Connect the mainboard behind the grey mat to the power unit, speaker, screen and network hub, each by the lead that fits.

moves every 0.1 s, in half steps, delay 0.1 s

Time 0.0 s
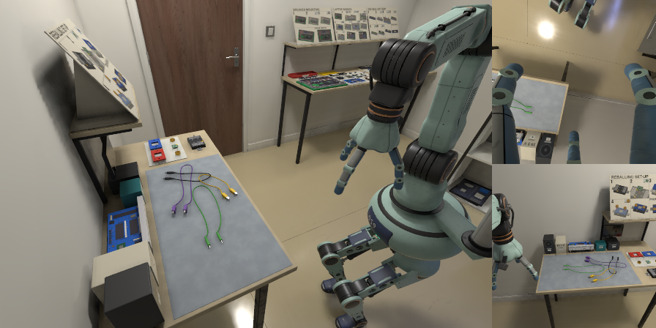C536 R569589355500600500512500401142t500418647i571541647m429541647e639519406

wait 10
R500496500
R500482500e502484500
R500466500e502466498
R500456500e502458498
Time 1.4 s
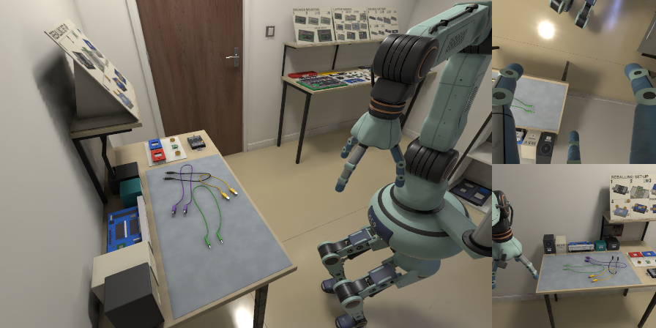C536 R569585355500600500512500401142t500418647i571541647m429541647e640516406

R500450500e502460498
R500452500e502462498
R498458500e500460498
R498462500e500460498
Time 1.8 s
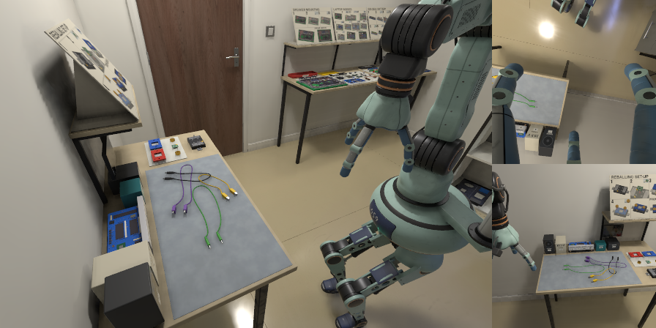C536 R569575355500600500512500401142t500418647i571541647m429541647e640507405

R498462500e500460500
R500458500e502458500
R500460500e502456500
R500472500e500456498
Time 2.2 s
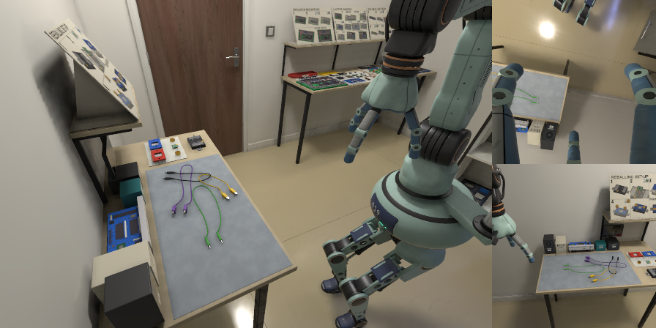C536 R569566355500600500512500401142t500418647i571541647m429541647e640498405

R500488500e500472498
R500498500
hold
hold
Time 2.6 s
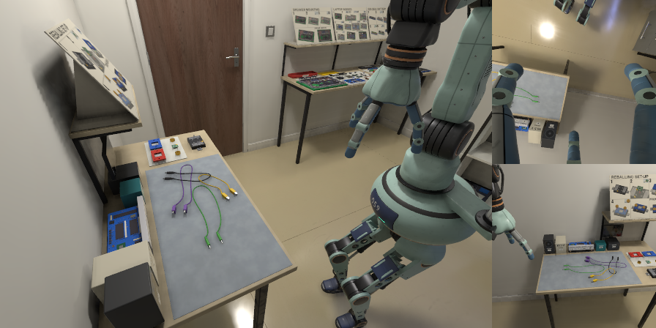C536 R569565355500600500512500401142t500418647i571541647m429541647e640495405

hold
R492524488496504494500t500503500i497498500m503498500
R489550474490508488500t500512500i490494500m510494500
R485570462484514484500i490494500m510494500
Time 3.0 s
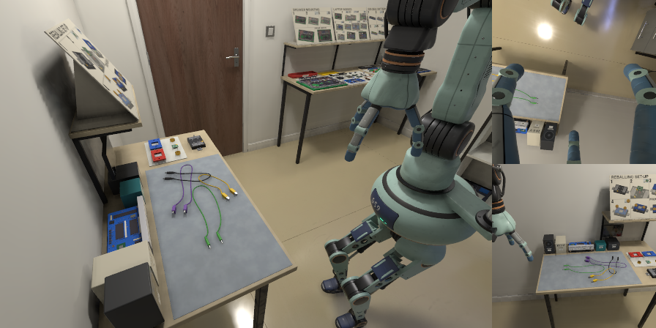C536 R568570353505600497509496400137t500423647i566538647m434538647e636495402

R485578458480518482500t500510499i491495499m509495499
R483584456480520482500t500506500i491495500m509495500
R483588454480522482500t500505500i490495500m510495500
R481588452480524482500t500505500i490494500m510494500
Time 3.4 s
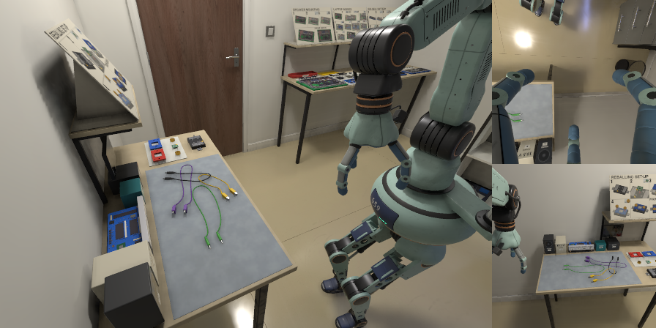C536 R565585344516597484495484401113t500434647i555532647m445532647e628497397

R481588454482524484500t500507500i490494500m510494500
R483588454484526484500t500508500i490494500m510494500
R483588454486526484500t500508500i490494499m510494499
R481588454486526486500t500508500i490494495m510494495
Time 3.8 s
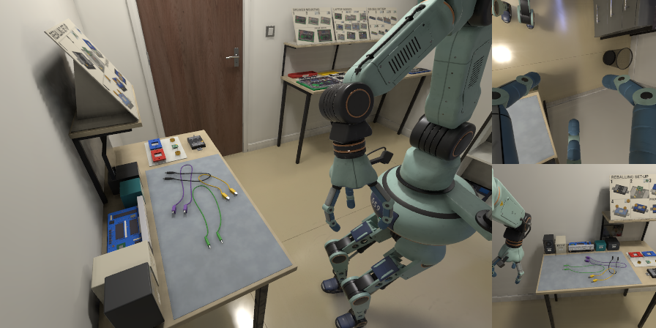C536 R561607332525591467472475407085t500444647i542524647m458524647e610504388

R481590454488528488500t500509500i490494491m510494491
R483590454490528490500t500509500i489494488m511494488
R483588454492528490500t500511495i490495491m510494491
R485584456492526492500t500512491i491495495m509495495
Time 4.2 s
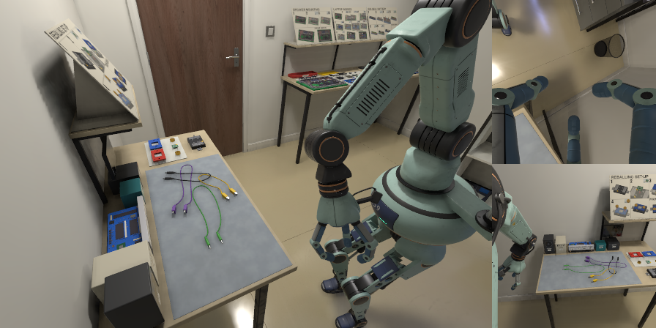C536 R557626322526586456451472417056t500456646i527516635m472516635e597513381

R485576460494524494500t500512488i491495498m509495498
R489558470498518496500t500512491i495497499m505497499
R492540478498512498500t500509495i495497500m505497500
R498522488498506498500t500507498i496498500m504498500
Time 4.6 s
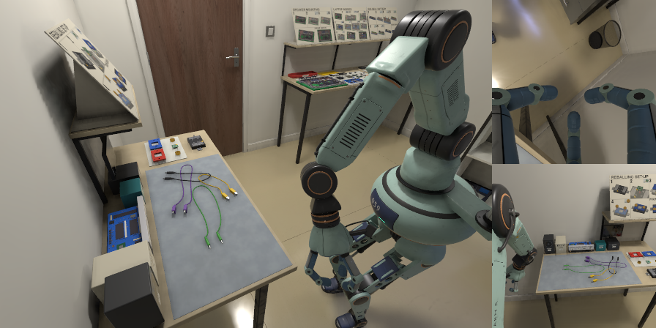C536 R554640314523584451440473425033t500471633i520511633m480511633e589521375

Rt500505499i497498500
Rt500504500
Rt500506500
Rt500503499i498499498m502499498
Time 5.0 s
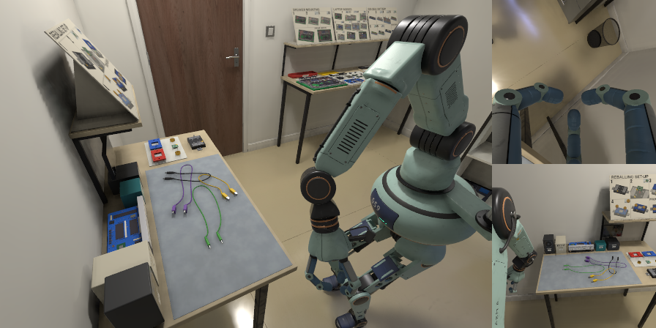C536 R555641314523584450439473426025t500477633i517510633m483510633e588522375

Rt500501499i498499499m501499499 B503498500
Rt500502499i496498498m504498498 B508494500
Rt500501500i499500500m501500500 B513488500
Rt500503499i497498499m503498499 B519484500
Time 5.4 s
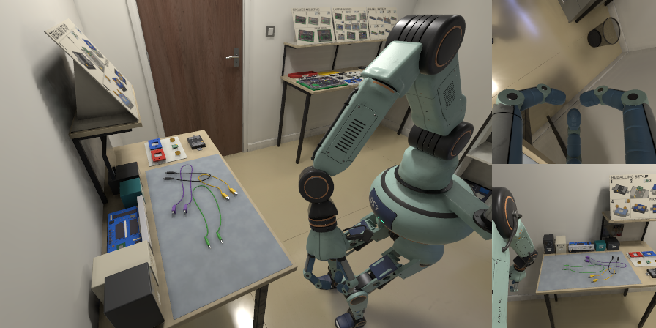C536 R551641316523584451439473426019t500480632i514508631m486508631e585522377

Rt500501501i502501502m498501502 B524480500
B529476500
B533472500
Ri502501500 B536470500
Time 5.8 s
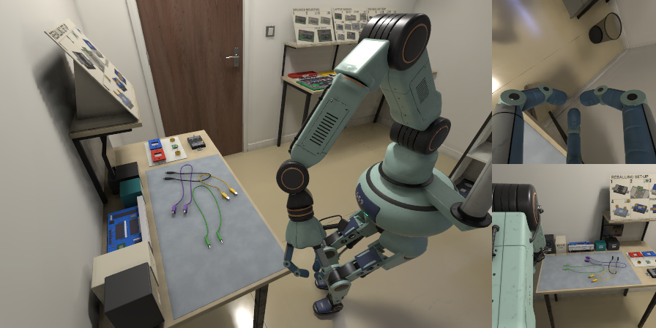C536 R538641325523584450439473426020t500481633i515509633m484509633e572522386

B539467500
Rm499500500 B542465500
B543464500
B544463500
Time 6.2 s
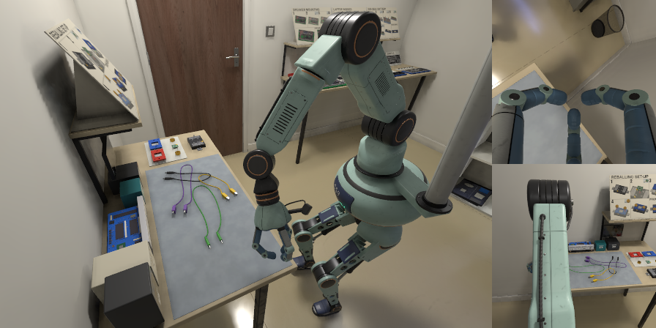C536 R518641338523584450439473426022t500481633i517510632m484509633e552522398

B544463500
B544463500
B543464500
B541466500
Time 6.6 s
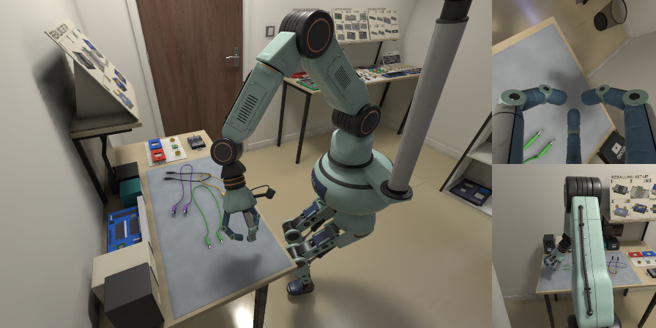C536 R500641350523584450439473426022t500481633i517510632m483509633e536522409

B538468500
B536470500
B532473500
B527477500
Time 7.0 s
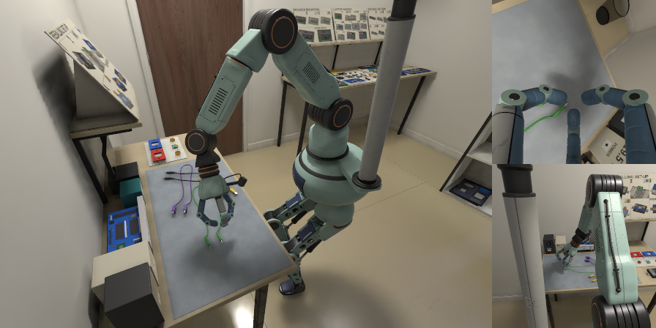C536 R481641361523584450439473426022t500481633i517510632m483509633e517522421

B522481500
B517485500
B512490500
B507495500
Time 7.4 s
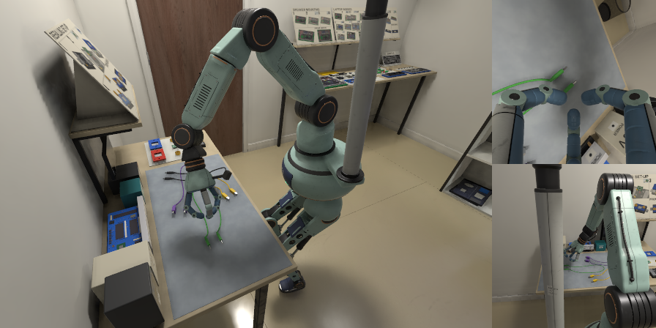C536 R471641368523584450439473426022t500481633i517510632m483509633e505522429

hold
hold
hold
hold
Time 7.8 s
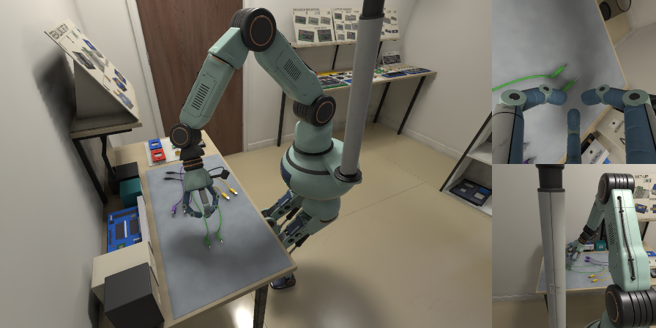C536 R471640368523584450439473426022t500481633i517510632m483509633e505522429

hold
R514524498498498502500t500501499i499499499m502499499
R528546497496496506500t500503498i496498498m505498497
R528558495498496506500t500501500i499500500m501500499
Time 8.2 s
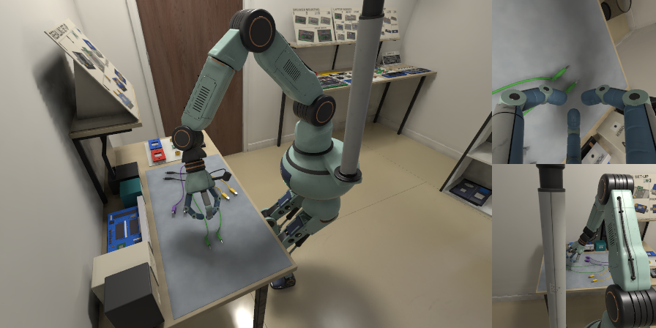C536 R474646368522583449441471425019t500482632i516509632m485508632e503524428

R524558495500496504500t500502499i497499499m503499498
R520556496502496500500t500503499i497498499m503498499
R516548496502498496500t500501501i499499501m500500501
R510538498502500496500t500500501i499499500m500500501
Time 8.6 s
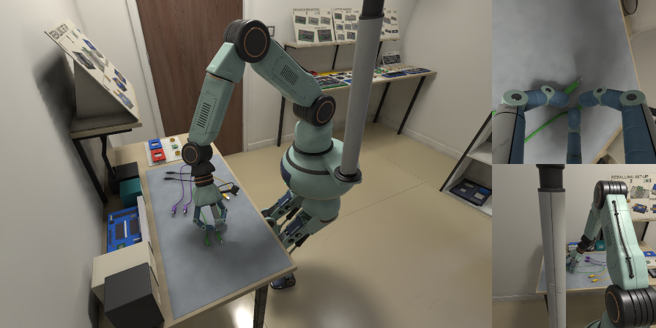C536 R478656367523584451443471423013t500485631i513508631m488507631e500528425

R504528500502500496500t500503502i498499502m502499502
R502514500t500504500i497498501m503498501
R500506498t500505500i497498501m503498501
Rt500505500i496497500m503497500
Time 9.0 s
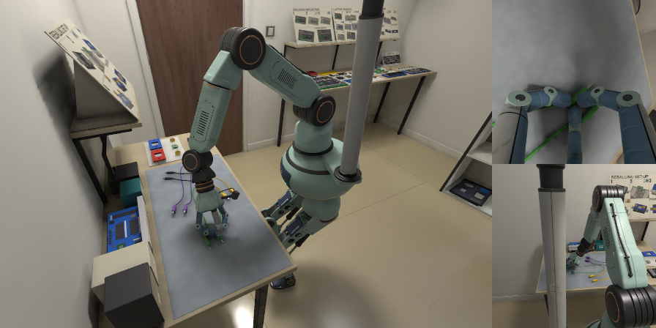C536 R478661367525584451442473423009t500488633i511506633m489508632e498532423

Rt500504500i495497500m503496500
Rt500499500i495497500m500499500
R504502498t500499499i495497499
R504496498i495497499
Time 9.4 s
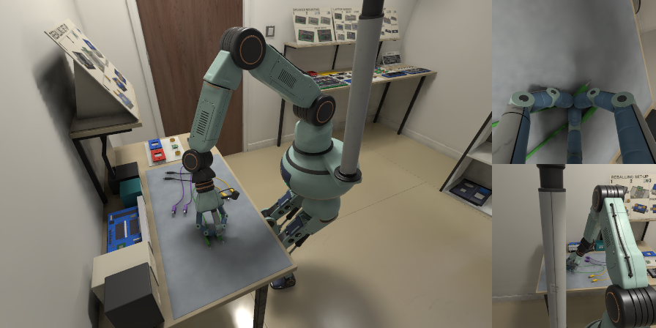C536 R478661367524584451442472423004t500490633i507504633m490507633e498532423

R502486498i495497500
R502458498i495498500
R500438498t500503499i498499498m503498498
R500456498t500505500i497498499m505497500
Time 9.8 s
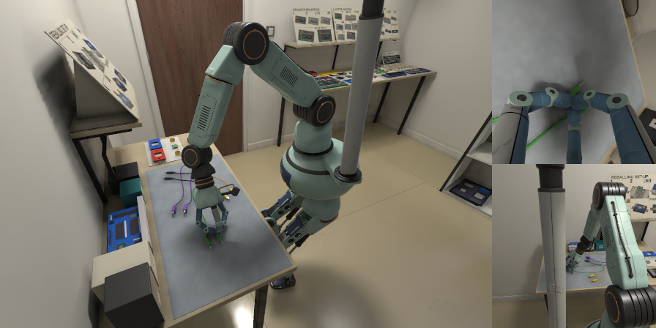C536 R479653367525584451442472423002t500489633i503502634m490506633e502527425

R500486500t500505500m505497500
Rt500506499i500500499
Rt500503498i499499497m503498498
R498498502t500503497i497498496m504497496
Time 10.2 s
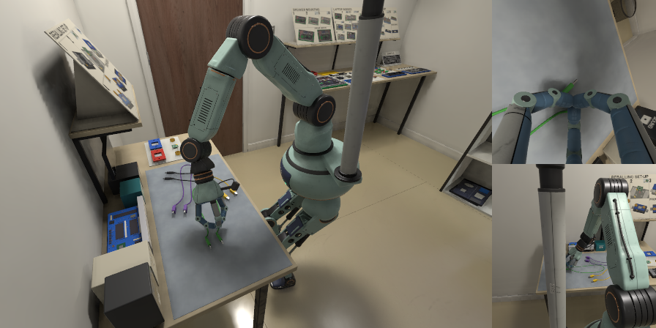C536 R479651367525584451442473423000t500492634i505503634m492505634e502526425

R494488514506500504500t500499498i500499497m501499497
R487482526510500508500t500494499i507503498m495503498
R487492528512500506500t500490500i511506499m492505499
R490506520512500504500i510506500
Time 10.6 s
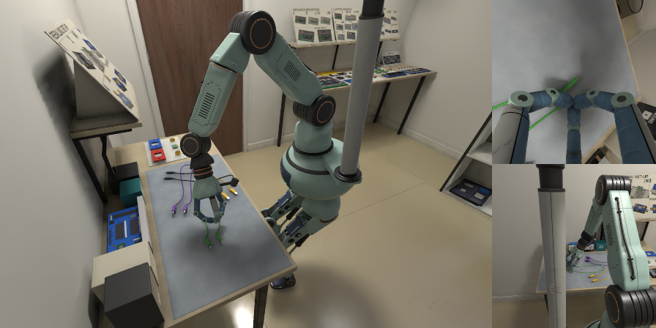C536 R477649371522587456443475422010t500486633i510506632m488507632e504523427

R494508510t500495500m495503501
hold
hold
hold
R508518484500492502500t500504500i497498500m503498500
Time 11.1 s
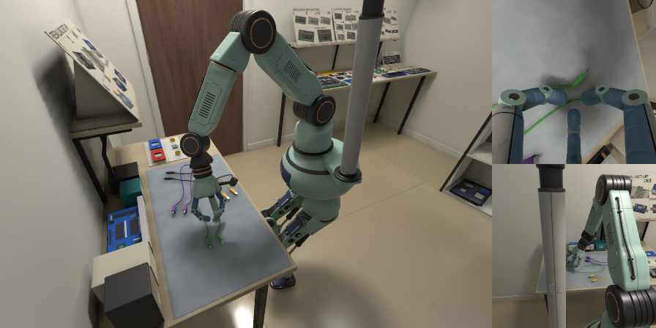C536 R476650373521589459443477421021t500481633i516509632m484509633e504523427

R515538472500486504500t500503499i497498499m503498499
R515546472500490502500t500503500i497498500m503498500
R508540478500494500500t500502499i498499499m502499499
R504532488502496498500t500499500i500500501m500501500
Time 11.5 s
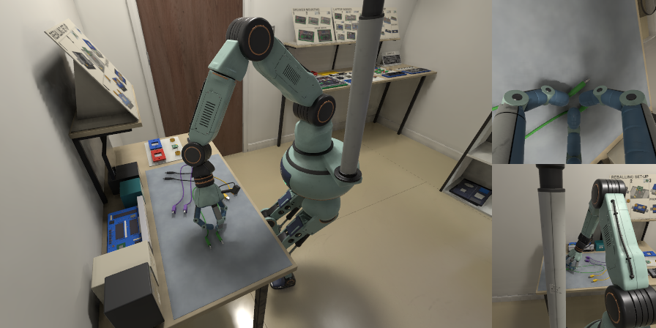C536 R478656368522589461449476417015t500484632i514508632m486508632e502528422

R502524496t500501499i498499499m503499499
R500514498500500498500t500500501i500500501m500500501
Ri499500500
Rt500502499i497498498m502498499
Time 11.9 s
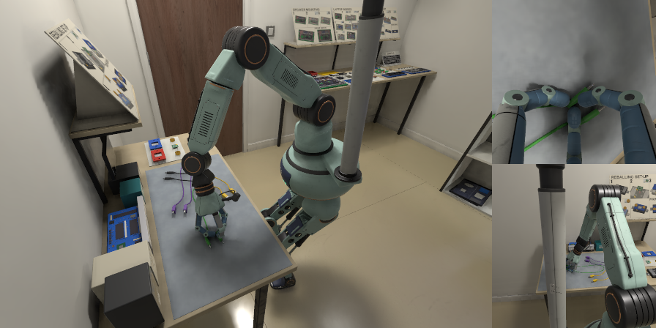C536 R479661367524589462450477416013t500485632i513507632m488507632e500532420

Rt500503498i495497497m503497498
hold
Rm503498498
Rm503498499
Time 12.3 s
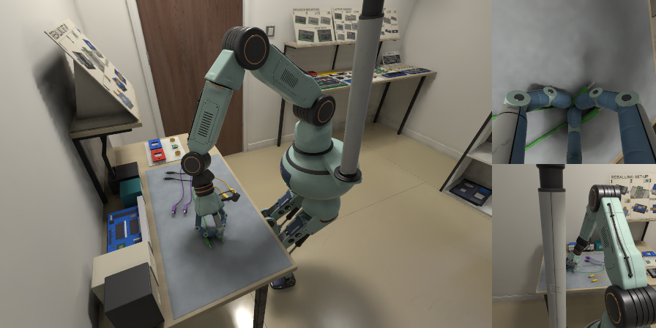C536 R478661367524589462450477416007t500487631i509505630m489507631e500532420

Rt500501500
hold
Rt500501500
R504496498t500501500i499499500m503497498
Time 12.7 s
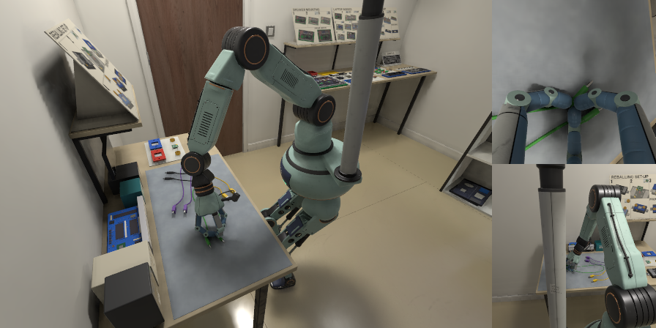C536 R478661367524589462450477416006t500488631i508505630m490507631e500532420

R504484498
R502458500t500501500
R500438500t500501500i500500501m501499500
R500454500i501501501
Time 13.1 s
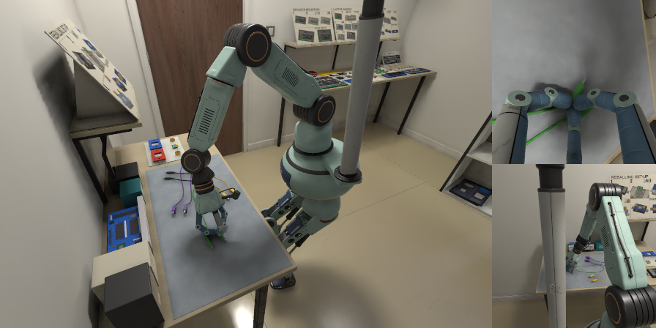C536 R479657366524589462450478416004t500488631i507504630m491506631e502529421

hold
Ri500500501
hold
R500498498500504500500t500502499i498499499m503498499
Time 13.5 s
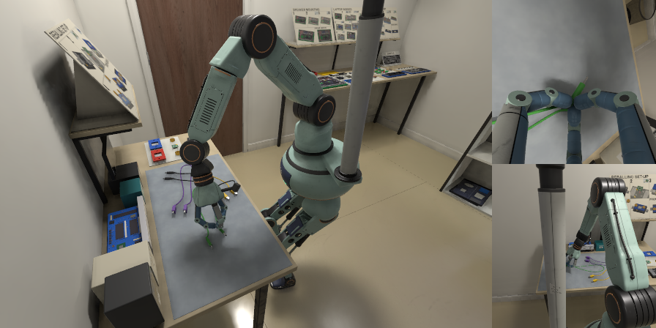C536 R479651366524589462450478416004t500488631i508504631m491506631e504525423

R498488484496520502500t500503499i497499498m504498498
R497480470492540506500m504497498
R497482460494556508500t500503499i498499499
R497490456496564506500t500504498i498498499m504496497
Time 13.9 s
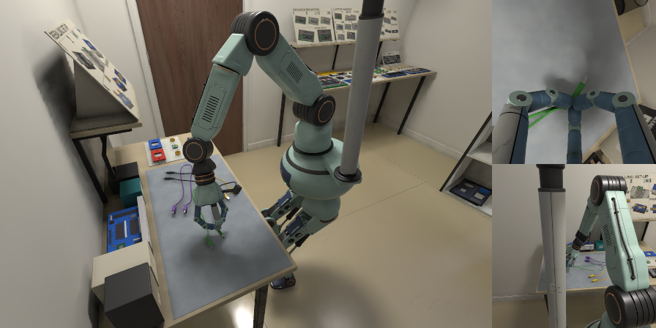C536 R478649363516588456438474426002t500489632i506504630m492506632e507523423

R495496454500564504500i497498499m505496497
R493496454504562504500t500505497i496498498m506495496
R493498456502554504500
R493498460500548506500t500506497m507495495
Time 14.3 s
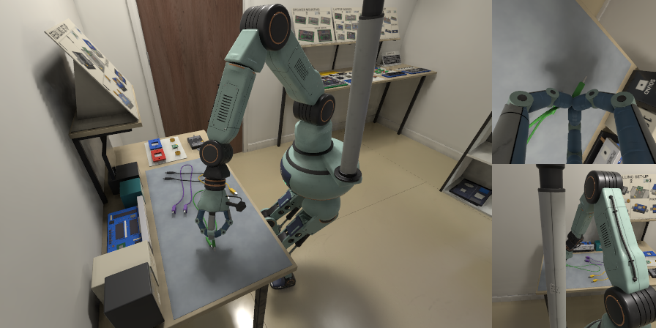C536 R476648353491589454412472462001t500489632i505503630m492506632e513520419

R493500462500544504500
R493500462498544504500
R491500460494544506500t500504498i497499499m505496497
R491500458492544508500t500504497i497498498m506495496
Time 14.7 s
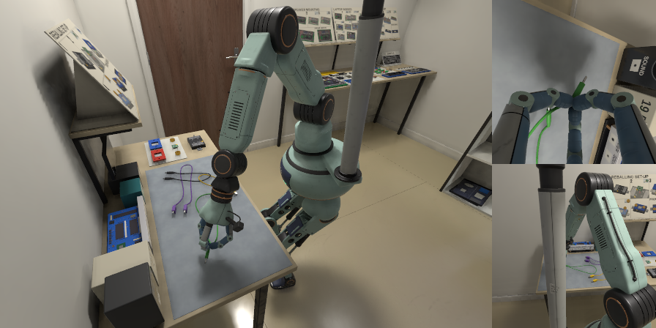C536 R474648345473588460405469495001t500490633i505503630m492506633e517521412

R489500452488552510500t500505497i496498498m507495495
R487504448486560510500t500506496i495497497m508494494
R483506444486564510500
R479510444488566508500
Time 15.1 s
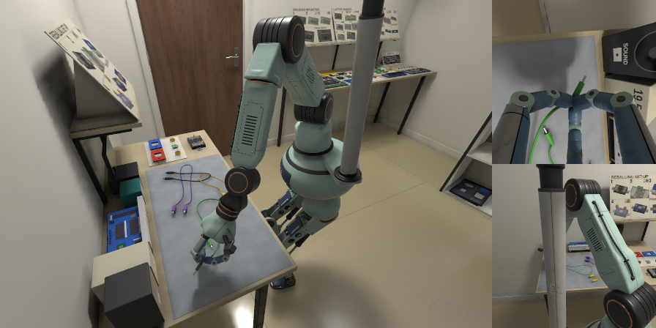C536 R471648335454583468413465534001t500490633i505503631m492506633e521526402

R475512445488564506500
R473514451490560504500
R475514463492538502500
R478514478494514502500
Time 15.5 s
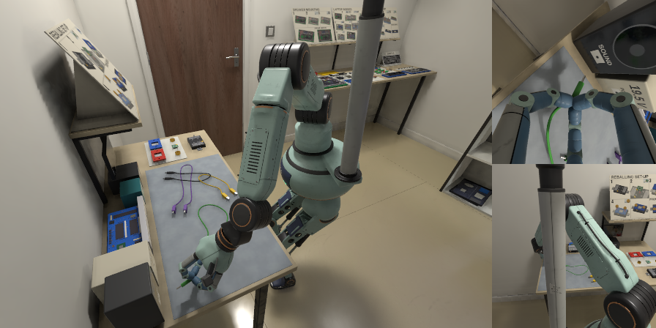C536 R465651323439579489443467575001t500490633i505503631m492506633e523541388

R486506492m507495495
R496502498t500505497i497499498m505495496
hold
hold
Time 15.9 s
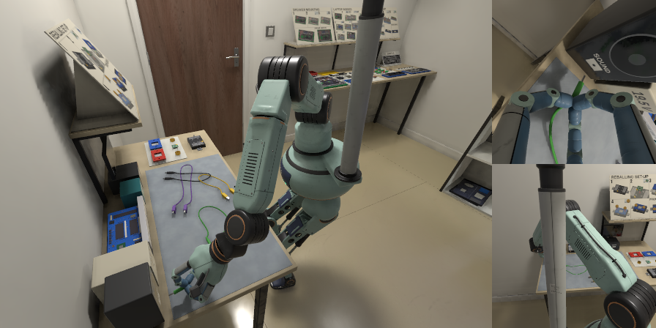C536 R463653321439578489445468577001t500490633i505503631m492506633e522543387

R494500496496502508500
R486502492492504516500
R484502490492504518500
R486502492492504518500
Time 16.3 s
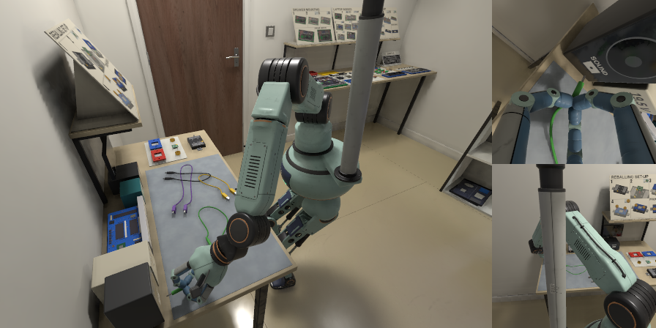C536 R461653320434574487448467579001t500490633i505503631m492506633e523544386

R488502494
R490500494
R490500496500500502500
R492502496
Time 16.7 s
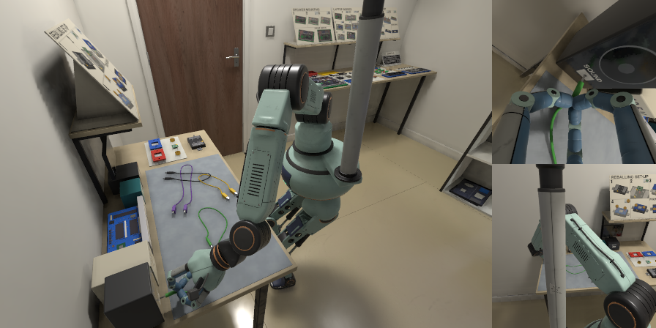C536 R458653319428568486452466581001t500490633i505503631m492506633e522547384

R494500498
hold
Ri496498497m507495494
Rt500506496i495497497m508494494
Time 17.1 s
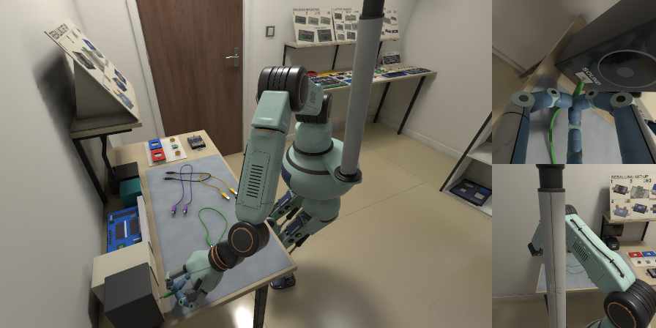C536 R457653318428568486453466581001t500490633i505503631m492506633e522548384

Rt500508495i493496495m510493492
R494500496t500512491i487493489m515490486
R488500494t500515488i484491485m519488482
R484500494
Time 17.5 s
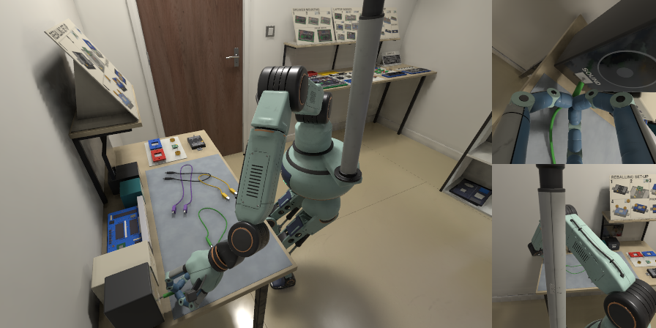C536 R457653318428568486453466581001t500490633i505503631m492506633e522548384

R484500494
R482498494
R478498492500500500500
R478500492
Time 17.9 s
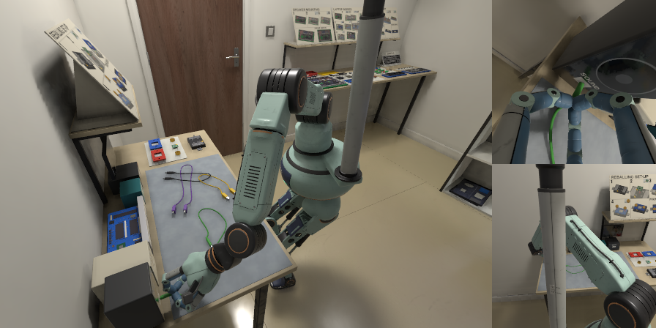C536 R455653317428568486452466581001t500491633i505503630m492506633e521549384

R476498491
R476500491
R478500494500500500500
R486500496
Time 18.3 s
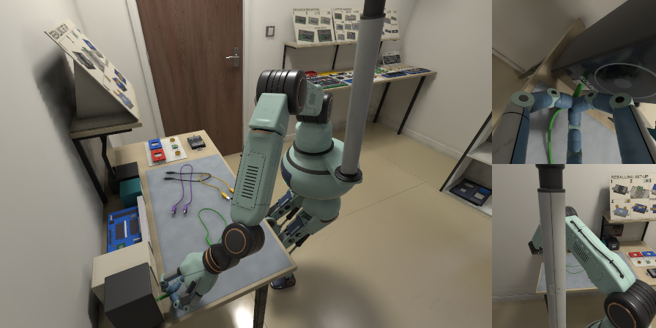C536 R454653317428568486452466581001t500491632i503503629m491506633e521550384

R492500500
R498500502
R504500504i486491487
R504500504
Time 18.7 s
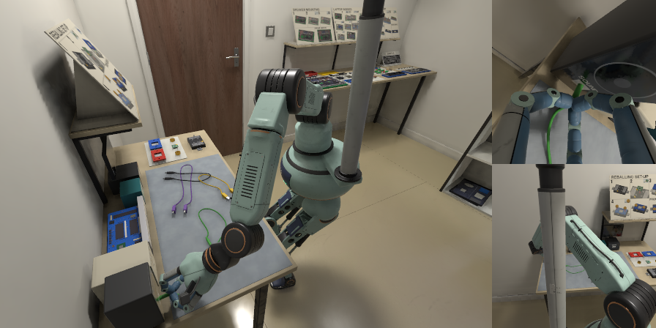C536 R454652317428568486452466581001t500491632i503503630m491506633e521549384

Rt500514490i487492488m518488483
Rt500514489i486491487m519487482
Rt500515489i485491486m520487481
hold
Rt500510492i490494491m514490486
R500500500t500501497i501500498m503496494
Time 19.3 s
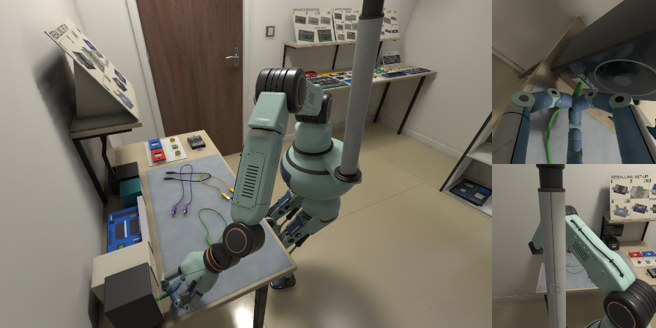C536 R455653317428568486452466581000t500491633i504503631m492506634e521549384

Rt500494500i509505502m495501498
R500498500t500495500
R510486502t500490501i510506503m490504501
R522474508500496500500t500494500m494503501
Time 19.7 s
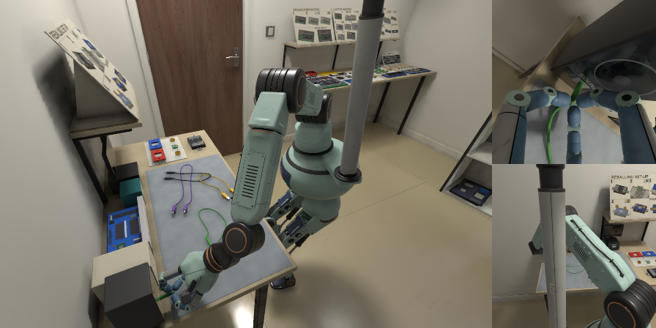C536 R455652317428568486452466581011t500486633i511507632m488507632e521549384

R526468523506484496500t500497500i504502500
R521470538512470494500
R515476550516454490500
R513482556518442488500
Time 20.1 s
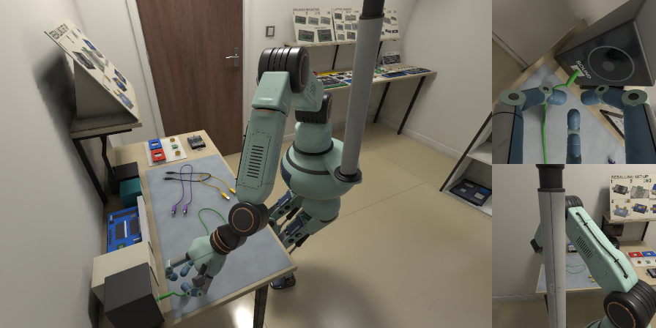C536 R461645324435572476435463566022t500481633i516509633m483509633e522535393

R511486560518436486500
R509490562518438486500
R507494556516446488500
R505498546514454490500
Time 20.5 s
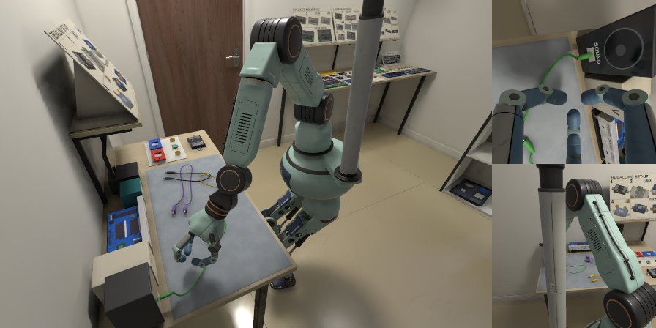C536 R463643337455581462411463526022t500481633i517509633m483509633e518524407

R503500540510458492500
R501502538506460494500
R501502540504462494500
R503502540504462494500
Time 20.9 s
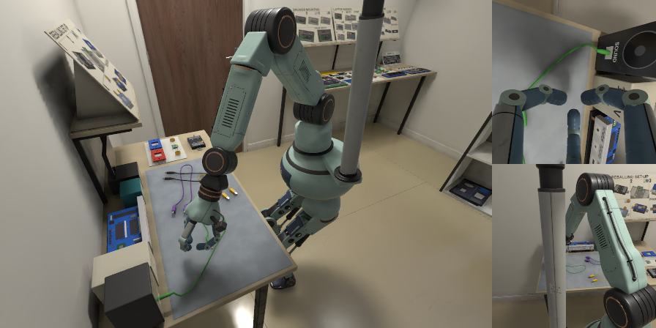C536 R464643344470585456406466499022t500481633i517509633m483509633e515522413

R505506544500456496500
R503506548498450496500
R501506554498442496500
R503510558498436494500
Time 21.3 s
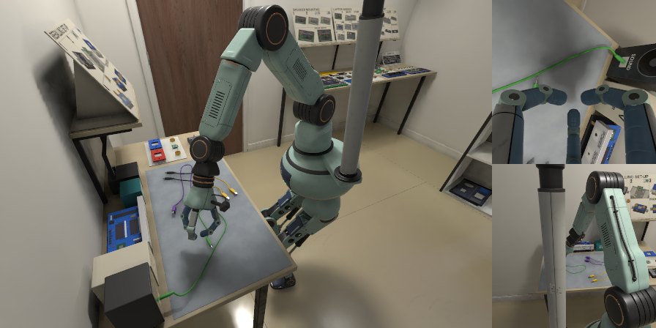C536 R465643353489585449411468467022t500481633i517509633m483509633e511521421

R503512554498432492500
R503516548498434492500
R503522538500446492500
R505526526500460494500
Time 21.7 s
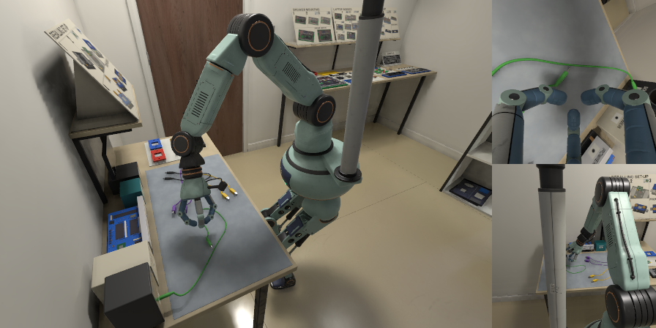C536 R467647365521584450439472426022t500481633i517509633m483509633e501527426

R504518512500478496500
hold
hold
hold
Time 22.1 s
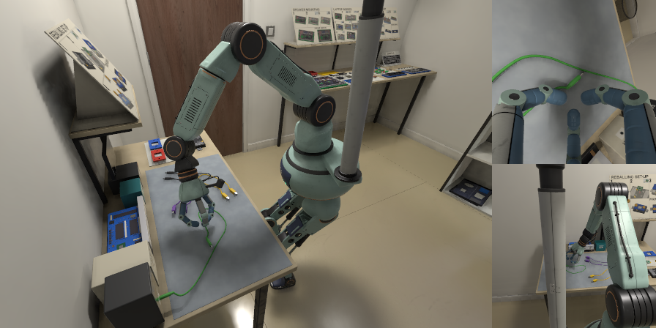C536 R468649367527584453446473421022t500481633i517509633m483509633e498530426

hold
hold
R500500498
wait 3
R508520486498510502500t500502499i498499499m502499499
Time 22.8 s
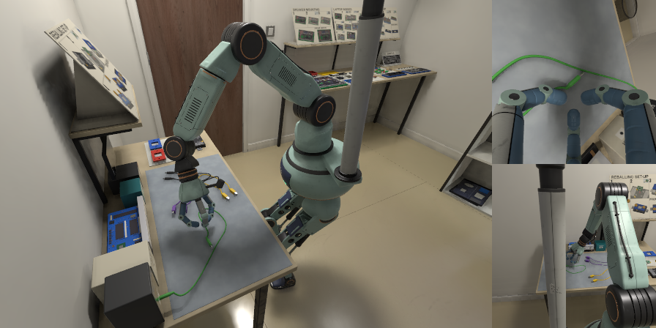C536 R468649367527584453445473421022t500481633i517509633m483509633e498530426

R517538476498520504500t500504498i495498497m505498497
R516544478500516502500t500501499i499500499m502500499
R510540484502508500500t500502499i497498499m503498499
R506532490502502498500t500499501i500500501m500500501
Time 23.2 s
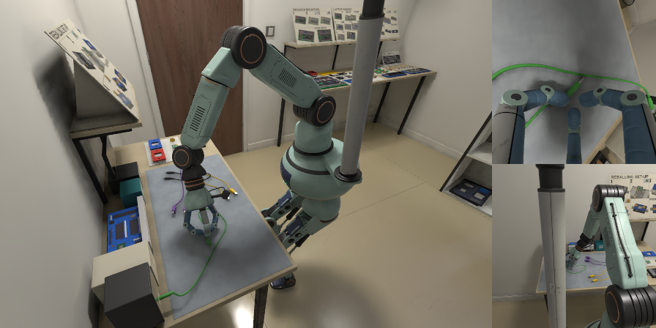C536 R471658362521584450438472427016t500483631i514508631m486508631e497533422

R502522496500500498500t500501500i498499500m502499500
R500514500t500504501i498499501m503498501
R500506500i497498501m503498501
Rt500504501i497498501m503498501
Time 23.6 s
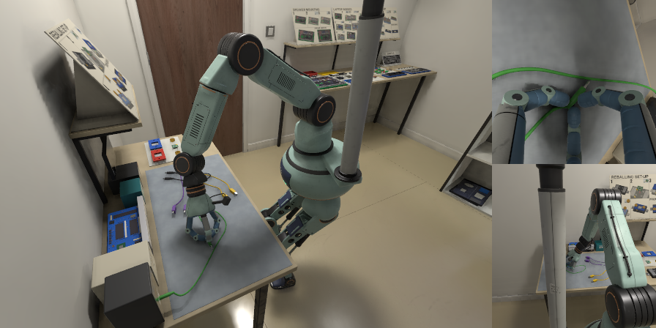C536 R471661362522584450437473427010t500486632i512507632m489506632e496536421

Rt500504500i496498500m504498500
Rt500505500i496498500m504498500
R500500500t500500499i496498500m500499500
R500494500t500501499i500500501m501499499
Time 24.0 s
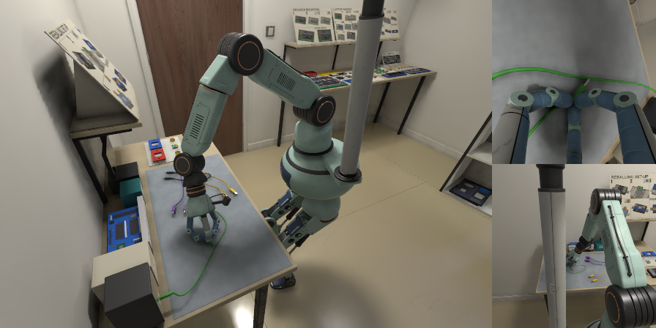C536 R471661362522584450438473427004t500489633i508505632m491506634e496536421

R500482500t500503498i498498498m504497497
R500456500t500505498i496498497m506496496
R500440500t500504498i498499498m504497497
R500458500
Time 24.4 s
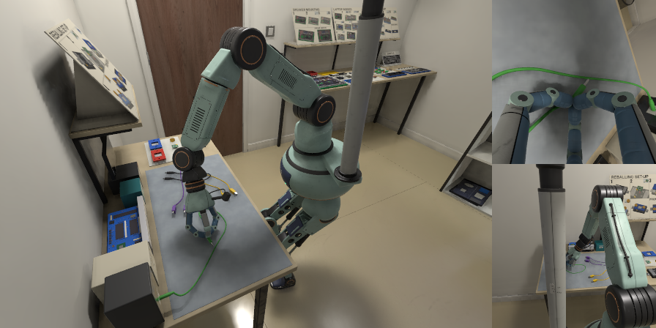C536 R471653362521584450438472427002t500490633i506504631m492506633e500530423

R500484500
hold
hold
R490490508508520502500t500504498i498499499m505496497
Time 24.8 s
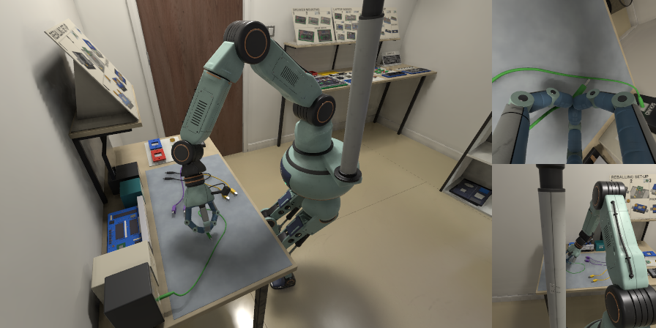C536 R471651362522584450438473427002t500490633i506504631m492506633e500529424

R480478514516542504500t500504497i497498498m506495496
R476480517516556504500t500505497m506495495
R472488519516562506500i496498497m507494494
R468494519512564506500t500506496i495497497m508494494
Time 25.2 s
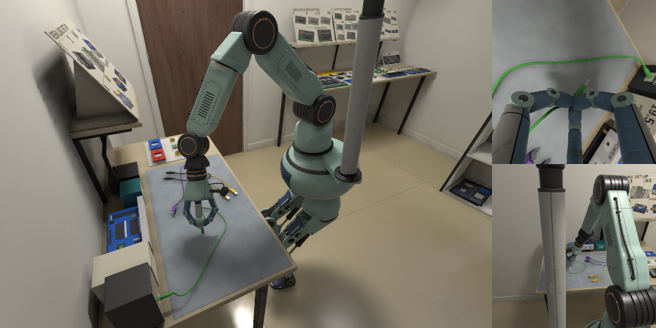C536 R466648365504589455417477448001t500490633i506503631m492506633e505523425

R466498517508566506500
R468500517504562508500m508494493
R472502515500556508500t500507496
R474504513498552508500
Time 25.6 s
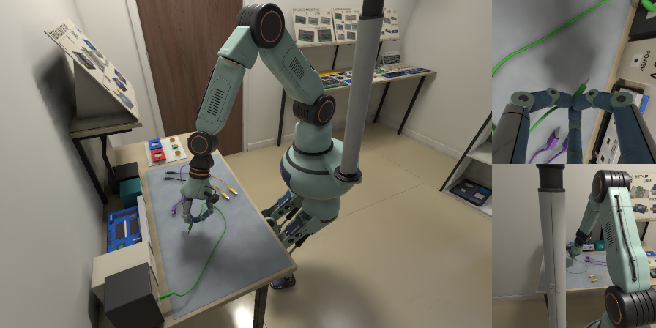C536 R457647370477590464404474495001t500490633i505503631m492506634e510519425

R474504513496548508500
R472504513494546510500
R472506511492546510500
R468508511488548512500t500506496m508494494
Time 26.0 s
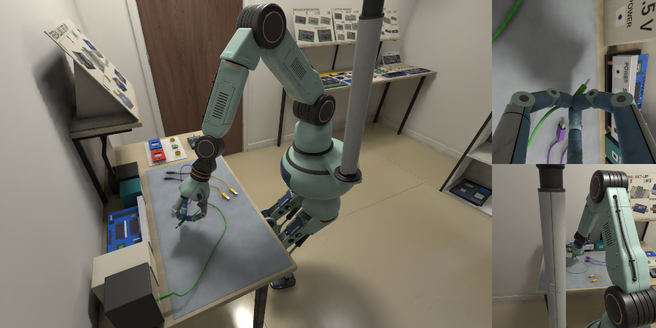C536 R451648373460587471410469530001t500490633i505503631m492506634e510520423

R462510509484550514500t500507495i495497497m508493493
R456512507482552516500
R452518505480550516500
R458516499486534512500
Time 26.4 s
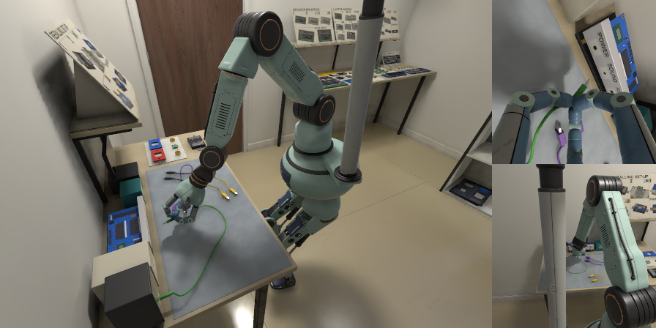C536 R442650374444580478429467562001t500490633i505503631m492506634e508524420

R468514495494514506500
R482508496498504504500t500506496i496498498m507494494
Rt500505497m506495495
hold
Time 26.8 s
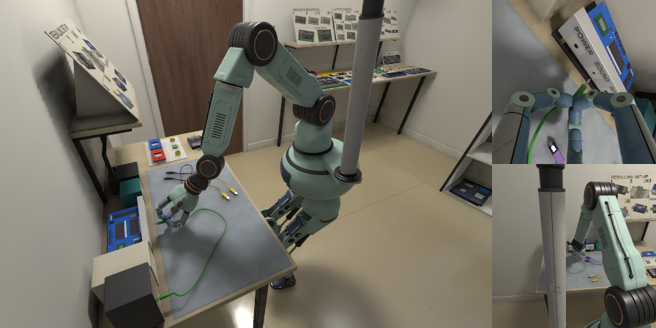C536 R436653374438576480437467571001t500490634i505503631m492506634e505529417

Ri497498498
R498500500
R488500496504502494500
R480500492506504488500
R482500490504504490500
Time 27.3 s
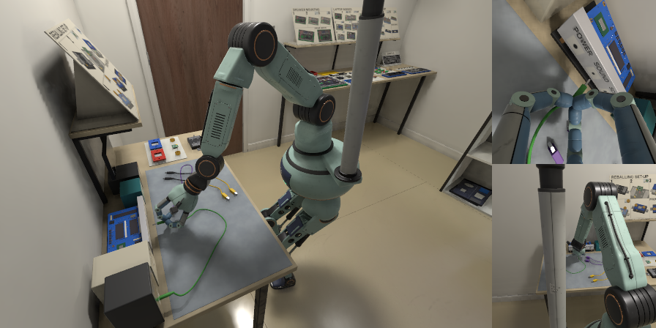C536 R435653373440578482437468571001t500490634i505503631m492506634e504530416

R488500494
R490500496500500498500
R492500496
R494500496
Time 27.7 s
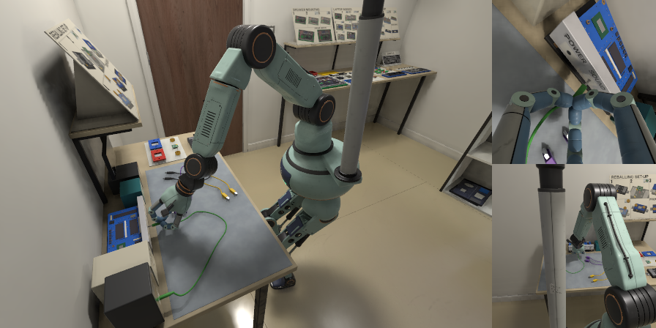C536 R432653372442580484437469571001t500490634i505503631m492506634e503530416

R496500498
Rt500506496i496498498m508494494
Rt500507495i495497497m509494493
Rt500508494i493496495m510493491
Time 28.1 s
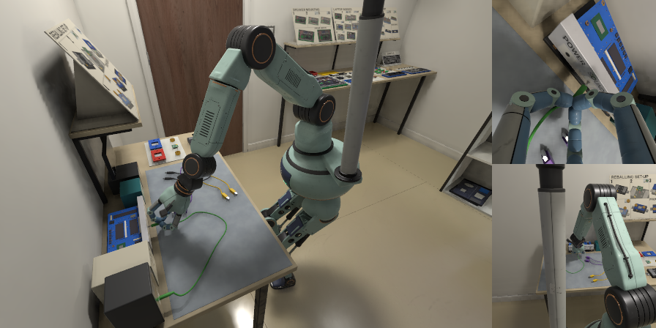C536 R432653372443580484437469571001t500490634i505503631m492506634e503531416

R494500496t500512491i488493490m516489486
R488500494t500516488i484491486m520487481
R486500494i484491486
R486498494t500516487m520487480
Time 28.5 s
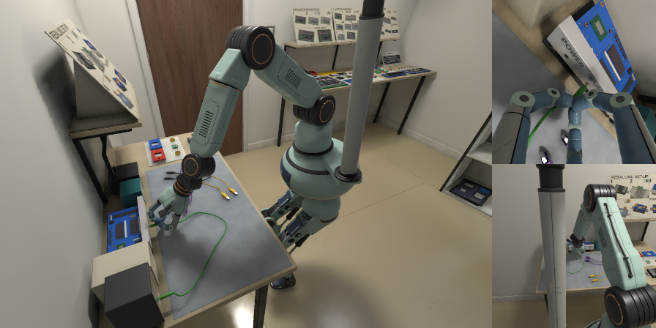C536 R431653371443580484437469571001t500490633i504502630m492506634e503531416

R482498494
R480498492
R480500492
R478498490500498500500
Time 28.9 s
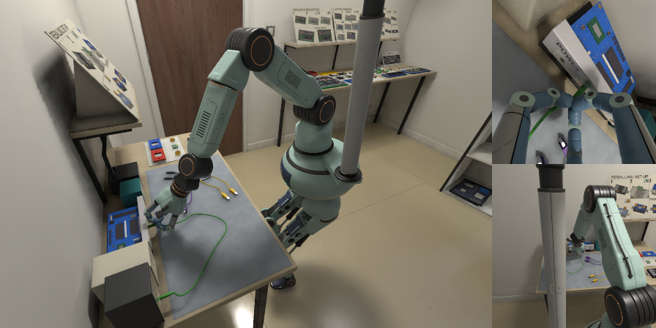C536 R429653371443581484437469571000t500490633i504502630m491506634e502532416

hold
hold
R488500496
R494500498
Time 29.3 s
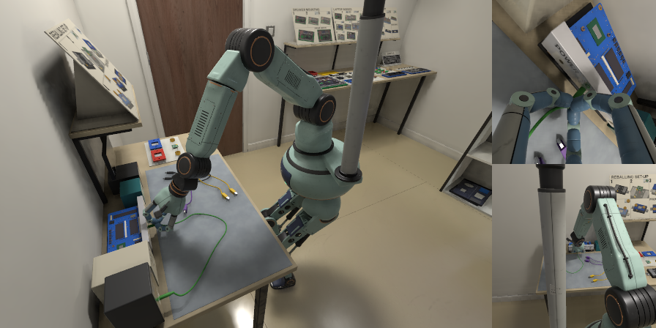C536 R429653370444581484436470570000t500490634i503502629m490505634e502532416

R500500500
R506500504
R506500504
Rt500515488i487492488m520488482
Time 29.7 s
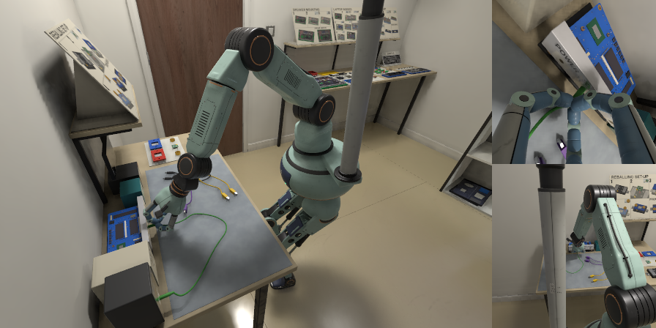C536 R429653371443581483436469571000t500490634i504502630m491506634e502532416

Rt500516487i485491486m521487480
hold
hold
Rt500515488i486492487m520487481
Rt500508492i493496493m512492487
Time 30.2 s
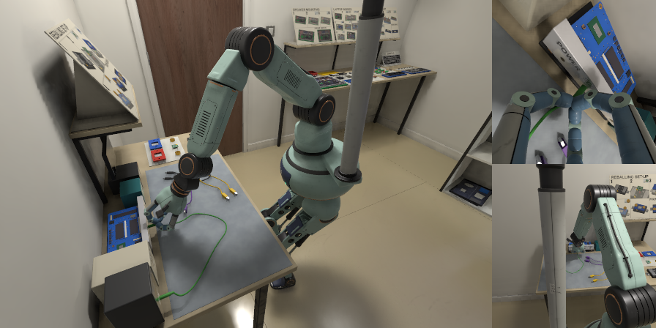C536 R429653371443581483436469571000t500491634i504502630m492506635e502532416

R500500498t500498497i504503499m500498495
R500496498t500496499i507504502m496500498
R510484502t500489501i512507503m491503499
R520472510t500489501m491504500
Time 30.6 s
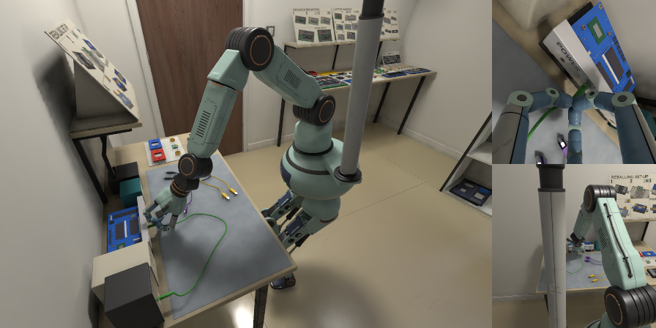C536 R429653371443581484436469571004t500489632i507504630m491506632e502532416

R521466530500502500500t500495500
R517468552m498501500
R508476578500502500500
R502482596500504500500t500501500
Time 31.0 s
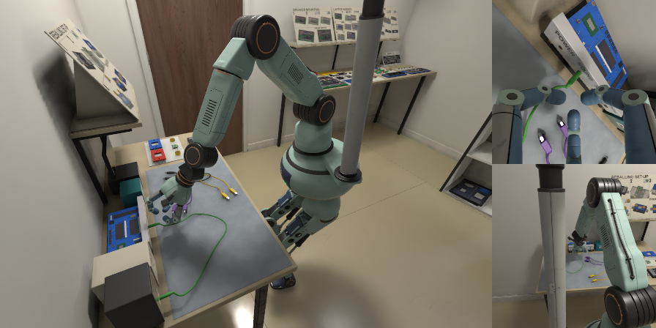C536 R433646377443580484437469571023t500480633i516509633m483510632e507524421

R498490604500506500500
R496494608502508498500
R496498610502508498500
R494500606500508498500
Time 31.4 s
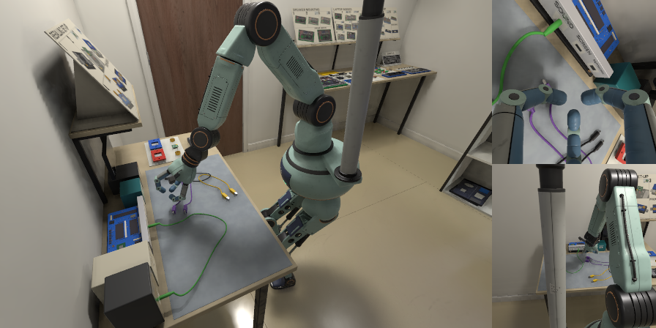C536 R433643399443581486439470574022t500481633i517509633m483509632e508518432

R492502606500510498500
R490506606500510496500
R488508604500510496500
R486510604500512496500
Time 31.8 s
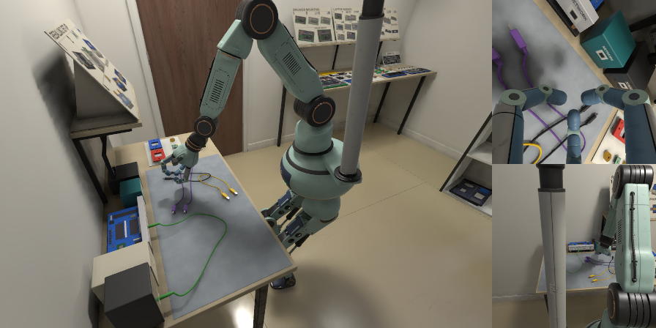C536 R431644425444582490444472578022t500481633i517509633m483509632e506516445

R484514596500510496500
R482518588502510498500
R483520566502508498500
R485522542
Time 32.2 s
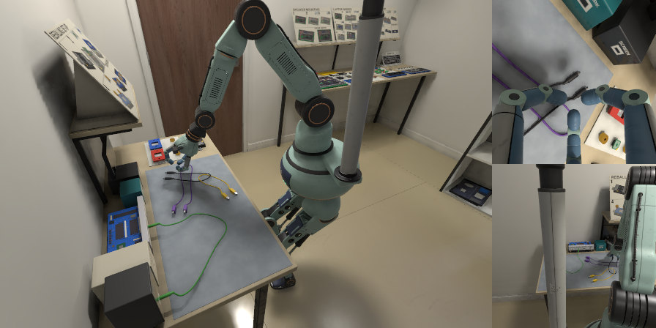C536 R428647445445583494450473582022t500481633i517509633m483509632e502518452

R490514520500502498500
hold
hold
hold
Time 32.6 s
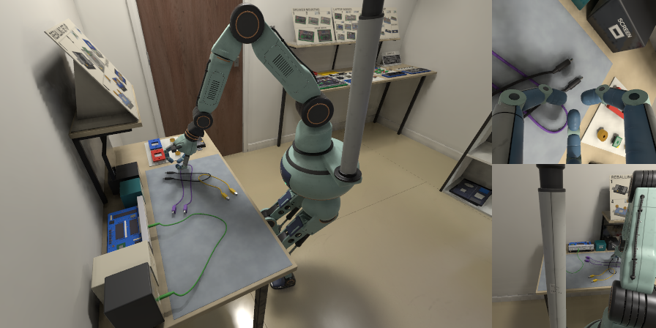C536 R426649449446584495450473583022t500481633i517509633m483509632e501520453

R486518498502504502500t500501499i498499499m501500499
R472536497502506504500t500503498i496498497m504498498
R472544497500504502500t500501500i499500500m501500500
R482540498500502500500t500502499i497499499m503499499
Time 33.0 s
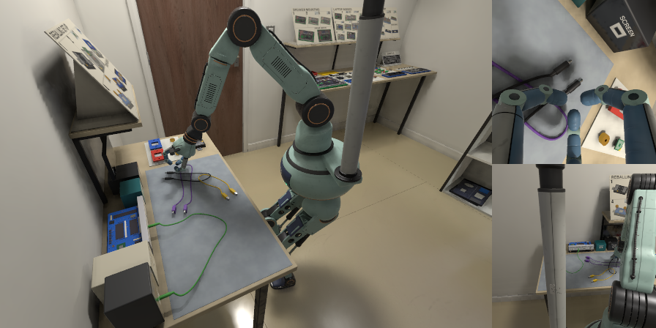C536 R423653448445583497453472584019t500482632i515509632m484509631e497523452

R490532500500502498500t500502499i497498499m503498499
R496522500t500500501i500500501m500500501
R498512500t500501500i498499499m502499499
R500506500t500503502i498498502m502499502
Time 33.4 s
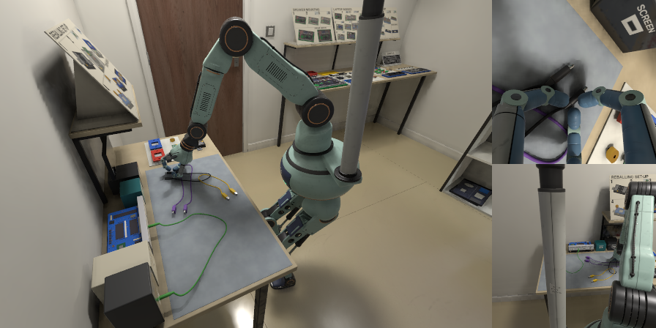C536 R420661448446584497454473584015t500484632i513508631m487508631e492530452

Rt500504501i497498501
Rt500504501i497498502m503498502
Rt500505500i496498500m504497500
R500500500t500505500i500501500m500500499
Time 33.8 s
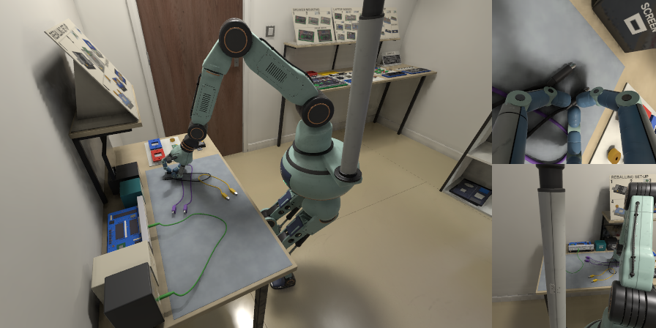C536 R420661448445584497454473584008t500488633i510506633m489506633e492530452

R500494500t500501499i498499499m502499498
R500484500t500502497i496498497m505497496
R500458500t500502498i496497498
R500440500t500502499m504498499
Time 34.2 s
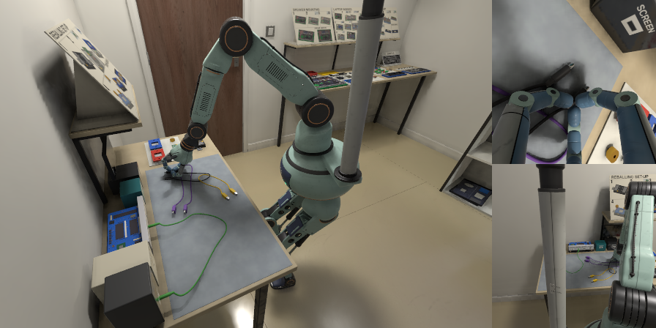C536 R420658448446584497454473584005t500489632i508505632m490506632e494526452

R502456500m504497498
hold
Rt500503498
R498500500
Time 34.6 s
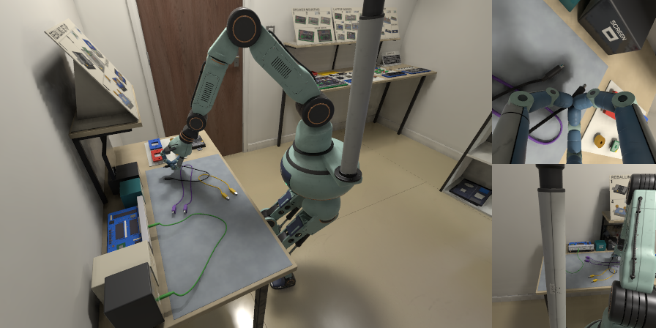C536 R421651448445584497454473584003t500489633i507504631m491506633e498523452

hold
hold
R520480502t500504498i497499499m505496497
R542460503t500506496i495497496m508495494
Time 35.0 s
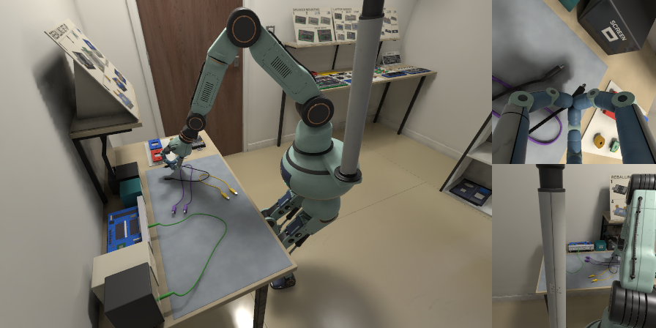C536 R421650448446584497454473584003t500489633i507503631m491506633e500521452

R556446503i494497496
R558444503t500507495i494497496m509493493
R558444505t500508495i493496496m510493492
R558442505t500509494i493496494m511492490
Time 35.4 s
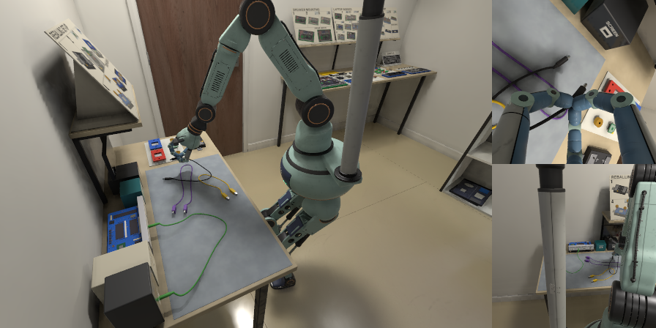C536 R433639449445584497454472584001t500490633i505503630m491506633e513510453

R556438503
R554436501i492495494m512492490
R550436499
R548434497500498498500
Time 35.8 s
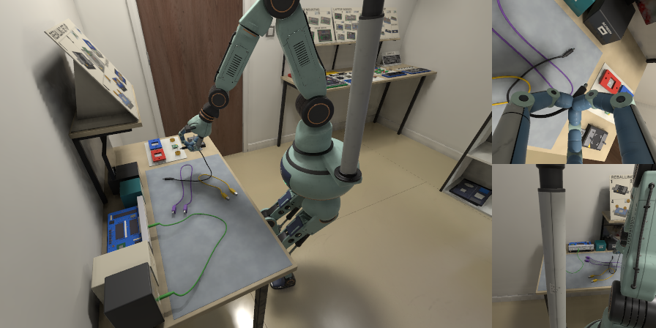C536 R443627450445583497454472584001t500490633i505503630m491506633e527502454

R546432495
R544430493500498498500
R540428491
R536426491500496500500
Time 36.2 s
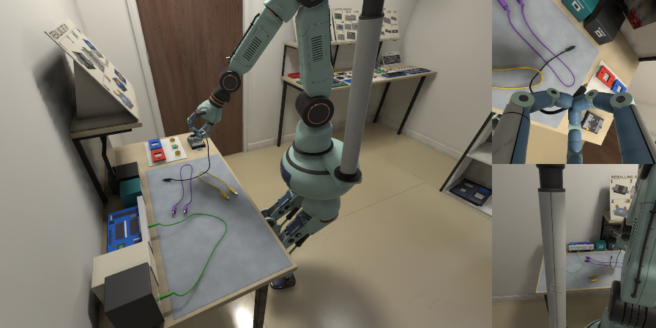C536 R454612449445584496452473584001t500490633i505503630m491506633e547496455

R530422489
R526422487500496498500
R520420484500494498500
R516422482498494498500
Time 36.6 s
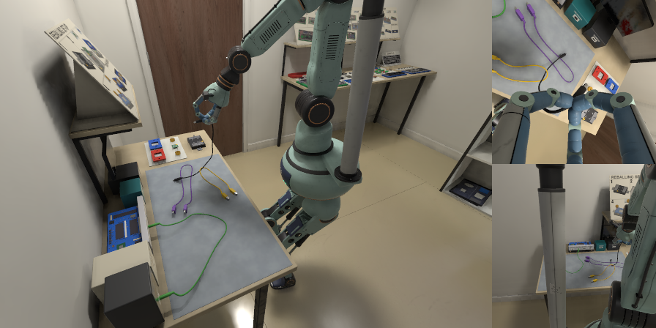C536 R461595446445584495450473582001t500490633i505503630m491506633e567494457

R512420478498494500500
R511422476498494500500
R509424474498492498500
R505424470498490498500
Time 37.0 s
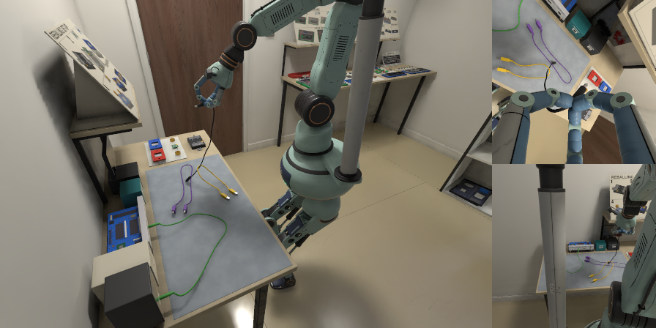C536 R465576441446584491446474580001t500490633i505503630m491506633e580496461

R503426464498488500500
R503426460498488500500
R501434464498490500500
R501450470498490500500
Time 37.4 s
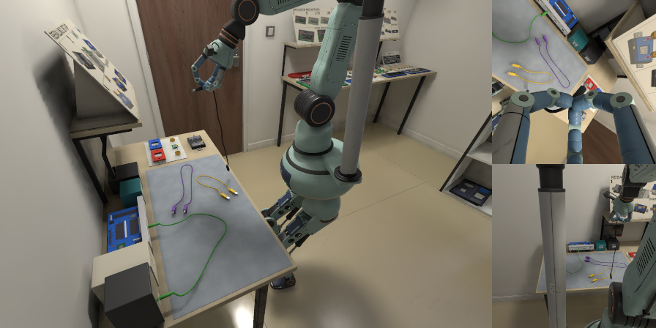C536 R466560433447584486440475576001t500490633i505503630m491506633e582496464

R498472482
R498490494
hold
hold
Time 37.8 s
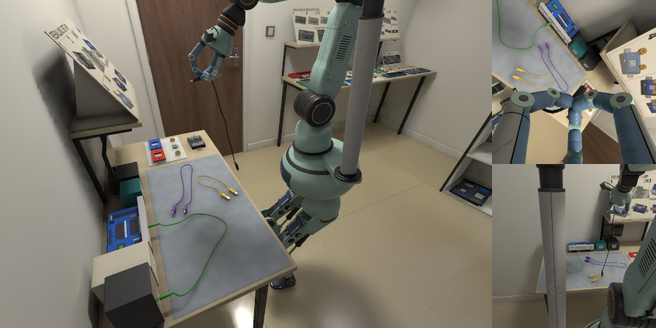C536 R466555430448584484437475574001t500490633i505503630m491506633e582496464

hold
hold
hold
hold
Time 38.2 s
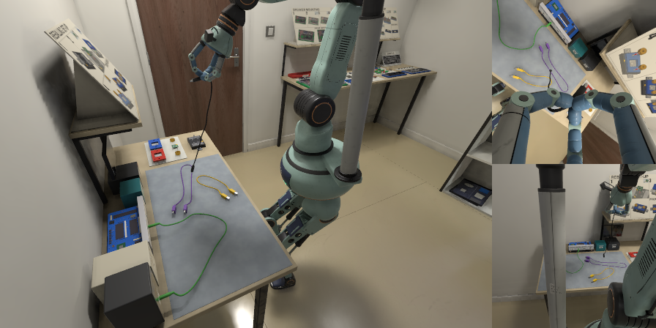C536 R465555430448584484437475574001t500490633i505503630m491506633e582496464

hold
hold
hold
hold
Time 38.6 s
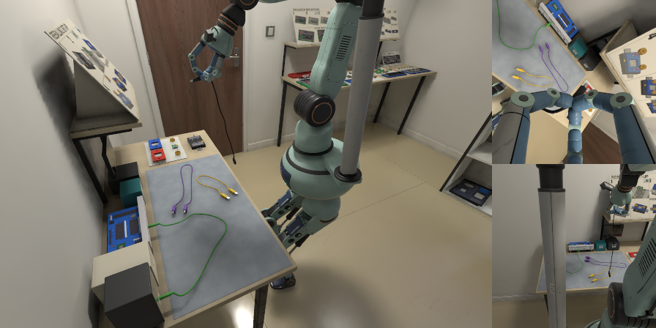C536 R466555430448584484437475574001t500490633i505503630m491506633e582496464

hold
hold
hold
hold
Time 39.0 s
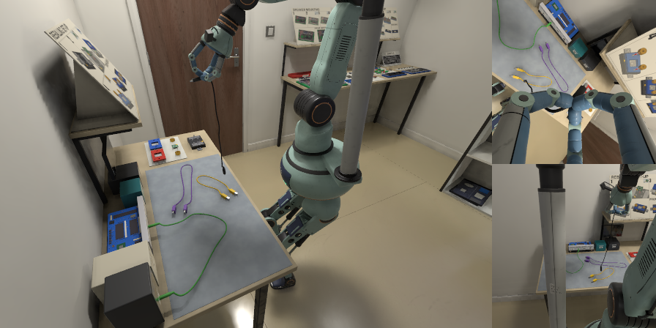C536 R466555430448584484437475574001t500490633i505503630m491506633e582496464

hold
hold
hold
hold
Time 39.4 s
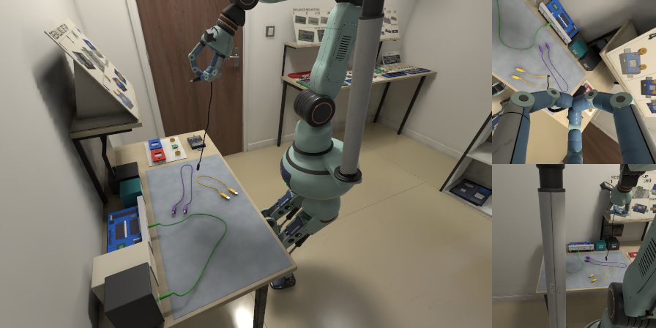C536 R465555430448584484437475574001t500490633i505503630m491506633e582496464

hold
hold
hold
hold
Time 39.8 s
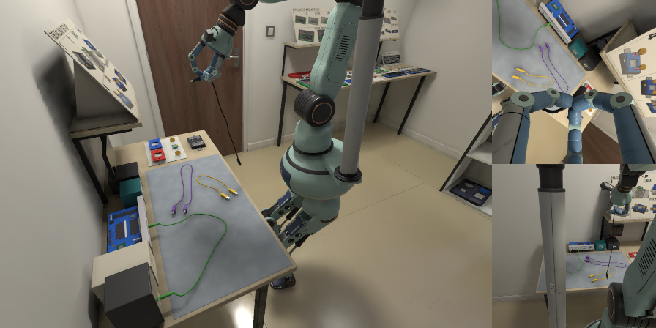C536 R466555430448584484437475574001t500490633i505503630m491506633e582496464

hold
hold
hold
hold
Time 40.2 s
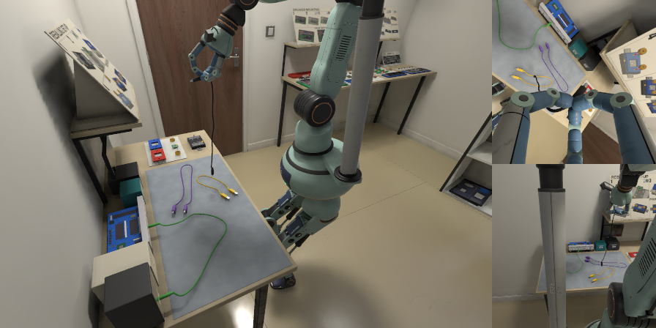C536 R465555430448584484437475574001t500490633i505503630m491506633e582496464

hold
hold
hold
hold
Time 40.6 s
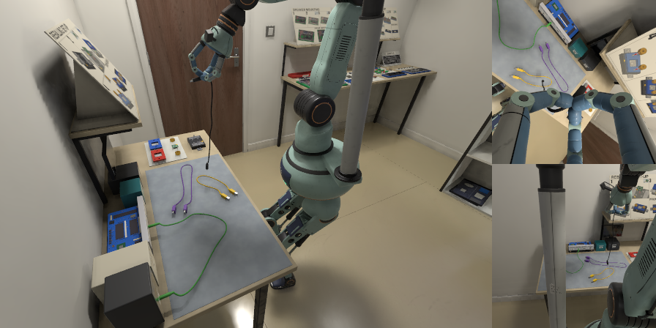C536 R465555430448584484437475574001t500490633i505503630m491506633e582496464

hold
hold
hold
hold
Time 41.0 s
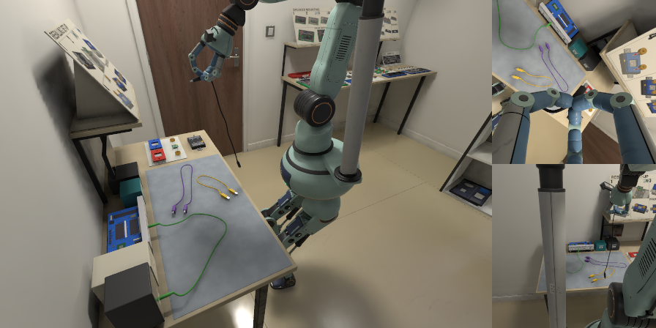C536 R466555430448584484437475574001t500490633i505503630m491506633e582496464

hold
hold
hold
hold
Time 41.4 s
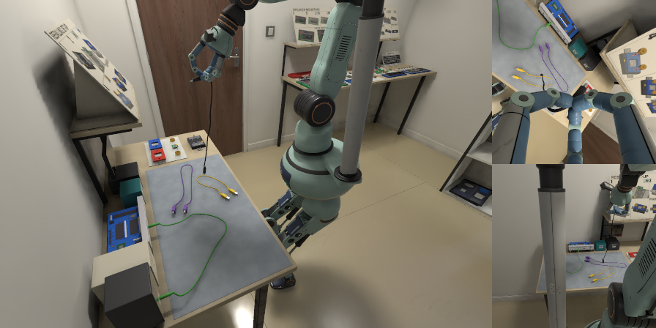C536 R465555430448584484437475574001t500490633i505503630m491506633e582496464

hold
hold
hold
hold
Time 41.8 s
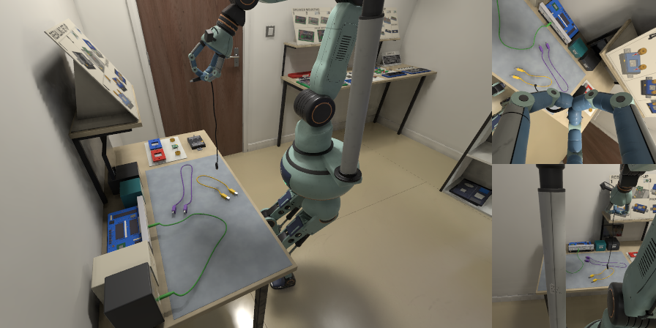C536 R465555430448584484437475574001t500490633i505503630m491506633e582496464

hold
hold
hold
hold
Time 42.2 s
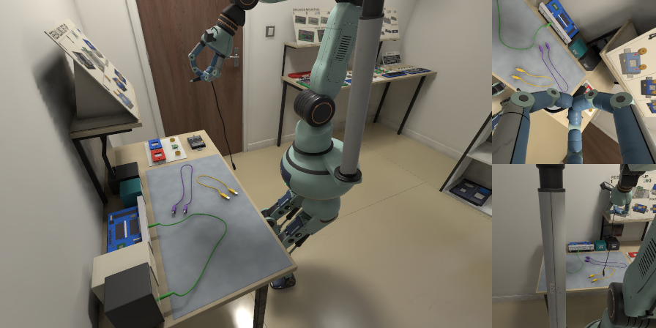C536 R466555430448584484437475574001t500490633i505503630m491506633e582496464

hold
hold
hold
hold
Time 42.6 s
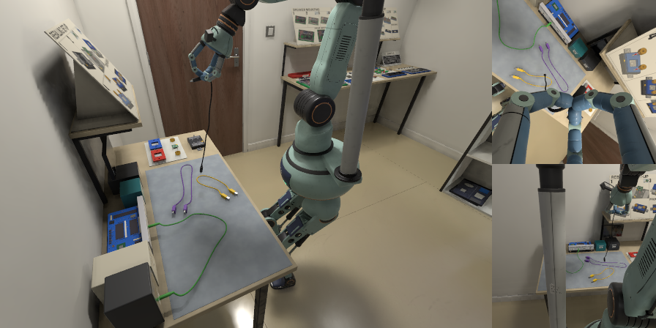C536 R465555430448584484437475574001t500490633i505503630m491506633e582496464

hold
hold
hold
hold
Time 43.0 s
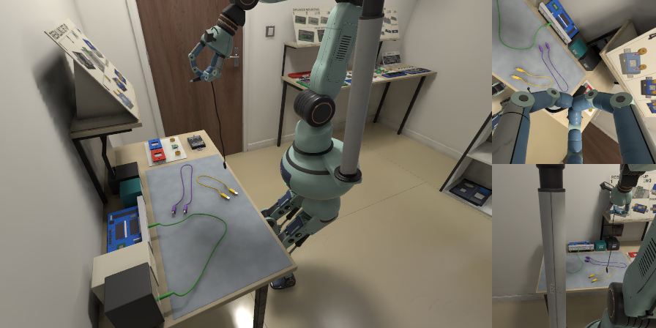C536 R466555430448584484437475574001t500490633i505503630m491506633e582496464

hold
hold
hold
hold
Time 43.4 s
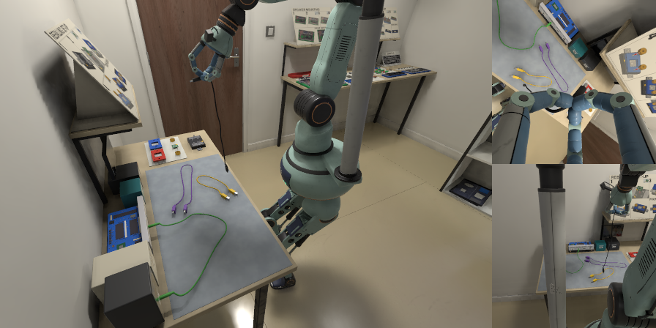C536 R465555430448584484437475574001t500490633i505503630m491506633e582496464

hold
hold
hold
hold
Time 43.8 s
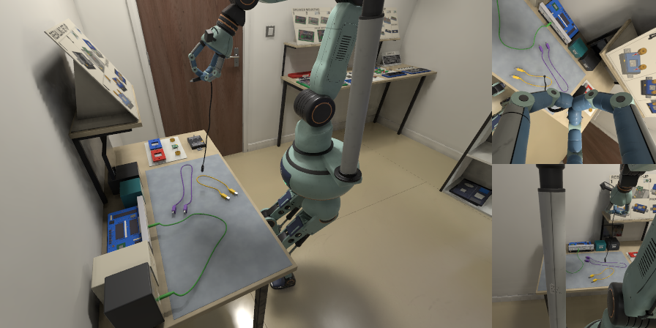C536 R465555430448584484437475574001t500490633i505503630m491506633e582496464

hold
hold
hold
hold
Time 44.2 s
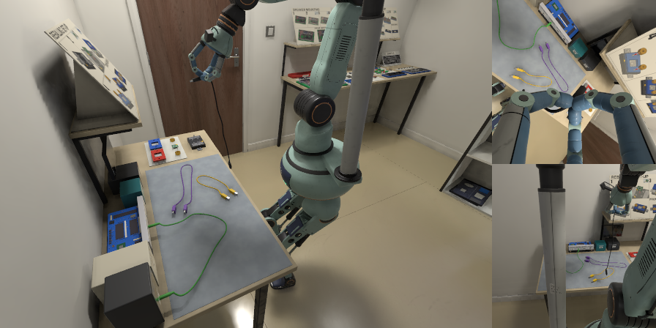C536 R466555430448584484437475574001t500490633i505503630m491506633e582496464

hold
hold
hold
hold
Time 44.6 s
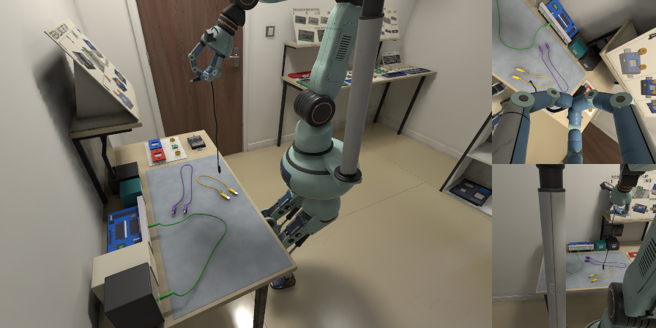C536 R465555430448584484437475574001t500490633i505503630m491506633e582496464

hold
R509500476500492500500
R519498452498484500500t500508494i493496495m511492491
R527500435492478500500t500508495i494496496m510493492
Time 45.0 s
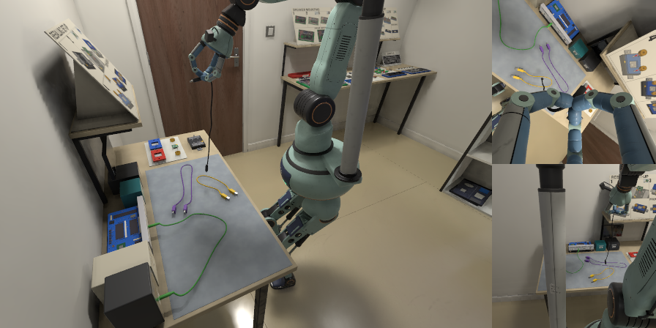C536 R467555427449584481434475571001t500490633i505503630m491506633e581496466

R532504423486474502500
R532510417482474504500t500507496i495497497m509493493
R534516415480474504500t500507495i494497496m510493492
R532528417478476502500
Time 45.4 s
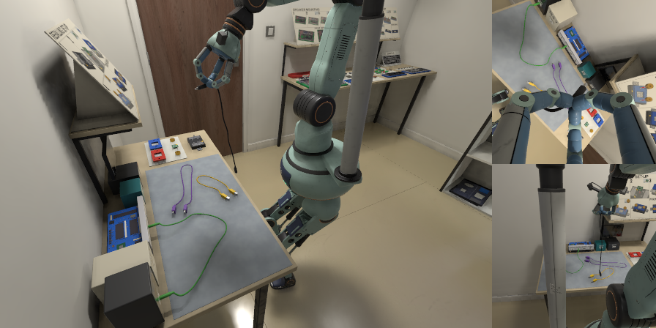C536 R473555412451581467424480562001t500490633i505503630m492506634e581496470

R530536421478478500500
R528546425480480498500
R528554427482484496500
R525560433484488496500
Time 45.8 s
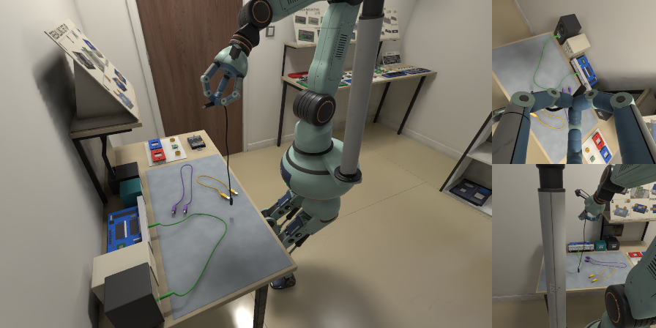C536 R480564392459574446414489550001t500490633i505503630m492506634e575496471

R523564438488490496500
R521570442492494496500
R519576442496498496500
R515578446502500496500
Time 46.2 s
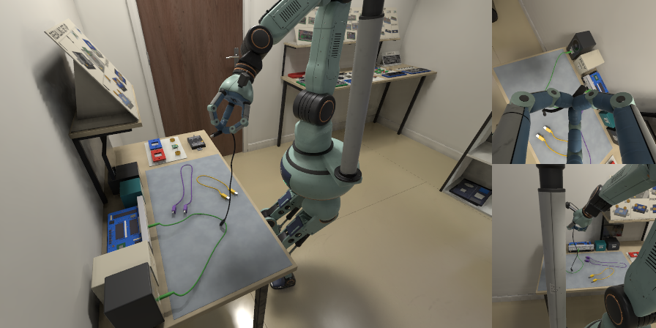C536 R485577380464571439411494546001t500490633i505503630m492506634e567495469

R511578450504502498500
R505574452506502500500
R501574454508504500500
R495574452508506502500
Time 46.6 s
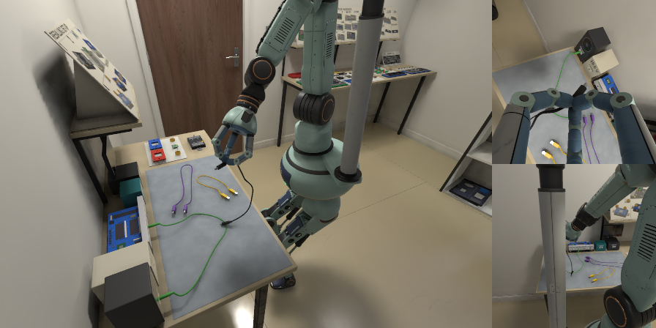C536 R487594369465574442412494546001t500490633i505503630m492506634e553495458

R489576454508506504500
R481576456510508506500
R475578455510508508500
R469576457508510508500
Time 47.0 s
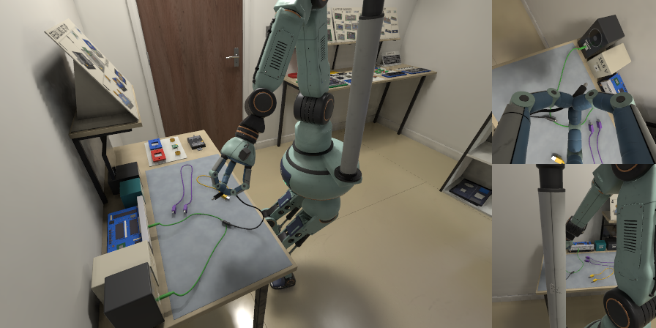C536 R484613358460577450415488551001t500490633i505503630m492506634e537501437

R463576459508512510500
R457574465510514510500
R451574471512514510500
R444572477512514512500
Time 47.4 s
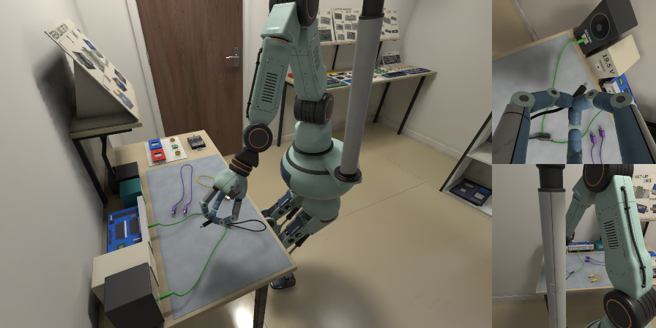C536 R475630350450577460421478557001t500490633i505503630m492506634e527512418

R440570479512516512500
R436564479510516510500
R434558477506514510500
R438548477502512508500
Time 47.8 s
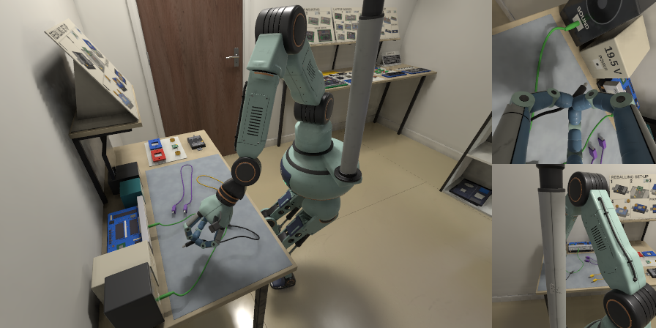C536 R462644345441576472429468563001t500490633i505503630m492506634e518526405

R446538479500508504500
R458526483498506504500
R472516489
R484508494
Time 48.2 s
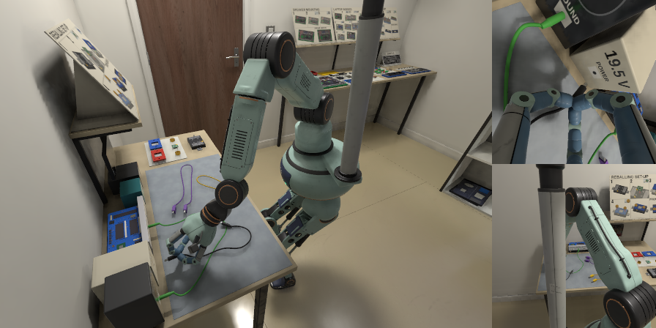C536 R451652341437574476434465567001t500490633i505503630m492506634e514535400

hold
R498498500498500500500
hold
hold
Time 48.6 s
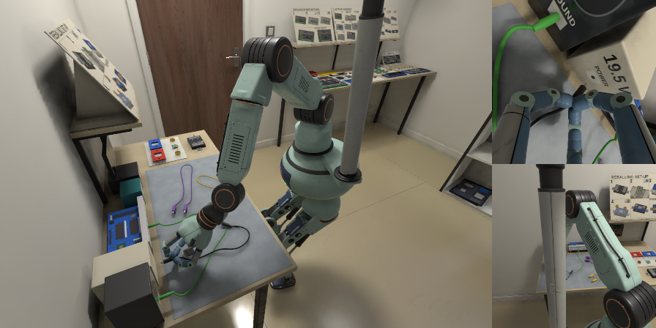C536 R450653341437573475434466567001t500490633i505503630m492506634e513535400

R490500498498500504500
R482500494498500508500
R482500494498500506500i495497496m509493493
R486500494
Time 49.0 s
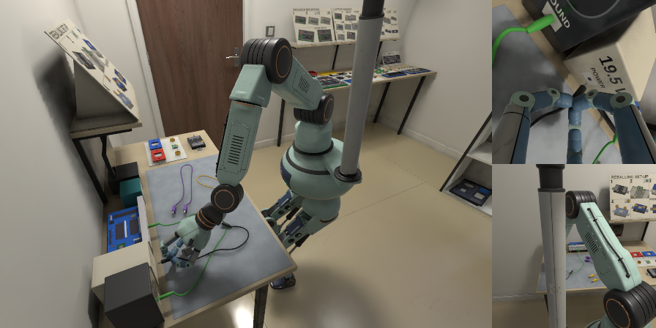C536 R448652340435571475435465568001t500490633i505503630m492506634e513536399

R490500496i495497497
R492500496m509494493
hold
R496500498
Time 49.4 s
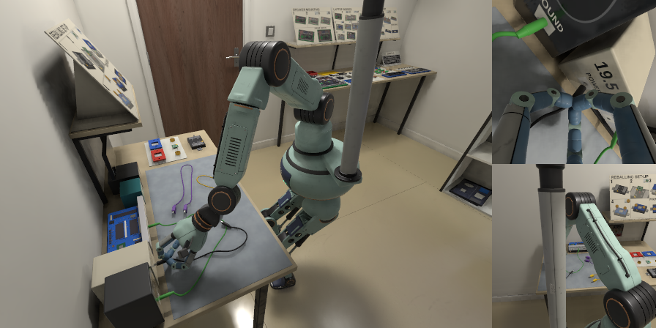C536 R446653339434571474435464568001t500490633i505503630m492506634e512537399

hold
hold
R492500496t500510493i491495493m512491489
R486500494t500513490i488493489m516489485
R484500492500502502500m517489485
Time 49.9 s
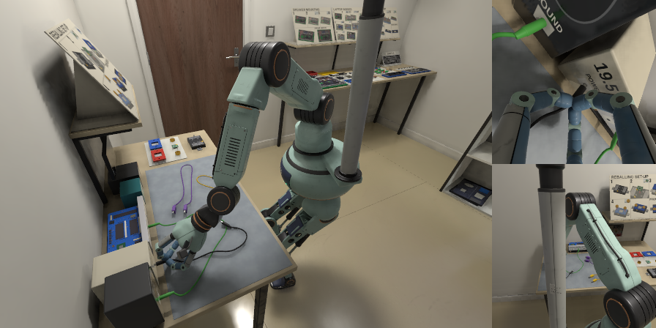C536 R445653339434571474435465568001t500490633i504503630m491506634e511538399

R480498490i488493490
R480500490498502502500
R480500492
R478500492
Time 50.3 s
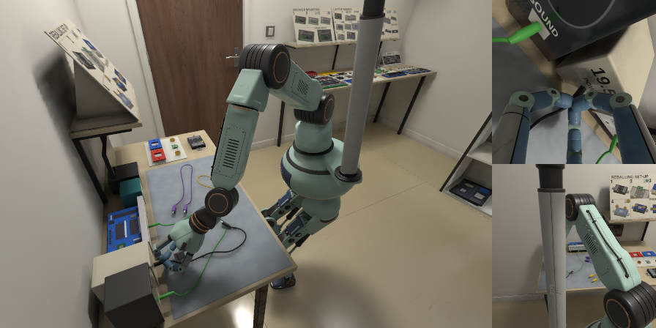C536 R444653338433570475436464568001t500490633i504503630m491506634e511539398

R480500492
R486500494
R492500498
R498502500
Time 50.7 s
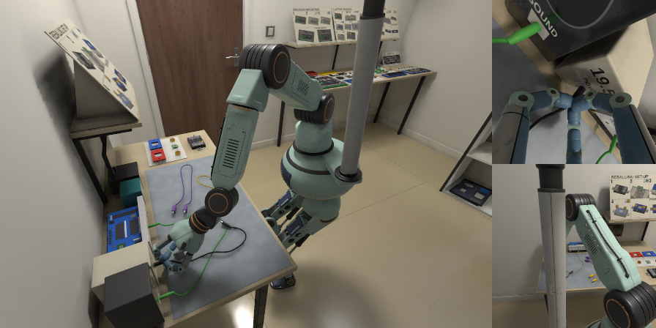C536 R444653338433570475437464569001t500490633i504502630m491505634e511538398

R502502502
R502500502
R502500502
Rt500510493i492495494m513492489
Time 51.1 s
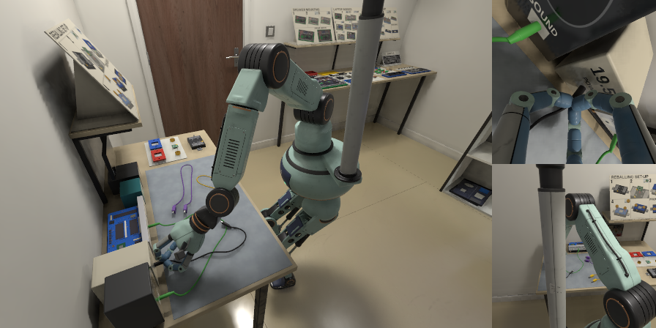C536 R444653338433570475437464569001t500490633i504502630m492506634e511538398

hold
Ri491495493m513491488
Rt500507494i495497495m509494491
R500500500t500500498i503502500m501498496
R498500500t500494499i509505502m495502498
R500498500t500495500
R512486504t500491500i510506502m492504500
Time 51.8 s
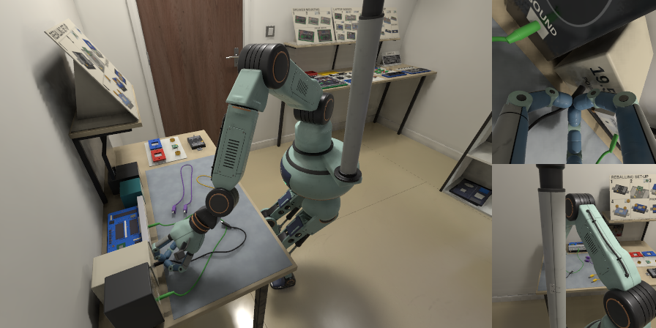C536 R444653338433570475437464569010t500486632i511506632m489507632e511538398

R524474511500502500500t500494500
R540468521500504496500t500497500m497502501
R553468531500508494500i501501500
R571472546498516490500
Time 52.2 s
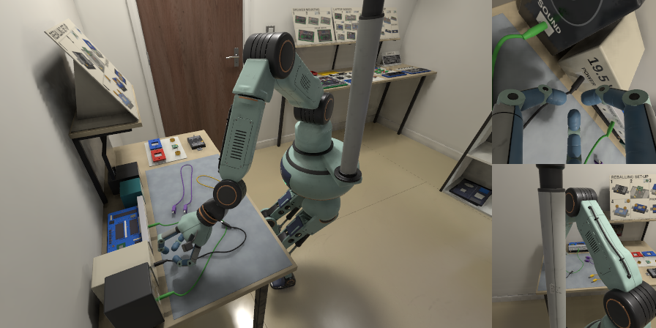C536 R452646343434571476438466571022t500481633i517510632m483510633e516530402

R585480556498524486500
R589488564498528486500
R589494566498530486500
R587500566500530486500
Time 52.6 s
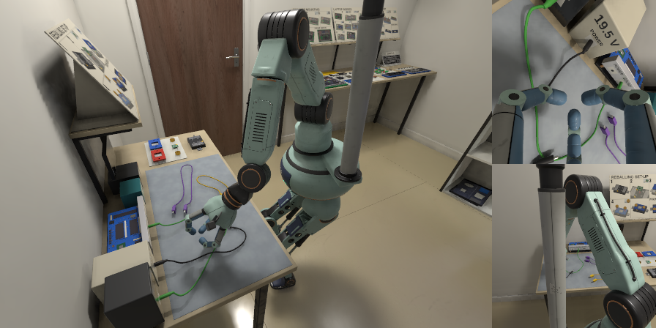C536 R469643354437576485448472581022t500481633i517510632m484510633e523522405

R587506564504532486500
R581512564506532486500
R571516560506530488500
R549524547506526490500
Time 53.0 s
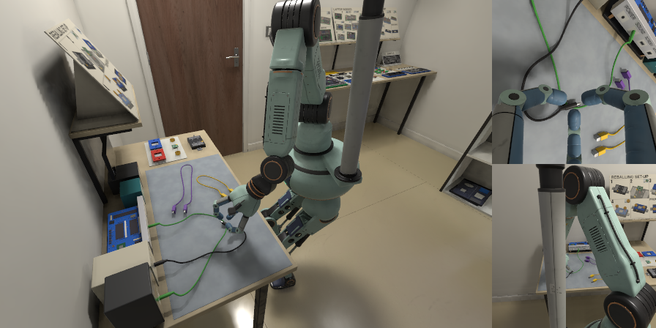C536 R489645370443582502467475591022t500481633i517510632m484510633e531516408

R527528531506518494500
R510520514506510496500
R502506504
hold
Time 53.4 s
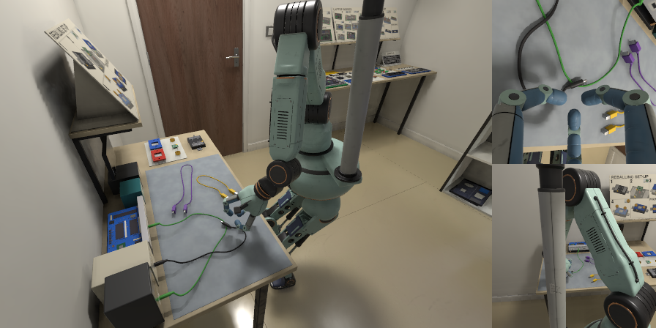C536 R492649375446584510474472592022t500481633i517510632m484510633e531518405

hold
R492510500500514502500t500503500i497498500m503498500
R484520500498528506500t500502499i498498499m503498498
R482526502498532508500t500503500i498498500m502498500
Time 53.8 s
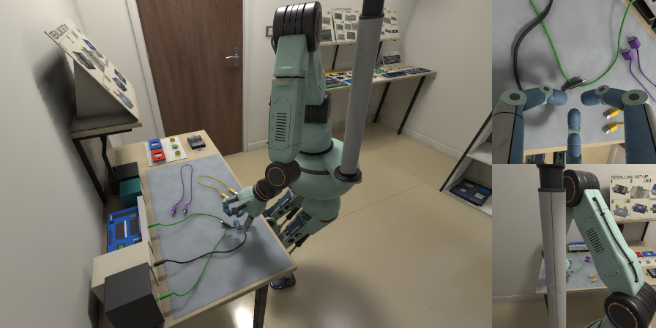C536 R491651375446583513481472594019t500482633i515509632m485509633e530519404

R484526502500530506500t500502499i498499499m502498499
R486530502502522504500t500499501i500500501m499500501
R486534502502514502500t500501499i497499499m503499499
R490530500502508500500t500499500i500500501m500501500
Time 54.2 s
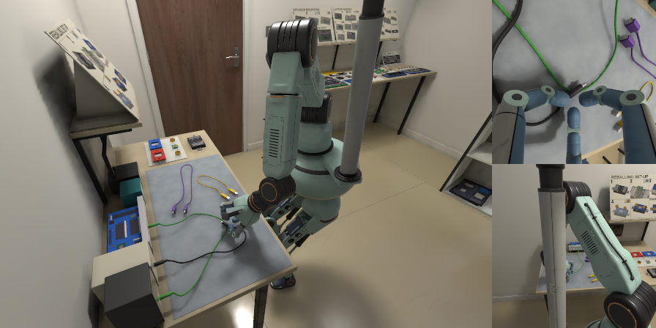C536 R488657376447581524500472596016t500484632i514508632m486508632e527526397

R496522500t500502499i498499498m503499498
R498514500502500500500t500504501i497498501m503498501
R500506500
Rt500504501i497498501m503498501
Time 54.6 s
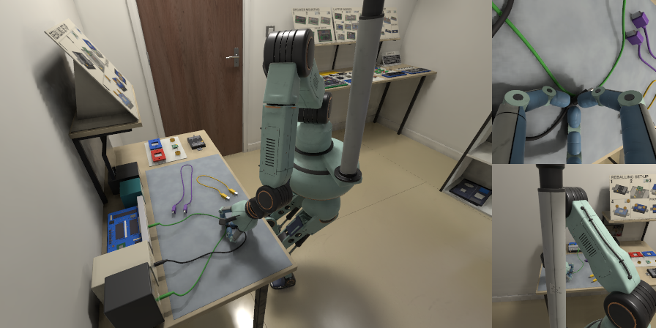C536 R487661375447581526503471596009t500487632i511507632m489506633e526531394

Rt500505500i497498501m499500500
Rt500502500i497498501
Rt500499499i497498501
R498496502t500499499i497498501
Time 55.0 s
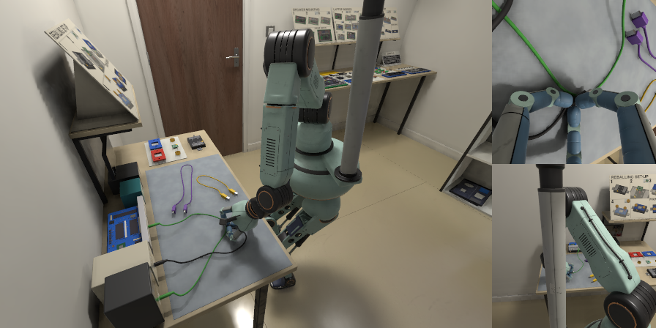C536 R487661375447581527503470595007t500489633i509506631m488507633e526531394

R498484502i497498501
R498458500i497498501
R500440500t500501499i499499499m503499498
R502456500t500504498i497498497m505497497
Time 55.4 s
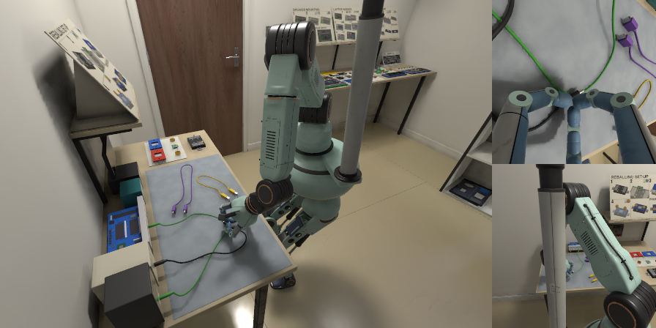C536 R486654376447581526503471596005t500488633i506503633m488506633e527527397

R500484500t500505500i498499500m504498500
Rm503498501
Rt500504501m503498501
R502500500498500498500t500494500i508504500m496502500
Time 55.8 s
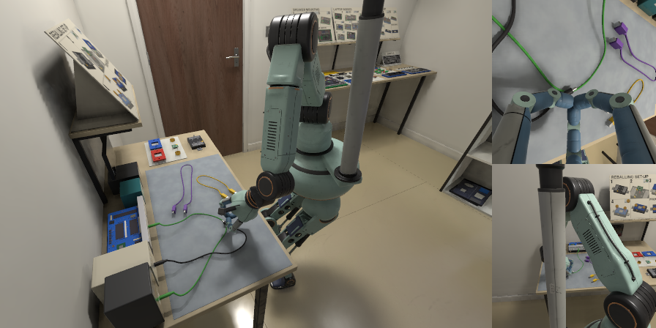C536 R486650376447581526503470595000t500492634i505504634m492504633e528524400

R516490492494498492500t500489500i511506499m492505499
R528484487490498484500t500490499
R528492487490500482500i506503500
R520506490494502482500
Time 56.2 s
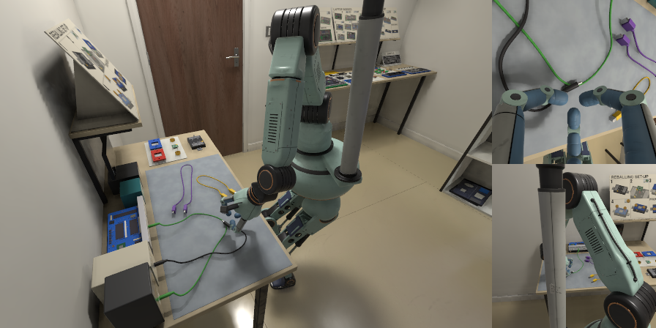C536 R491649373455587521499476597020t500481633i515509633m484509632e529520404

R510508494
R502504498498500496500
hold
hold
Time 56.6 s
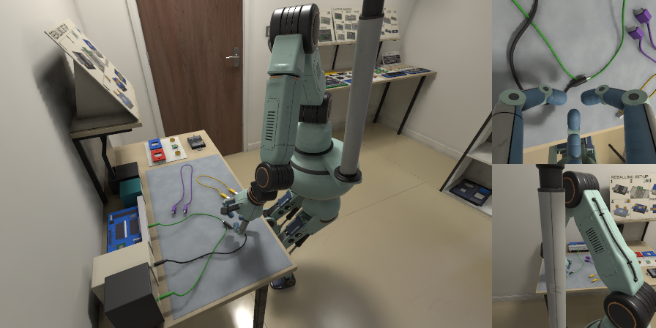C536 R493650373459589520499477597022t500481633i516509633m484509632e529520404

R488516506500488506500t500504500i497498500m503498500
R478534512500476512500t500503499i497498498m503499499
R478542514500480508500t500503500i497498500m503498500
R482542512502490502500t500501499i498499499m502499499
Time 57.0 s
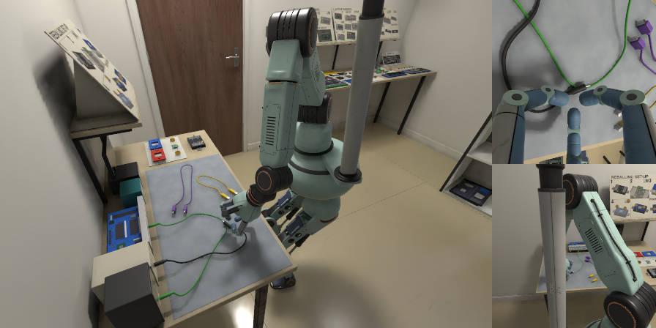C536 R489656374453587515489477597016t500484632i514508632m486508632e526523402

R488536506t500499500i500500501m499500500
R496526502502500500500t500501499i498499499m502499499
R500514500t500499501i500500501m499500501
R500504500t500501499i498499499m502499499
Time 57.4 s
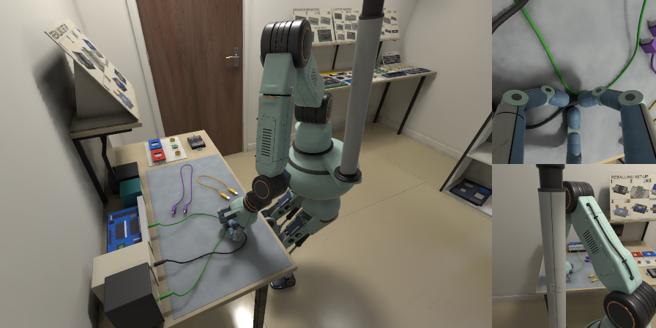C536 R487661375453587516487475596014t500484632i512507631m487507632e524527399

Rt500503499i497498499m504498498
Rt500502499m503499498
Rt500502500m502499499
R500504500i498499501m502499499
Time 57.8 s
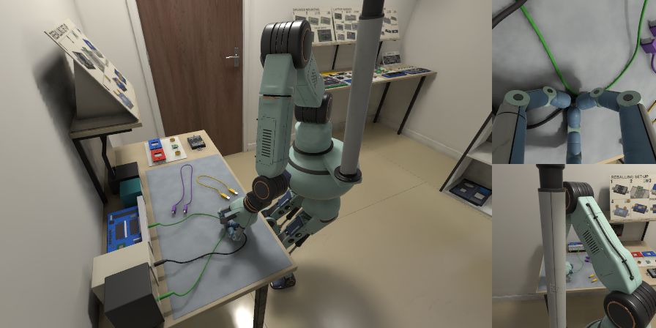C536 R487661375453587516487475596009t500486631i510506629m489506631e524527399

hold
Rt500502499m503498499
Ri499499501
hold
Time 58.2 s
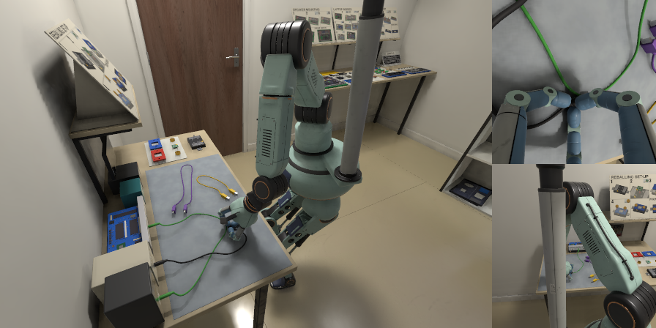C536 R487661375453587516487475596008t500487631i509505629m489506631e524527399

hold
R498502500t500502499
R498496500
R498484500i499500502m503498498
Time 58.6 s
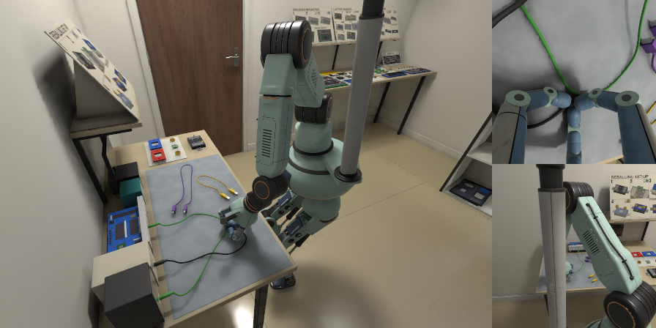C536 R487661375453587516487475596007t500487631i508504629m489506631e524527399

R498456500t500502499
R498438500i499500500m502498499
R500456500i500500501m500499500
R500484500
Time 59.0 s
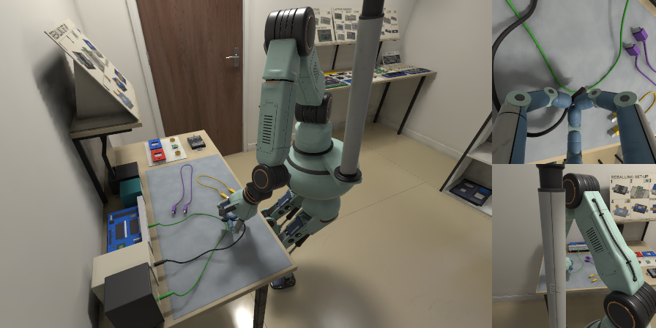C536 R487652375453587516487476596005t500487632i508505630m491506631e526521404

Rm500498500
Rm501498500
hold
Rt500501500
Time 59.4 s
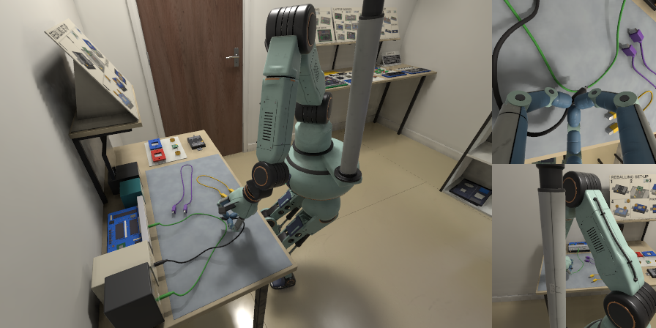C536 R487651375453587516487475596005t500488631i508505631m490505632e527520405

Ri499499499m502499499
R492494498500494502500
R478484496498484508500t500502500
R466482493498474512500m502499499
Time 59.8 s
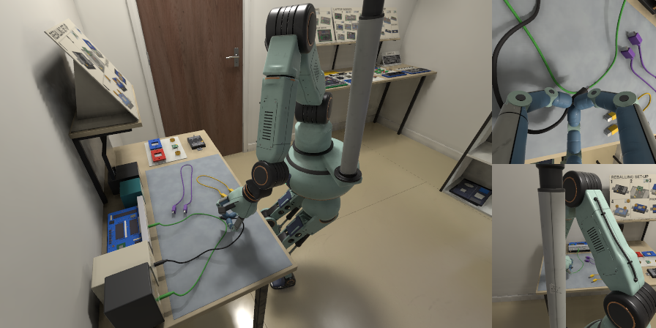C536 R485649374450585513483476595005t500488632i507504631m491505632e527519406

R460488493498468512500t500502499i499499500
R454494491500464512500t500502499i498499500m503498499
R450496489500464512500
R446500489498464512500t500503499i498499499m504497498
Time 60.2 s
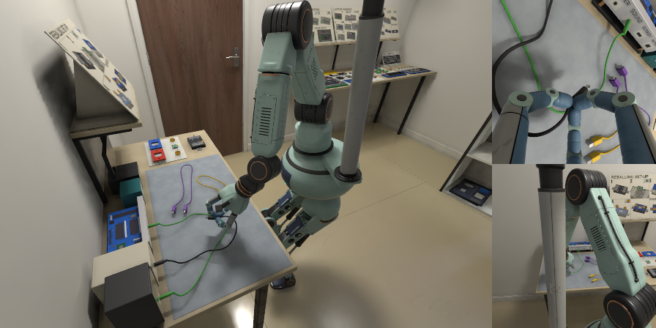C536 R476647372442581500464474589003t500489632i506503631m491506632e525518409

R440502489498464512500t500503498i498499499m504497497
R438504487498464512500t500504498i497498498m505496496
R434504485498464512500t500505497i496498498m506496496
R428506482498464510500i496498497m507495495
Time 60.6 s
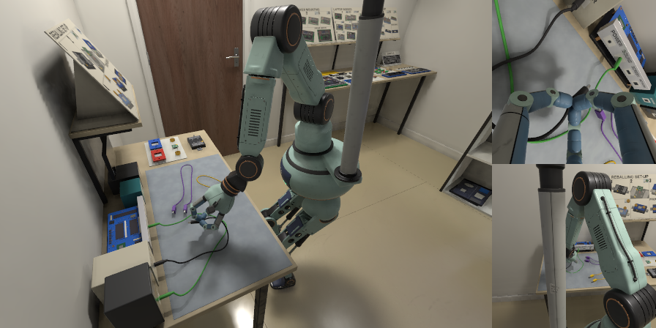C536 R461648368437575481441470575002t500490632i505503630m491506632e517521412

R426510480500464510500t500506497
R426512480500466512500i496498497
R432516483500472510500
R446516485500482508500
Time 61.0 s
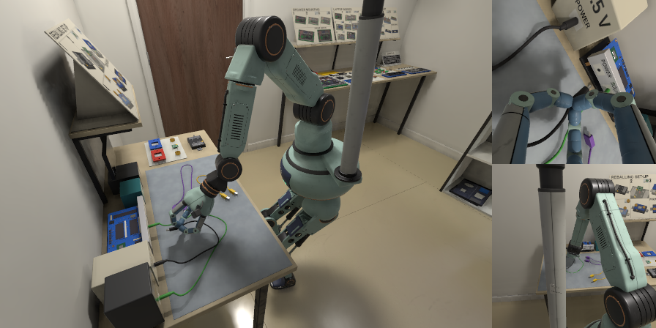C536 R447650364438571467428465560001t500490633i505503630m492506633e510526414

R460512487
R478508492
R492504498498500502500
hold
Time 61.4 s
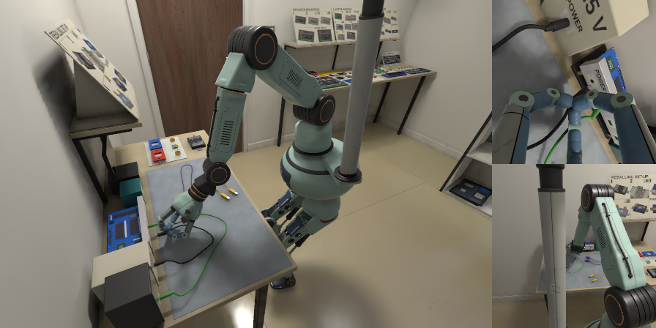C536 R440652362438570464426464556001t500490633i505503630m492506633e504531414

R500500500
hold
R494500496502500494500
R486500490506502486500
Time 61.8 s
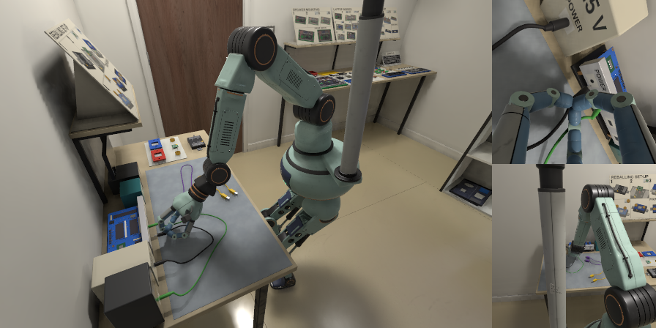C536 R439653362439570464425464556001t500490633i505503630m492506633e504531414

R484498488506502486500
R488498492504500492500
R490500496
R490500496
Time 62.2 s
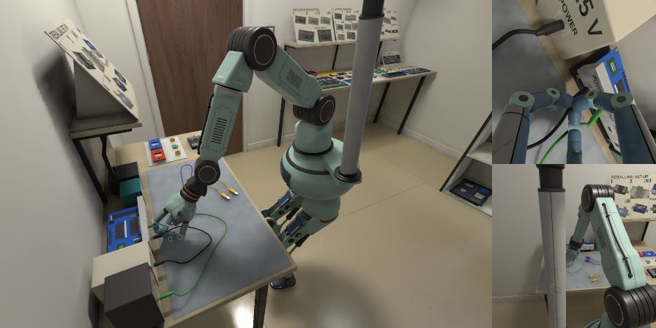C536 R437653360444576467423467556001t500490633i505503630m491506633e504531414

hold
R492500496
hold
hold
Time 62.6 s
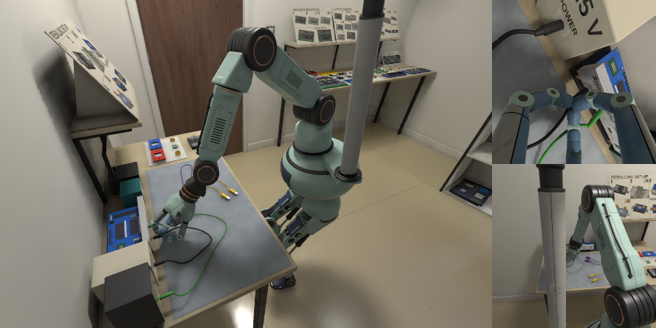C536 R437653360444576467423468555001t500490633i505503630m491505633e504532414

R492498496
R488498496t500509494i492495495m513493491
R482496494500498500500t500512491i489493491m517491487
R478496492i489493491m517491486
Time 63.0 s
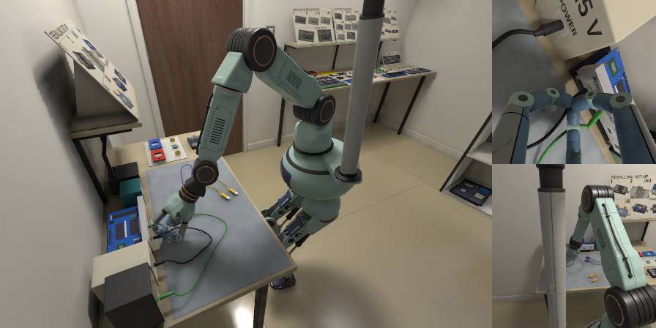C536 R436653360444576466423468555001t500490633i504502630m490504633e503532414

R480498492500498498500t500513490i488494490
R480498492
R480498492500498500500
hold
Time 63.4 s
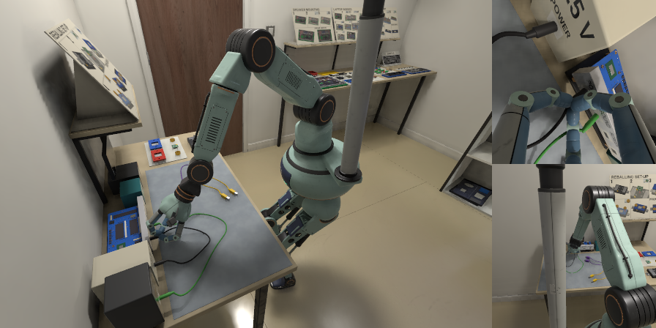C536 R434653359446577466422469554001t500489633i503502629m490504633e503533414

hold
R488500494
R496500496
R502500500
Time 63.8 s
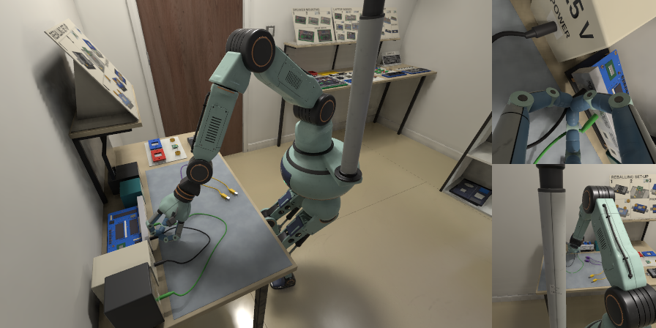C536 R434653359446577466422469554001t500489633i503502629m490504633e503532414

R506500502
R506500502
Rt500510493i493495494m514493490
Rt500511492i491494493m515492489
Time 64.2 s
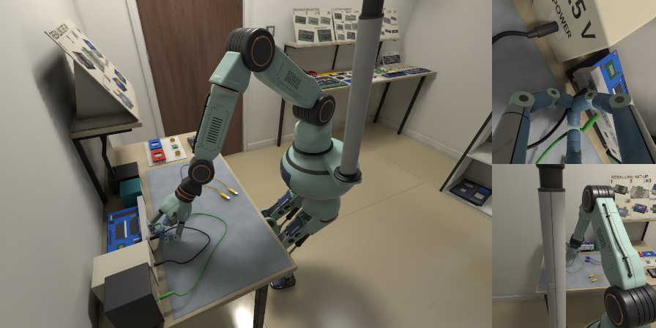C536 R435653359446577466422468554000t500490634i504503630m491505634e503532414

Rt500512491i490493491m517491487
Ri489493491m517490486
Rt500508493i494496494m512493490
R500498500t500500497i503501499m503498495
Rt500494500i509505502m496502499
Rt500495500i508504503
R510486506t500490501i510506503m492505500
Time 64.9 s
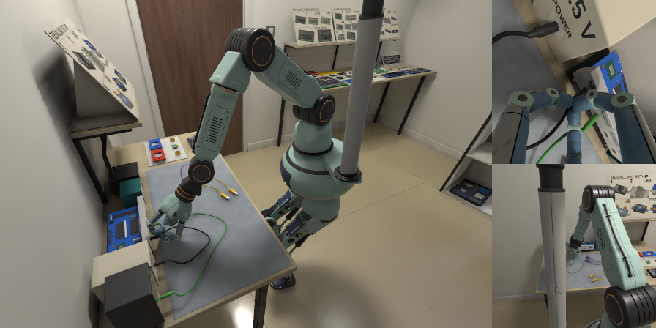C536 R435653359446577466422468554004t500489632i506504630m490506632e503532415

R518472512502498500500t500494500m492505500
R521466526506492498500i504502500m495503500
R519468538512486494500m499500501
R511474546516478492500t500501500
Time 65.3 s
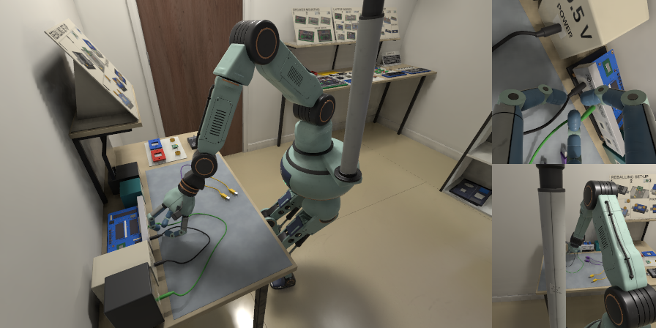C536 R438647363448578466419467549023t500480633i516509633m482511632e507525420

R505482548518474492500
R499490548518472492500
R499494550516470490500
R497496550514472490500
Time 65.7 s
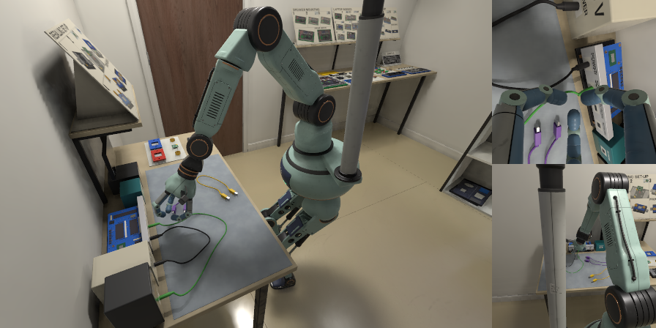C536 R440643373459585467410467528022t500481633i516509632m483510633e508520427

R495500552512470490500
R495504556512464490500
R495504562508460488500
R493504562500460490500
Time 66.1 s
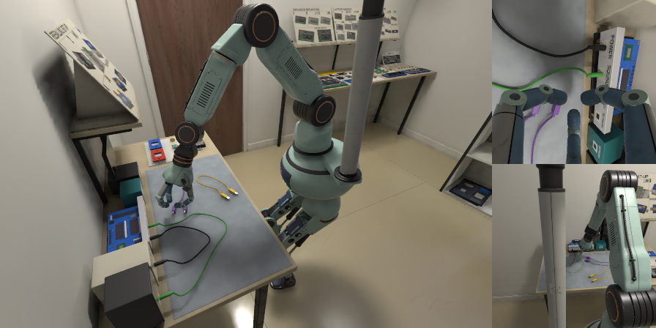C536 R439643385473591467404472501022t500481633i516509632m483510633e505520434

R493508560494460492500
R493512554486462494500
R491518548480464498500
R491524536480472502500
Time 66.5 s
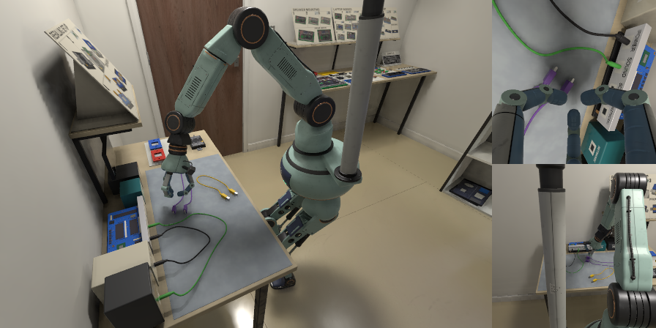C536 R439645396488590458405477478022t500481633i516509632m483510633e500522440

R493528524484480502500
R496518510490488502500
hold
R500500500500500500500
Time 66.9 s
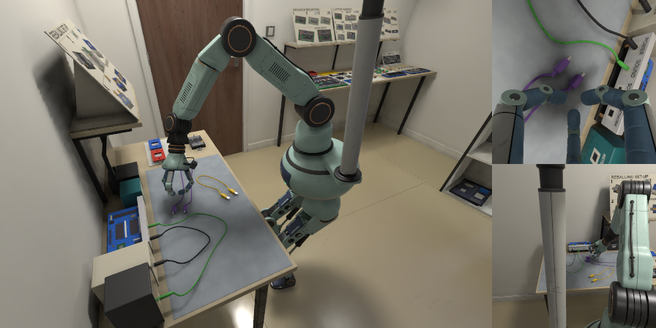C536 R437649401495584445410472466022t500481633i516509632m483510633e493529445

hold
hold
R500516486500486500500m501500499
R499532474500472502500
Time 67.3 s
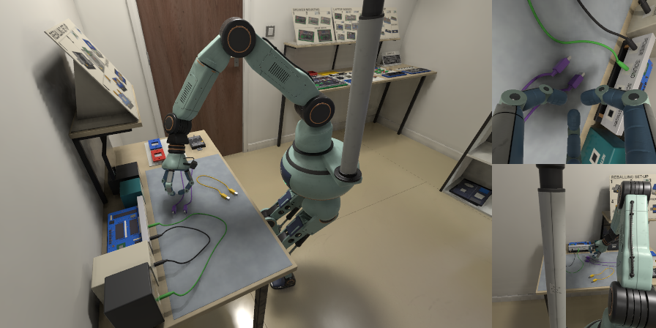C536 R437649401495584446410472466022t500481633i516509632m483510633e493529445

R497542474502476502500m501500500
R496542480500484500500
R498534488500492498500
R498524494t500505500i496498500m504497500
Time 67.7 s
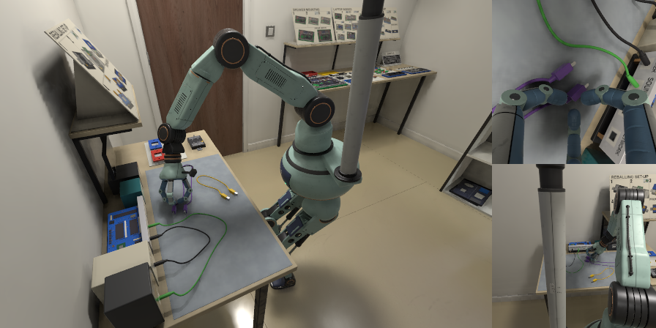C536 R437658396505584446418472450021t500481633i516509632m484510633e487538442

R500514498
R500510500t500505500i500501501m505497500
Rt500505500m505497500
R500510498t500505500m505497500
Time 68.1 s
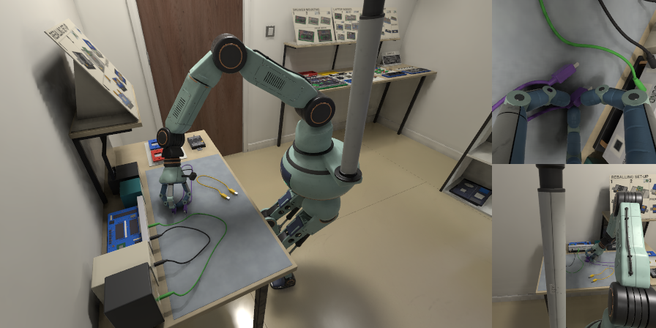C536 R437660395505584446418472450015t500486633i517509631m488507633e486539442

Rt500505499i501501501m505497499
Rt500506499m500500499
R500508498t500502498i499500501m502498498
Rt500503497i496498499m505496496
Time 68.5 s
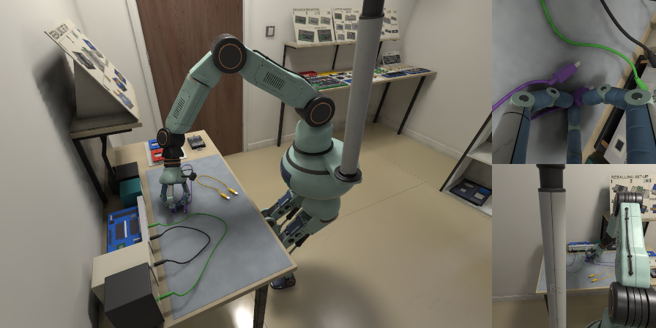C536 R437660396505584446418472450012t500490634i518510631m490507633e486539442

R500500496t500504497m506496496
R500488496t500504497
R500460498i496498499
R500438500t500502498i499500500m504496497
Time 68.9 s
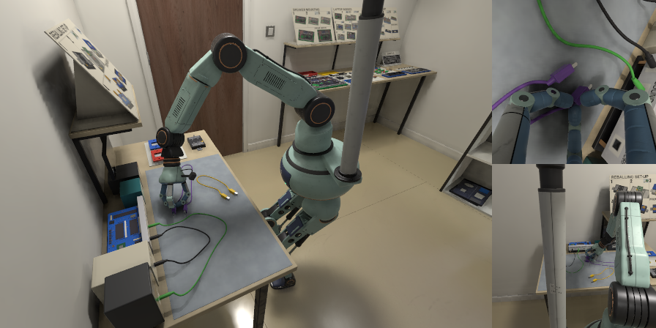C536 R437656395505584446418473450009t500490633i515508630m491507633e488537442

R500454500
Ri500500501
hold
R500500500
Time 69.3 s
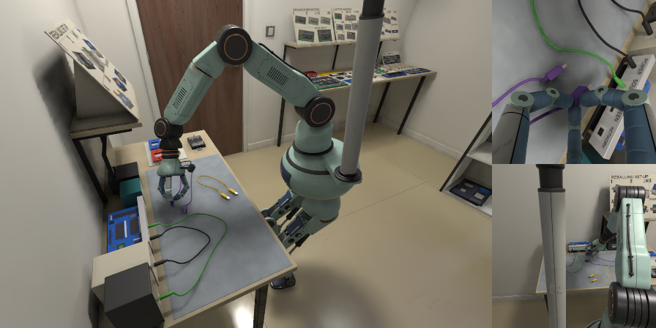C536 R437651395505584446418473450009t500490633i515509631m491506633e490533442

hold
hold
R498494498492518486500t500504498i499499500m505496497
R496488496483538472500
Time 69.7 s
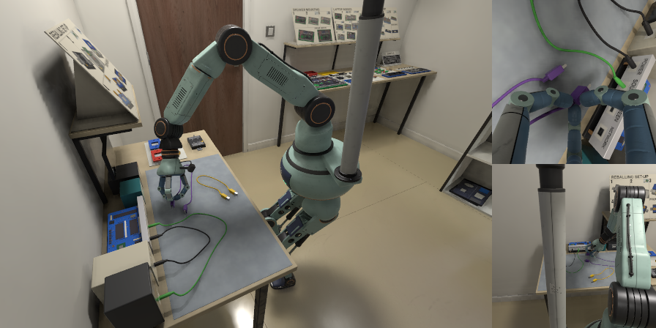C536 R437650395505584445416473452009t500490633i515509631m491506633e490533442

R496490496479546464500i498499499m506496496
R498494494477548459500t500505497i497499499
R498498492475548457500t500506496i497498498m507495494
R496500494475546455500i497498498m508494494
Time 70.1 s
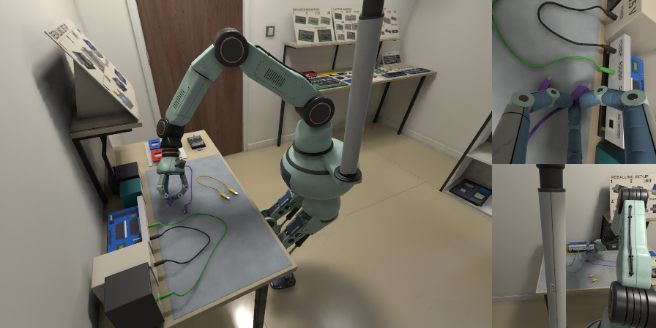C536 R436648393505572431401495487008t500490633i514508631m491506633e488536445

R496502494473544455500
R496502494473544455500
R496502492473542453500
R494500490473540453500
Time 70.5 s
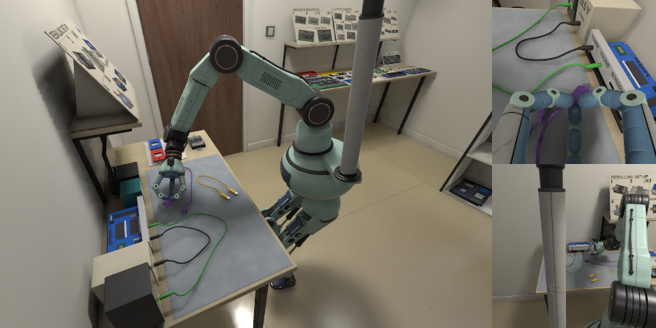C536 R435648391501554416408534521007t500490633i513507629m491506633e483542449

R494504490471540451500
R494504490469538451500
R494506490469536451500
R494506490469536451500
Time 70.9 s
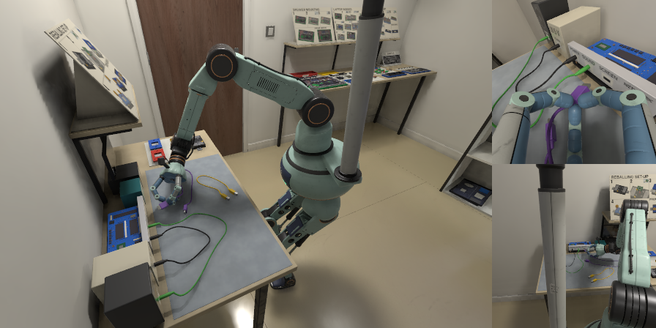C536 R433648388492535407436570532007t500490633i513507629m491506633e480549450

R490508488467536451500
R488508486467532453500
R484510486475524467500
R482512486482516482500
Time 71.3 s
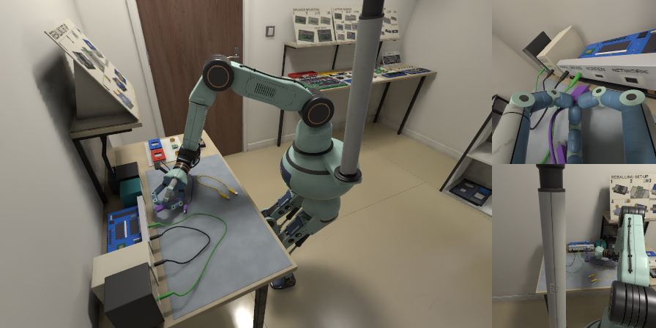C536 R430649386479519404470592525007t500490633i513507629m491507633e477557449

R488508492490508492500t500505497i499500500m507494495
R496502498496502498500t500504498i500500501m506495496
hold
hold
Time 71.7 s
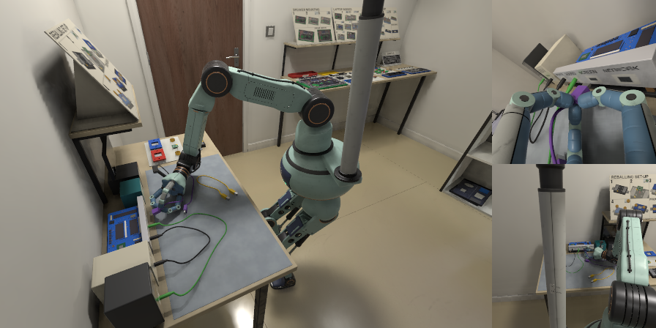C536 R429650384476515404475594521007t500491633i513507630m492507634e476560448

R492506496504504504500t500505497
R486508492508508506500
R486506492506506504500
R490502494
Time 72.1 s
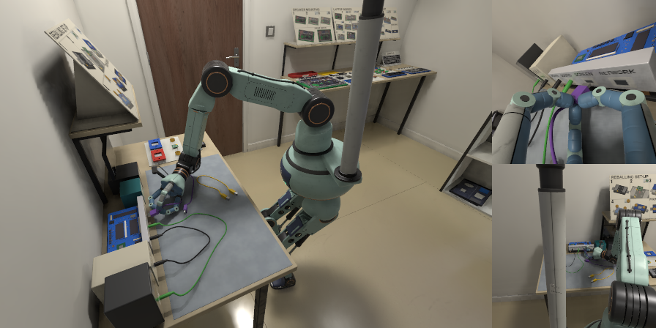C536 R427651383473518405473593525007t500491633i513507630m492507634e476560447

R492500496
R492500496
Ri499499500m507494495
R494500498t500506496i498499499m508494494
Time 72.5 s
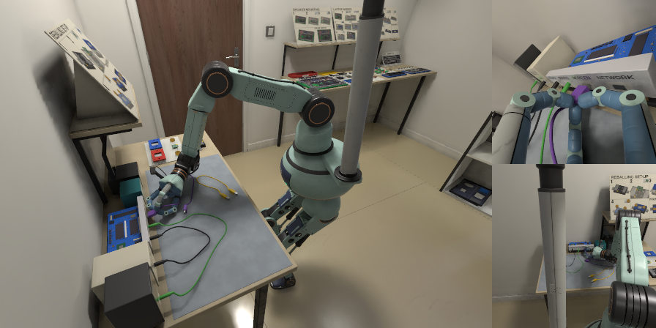C536 R425651383472518406473593526007t500491633i513507630m491507634e476560446

Ri497498499m509493493
hold
R494502498502502502500
R494502496512500510500
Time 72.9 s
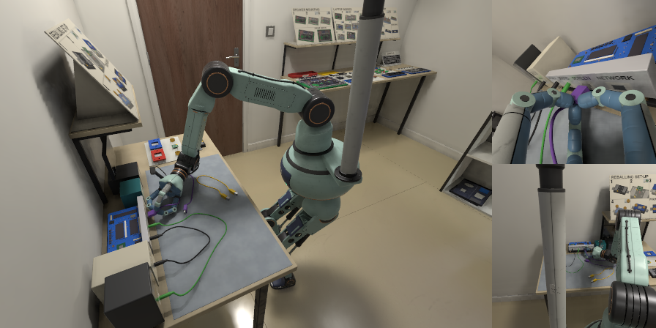C536 R425651383472518406473593526007t500491633i512507630m491507634e476560446

R494502496520496518500
R492502496524494521500
R492502494526496521500
R492500494526496523500
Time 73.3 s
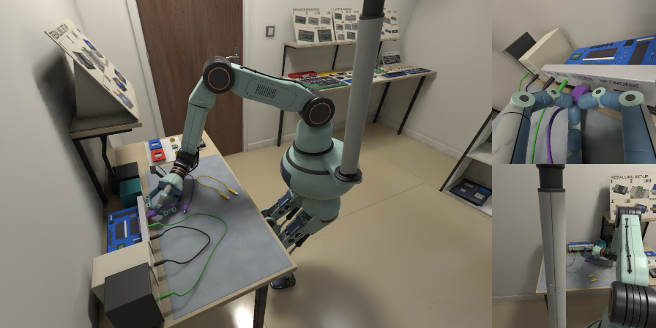C536 R425652383472529409459582539007t500490633i511508629m490506635e478554445

R492500494524496523500
R492502494522498520500
R492502496522498520500
R492502496522500520500
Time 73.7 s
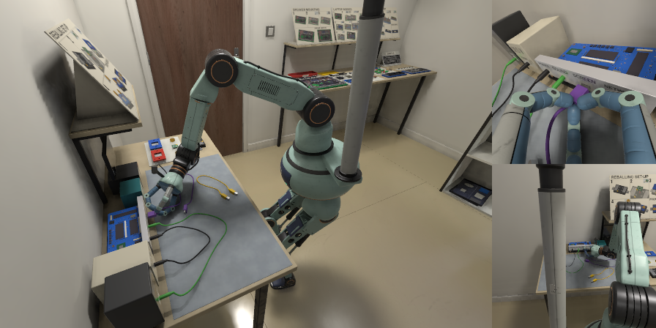C536 R425652383468539414446567550007t500490633i510507629m489506635e481549443

R492502494518500518500
R492500494512500512500
hold
hold
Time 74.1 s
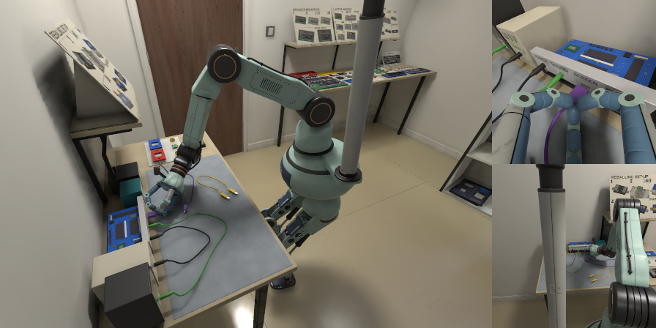C536 R425653383465543417440558556007t500490633i510507629m489506636e482547442

R492500496t500508496i499498500m512493491
R492500496500502500500t500510494i496496498m515492488
R492500496500504500500
Rm516491487
R486498494500502502500
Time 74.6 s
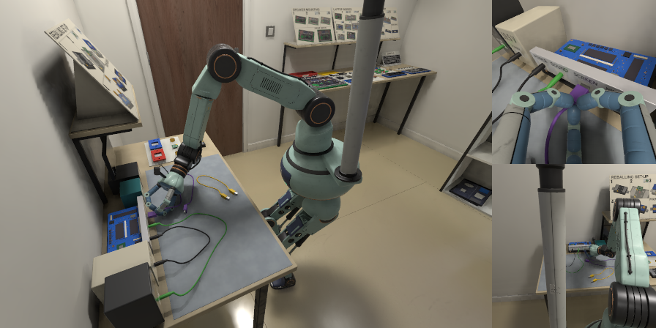C536 R425653383464543417441558556007t500491633i510507628m489506636e482546442

R482498492
R478500492
R478500492
hold
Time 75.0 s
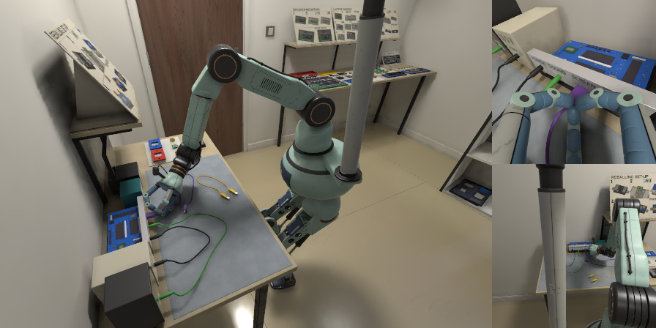C536 R424653382463543418441558557006t500491633i509506628m489506636e482547442

hold
R490502494
R496502496
R502502498
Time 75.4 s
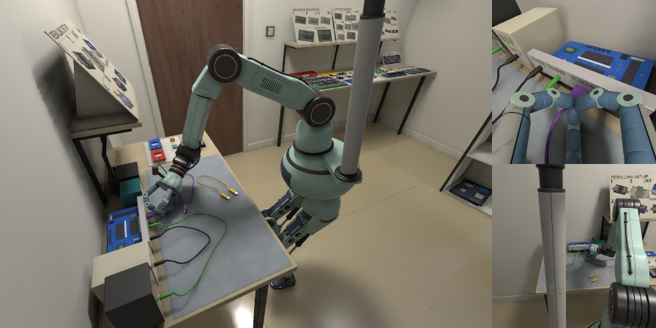C536 R424652382463543418441558557006t500491633i509506628m489506636e482546442

R506502500
hold
hold
Rt500510493i497498499m515489487
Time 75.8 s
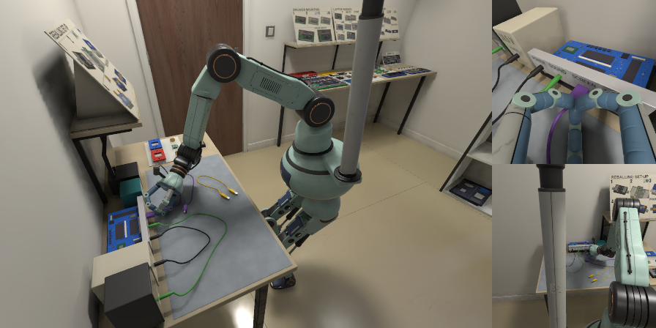C536 R424653382463543418441558557003t500492633i508504627m491508635e482546442

R500498502
R500498502502500502500
R500498500514500506500t500505495i500500501m510491490
R500498498528500513500t500498498i503502504m501496495
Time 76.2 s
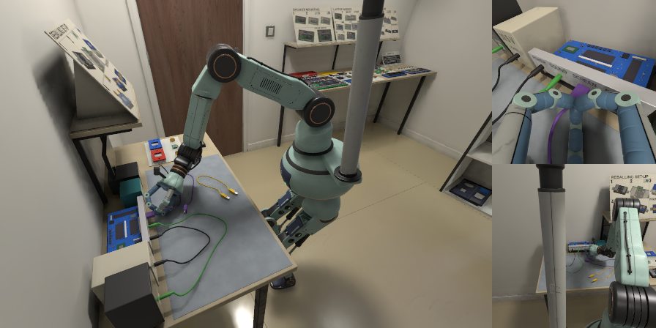C536 R424653382463543418441557557002t500492633i507504627m491508636e483546442

R500498498536500517500t500492500i506503505m496500497
R502494498534500517500t500493500i506504506m496500497
R510486506522500508500t500490500i511506506m493503498
R518478514510498504500i509505504m495502500
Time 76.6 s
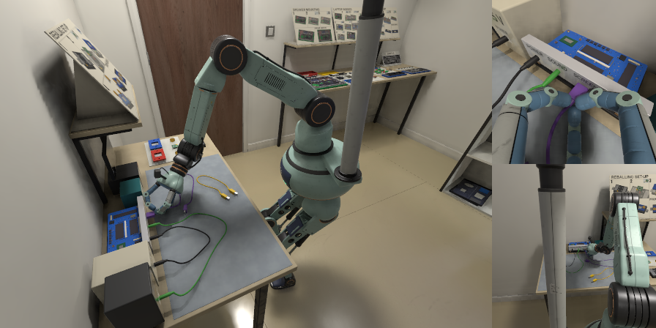C536 R425652383457557430436535568013t500485633i512507632m488508633e489537438

R529472525506490506500t500497499i504502500
R539470531510478510500i500500499
R545476535514464516500t500501500
R549484537518452522500
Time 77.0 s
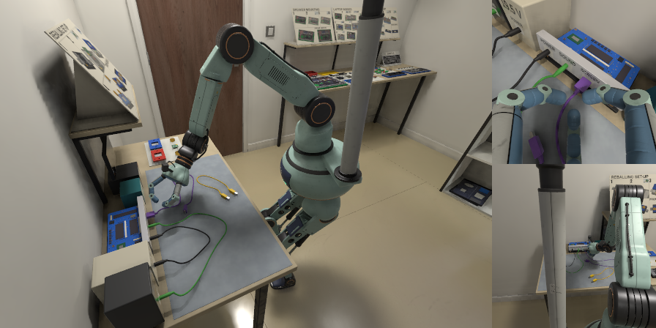C536 R432646388461560430426525562023t500480632i517510633m484509633e493529443

R549488539517446526500
R547490541515444526500
R547494541515442526500
R545496537515442524500
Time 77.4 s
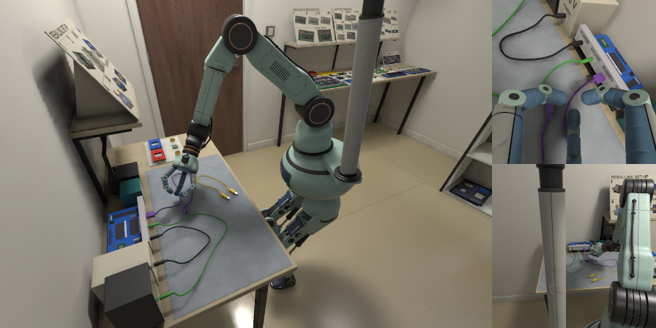C536 R443643397477563425405502530022t500481632i517510633m484509633e495526449

R545498535513440524500
R543502535514440522500
R541502535512440522500
R539500533512440522500
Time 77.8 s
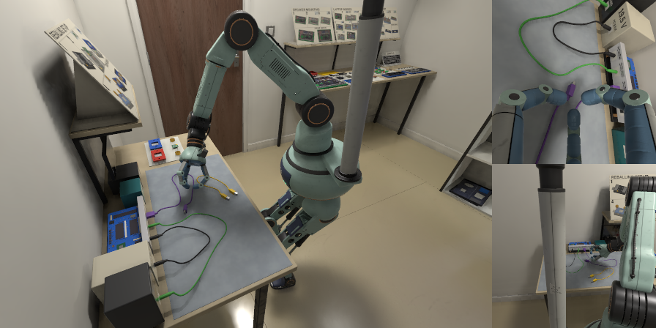C536 R453643405498568427402483487022t500481632i517510633m484509633e496524453

R539502531510438520500
R539504529510438518500
R537506529510438516500
R535508527510438514500
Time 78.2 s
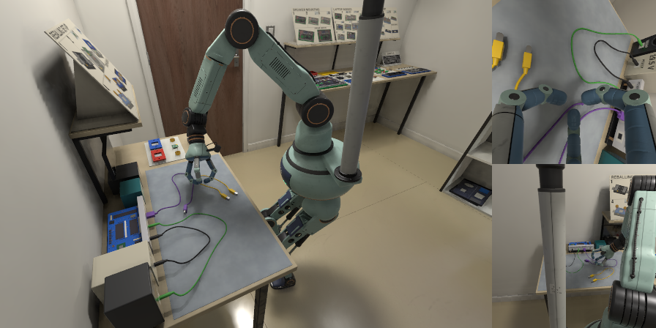C536 R462644412518574435422471445022t500481632i517510633m484509633e497524453

R536512523508436512500
R534514519506438510500
R532518513506450506500
R526520507504466500500
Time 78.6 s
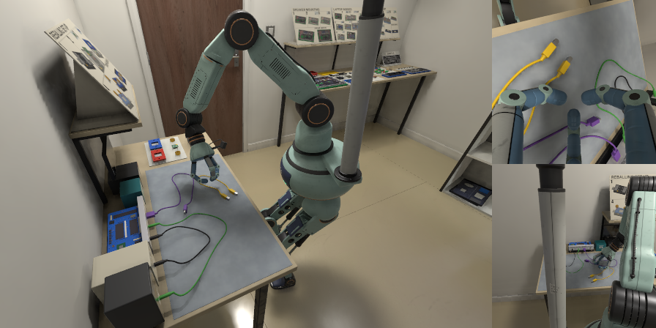C536 R470646417537579452457468415022t500481632i517510633m484509633e496525451

R516514502502482498500
hold
hold
R512518488500492504500
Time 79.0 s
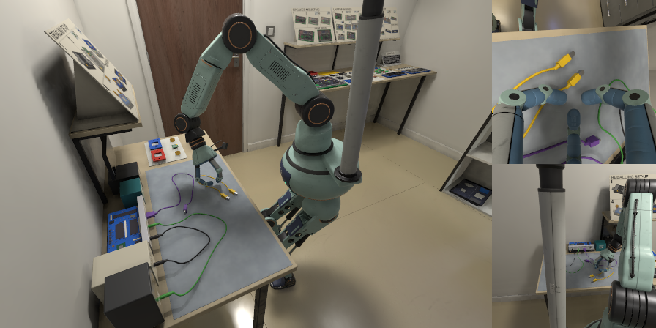C536 R473649418542580457467470411022t500481632i517510633m484509633e495526450

R525536477500486506500t500502499i497498498m503498498
R525544477500488502500t500503500i497499500m502499500
R518540486500492498500t500502499i498499499m503499499
R510532492500496496500t500499501i501500501m499501501
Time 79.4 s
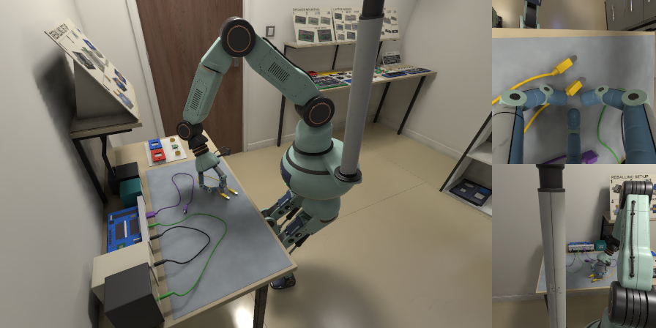C536 R478656414544581461475469408017t500483632i515509632m485508632e492531446

R504524496t500501499i498498499m502499499
R502514498t500504501i497498501m503498501
R500506500i496498501
Rt500504501i496498501m504498501
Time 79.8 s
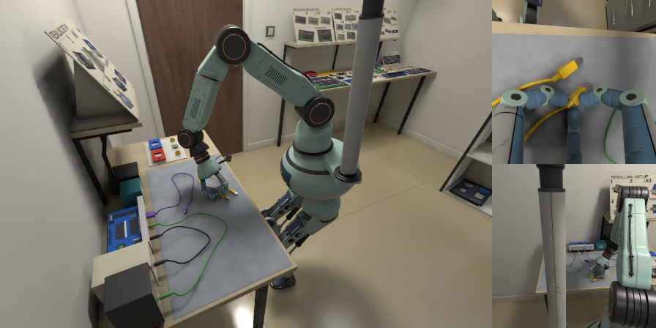C536 R479660413546580461475470408013t500485632i513507632m488507632e490533445

R500504500500500500500t500505500i499500500m504497500
R500504500t500505500m505497500
Rt500505500m500500499
Rt500502499i497499499m503498498
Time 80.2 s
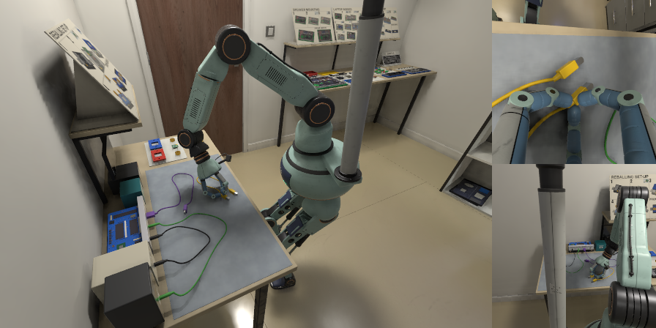C536 R478660413546580461476470408009t500489633i513507633m490506634e490534445

R500502498t500504497i493496497m506496496
R500496498m506495496
R500484498
R500458498m506496496
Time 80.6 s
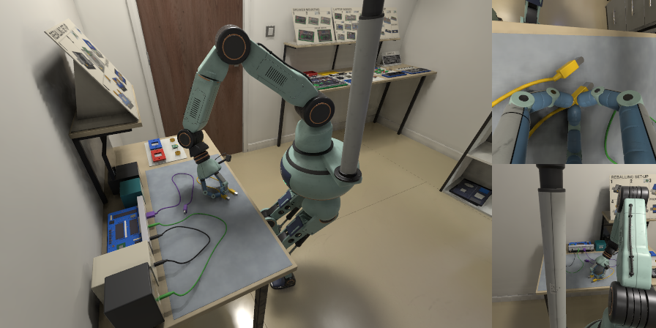C536 R478660413546580461476470408006t500490633i511506632m491506634e490533445

R502438500
R502454500i498499499m505497496
R500484500
hold
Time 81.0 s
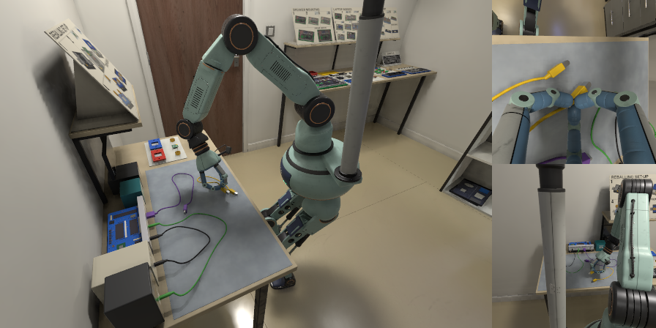C536 R479651413546580461475470408004t500490633i508505631m491506634e495526446

hold
hold
R488484498500518494500m506496496
R476472495500538490500i497499499
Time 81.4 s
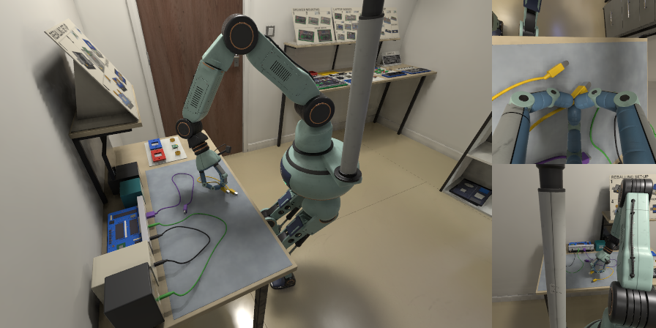C536 R479650413546580461475470408004t500490633i508505631m491506634e495526446

R470472495500552484500
R470478493499560476500
R466484493497564472500t500505497i497498498m507496495
R466486493495562470500i496498498m508495495
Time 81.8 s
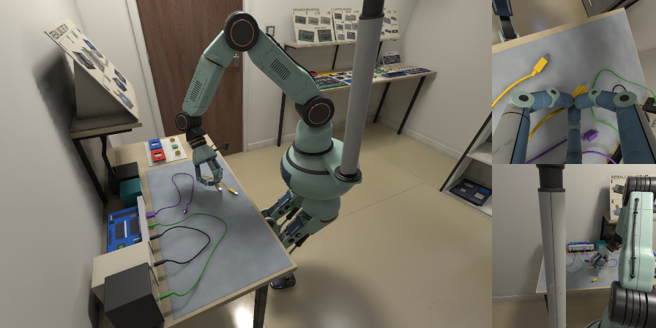C536 R472644411538574444436477427004t500490633i508505631m491506634e495525451

R466488491495560466500t500506496i496498497m508495494
R464490491493560466500i496497497m509494493
R462494491491558464500t500506496
R464496491489556462500i497498499
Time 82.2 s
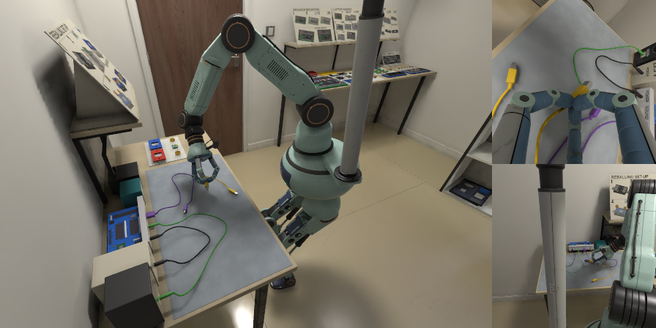C536 R463641409525563426407495465002t500491633i506503630m492506634e493528455

R462498489489554462500
R460500489487552460500
R460502489483552458500
R460504491483550458500
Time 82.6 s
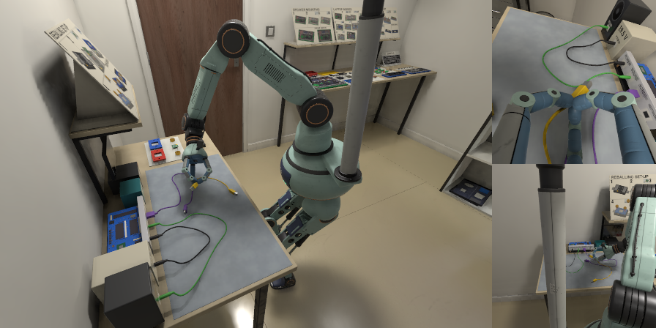C536 R454641406510550414403524503001t500491633i506503630m492506634e489533458

R458506489481550456500
R456510487479548456500
R454514487477546453500
R454516485477544453500
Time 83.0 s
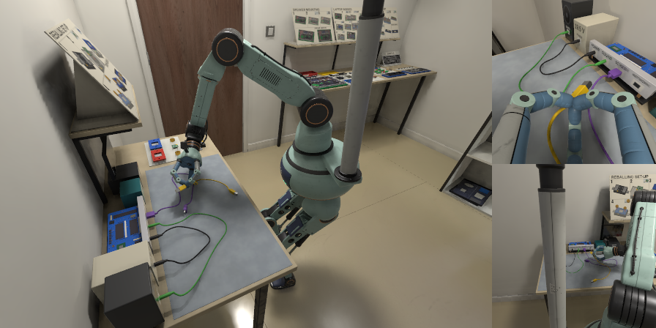C536 R444642403492537407423557529001t500491633i506503630m492506634e484541459

R450518483473544453500
R448522481473542455500
R446526481473538459500
R450526481475530467500
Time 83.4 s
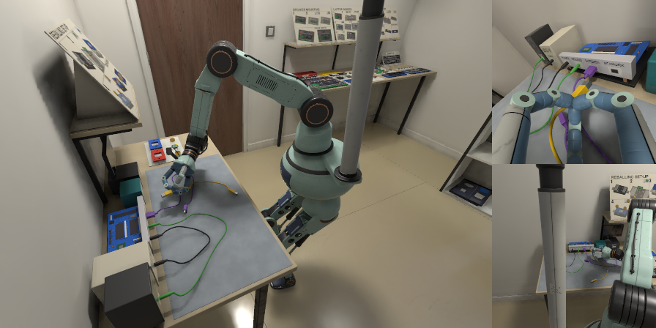C536 R434645400475526407455582535001t500491633i506503630m492506634e480548457

R460524483484518484500
R472518487494506498500
R486508492498500504500i498499499m507494495
R496502496t500505497i499499499
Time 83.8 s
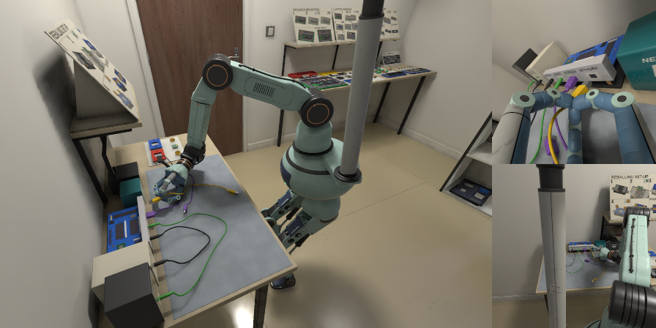C536 R424650397466518408472592529001t500491633i506503630m492506634e476557454

Rm506495495
R500500500
R498500500
R492504496496498498500
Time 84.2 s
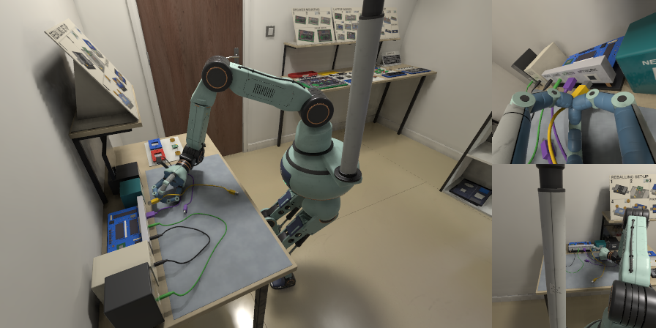C536 R424650396466518408471591528001t500491634i506503630m492506634e476557454

R488506494492496496500
R488504494494498496500
R488502496
R490500496
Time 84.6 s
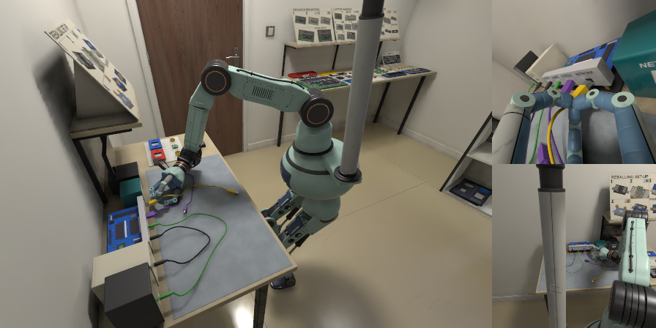C536 R422651395468515407473593524001t500491634i506503630m492506634e475561454

R492500496
R494500496500500500500
Rt500506496i498499499m508494494
hold
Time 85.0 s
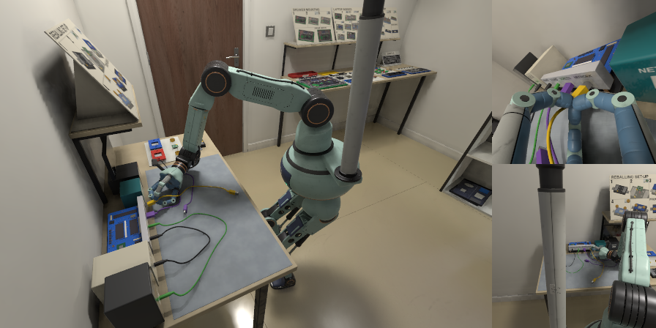C536 R421651395468515407473593524001t500491633i506503630m491506634e475561453

Ri497498499m509494494
R496500498502500502500
R494502498514496512500i497498498
R492502496526492523500
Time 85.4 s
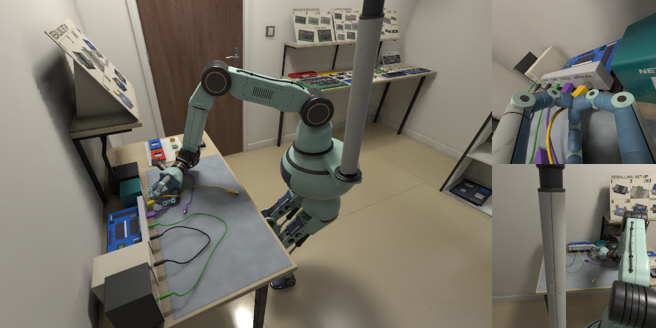C536 R421651395468518407469591528001t500491634i505503630m491506634e475560453

R492500496531492527500
R490500496533494529500
R490502496531494529500
R492502496529494527500
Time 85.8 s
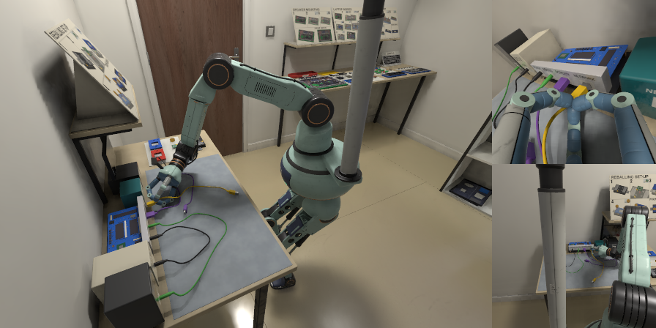C536 R420652394468531410453577543002t500490634i505503629m490506635e477555452

R494502496527496527500
R496502496525496525500
R496502496523498525500
R496502496522498522500
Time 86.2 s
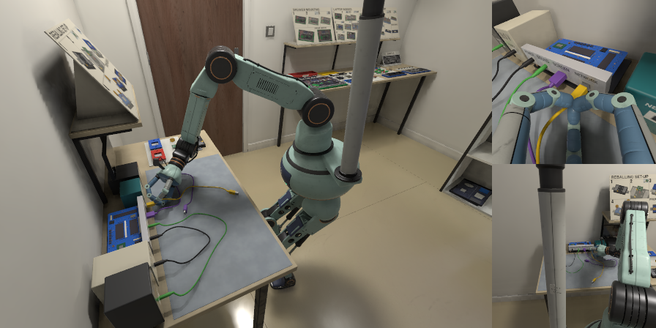C536 R420653394464542417437555555002t500490634i504504629m490506636e480548450

R496502496514500514500
R494502496506500506500
hold
hold
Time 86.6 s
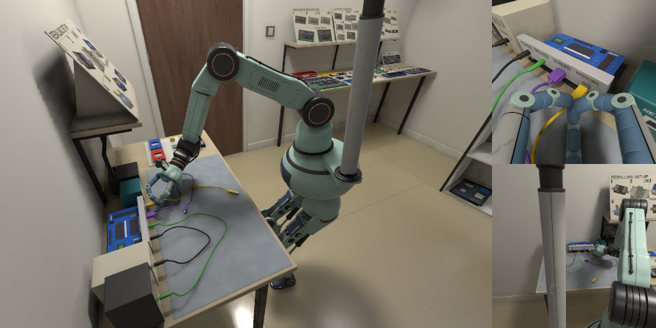C536 R420653394461544419434548558002t500490633i504504629m489506636e481546449

R490500494502500500500t500509494i496496498m514492489
R486500492502502498500t500510493i495495496m515492487
R482498492502502498500m516492487
R480500490
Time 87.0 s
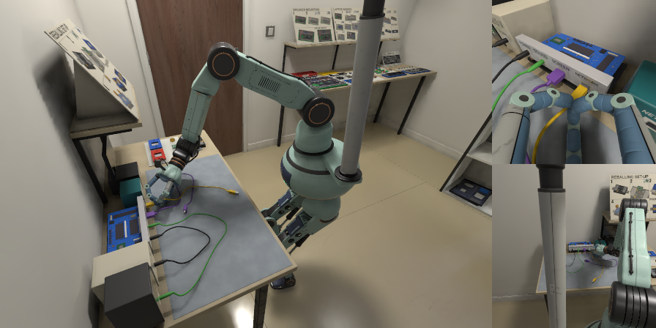C536 R420653394461545420435548559002t500490633i503504628m489506636e481546448

R480500488502500498500i496496497
R482500490
R482500490500502500500
hold
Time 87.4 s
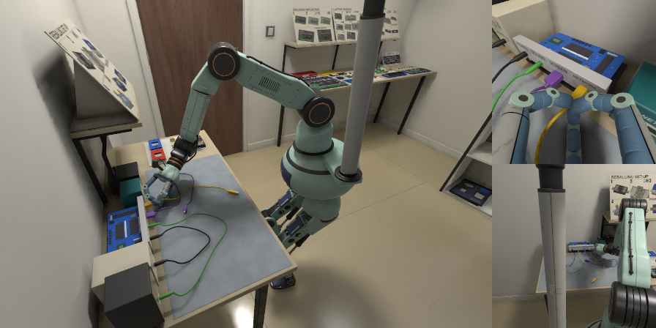C536 R418653394462547420435548559001t500490633i503503627m489506635e481546448

R488500494
R494500496
R500500498
R506500500
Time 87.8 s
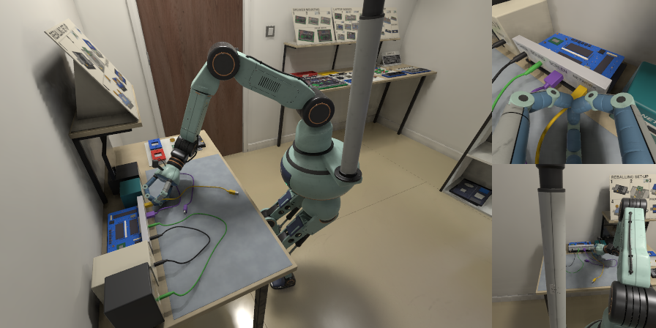C536 R419653394462546420436548559001t500490633i503503628m490506636e482546448

hold
Rt500509495i497497498m513492489
R502500502t500509494i496496497m514491488
Rt500508495i497496498m513491489
R502500500502500500500t500507495i498497499m511492490
R502500500510500504500t500503496i501499500m508494492
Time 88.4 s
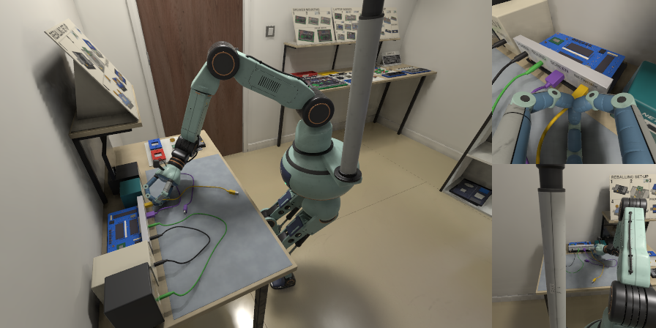C536 R419653394461546420436548559001t500491633i504504629m490507636e482545448

R502500500520500508500t500497498i506502502m501498495
R500500498524500511500t500493500i509504504m496501497
R500498498524500511500t500493500i510504504m495502498
R500498496524500511500i509504504m495503500
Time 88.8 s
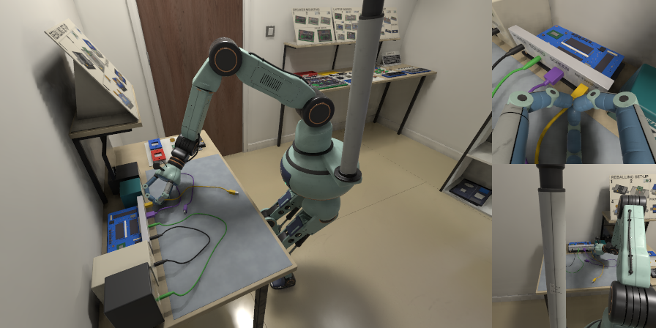C536 R419653394459553426433538564005t500488632i507505629m490506632e484542446

R500496496524500511500t500495500i511505504m495503501
R506488506516500506500t500497500
R518476516506498504500i502502500m498501500
R531470525506488506500i499500499
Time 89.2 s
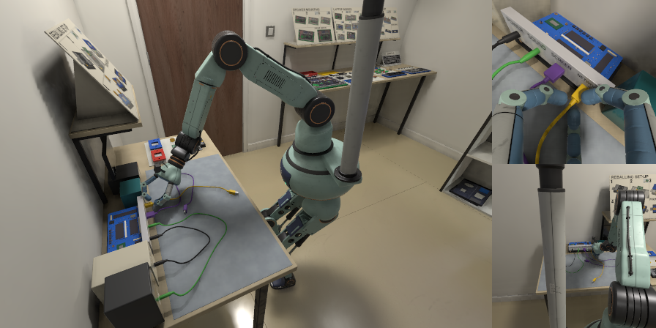C536 R420651395455561435431522569023t500481633i519510633m484509633e489535444

R543470525510474510500i498499499
R551476525514460516500
R557484527516448522500
R555488527515440524500i499500500
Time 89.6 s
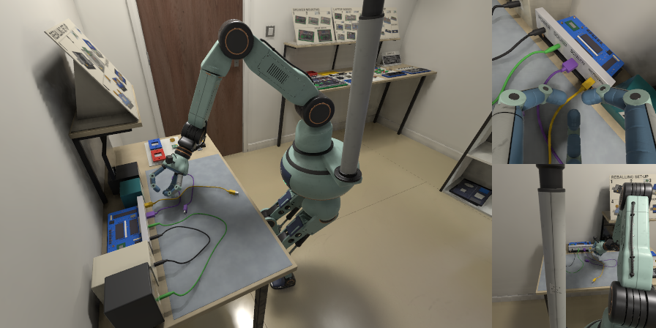C536 R430645400464562431416509553023t500481633i517510633m483509632e493528449

R553490527515438524500
R551494527516438522500
R551496525514438522500
R550496523512436522500
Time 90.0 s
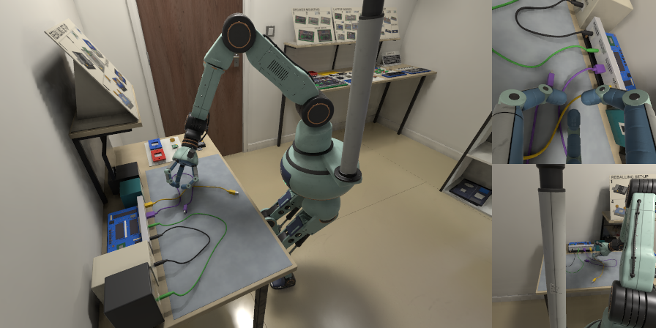C536 R443643406484566426401488510022t500481633i516510632m483509632e495526454

R548498523512436522500
R548500523510436520500
R548500521510436518500
R544502519510434516500
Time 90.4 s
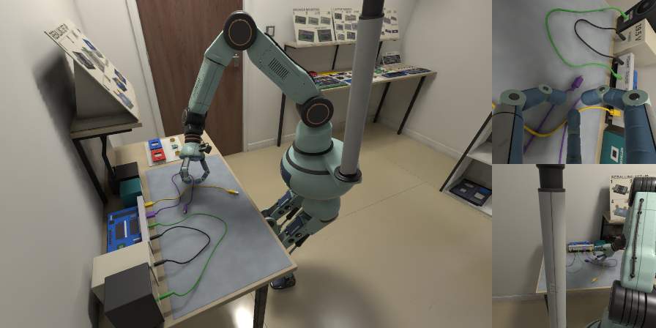C536 R454643411507571430411473464022t500481633i516510632m483509632e496525455

R542504517508434516500
R542504517508434514500
R542506517506434512500
R540506515506434508500
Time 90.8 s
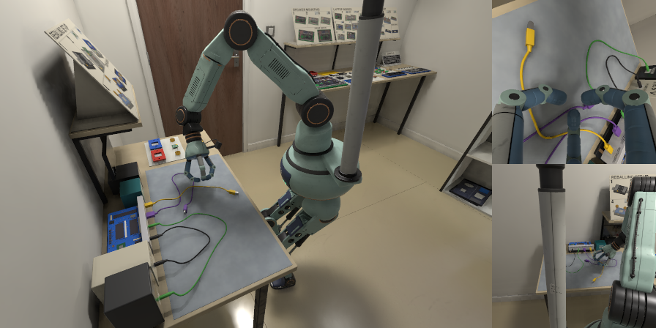C536 R464644415529577443442467425022t500481633i516510632m483509632e496525453

R540508513506434506500
R540510513506432506500
R538512511506436502500
R534516509504448498500
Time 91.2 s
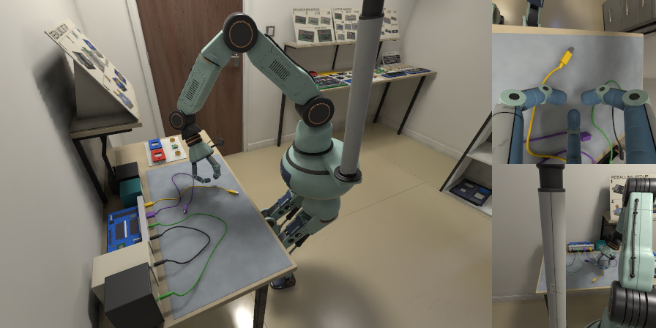C536 R472645418546580462482467407022t500481633i516510632m483509632e495526449

R530520505504464496500
R516514502502482496500
hold
R500500500
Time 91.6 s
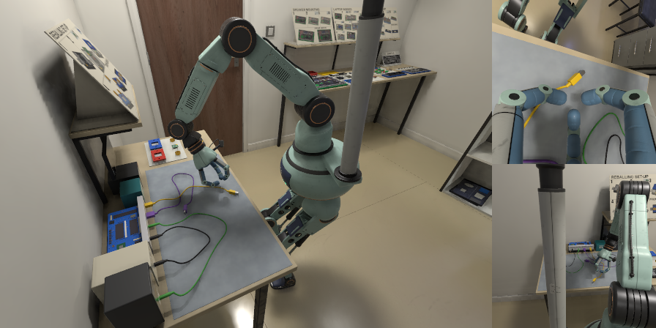C536 R478649420557580479508469405022t500481633i516510632m483509632e493529444

hold
R504502500
R518518496500500504500t500502499i497498499m503499499
R532536491500500508500t500503500i498499500m502499500
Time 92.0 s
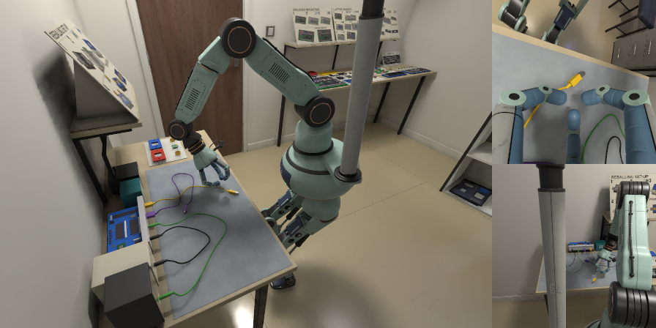C536 R480651420556580479508469405021t500481633i516509632m484509632e494529444

R532542491500500504500t500502499i498498499m503499499
R524540493500500498500t500499500i501500500m500500501
R512532496502500496500t500501499i497498499m502499499
R506526498502498496500t500504501i497498501m503498501
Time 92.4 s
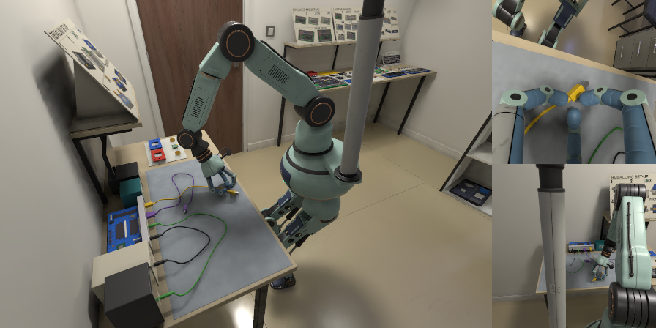C536 R485658418555581479508470405018t500482632i515508632m486509632e492531442

R502516500m504498501
R500506500t500504501i496498501m504498501
Rt500505500i500501500m504497500
Rt500505500
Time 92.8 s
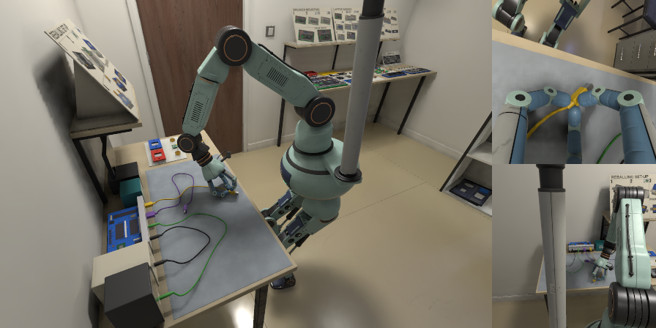C536 R486660418557580480509470405010t500487633i512507633m489507633e490534441

Rt500505500m500499499
Rt500501499i497499499m503498498
Rt500503497i494496497m506495496
Rm506495496
R502496500
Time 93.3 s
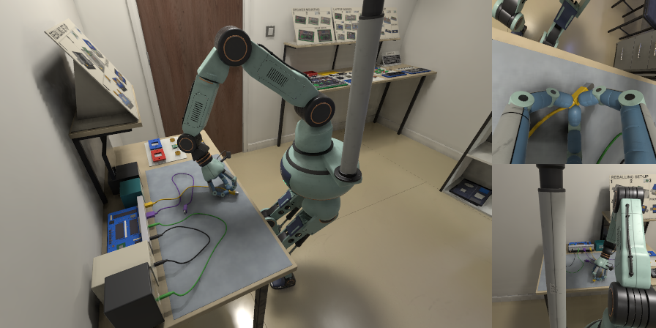C536 R485661418557580480509470405009t500489633i513507632m490507633e490534441

R502484500i494497497
R500458500
R500438500t500503498i499500500m504497497
R500456500
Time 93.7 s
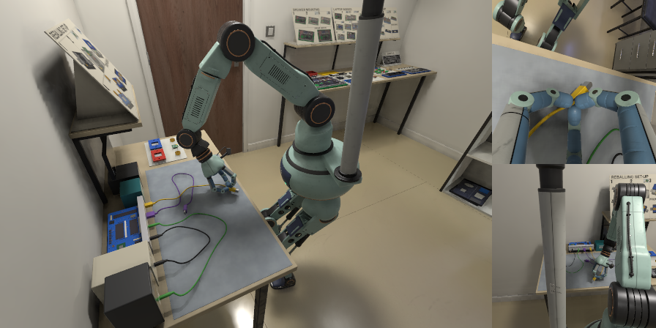C536 R486653418556580480509470405005t500490633i509505630m491506633e494528442

R500484500i499500500
hold
hold
R486488514502518498500m505497497
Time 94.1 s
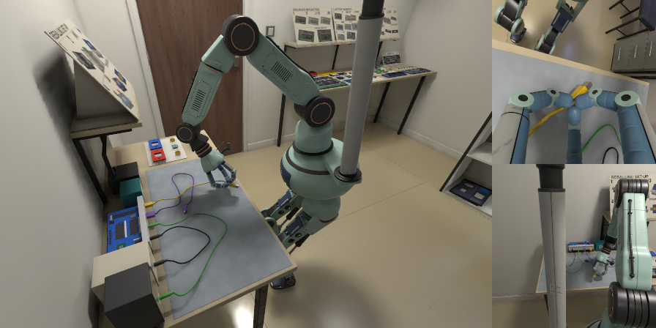C536 R486651418557580480509470405005t500490633i509505630m491506633e495527442

R473476525504538496500i498499499m505496496
R467476531506552492500
R465482531506560488500t500504497
R461486529506564486500
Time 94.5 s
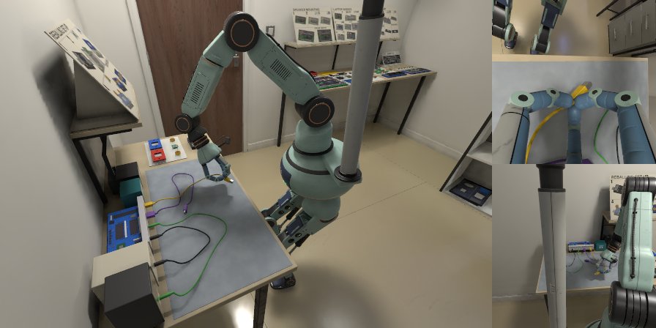C536 R479646424551578464473475407004t500490633i509505630m491506633e496525451

R461486529504564482500i498499499m506496495
R461488527504564480500t500505497i497498499m507496495
R459492525502564480500i496498498m507495494
R458492521501564476500
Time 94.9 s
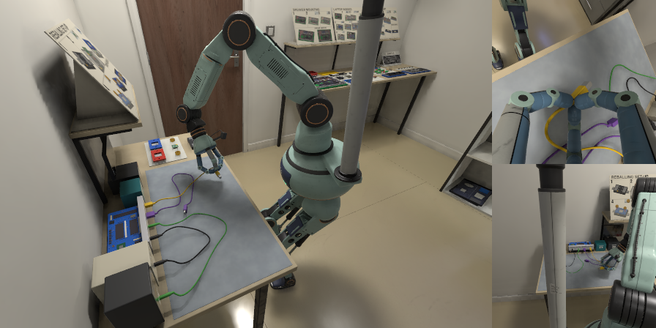C536 R470643429539573444429485431004t500490633i508505630m491506633e495526459

R458492519499562474500m508495494
R456494517497560474500t500505497
R456496515495558472500
R454498513493558470500
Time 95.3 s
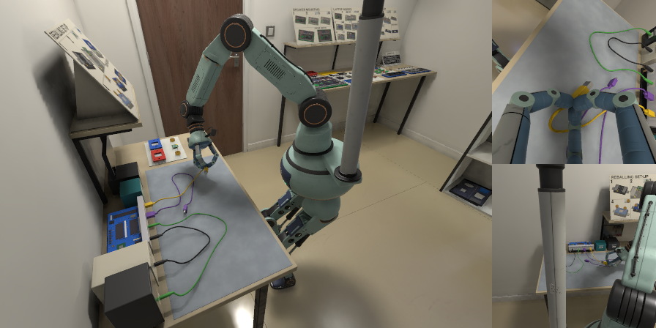C536 R461642432526566430407499465002t500491633i506504629m491506633e493528465

R454500509489558468500
R454500505487554466500
R452502503485552464500
R452504499483552462500
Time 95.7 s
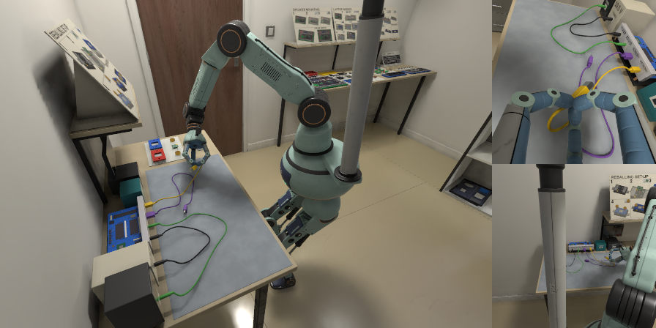C536 R449641434508554416404527509002t500491633i506504629m491506633e489534472

R450506493481550462500
R448508489479548460500
R446510485475546457500
R444512477473544457500
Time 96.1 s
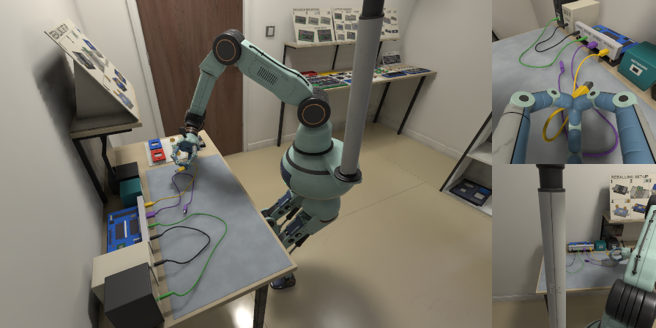C536 R438642432493542410422555532002t500491633i506504629m491506633e486540474

R445516471471542457500
R443520463469538457500
R441524459467534457500
R445526459469526463500
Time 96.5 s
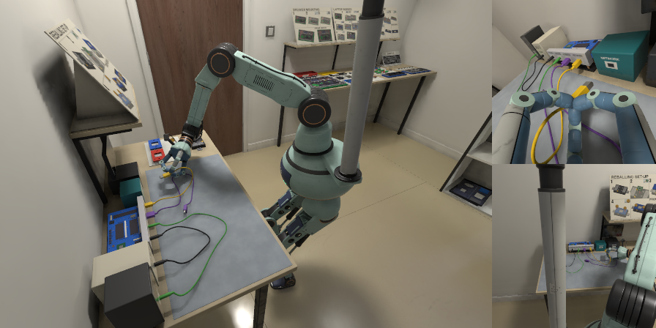C536 R424646424476525406460586533002t500491633i506504629m492506633e479554472

R451524461475518473500
R463518471
R474514479496502502500
R488508490i499499500m506495495
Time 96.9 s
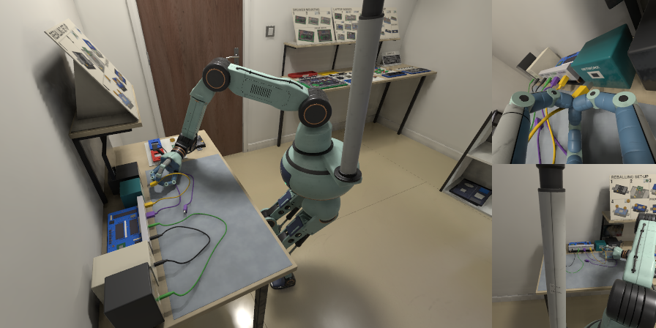C536 R415650418471517406473593525002t500491633i506504629m492506633e475563468

Rt500504498i500500501m505495496
hold
Rm506495496
R498500498
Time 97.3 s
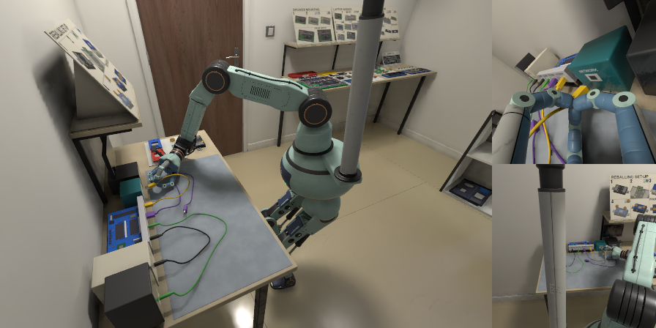C536 R415650417471517406472593525002t500491633i506504630m491506633e475564468

R492502496494498502500
R488506494490498502500
R488506494
R490502494498500500500
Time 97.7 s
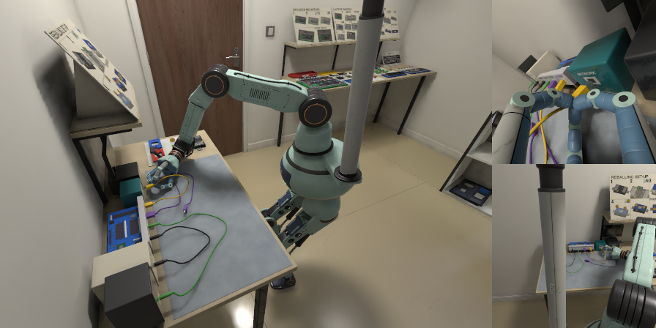C536 R412651416472512405471593521002t500491633i506504630m492506634e474568467

R490500496
R492500498
R494500498
Rt500505497i498499500m507495495
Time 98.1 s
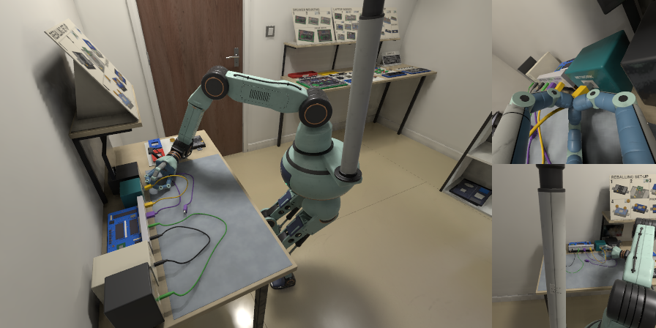C536 R411651415472512405471593520002t500491633i506504630m491506634e474569467

Rt500506496i498498499m508494494
hold
R498500498502500502500i498498499
R496500498514496512500
R492500496527494525500
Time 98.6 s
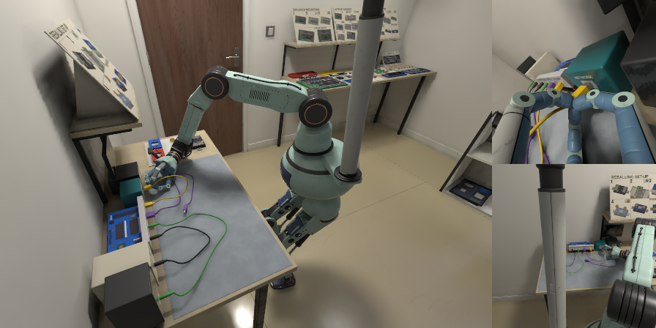C536 R411651415472515405467591524002t500491633i506504630m491506634e474568467

R492500496533494529500
R492502496533494527500
R494502496531494527500
R494502494527496527500
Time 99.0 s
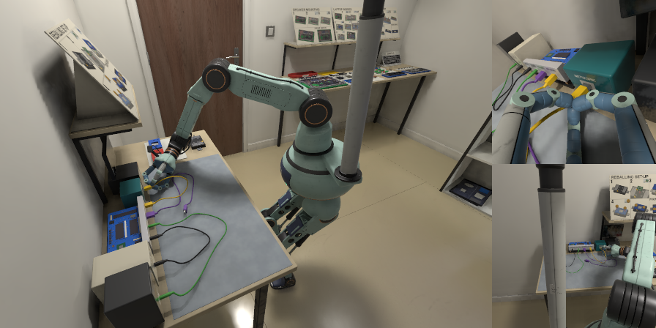C536 R411652415472529409451577540002t500490634i505503629m490505634e475562466

R494502494525498525500
R494502496525498525500
R494502496523498525500
R494504496520498522500
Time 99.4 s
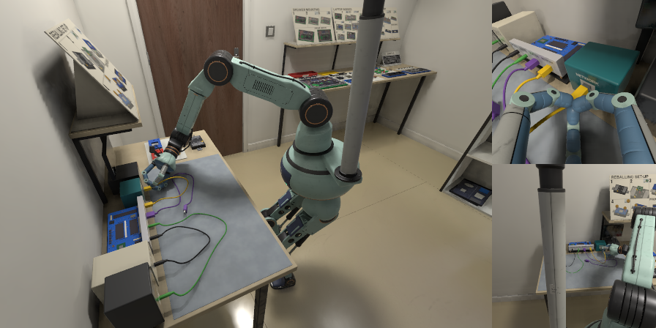C536 R410653415466541415436556553002t500490634i504504628m489505635e478554463

R494502496514500514500
hold
R494502496
hold
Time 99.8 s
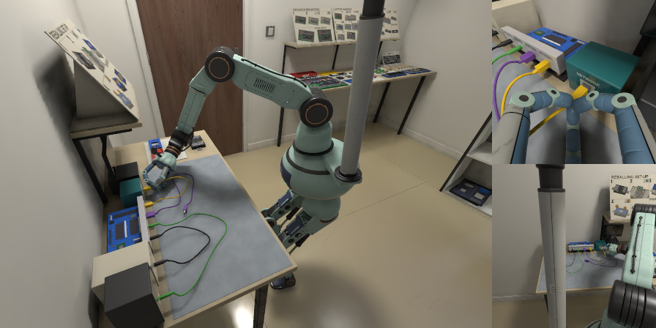C536 R410653415464544418433549556002t500490633i504504628m489505635e479552462

Rt500508495i499497500m513494491
R494502496500500502500t500510493i496496497m515493488
R494500496500502502500
R494500498500504502500m516492487
R492500498
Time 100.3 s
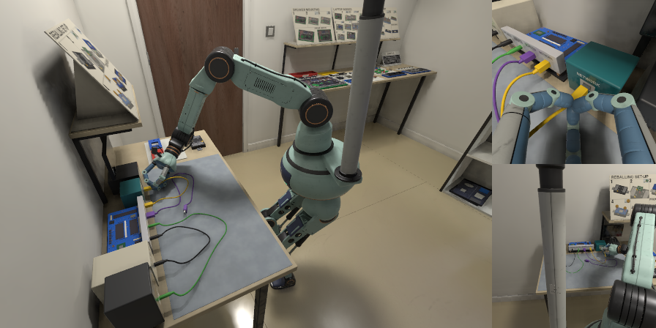C536 R410653415463543418433549556002t500490633i503504628m489505635e479552462

R490500496500502502500
R486500494
R484500492
R482500490
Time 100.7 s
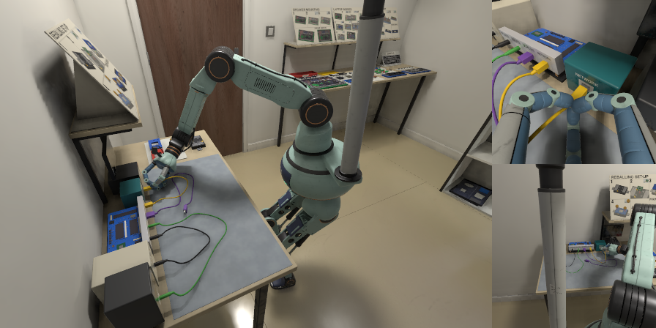C536 R409653415462543418434549557002t500490633i503504628m489505635e478552461

R482502490
R482500492
R482500492
hold
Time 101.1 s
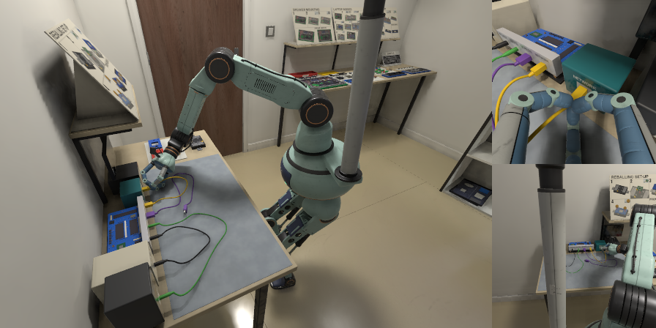C536 R409653414462543418434549557002t500490632i503503627m489505635e478552461

R488502494
R496502496
R500502500
R506502502
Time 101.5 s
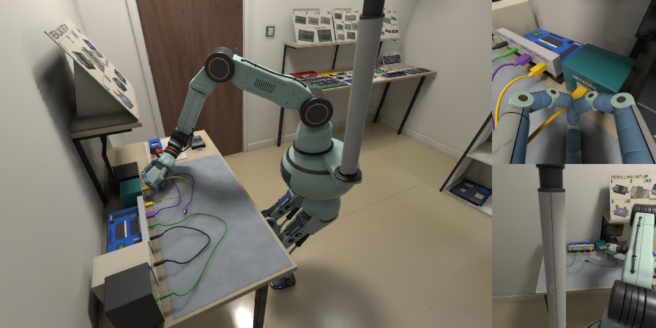C536 R409653414462543418434549557002t500490633i503503627m489505635e478552461

hold
hold
R502500500514498506500t500509494m514492488
R502498498530500515500t500505496i499498500m510494491
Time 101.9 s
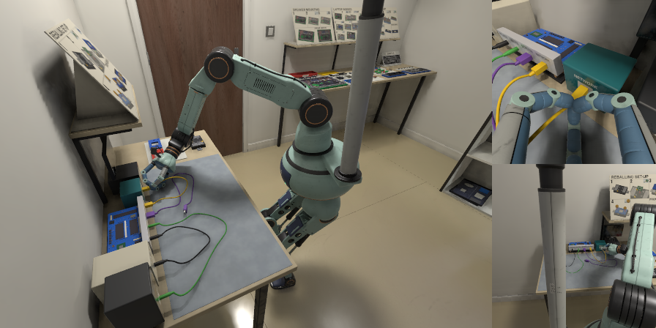C536 R409653414461544419433548557001t500491633i504504628m490506635e478552461

R500496498536500517500t500499498i506501503m502499495
R500496500534500515500t500495499i509503504m498501497
R508488508522500510500t500490501i514506505m494504497
R518474514510498504500t500490500i514507504
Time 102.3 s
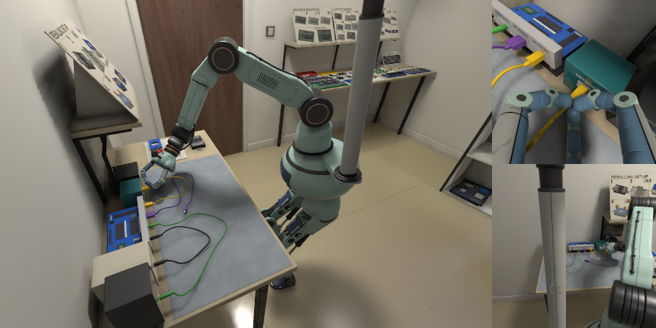C536 R409652415456557431429525566007t500487632i509505630m489506632e482544457

R526456513506492504500i507504502
R532442503510484510500t500499500i501501501m498501501
R542438491520468518500
R550444483527454525500
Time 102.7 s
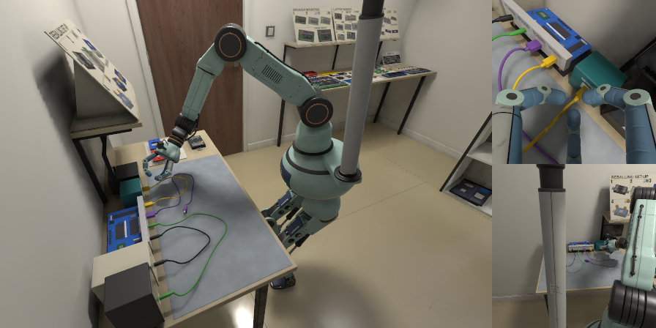C536 R416642417458559431422515561024t500480633i517510633m483510632e488534457

R554458479531446525500t500501500
R555474477532444523500
R553490475530442523500
R553502475528440523500
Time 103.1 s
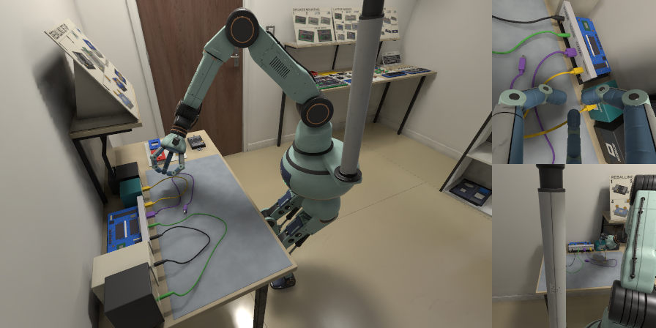C536 R429635411475570433403485520022t500481633i517510633m483510633e498522454

R551514475528438519500
R549524475526440517500
R547538473524440515500
R543550473522442512500
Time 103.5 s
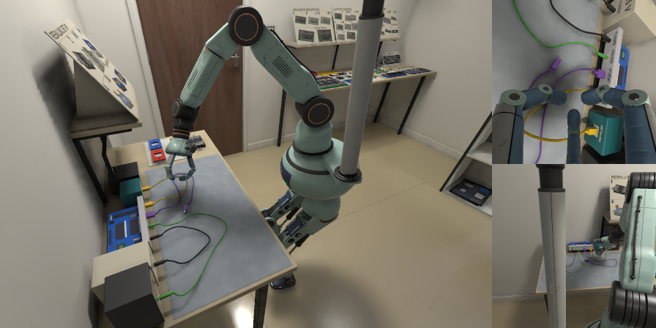C536 R441640406494580440408472472022t500481633i517510633m483510633e499522450

R530550479514456506500
R518542484506476500500
R510524492
R502508498502498500500
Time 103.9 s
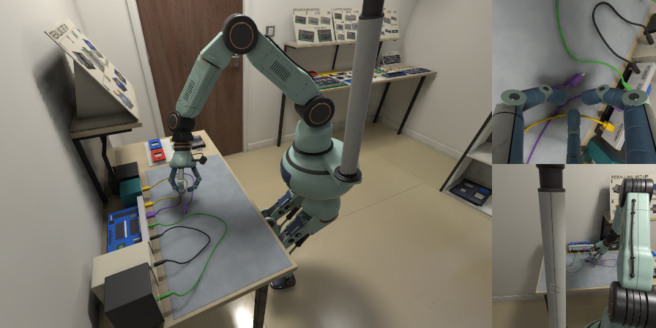C536 R446649403504584445417472451022t500481633i517510633m483510633e495527446

hold
R500500500
R500504498500502500500m501500500
R500516484498514502500
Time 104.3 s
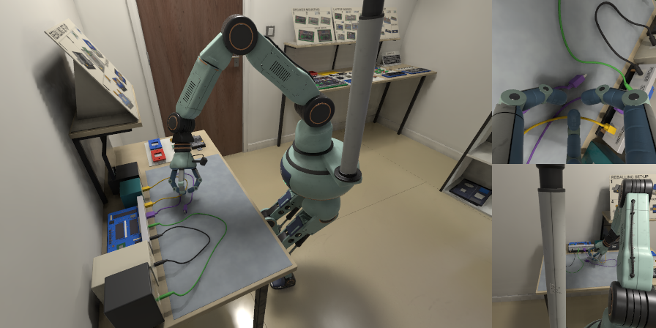C536 R446649403504584446418472451022t500481633i517510633m483510633e495527446

R503532470498524502500
R505542472500520500500
R504542480500510500500
R502534488500504498500
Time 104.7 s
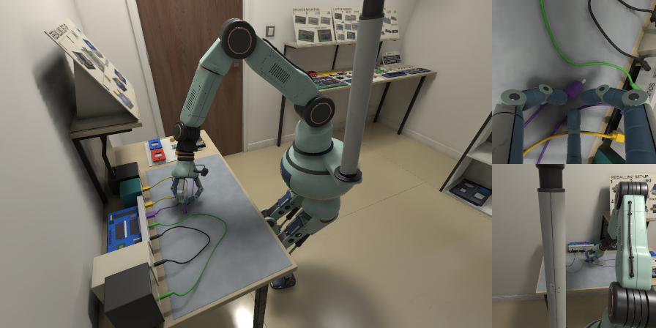C536 R446657397497584445412472462022t500481633i517510633m484510633e492531442

R500524494t500505500i495497500m504497500
R500514498
R502512500t500505500i499500500m505497500
Rt500505500m505497500
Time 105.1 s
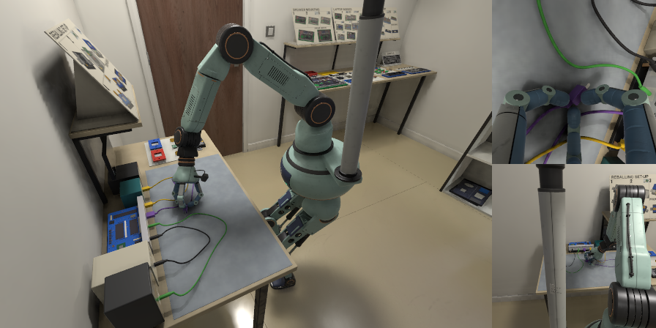C536 R446660396497583445411472463016t500485633i516510633m487507633e491532442

Rt500504500m505497500
Rt500505500i500500501m505497500
R500508498t500501499i499499500m502499498
Rt500504497i495497498m505497495
Ri494496498m506496495
R500498498
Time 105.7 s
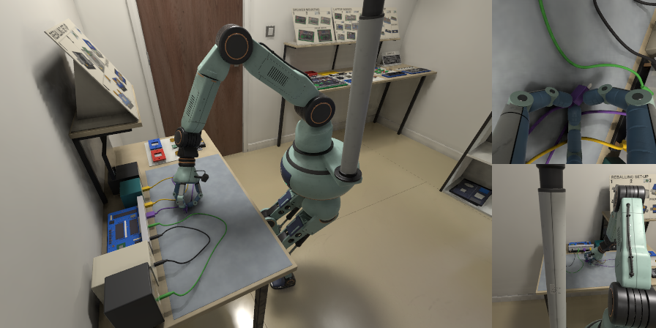C536 R446660397497583445411472463013t500488633i518511631m491506632e491533442

R500486498m505496497
R500460498
R500440500t500503498i499499500m503497497
R500456502
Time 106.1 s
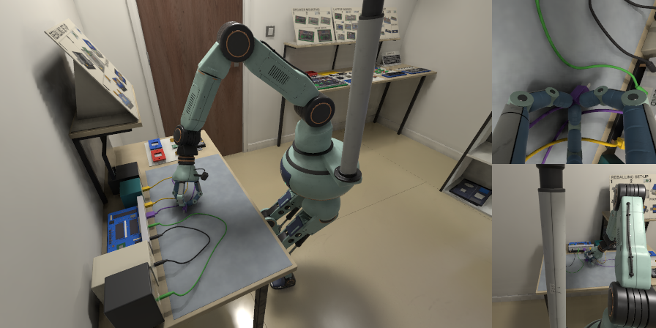C536 R446656396497584445411473463009t500489633i514508630m492506633e493530442

R500484500
hold
hold
hold
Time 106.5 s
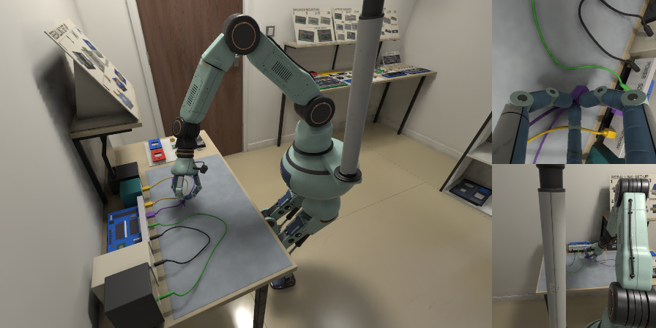C536 R446650396497584445411473463009t500489633i514508630m492506633e496526443

R500472514496510496500t500503498i499499500m504496497
R497442528490524490500t500504498
R495430542484538480500m505496497
R491432552479550472500i498499499m505496496
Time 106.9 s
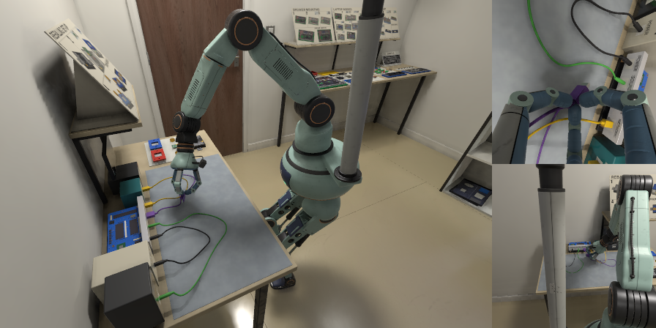C536 R446644399495582443408475472009t500489633i514508631m492506633e499522445

R485440556475554465500t500505497i497498499m506495495
R481450558473552463500m507495495
R475460555473550463500t500506496i497498498m507494494
R473468555471550461500
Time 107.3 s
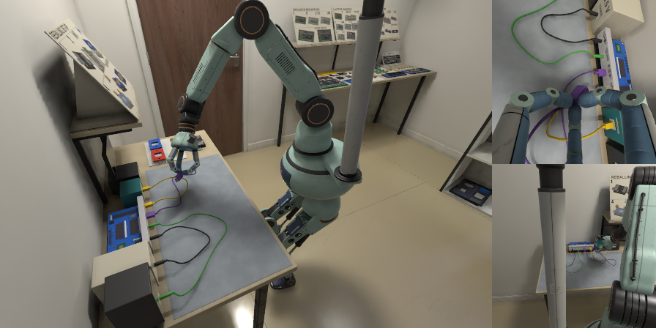C536 R442629412489571431401501517007t500490633i513508630m492506633e504517456

R469480553471546461500
R465490553469546459500
R463500551467542459500
R461510549465540457500
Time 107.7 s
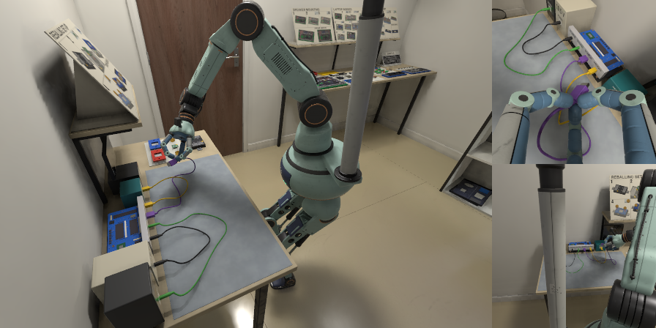C536 R435625424482559421419536546007t500490633i512507629m492506633e499522464

R453520549463538457500
R447530549461536457500
R441546545459530457500
R437558541459526459500
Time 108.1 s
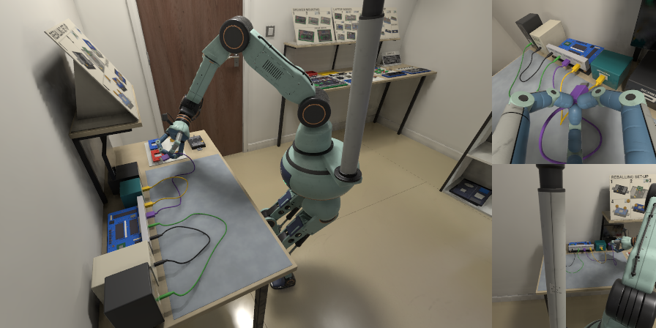C536 R424630434476542412450572548006t500490633i512507629m492506633e488537474

R435564537461522465500
R435566531465516471500
R442564521472510481500
R450556509480506492500
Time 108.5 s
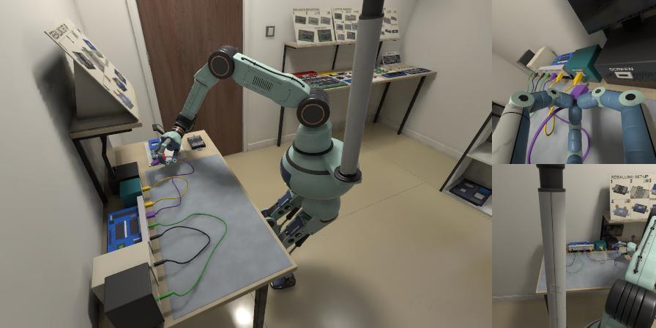C536 R410643441473523407478593530006t500490633i512507629m492506633e478564481

R460540499490502500500
R472526495500500506500
R486512496502500506500
Rt500504497i499499501m506494495
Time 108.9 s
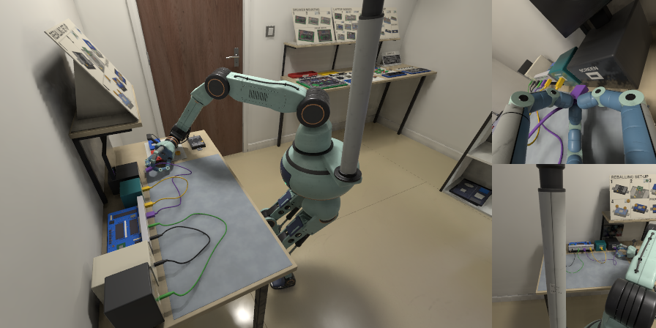C536 R402650442472518406478594524006t500490633i512507629m492506633e475575481

Rt500504498i500500501m505495496
hold
hold
R496502500502508504500m506495495
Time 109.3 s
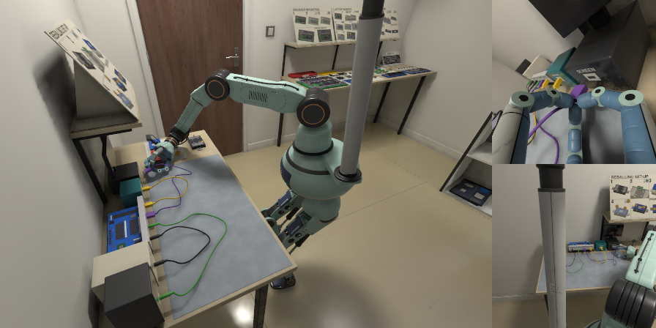C536 R402651441472518406477594524006t500490633i512507630m492507634e475575481

R494504498506514506500
R494504496506516506500
R492504496506514506500
R496504498504508504500
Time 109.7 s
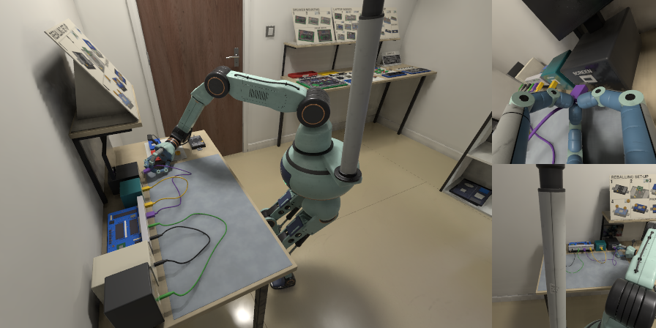C536 R401651441462519409476593530006t500490633i512507630m492507634e475571480

hold
hold
R498498498
R496498496
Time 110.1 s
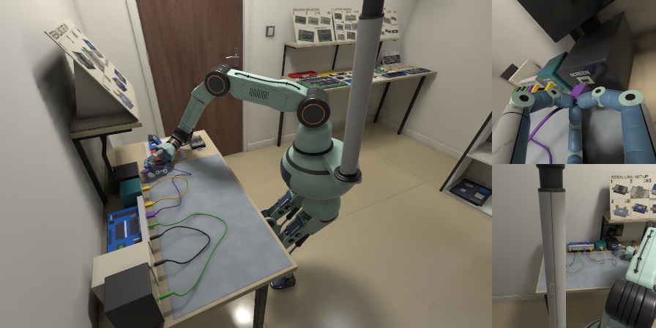C536 R400652441460520410476592531006t500490633i512507630m492507634e476570480

R494500496500500502500
R494500496
R492500496
R490500496
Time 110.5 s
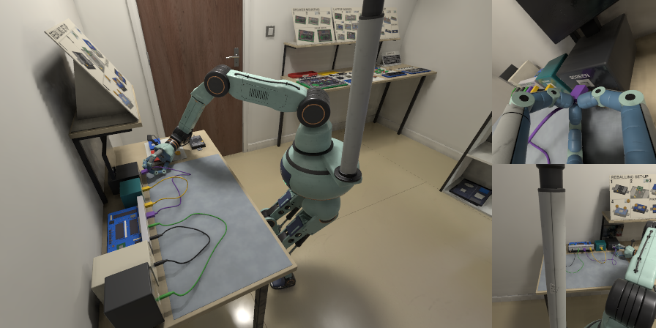C536 R399651440460519410475592531006t500490633i512507630m492507634e475571479

Rt500505497i499499500
Ri498499500m507494495
Ri497498499m508493494
hold
R494502496502500502500
R492502496514498510500
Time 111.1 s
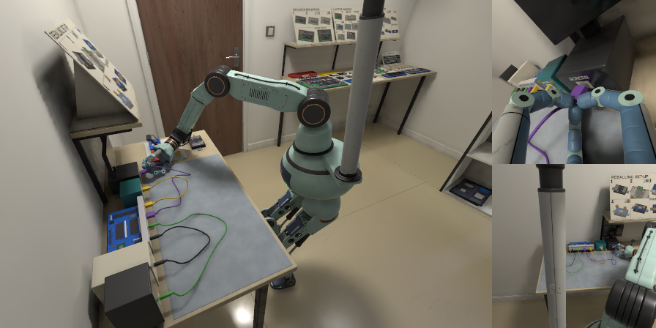C536 R399651440460519410475592531006t500490633i511507630m491506634e475571479

R492500494528494521500
R490500492533494525500
R490500492535494527500
R490500494531496527500
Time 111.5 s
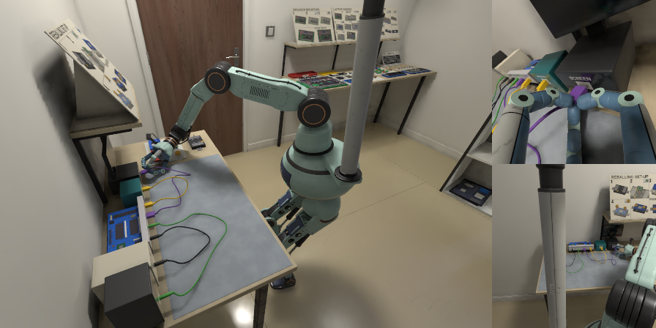C536 R398652440460530414461579547007t500489633i510508629m490505634e476564477

R490502494527496525500
R492504494526498523500
R492502494526498521500
R492502494524498521500
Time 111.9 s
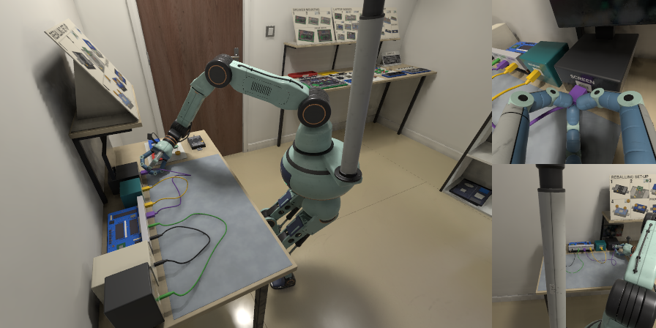C536 R398652440455540420447560560007t500489633i510507629m489505635e478558475

R492502496520500518500
R492502496512500512500
hold
hold
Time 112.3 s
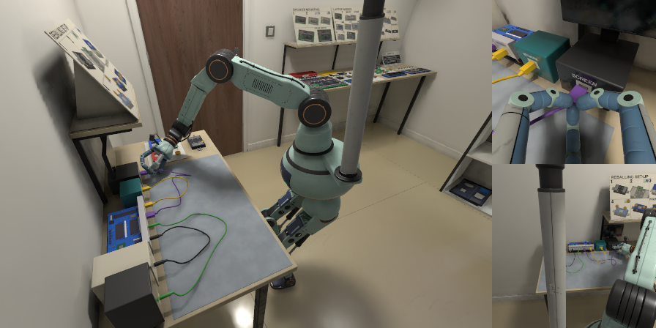C536 R398653440452543424440547565007t500490633i509507629m488505636e478556473

R486502496500498500500t500507496m513494490
R480502494500496500500t500509495i496497498m516493488
R478502492500494502500i496496497
R480502492500494502500m516492487
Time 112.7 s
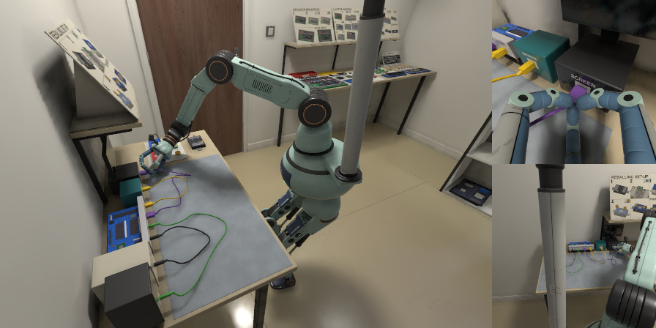C536 R397653439453543423439547564007t500490632i510507629m488505636e478558474

R480502490t500509495
R482502492
R488502494
R494502496
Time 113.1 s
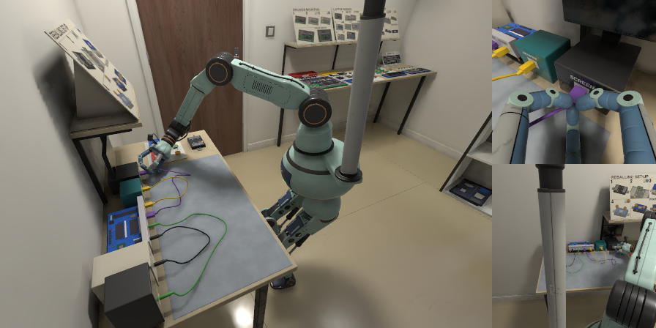C536 R397653439455543422437547562007t500489632i509506628m488505635e478558474

R500502498
R504502500
R504502500
hold
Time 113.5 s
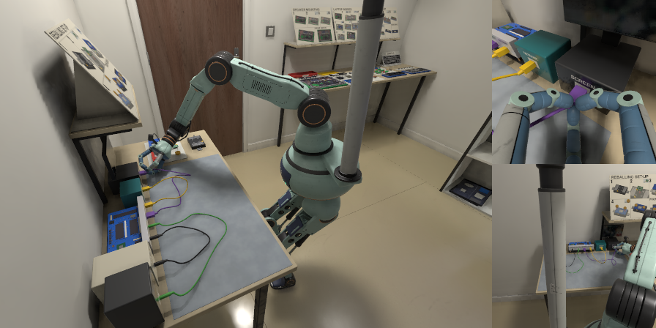C536 R397653439455543422437547562006t500491632i509506628m488506636e478557474

hold
R496502498t500510494i495496498m518490486
R490502496500502500500t500510493i494496497
R486500492502504500500m518490485
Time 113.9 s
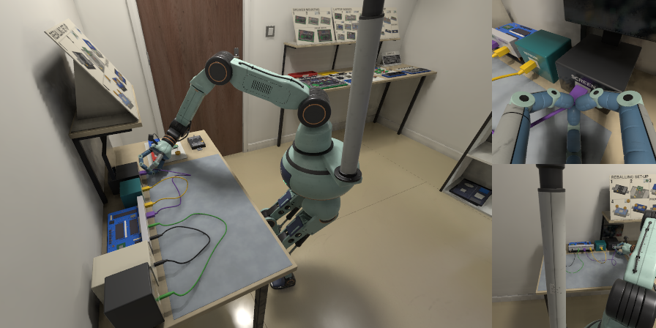C536 R397653439455543422437547562006t500491633i509506628m488506636e478558474

R482500490
R482500490500502500500
hold
R488502494
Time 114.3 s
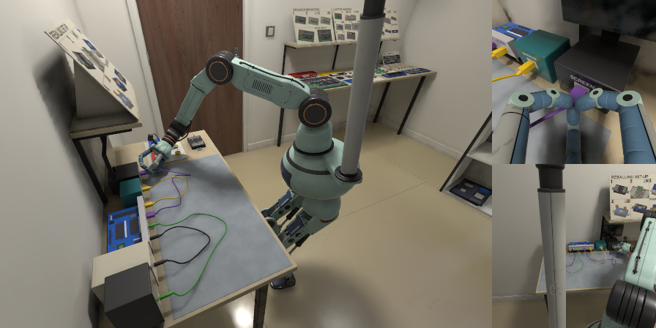C536 R397653439454544423439547564006t500490632i509505627m488506636e478557473

R492502496
R498502498
R500502498
R500502498
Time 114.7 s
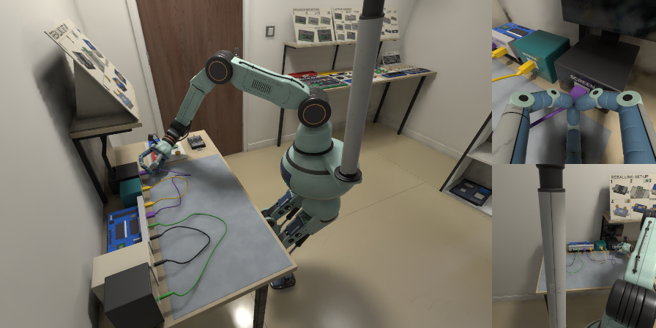C536 R397653439454544423439547564006t500491632i509506628m488506636e478557474

hold
hold
R498500498510500504500t500508494i498498499m515490487
R498498498520500508500t500502497i502500502m508494492
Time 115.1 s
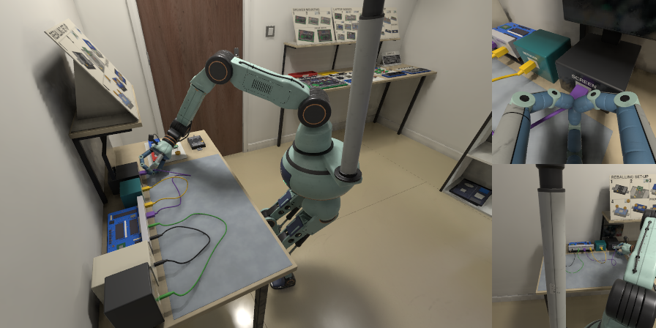C536 R397653439453545424438545565003t500491632i506504627m490507636e478556473

R496498498524500513500t500495500i506503505m499499496
R496498496524500513500t500493500i508504506m496501497
R498496496526500511500t500493501i509505507
R500496498524500511500t500491501i512506507m495503498
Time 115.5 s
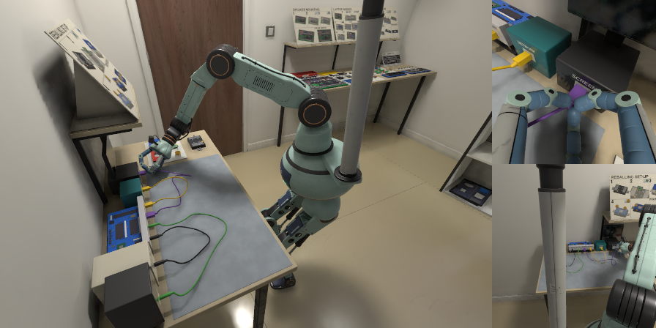C536 R397653440449554433435527571011t500485632i509506629m486508633e480549470

R508488504514500506500i512506506
R520476514506500502500t500498500i504502501m498502500
R530464521502502500500t500501500i499500499
R540456521m500500501
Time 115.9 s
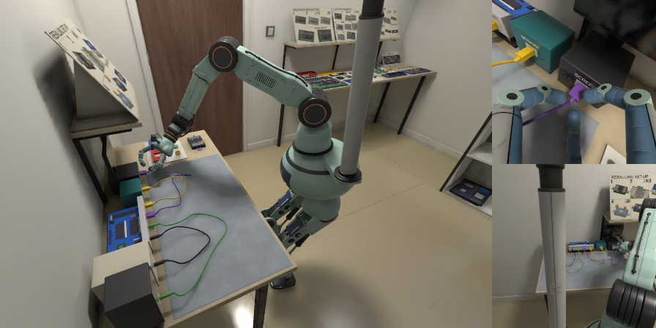C536 R401648442447557437435520573024t500480633i518510634m483510632e484542469

R551444525500498498500
R561436529
R567432531500496500500
R567434531498496502500
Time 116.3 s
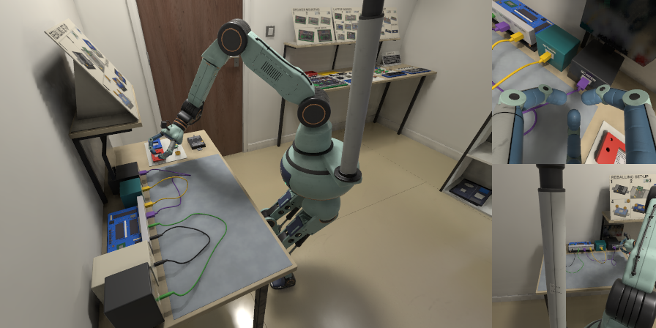C536 R413635448447557437434520573023t500481633i517510633m483510633e494528472

R565440531
R559448527
R548462521500500498500
R536476515500502498500
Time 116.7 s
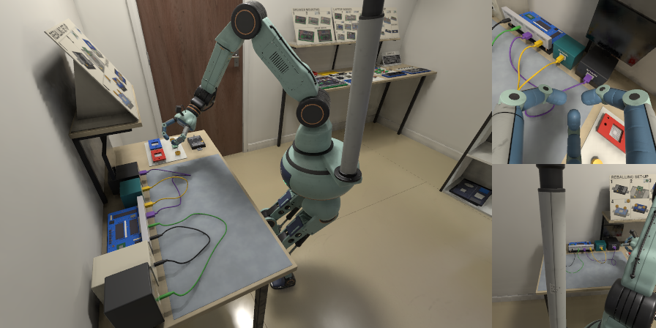C536 R425624454447556436434520572023t500481633i517510633m483510633e503519473

R520490508
hold
hold
hold
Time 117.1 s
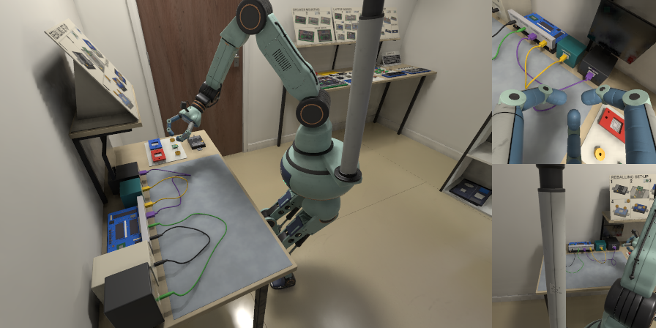C536 R429622455447556437435521573023t500481633i517510633m483510633e507516473

hold
hold
hold
hold
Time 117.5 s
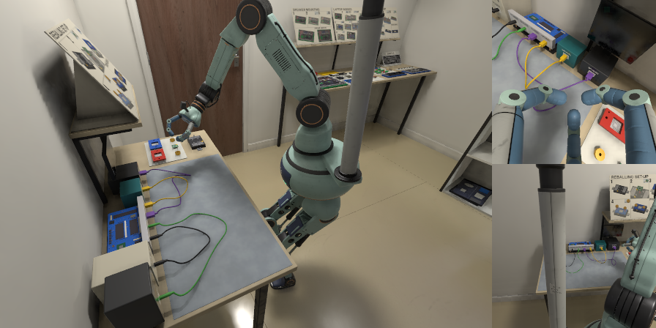C536 R429622455447556437435521573023t500481633i517510633m483510633e507516473

hold
hold
hold
hold
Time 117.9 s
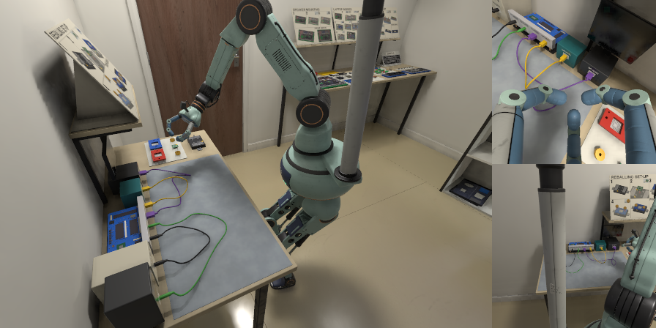C536 R429622455447556436435521573023t500481633i517510633m483510633e507516473

done
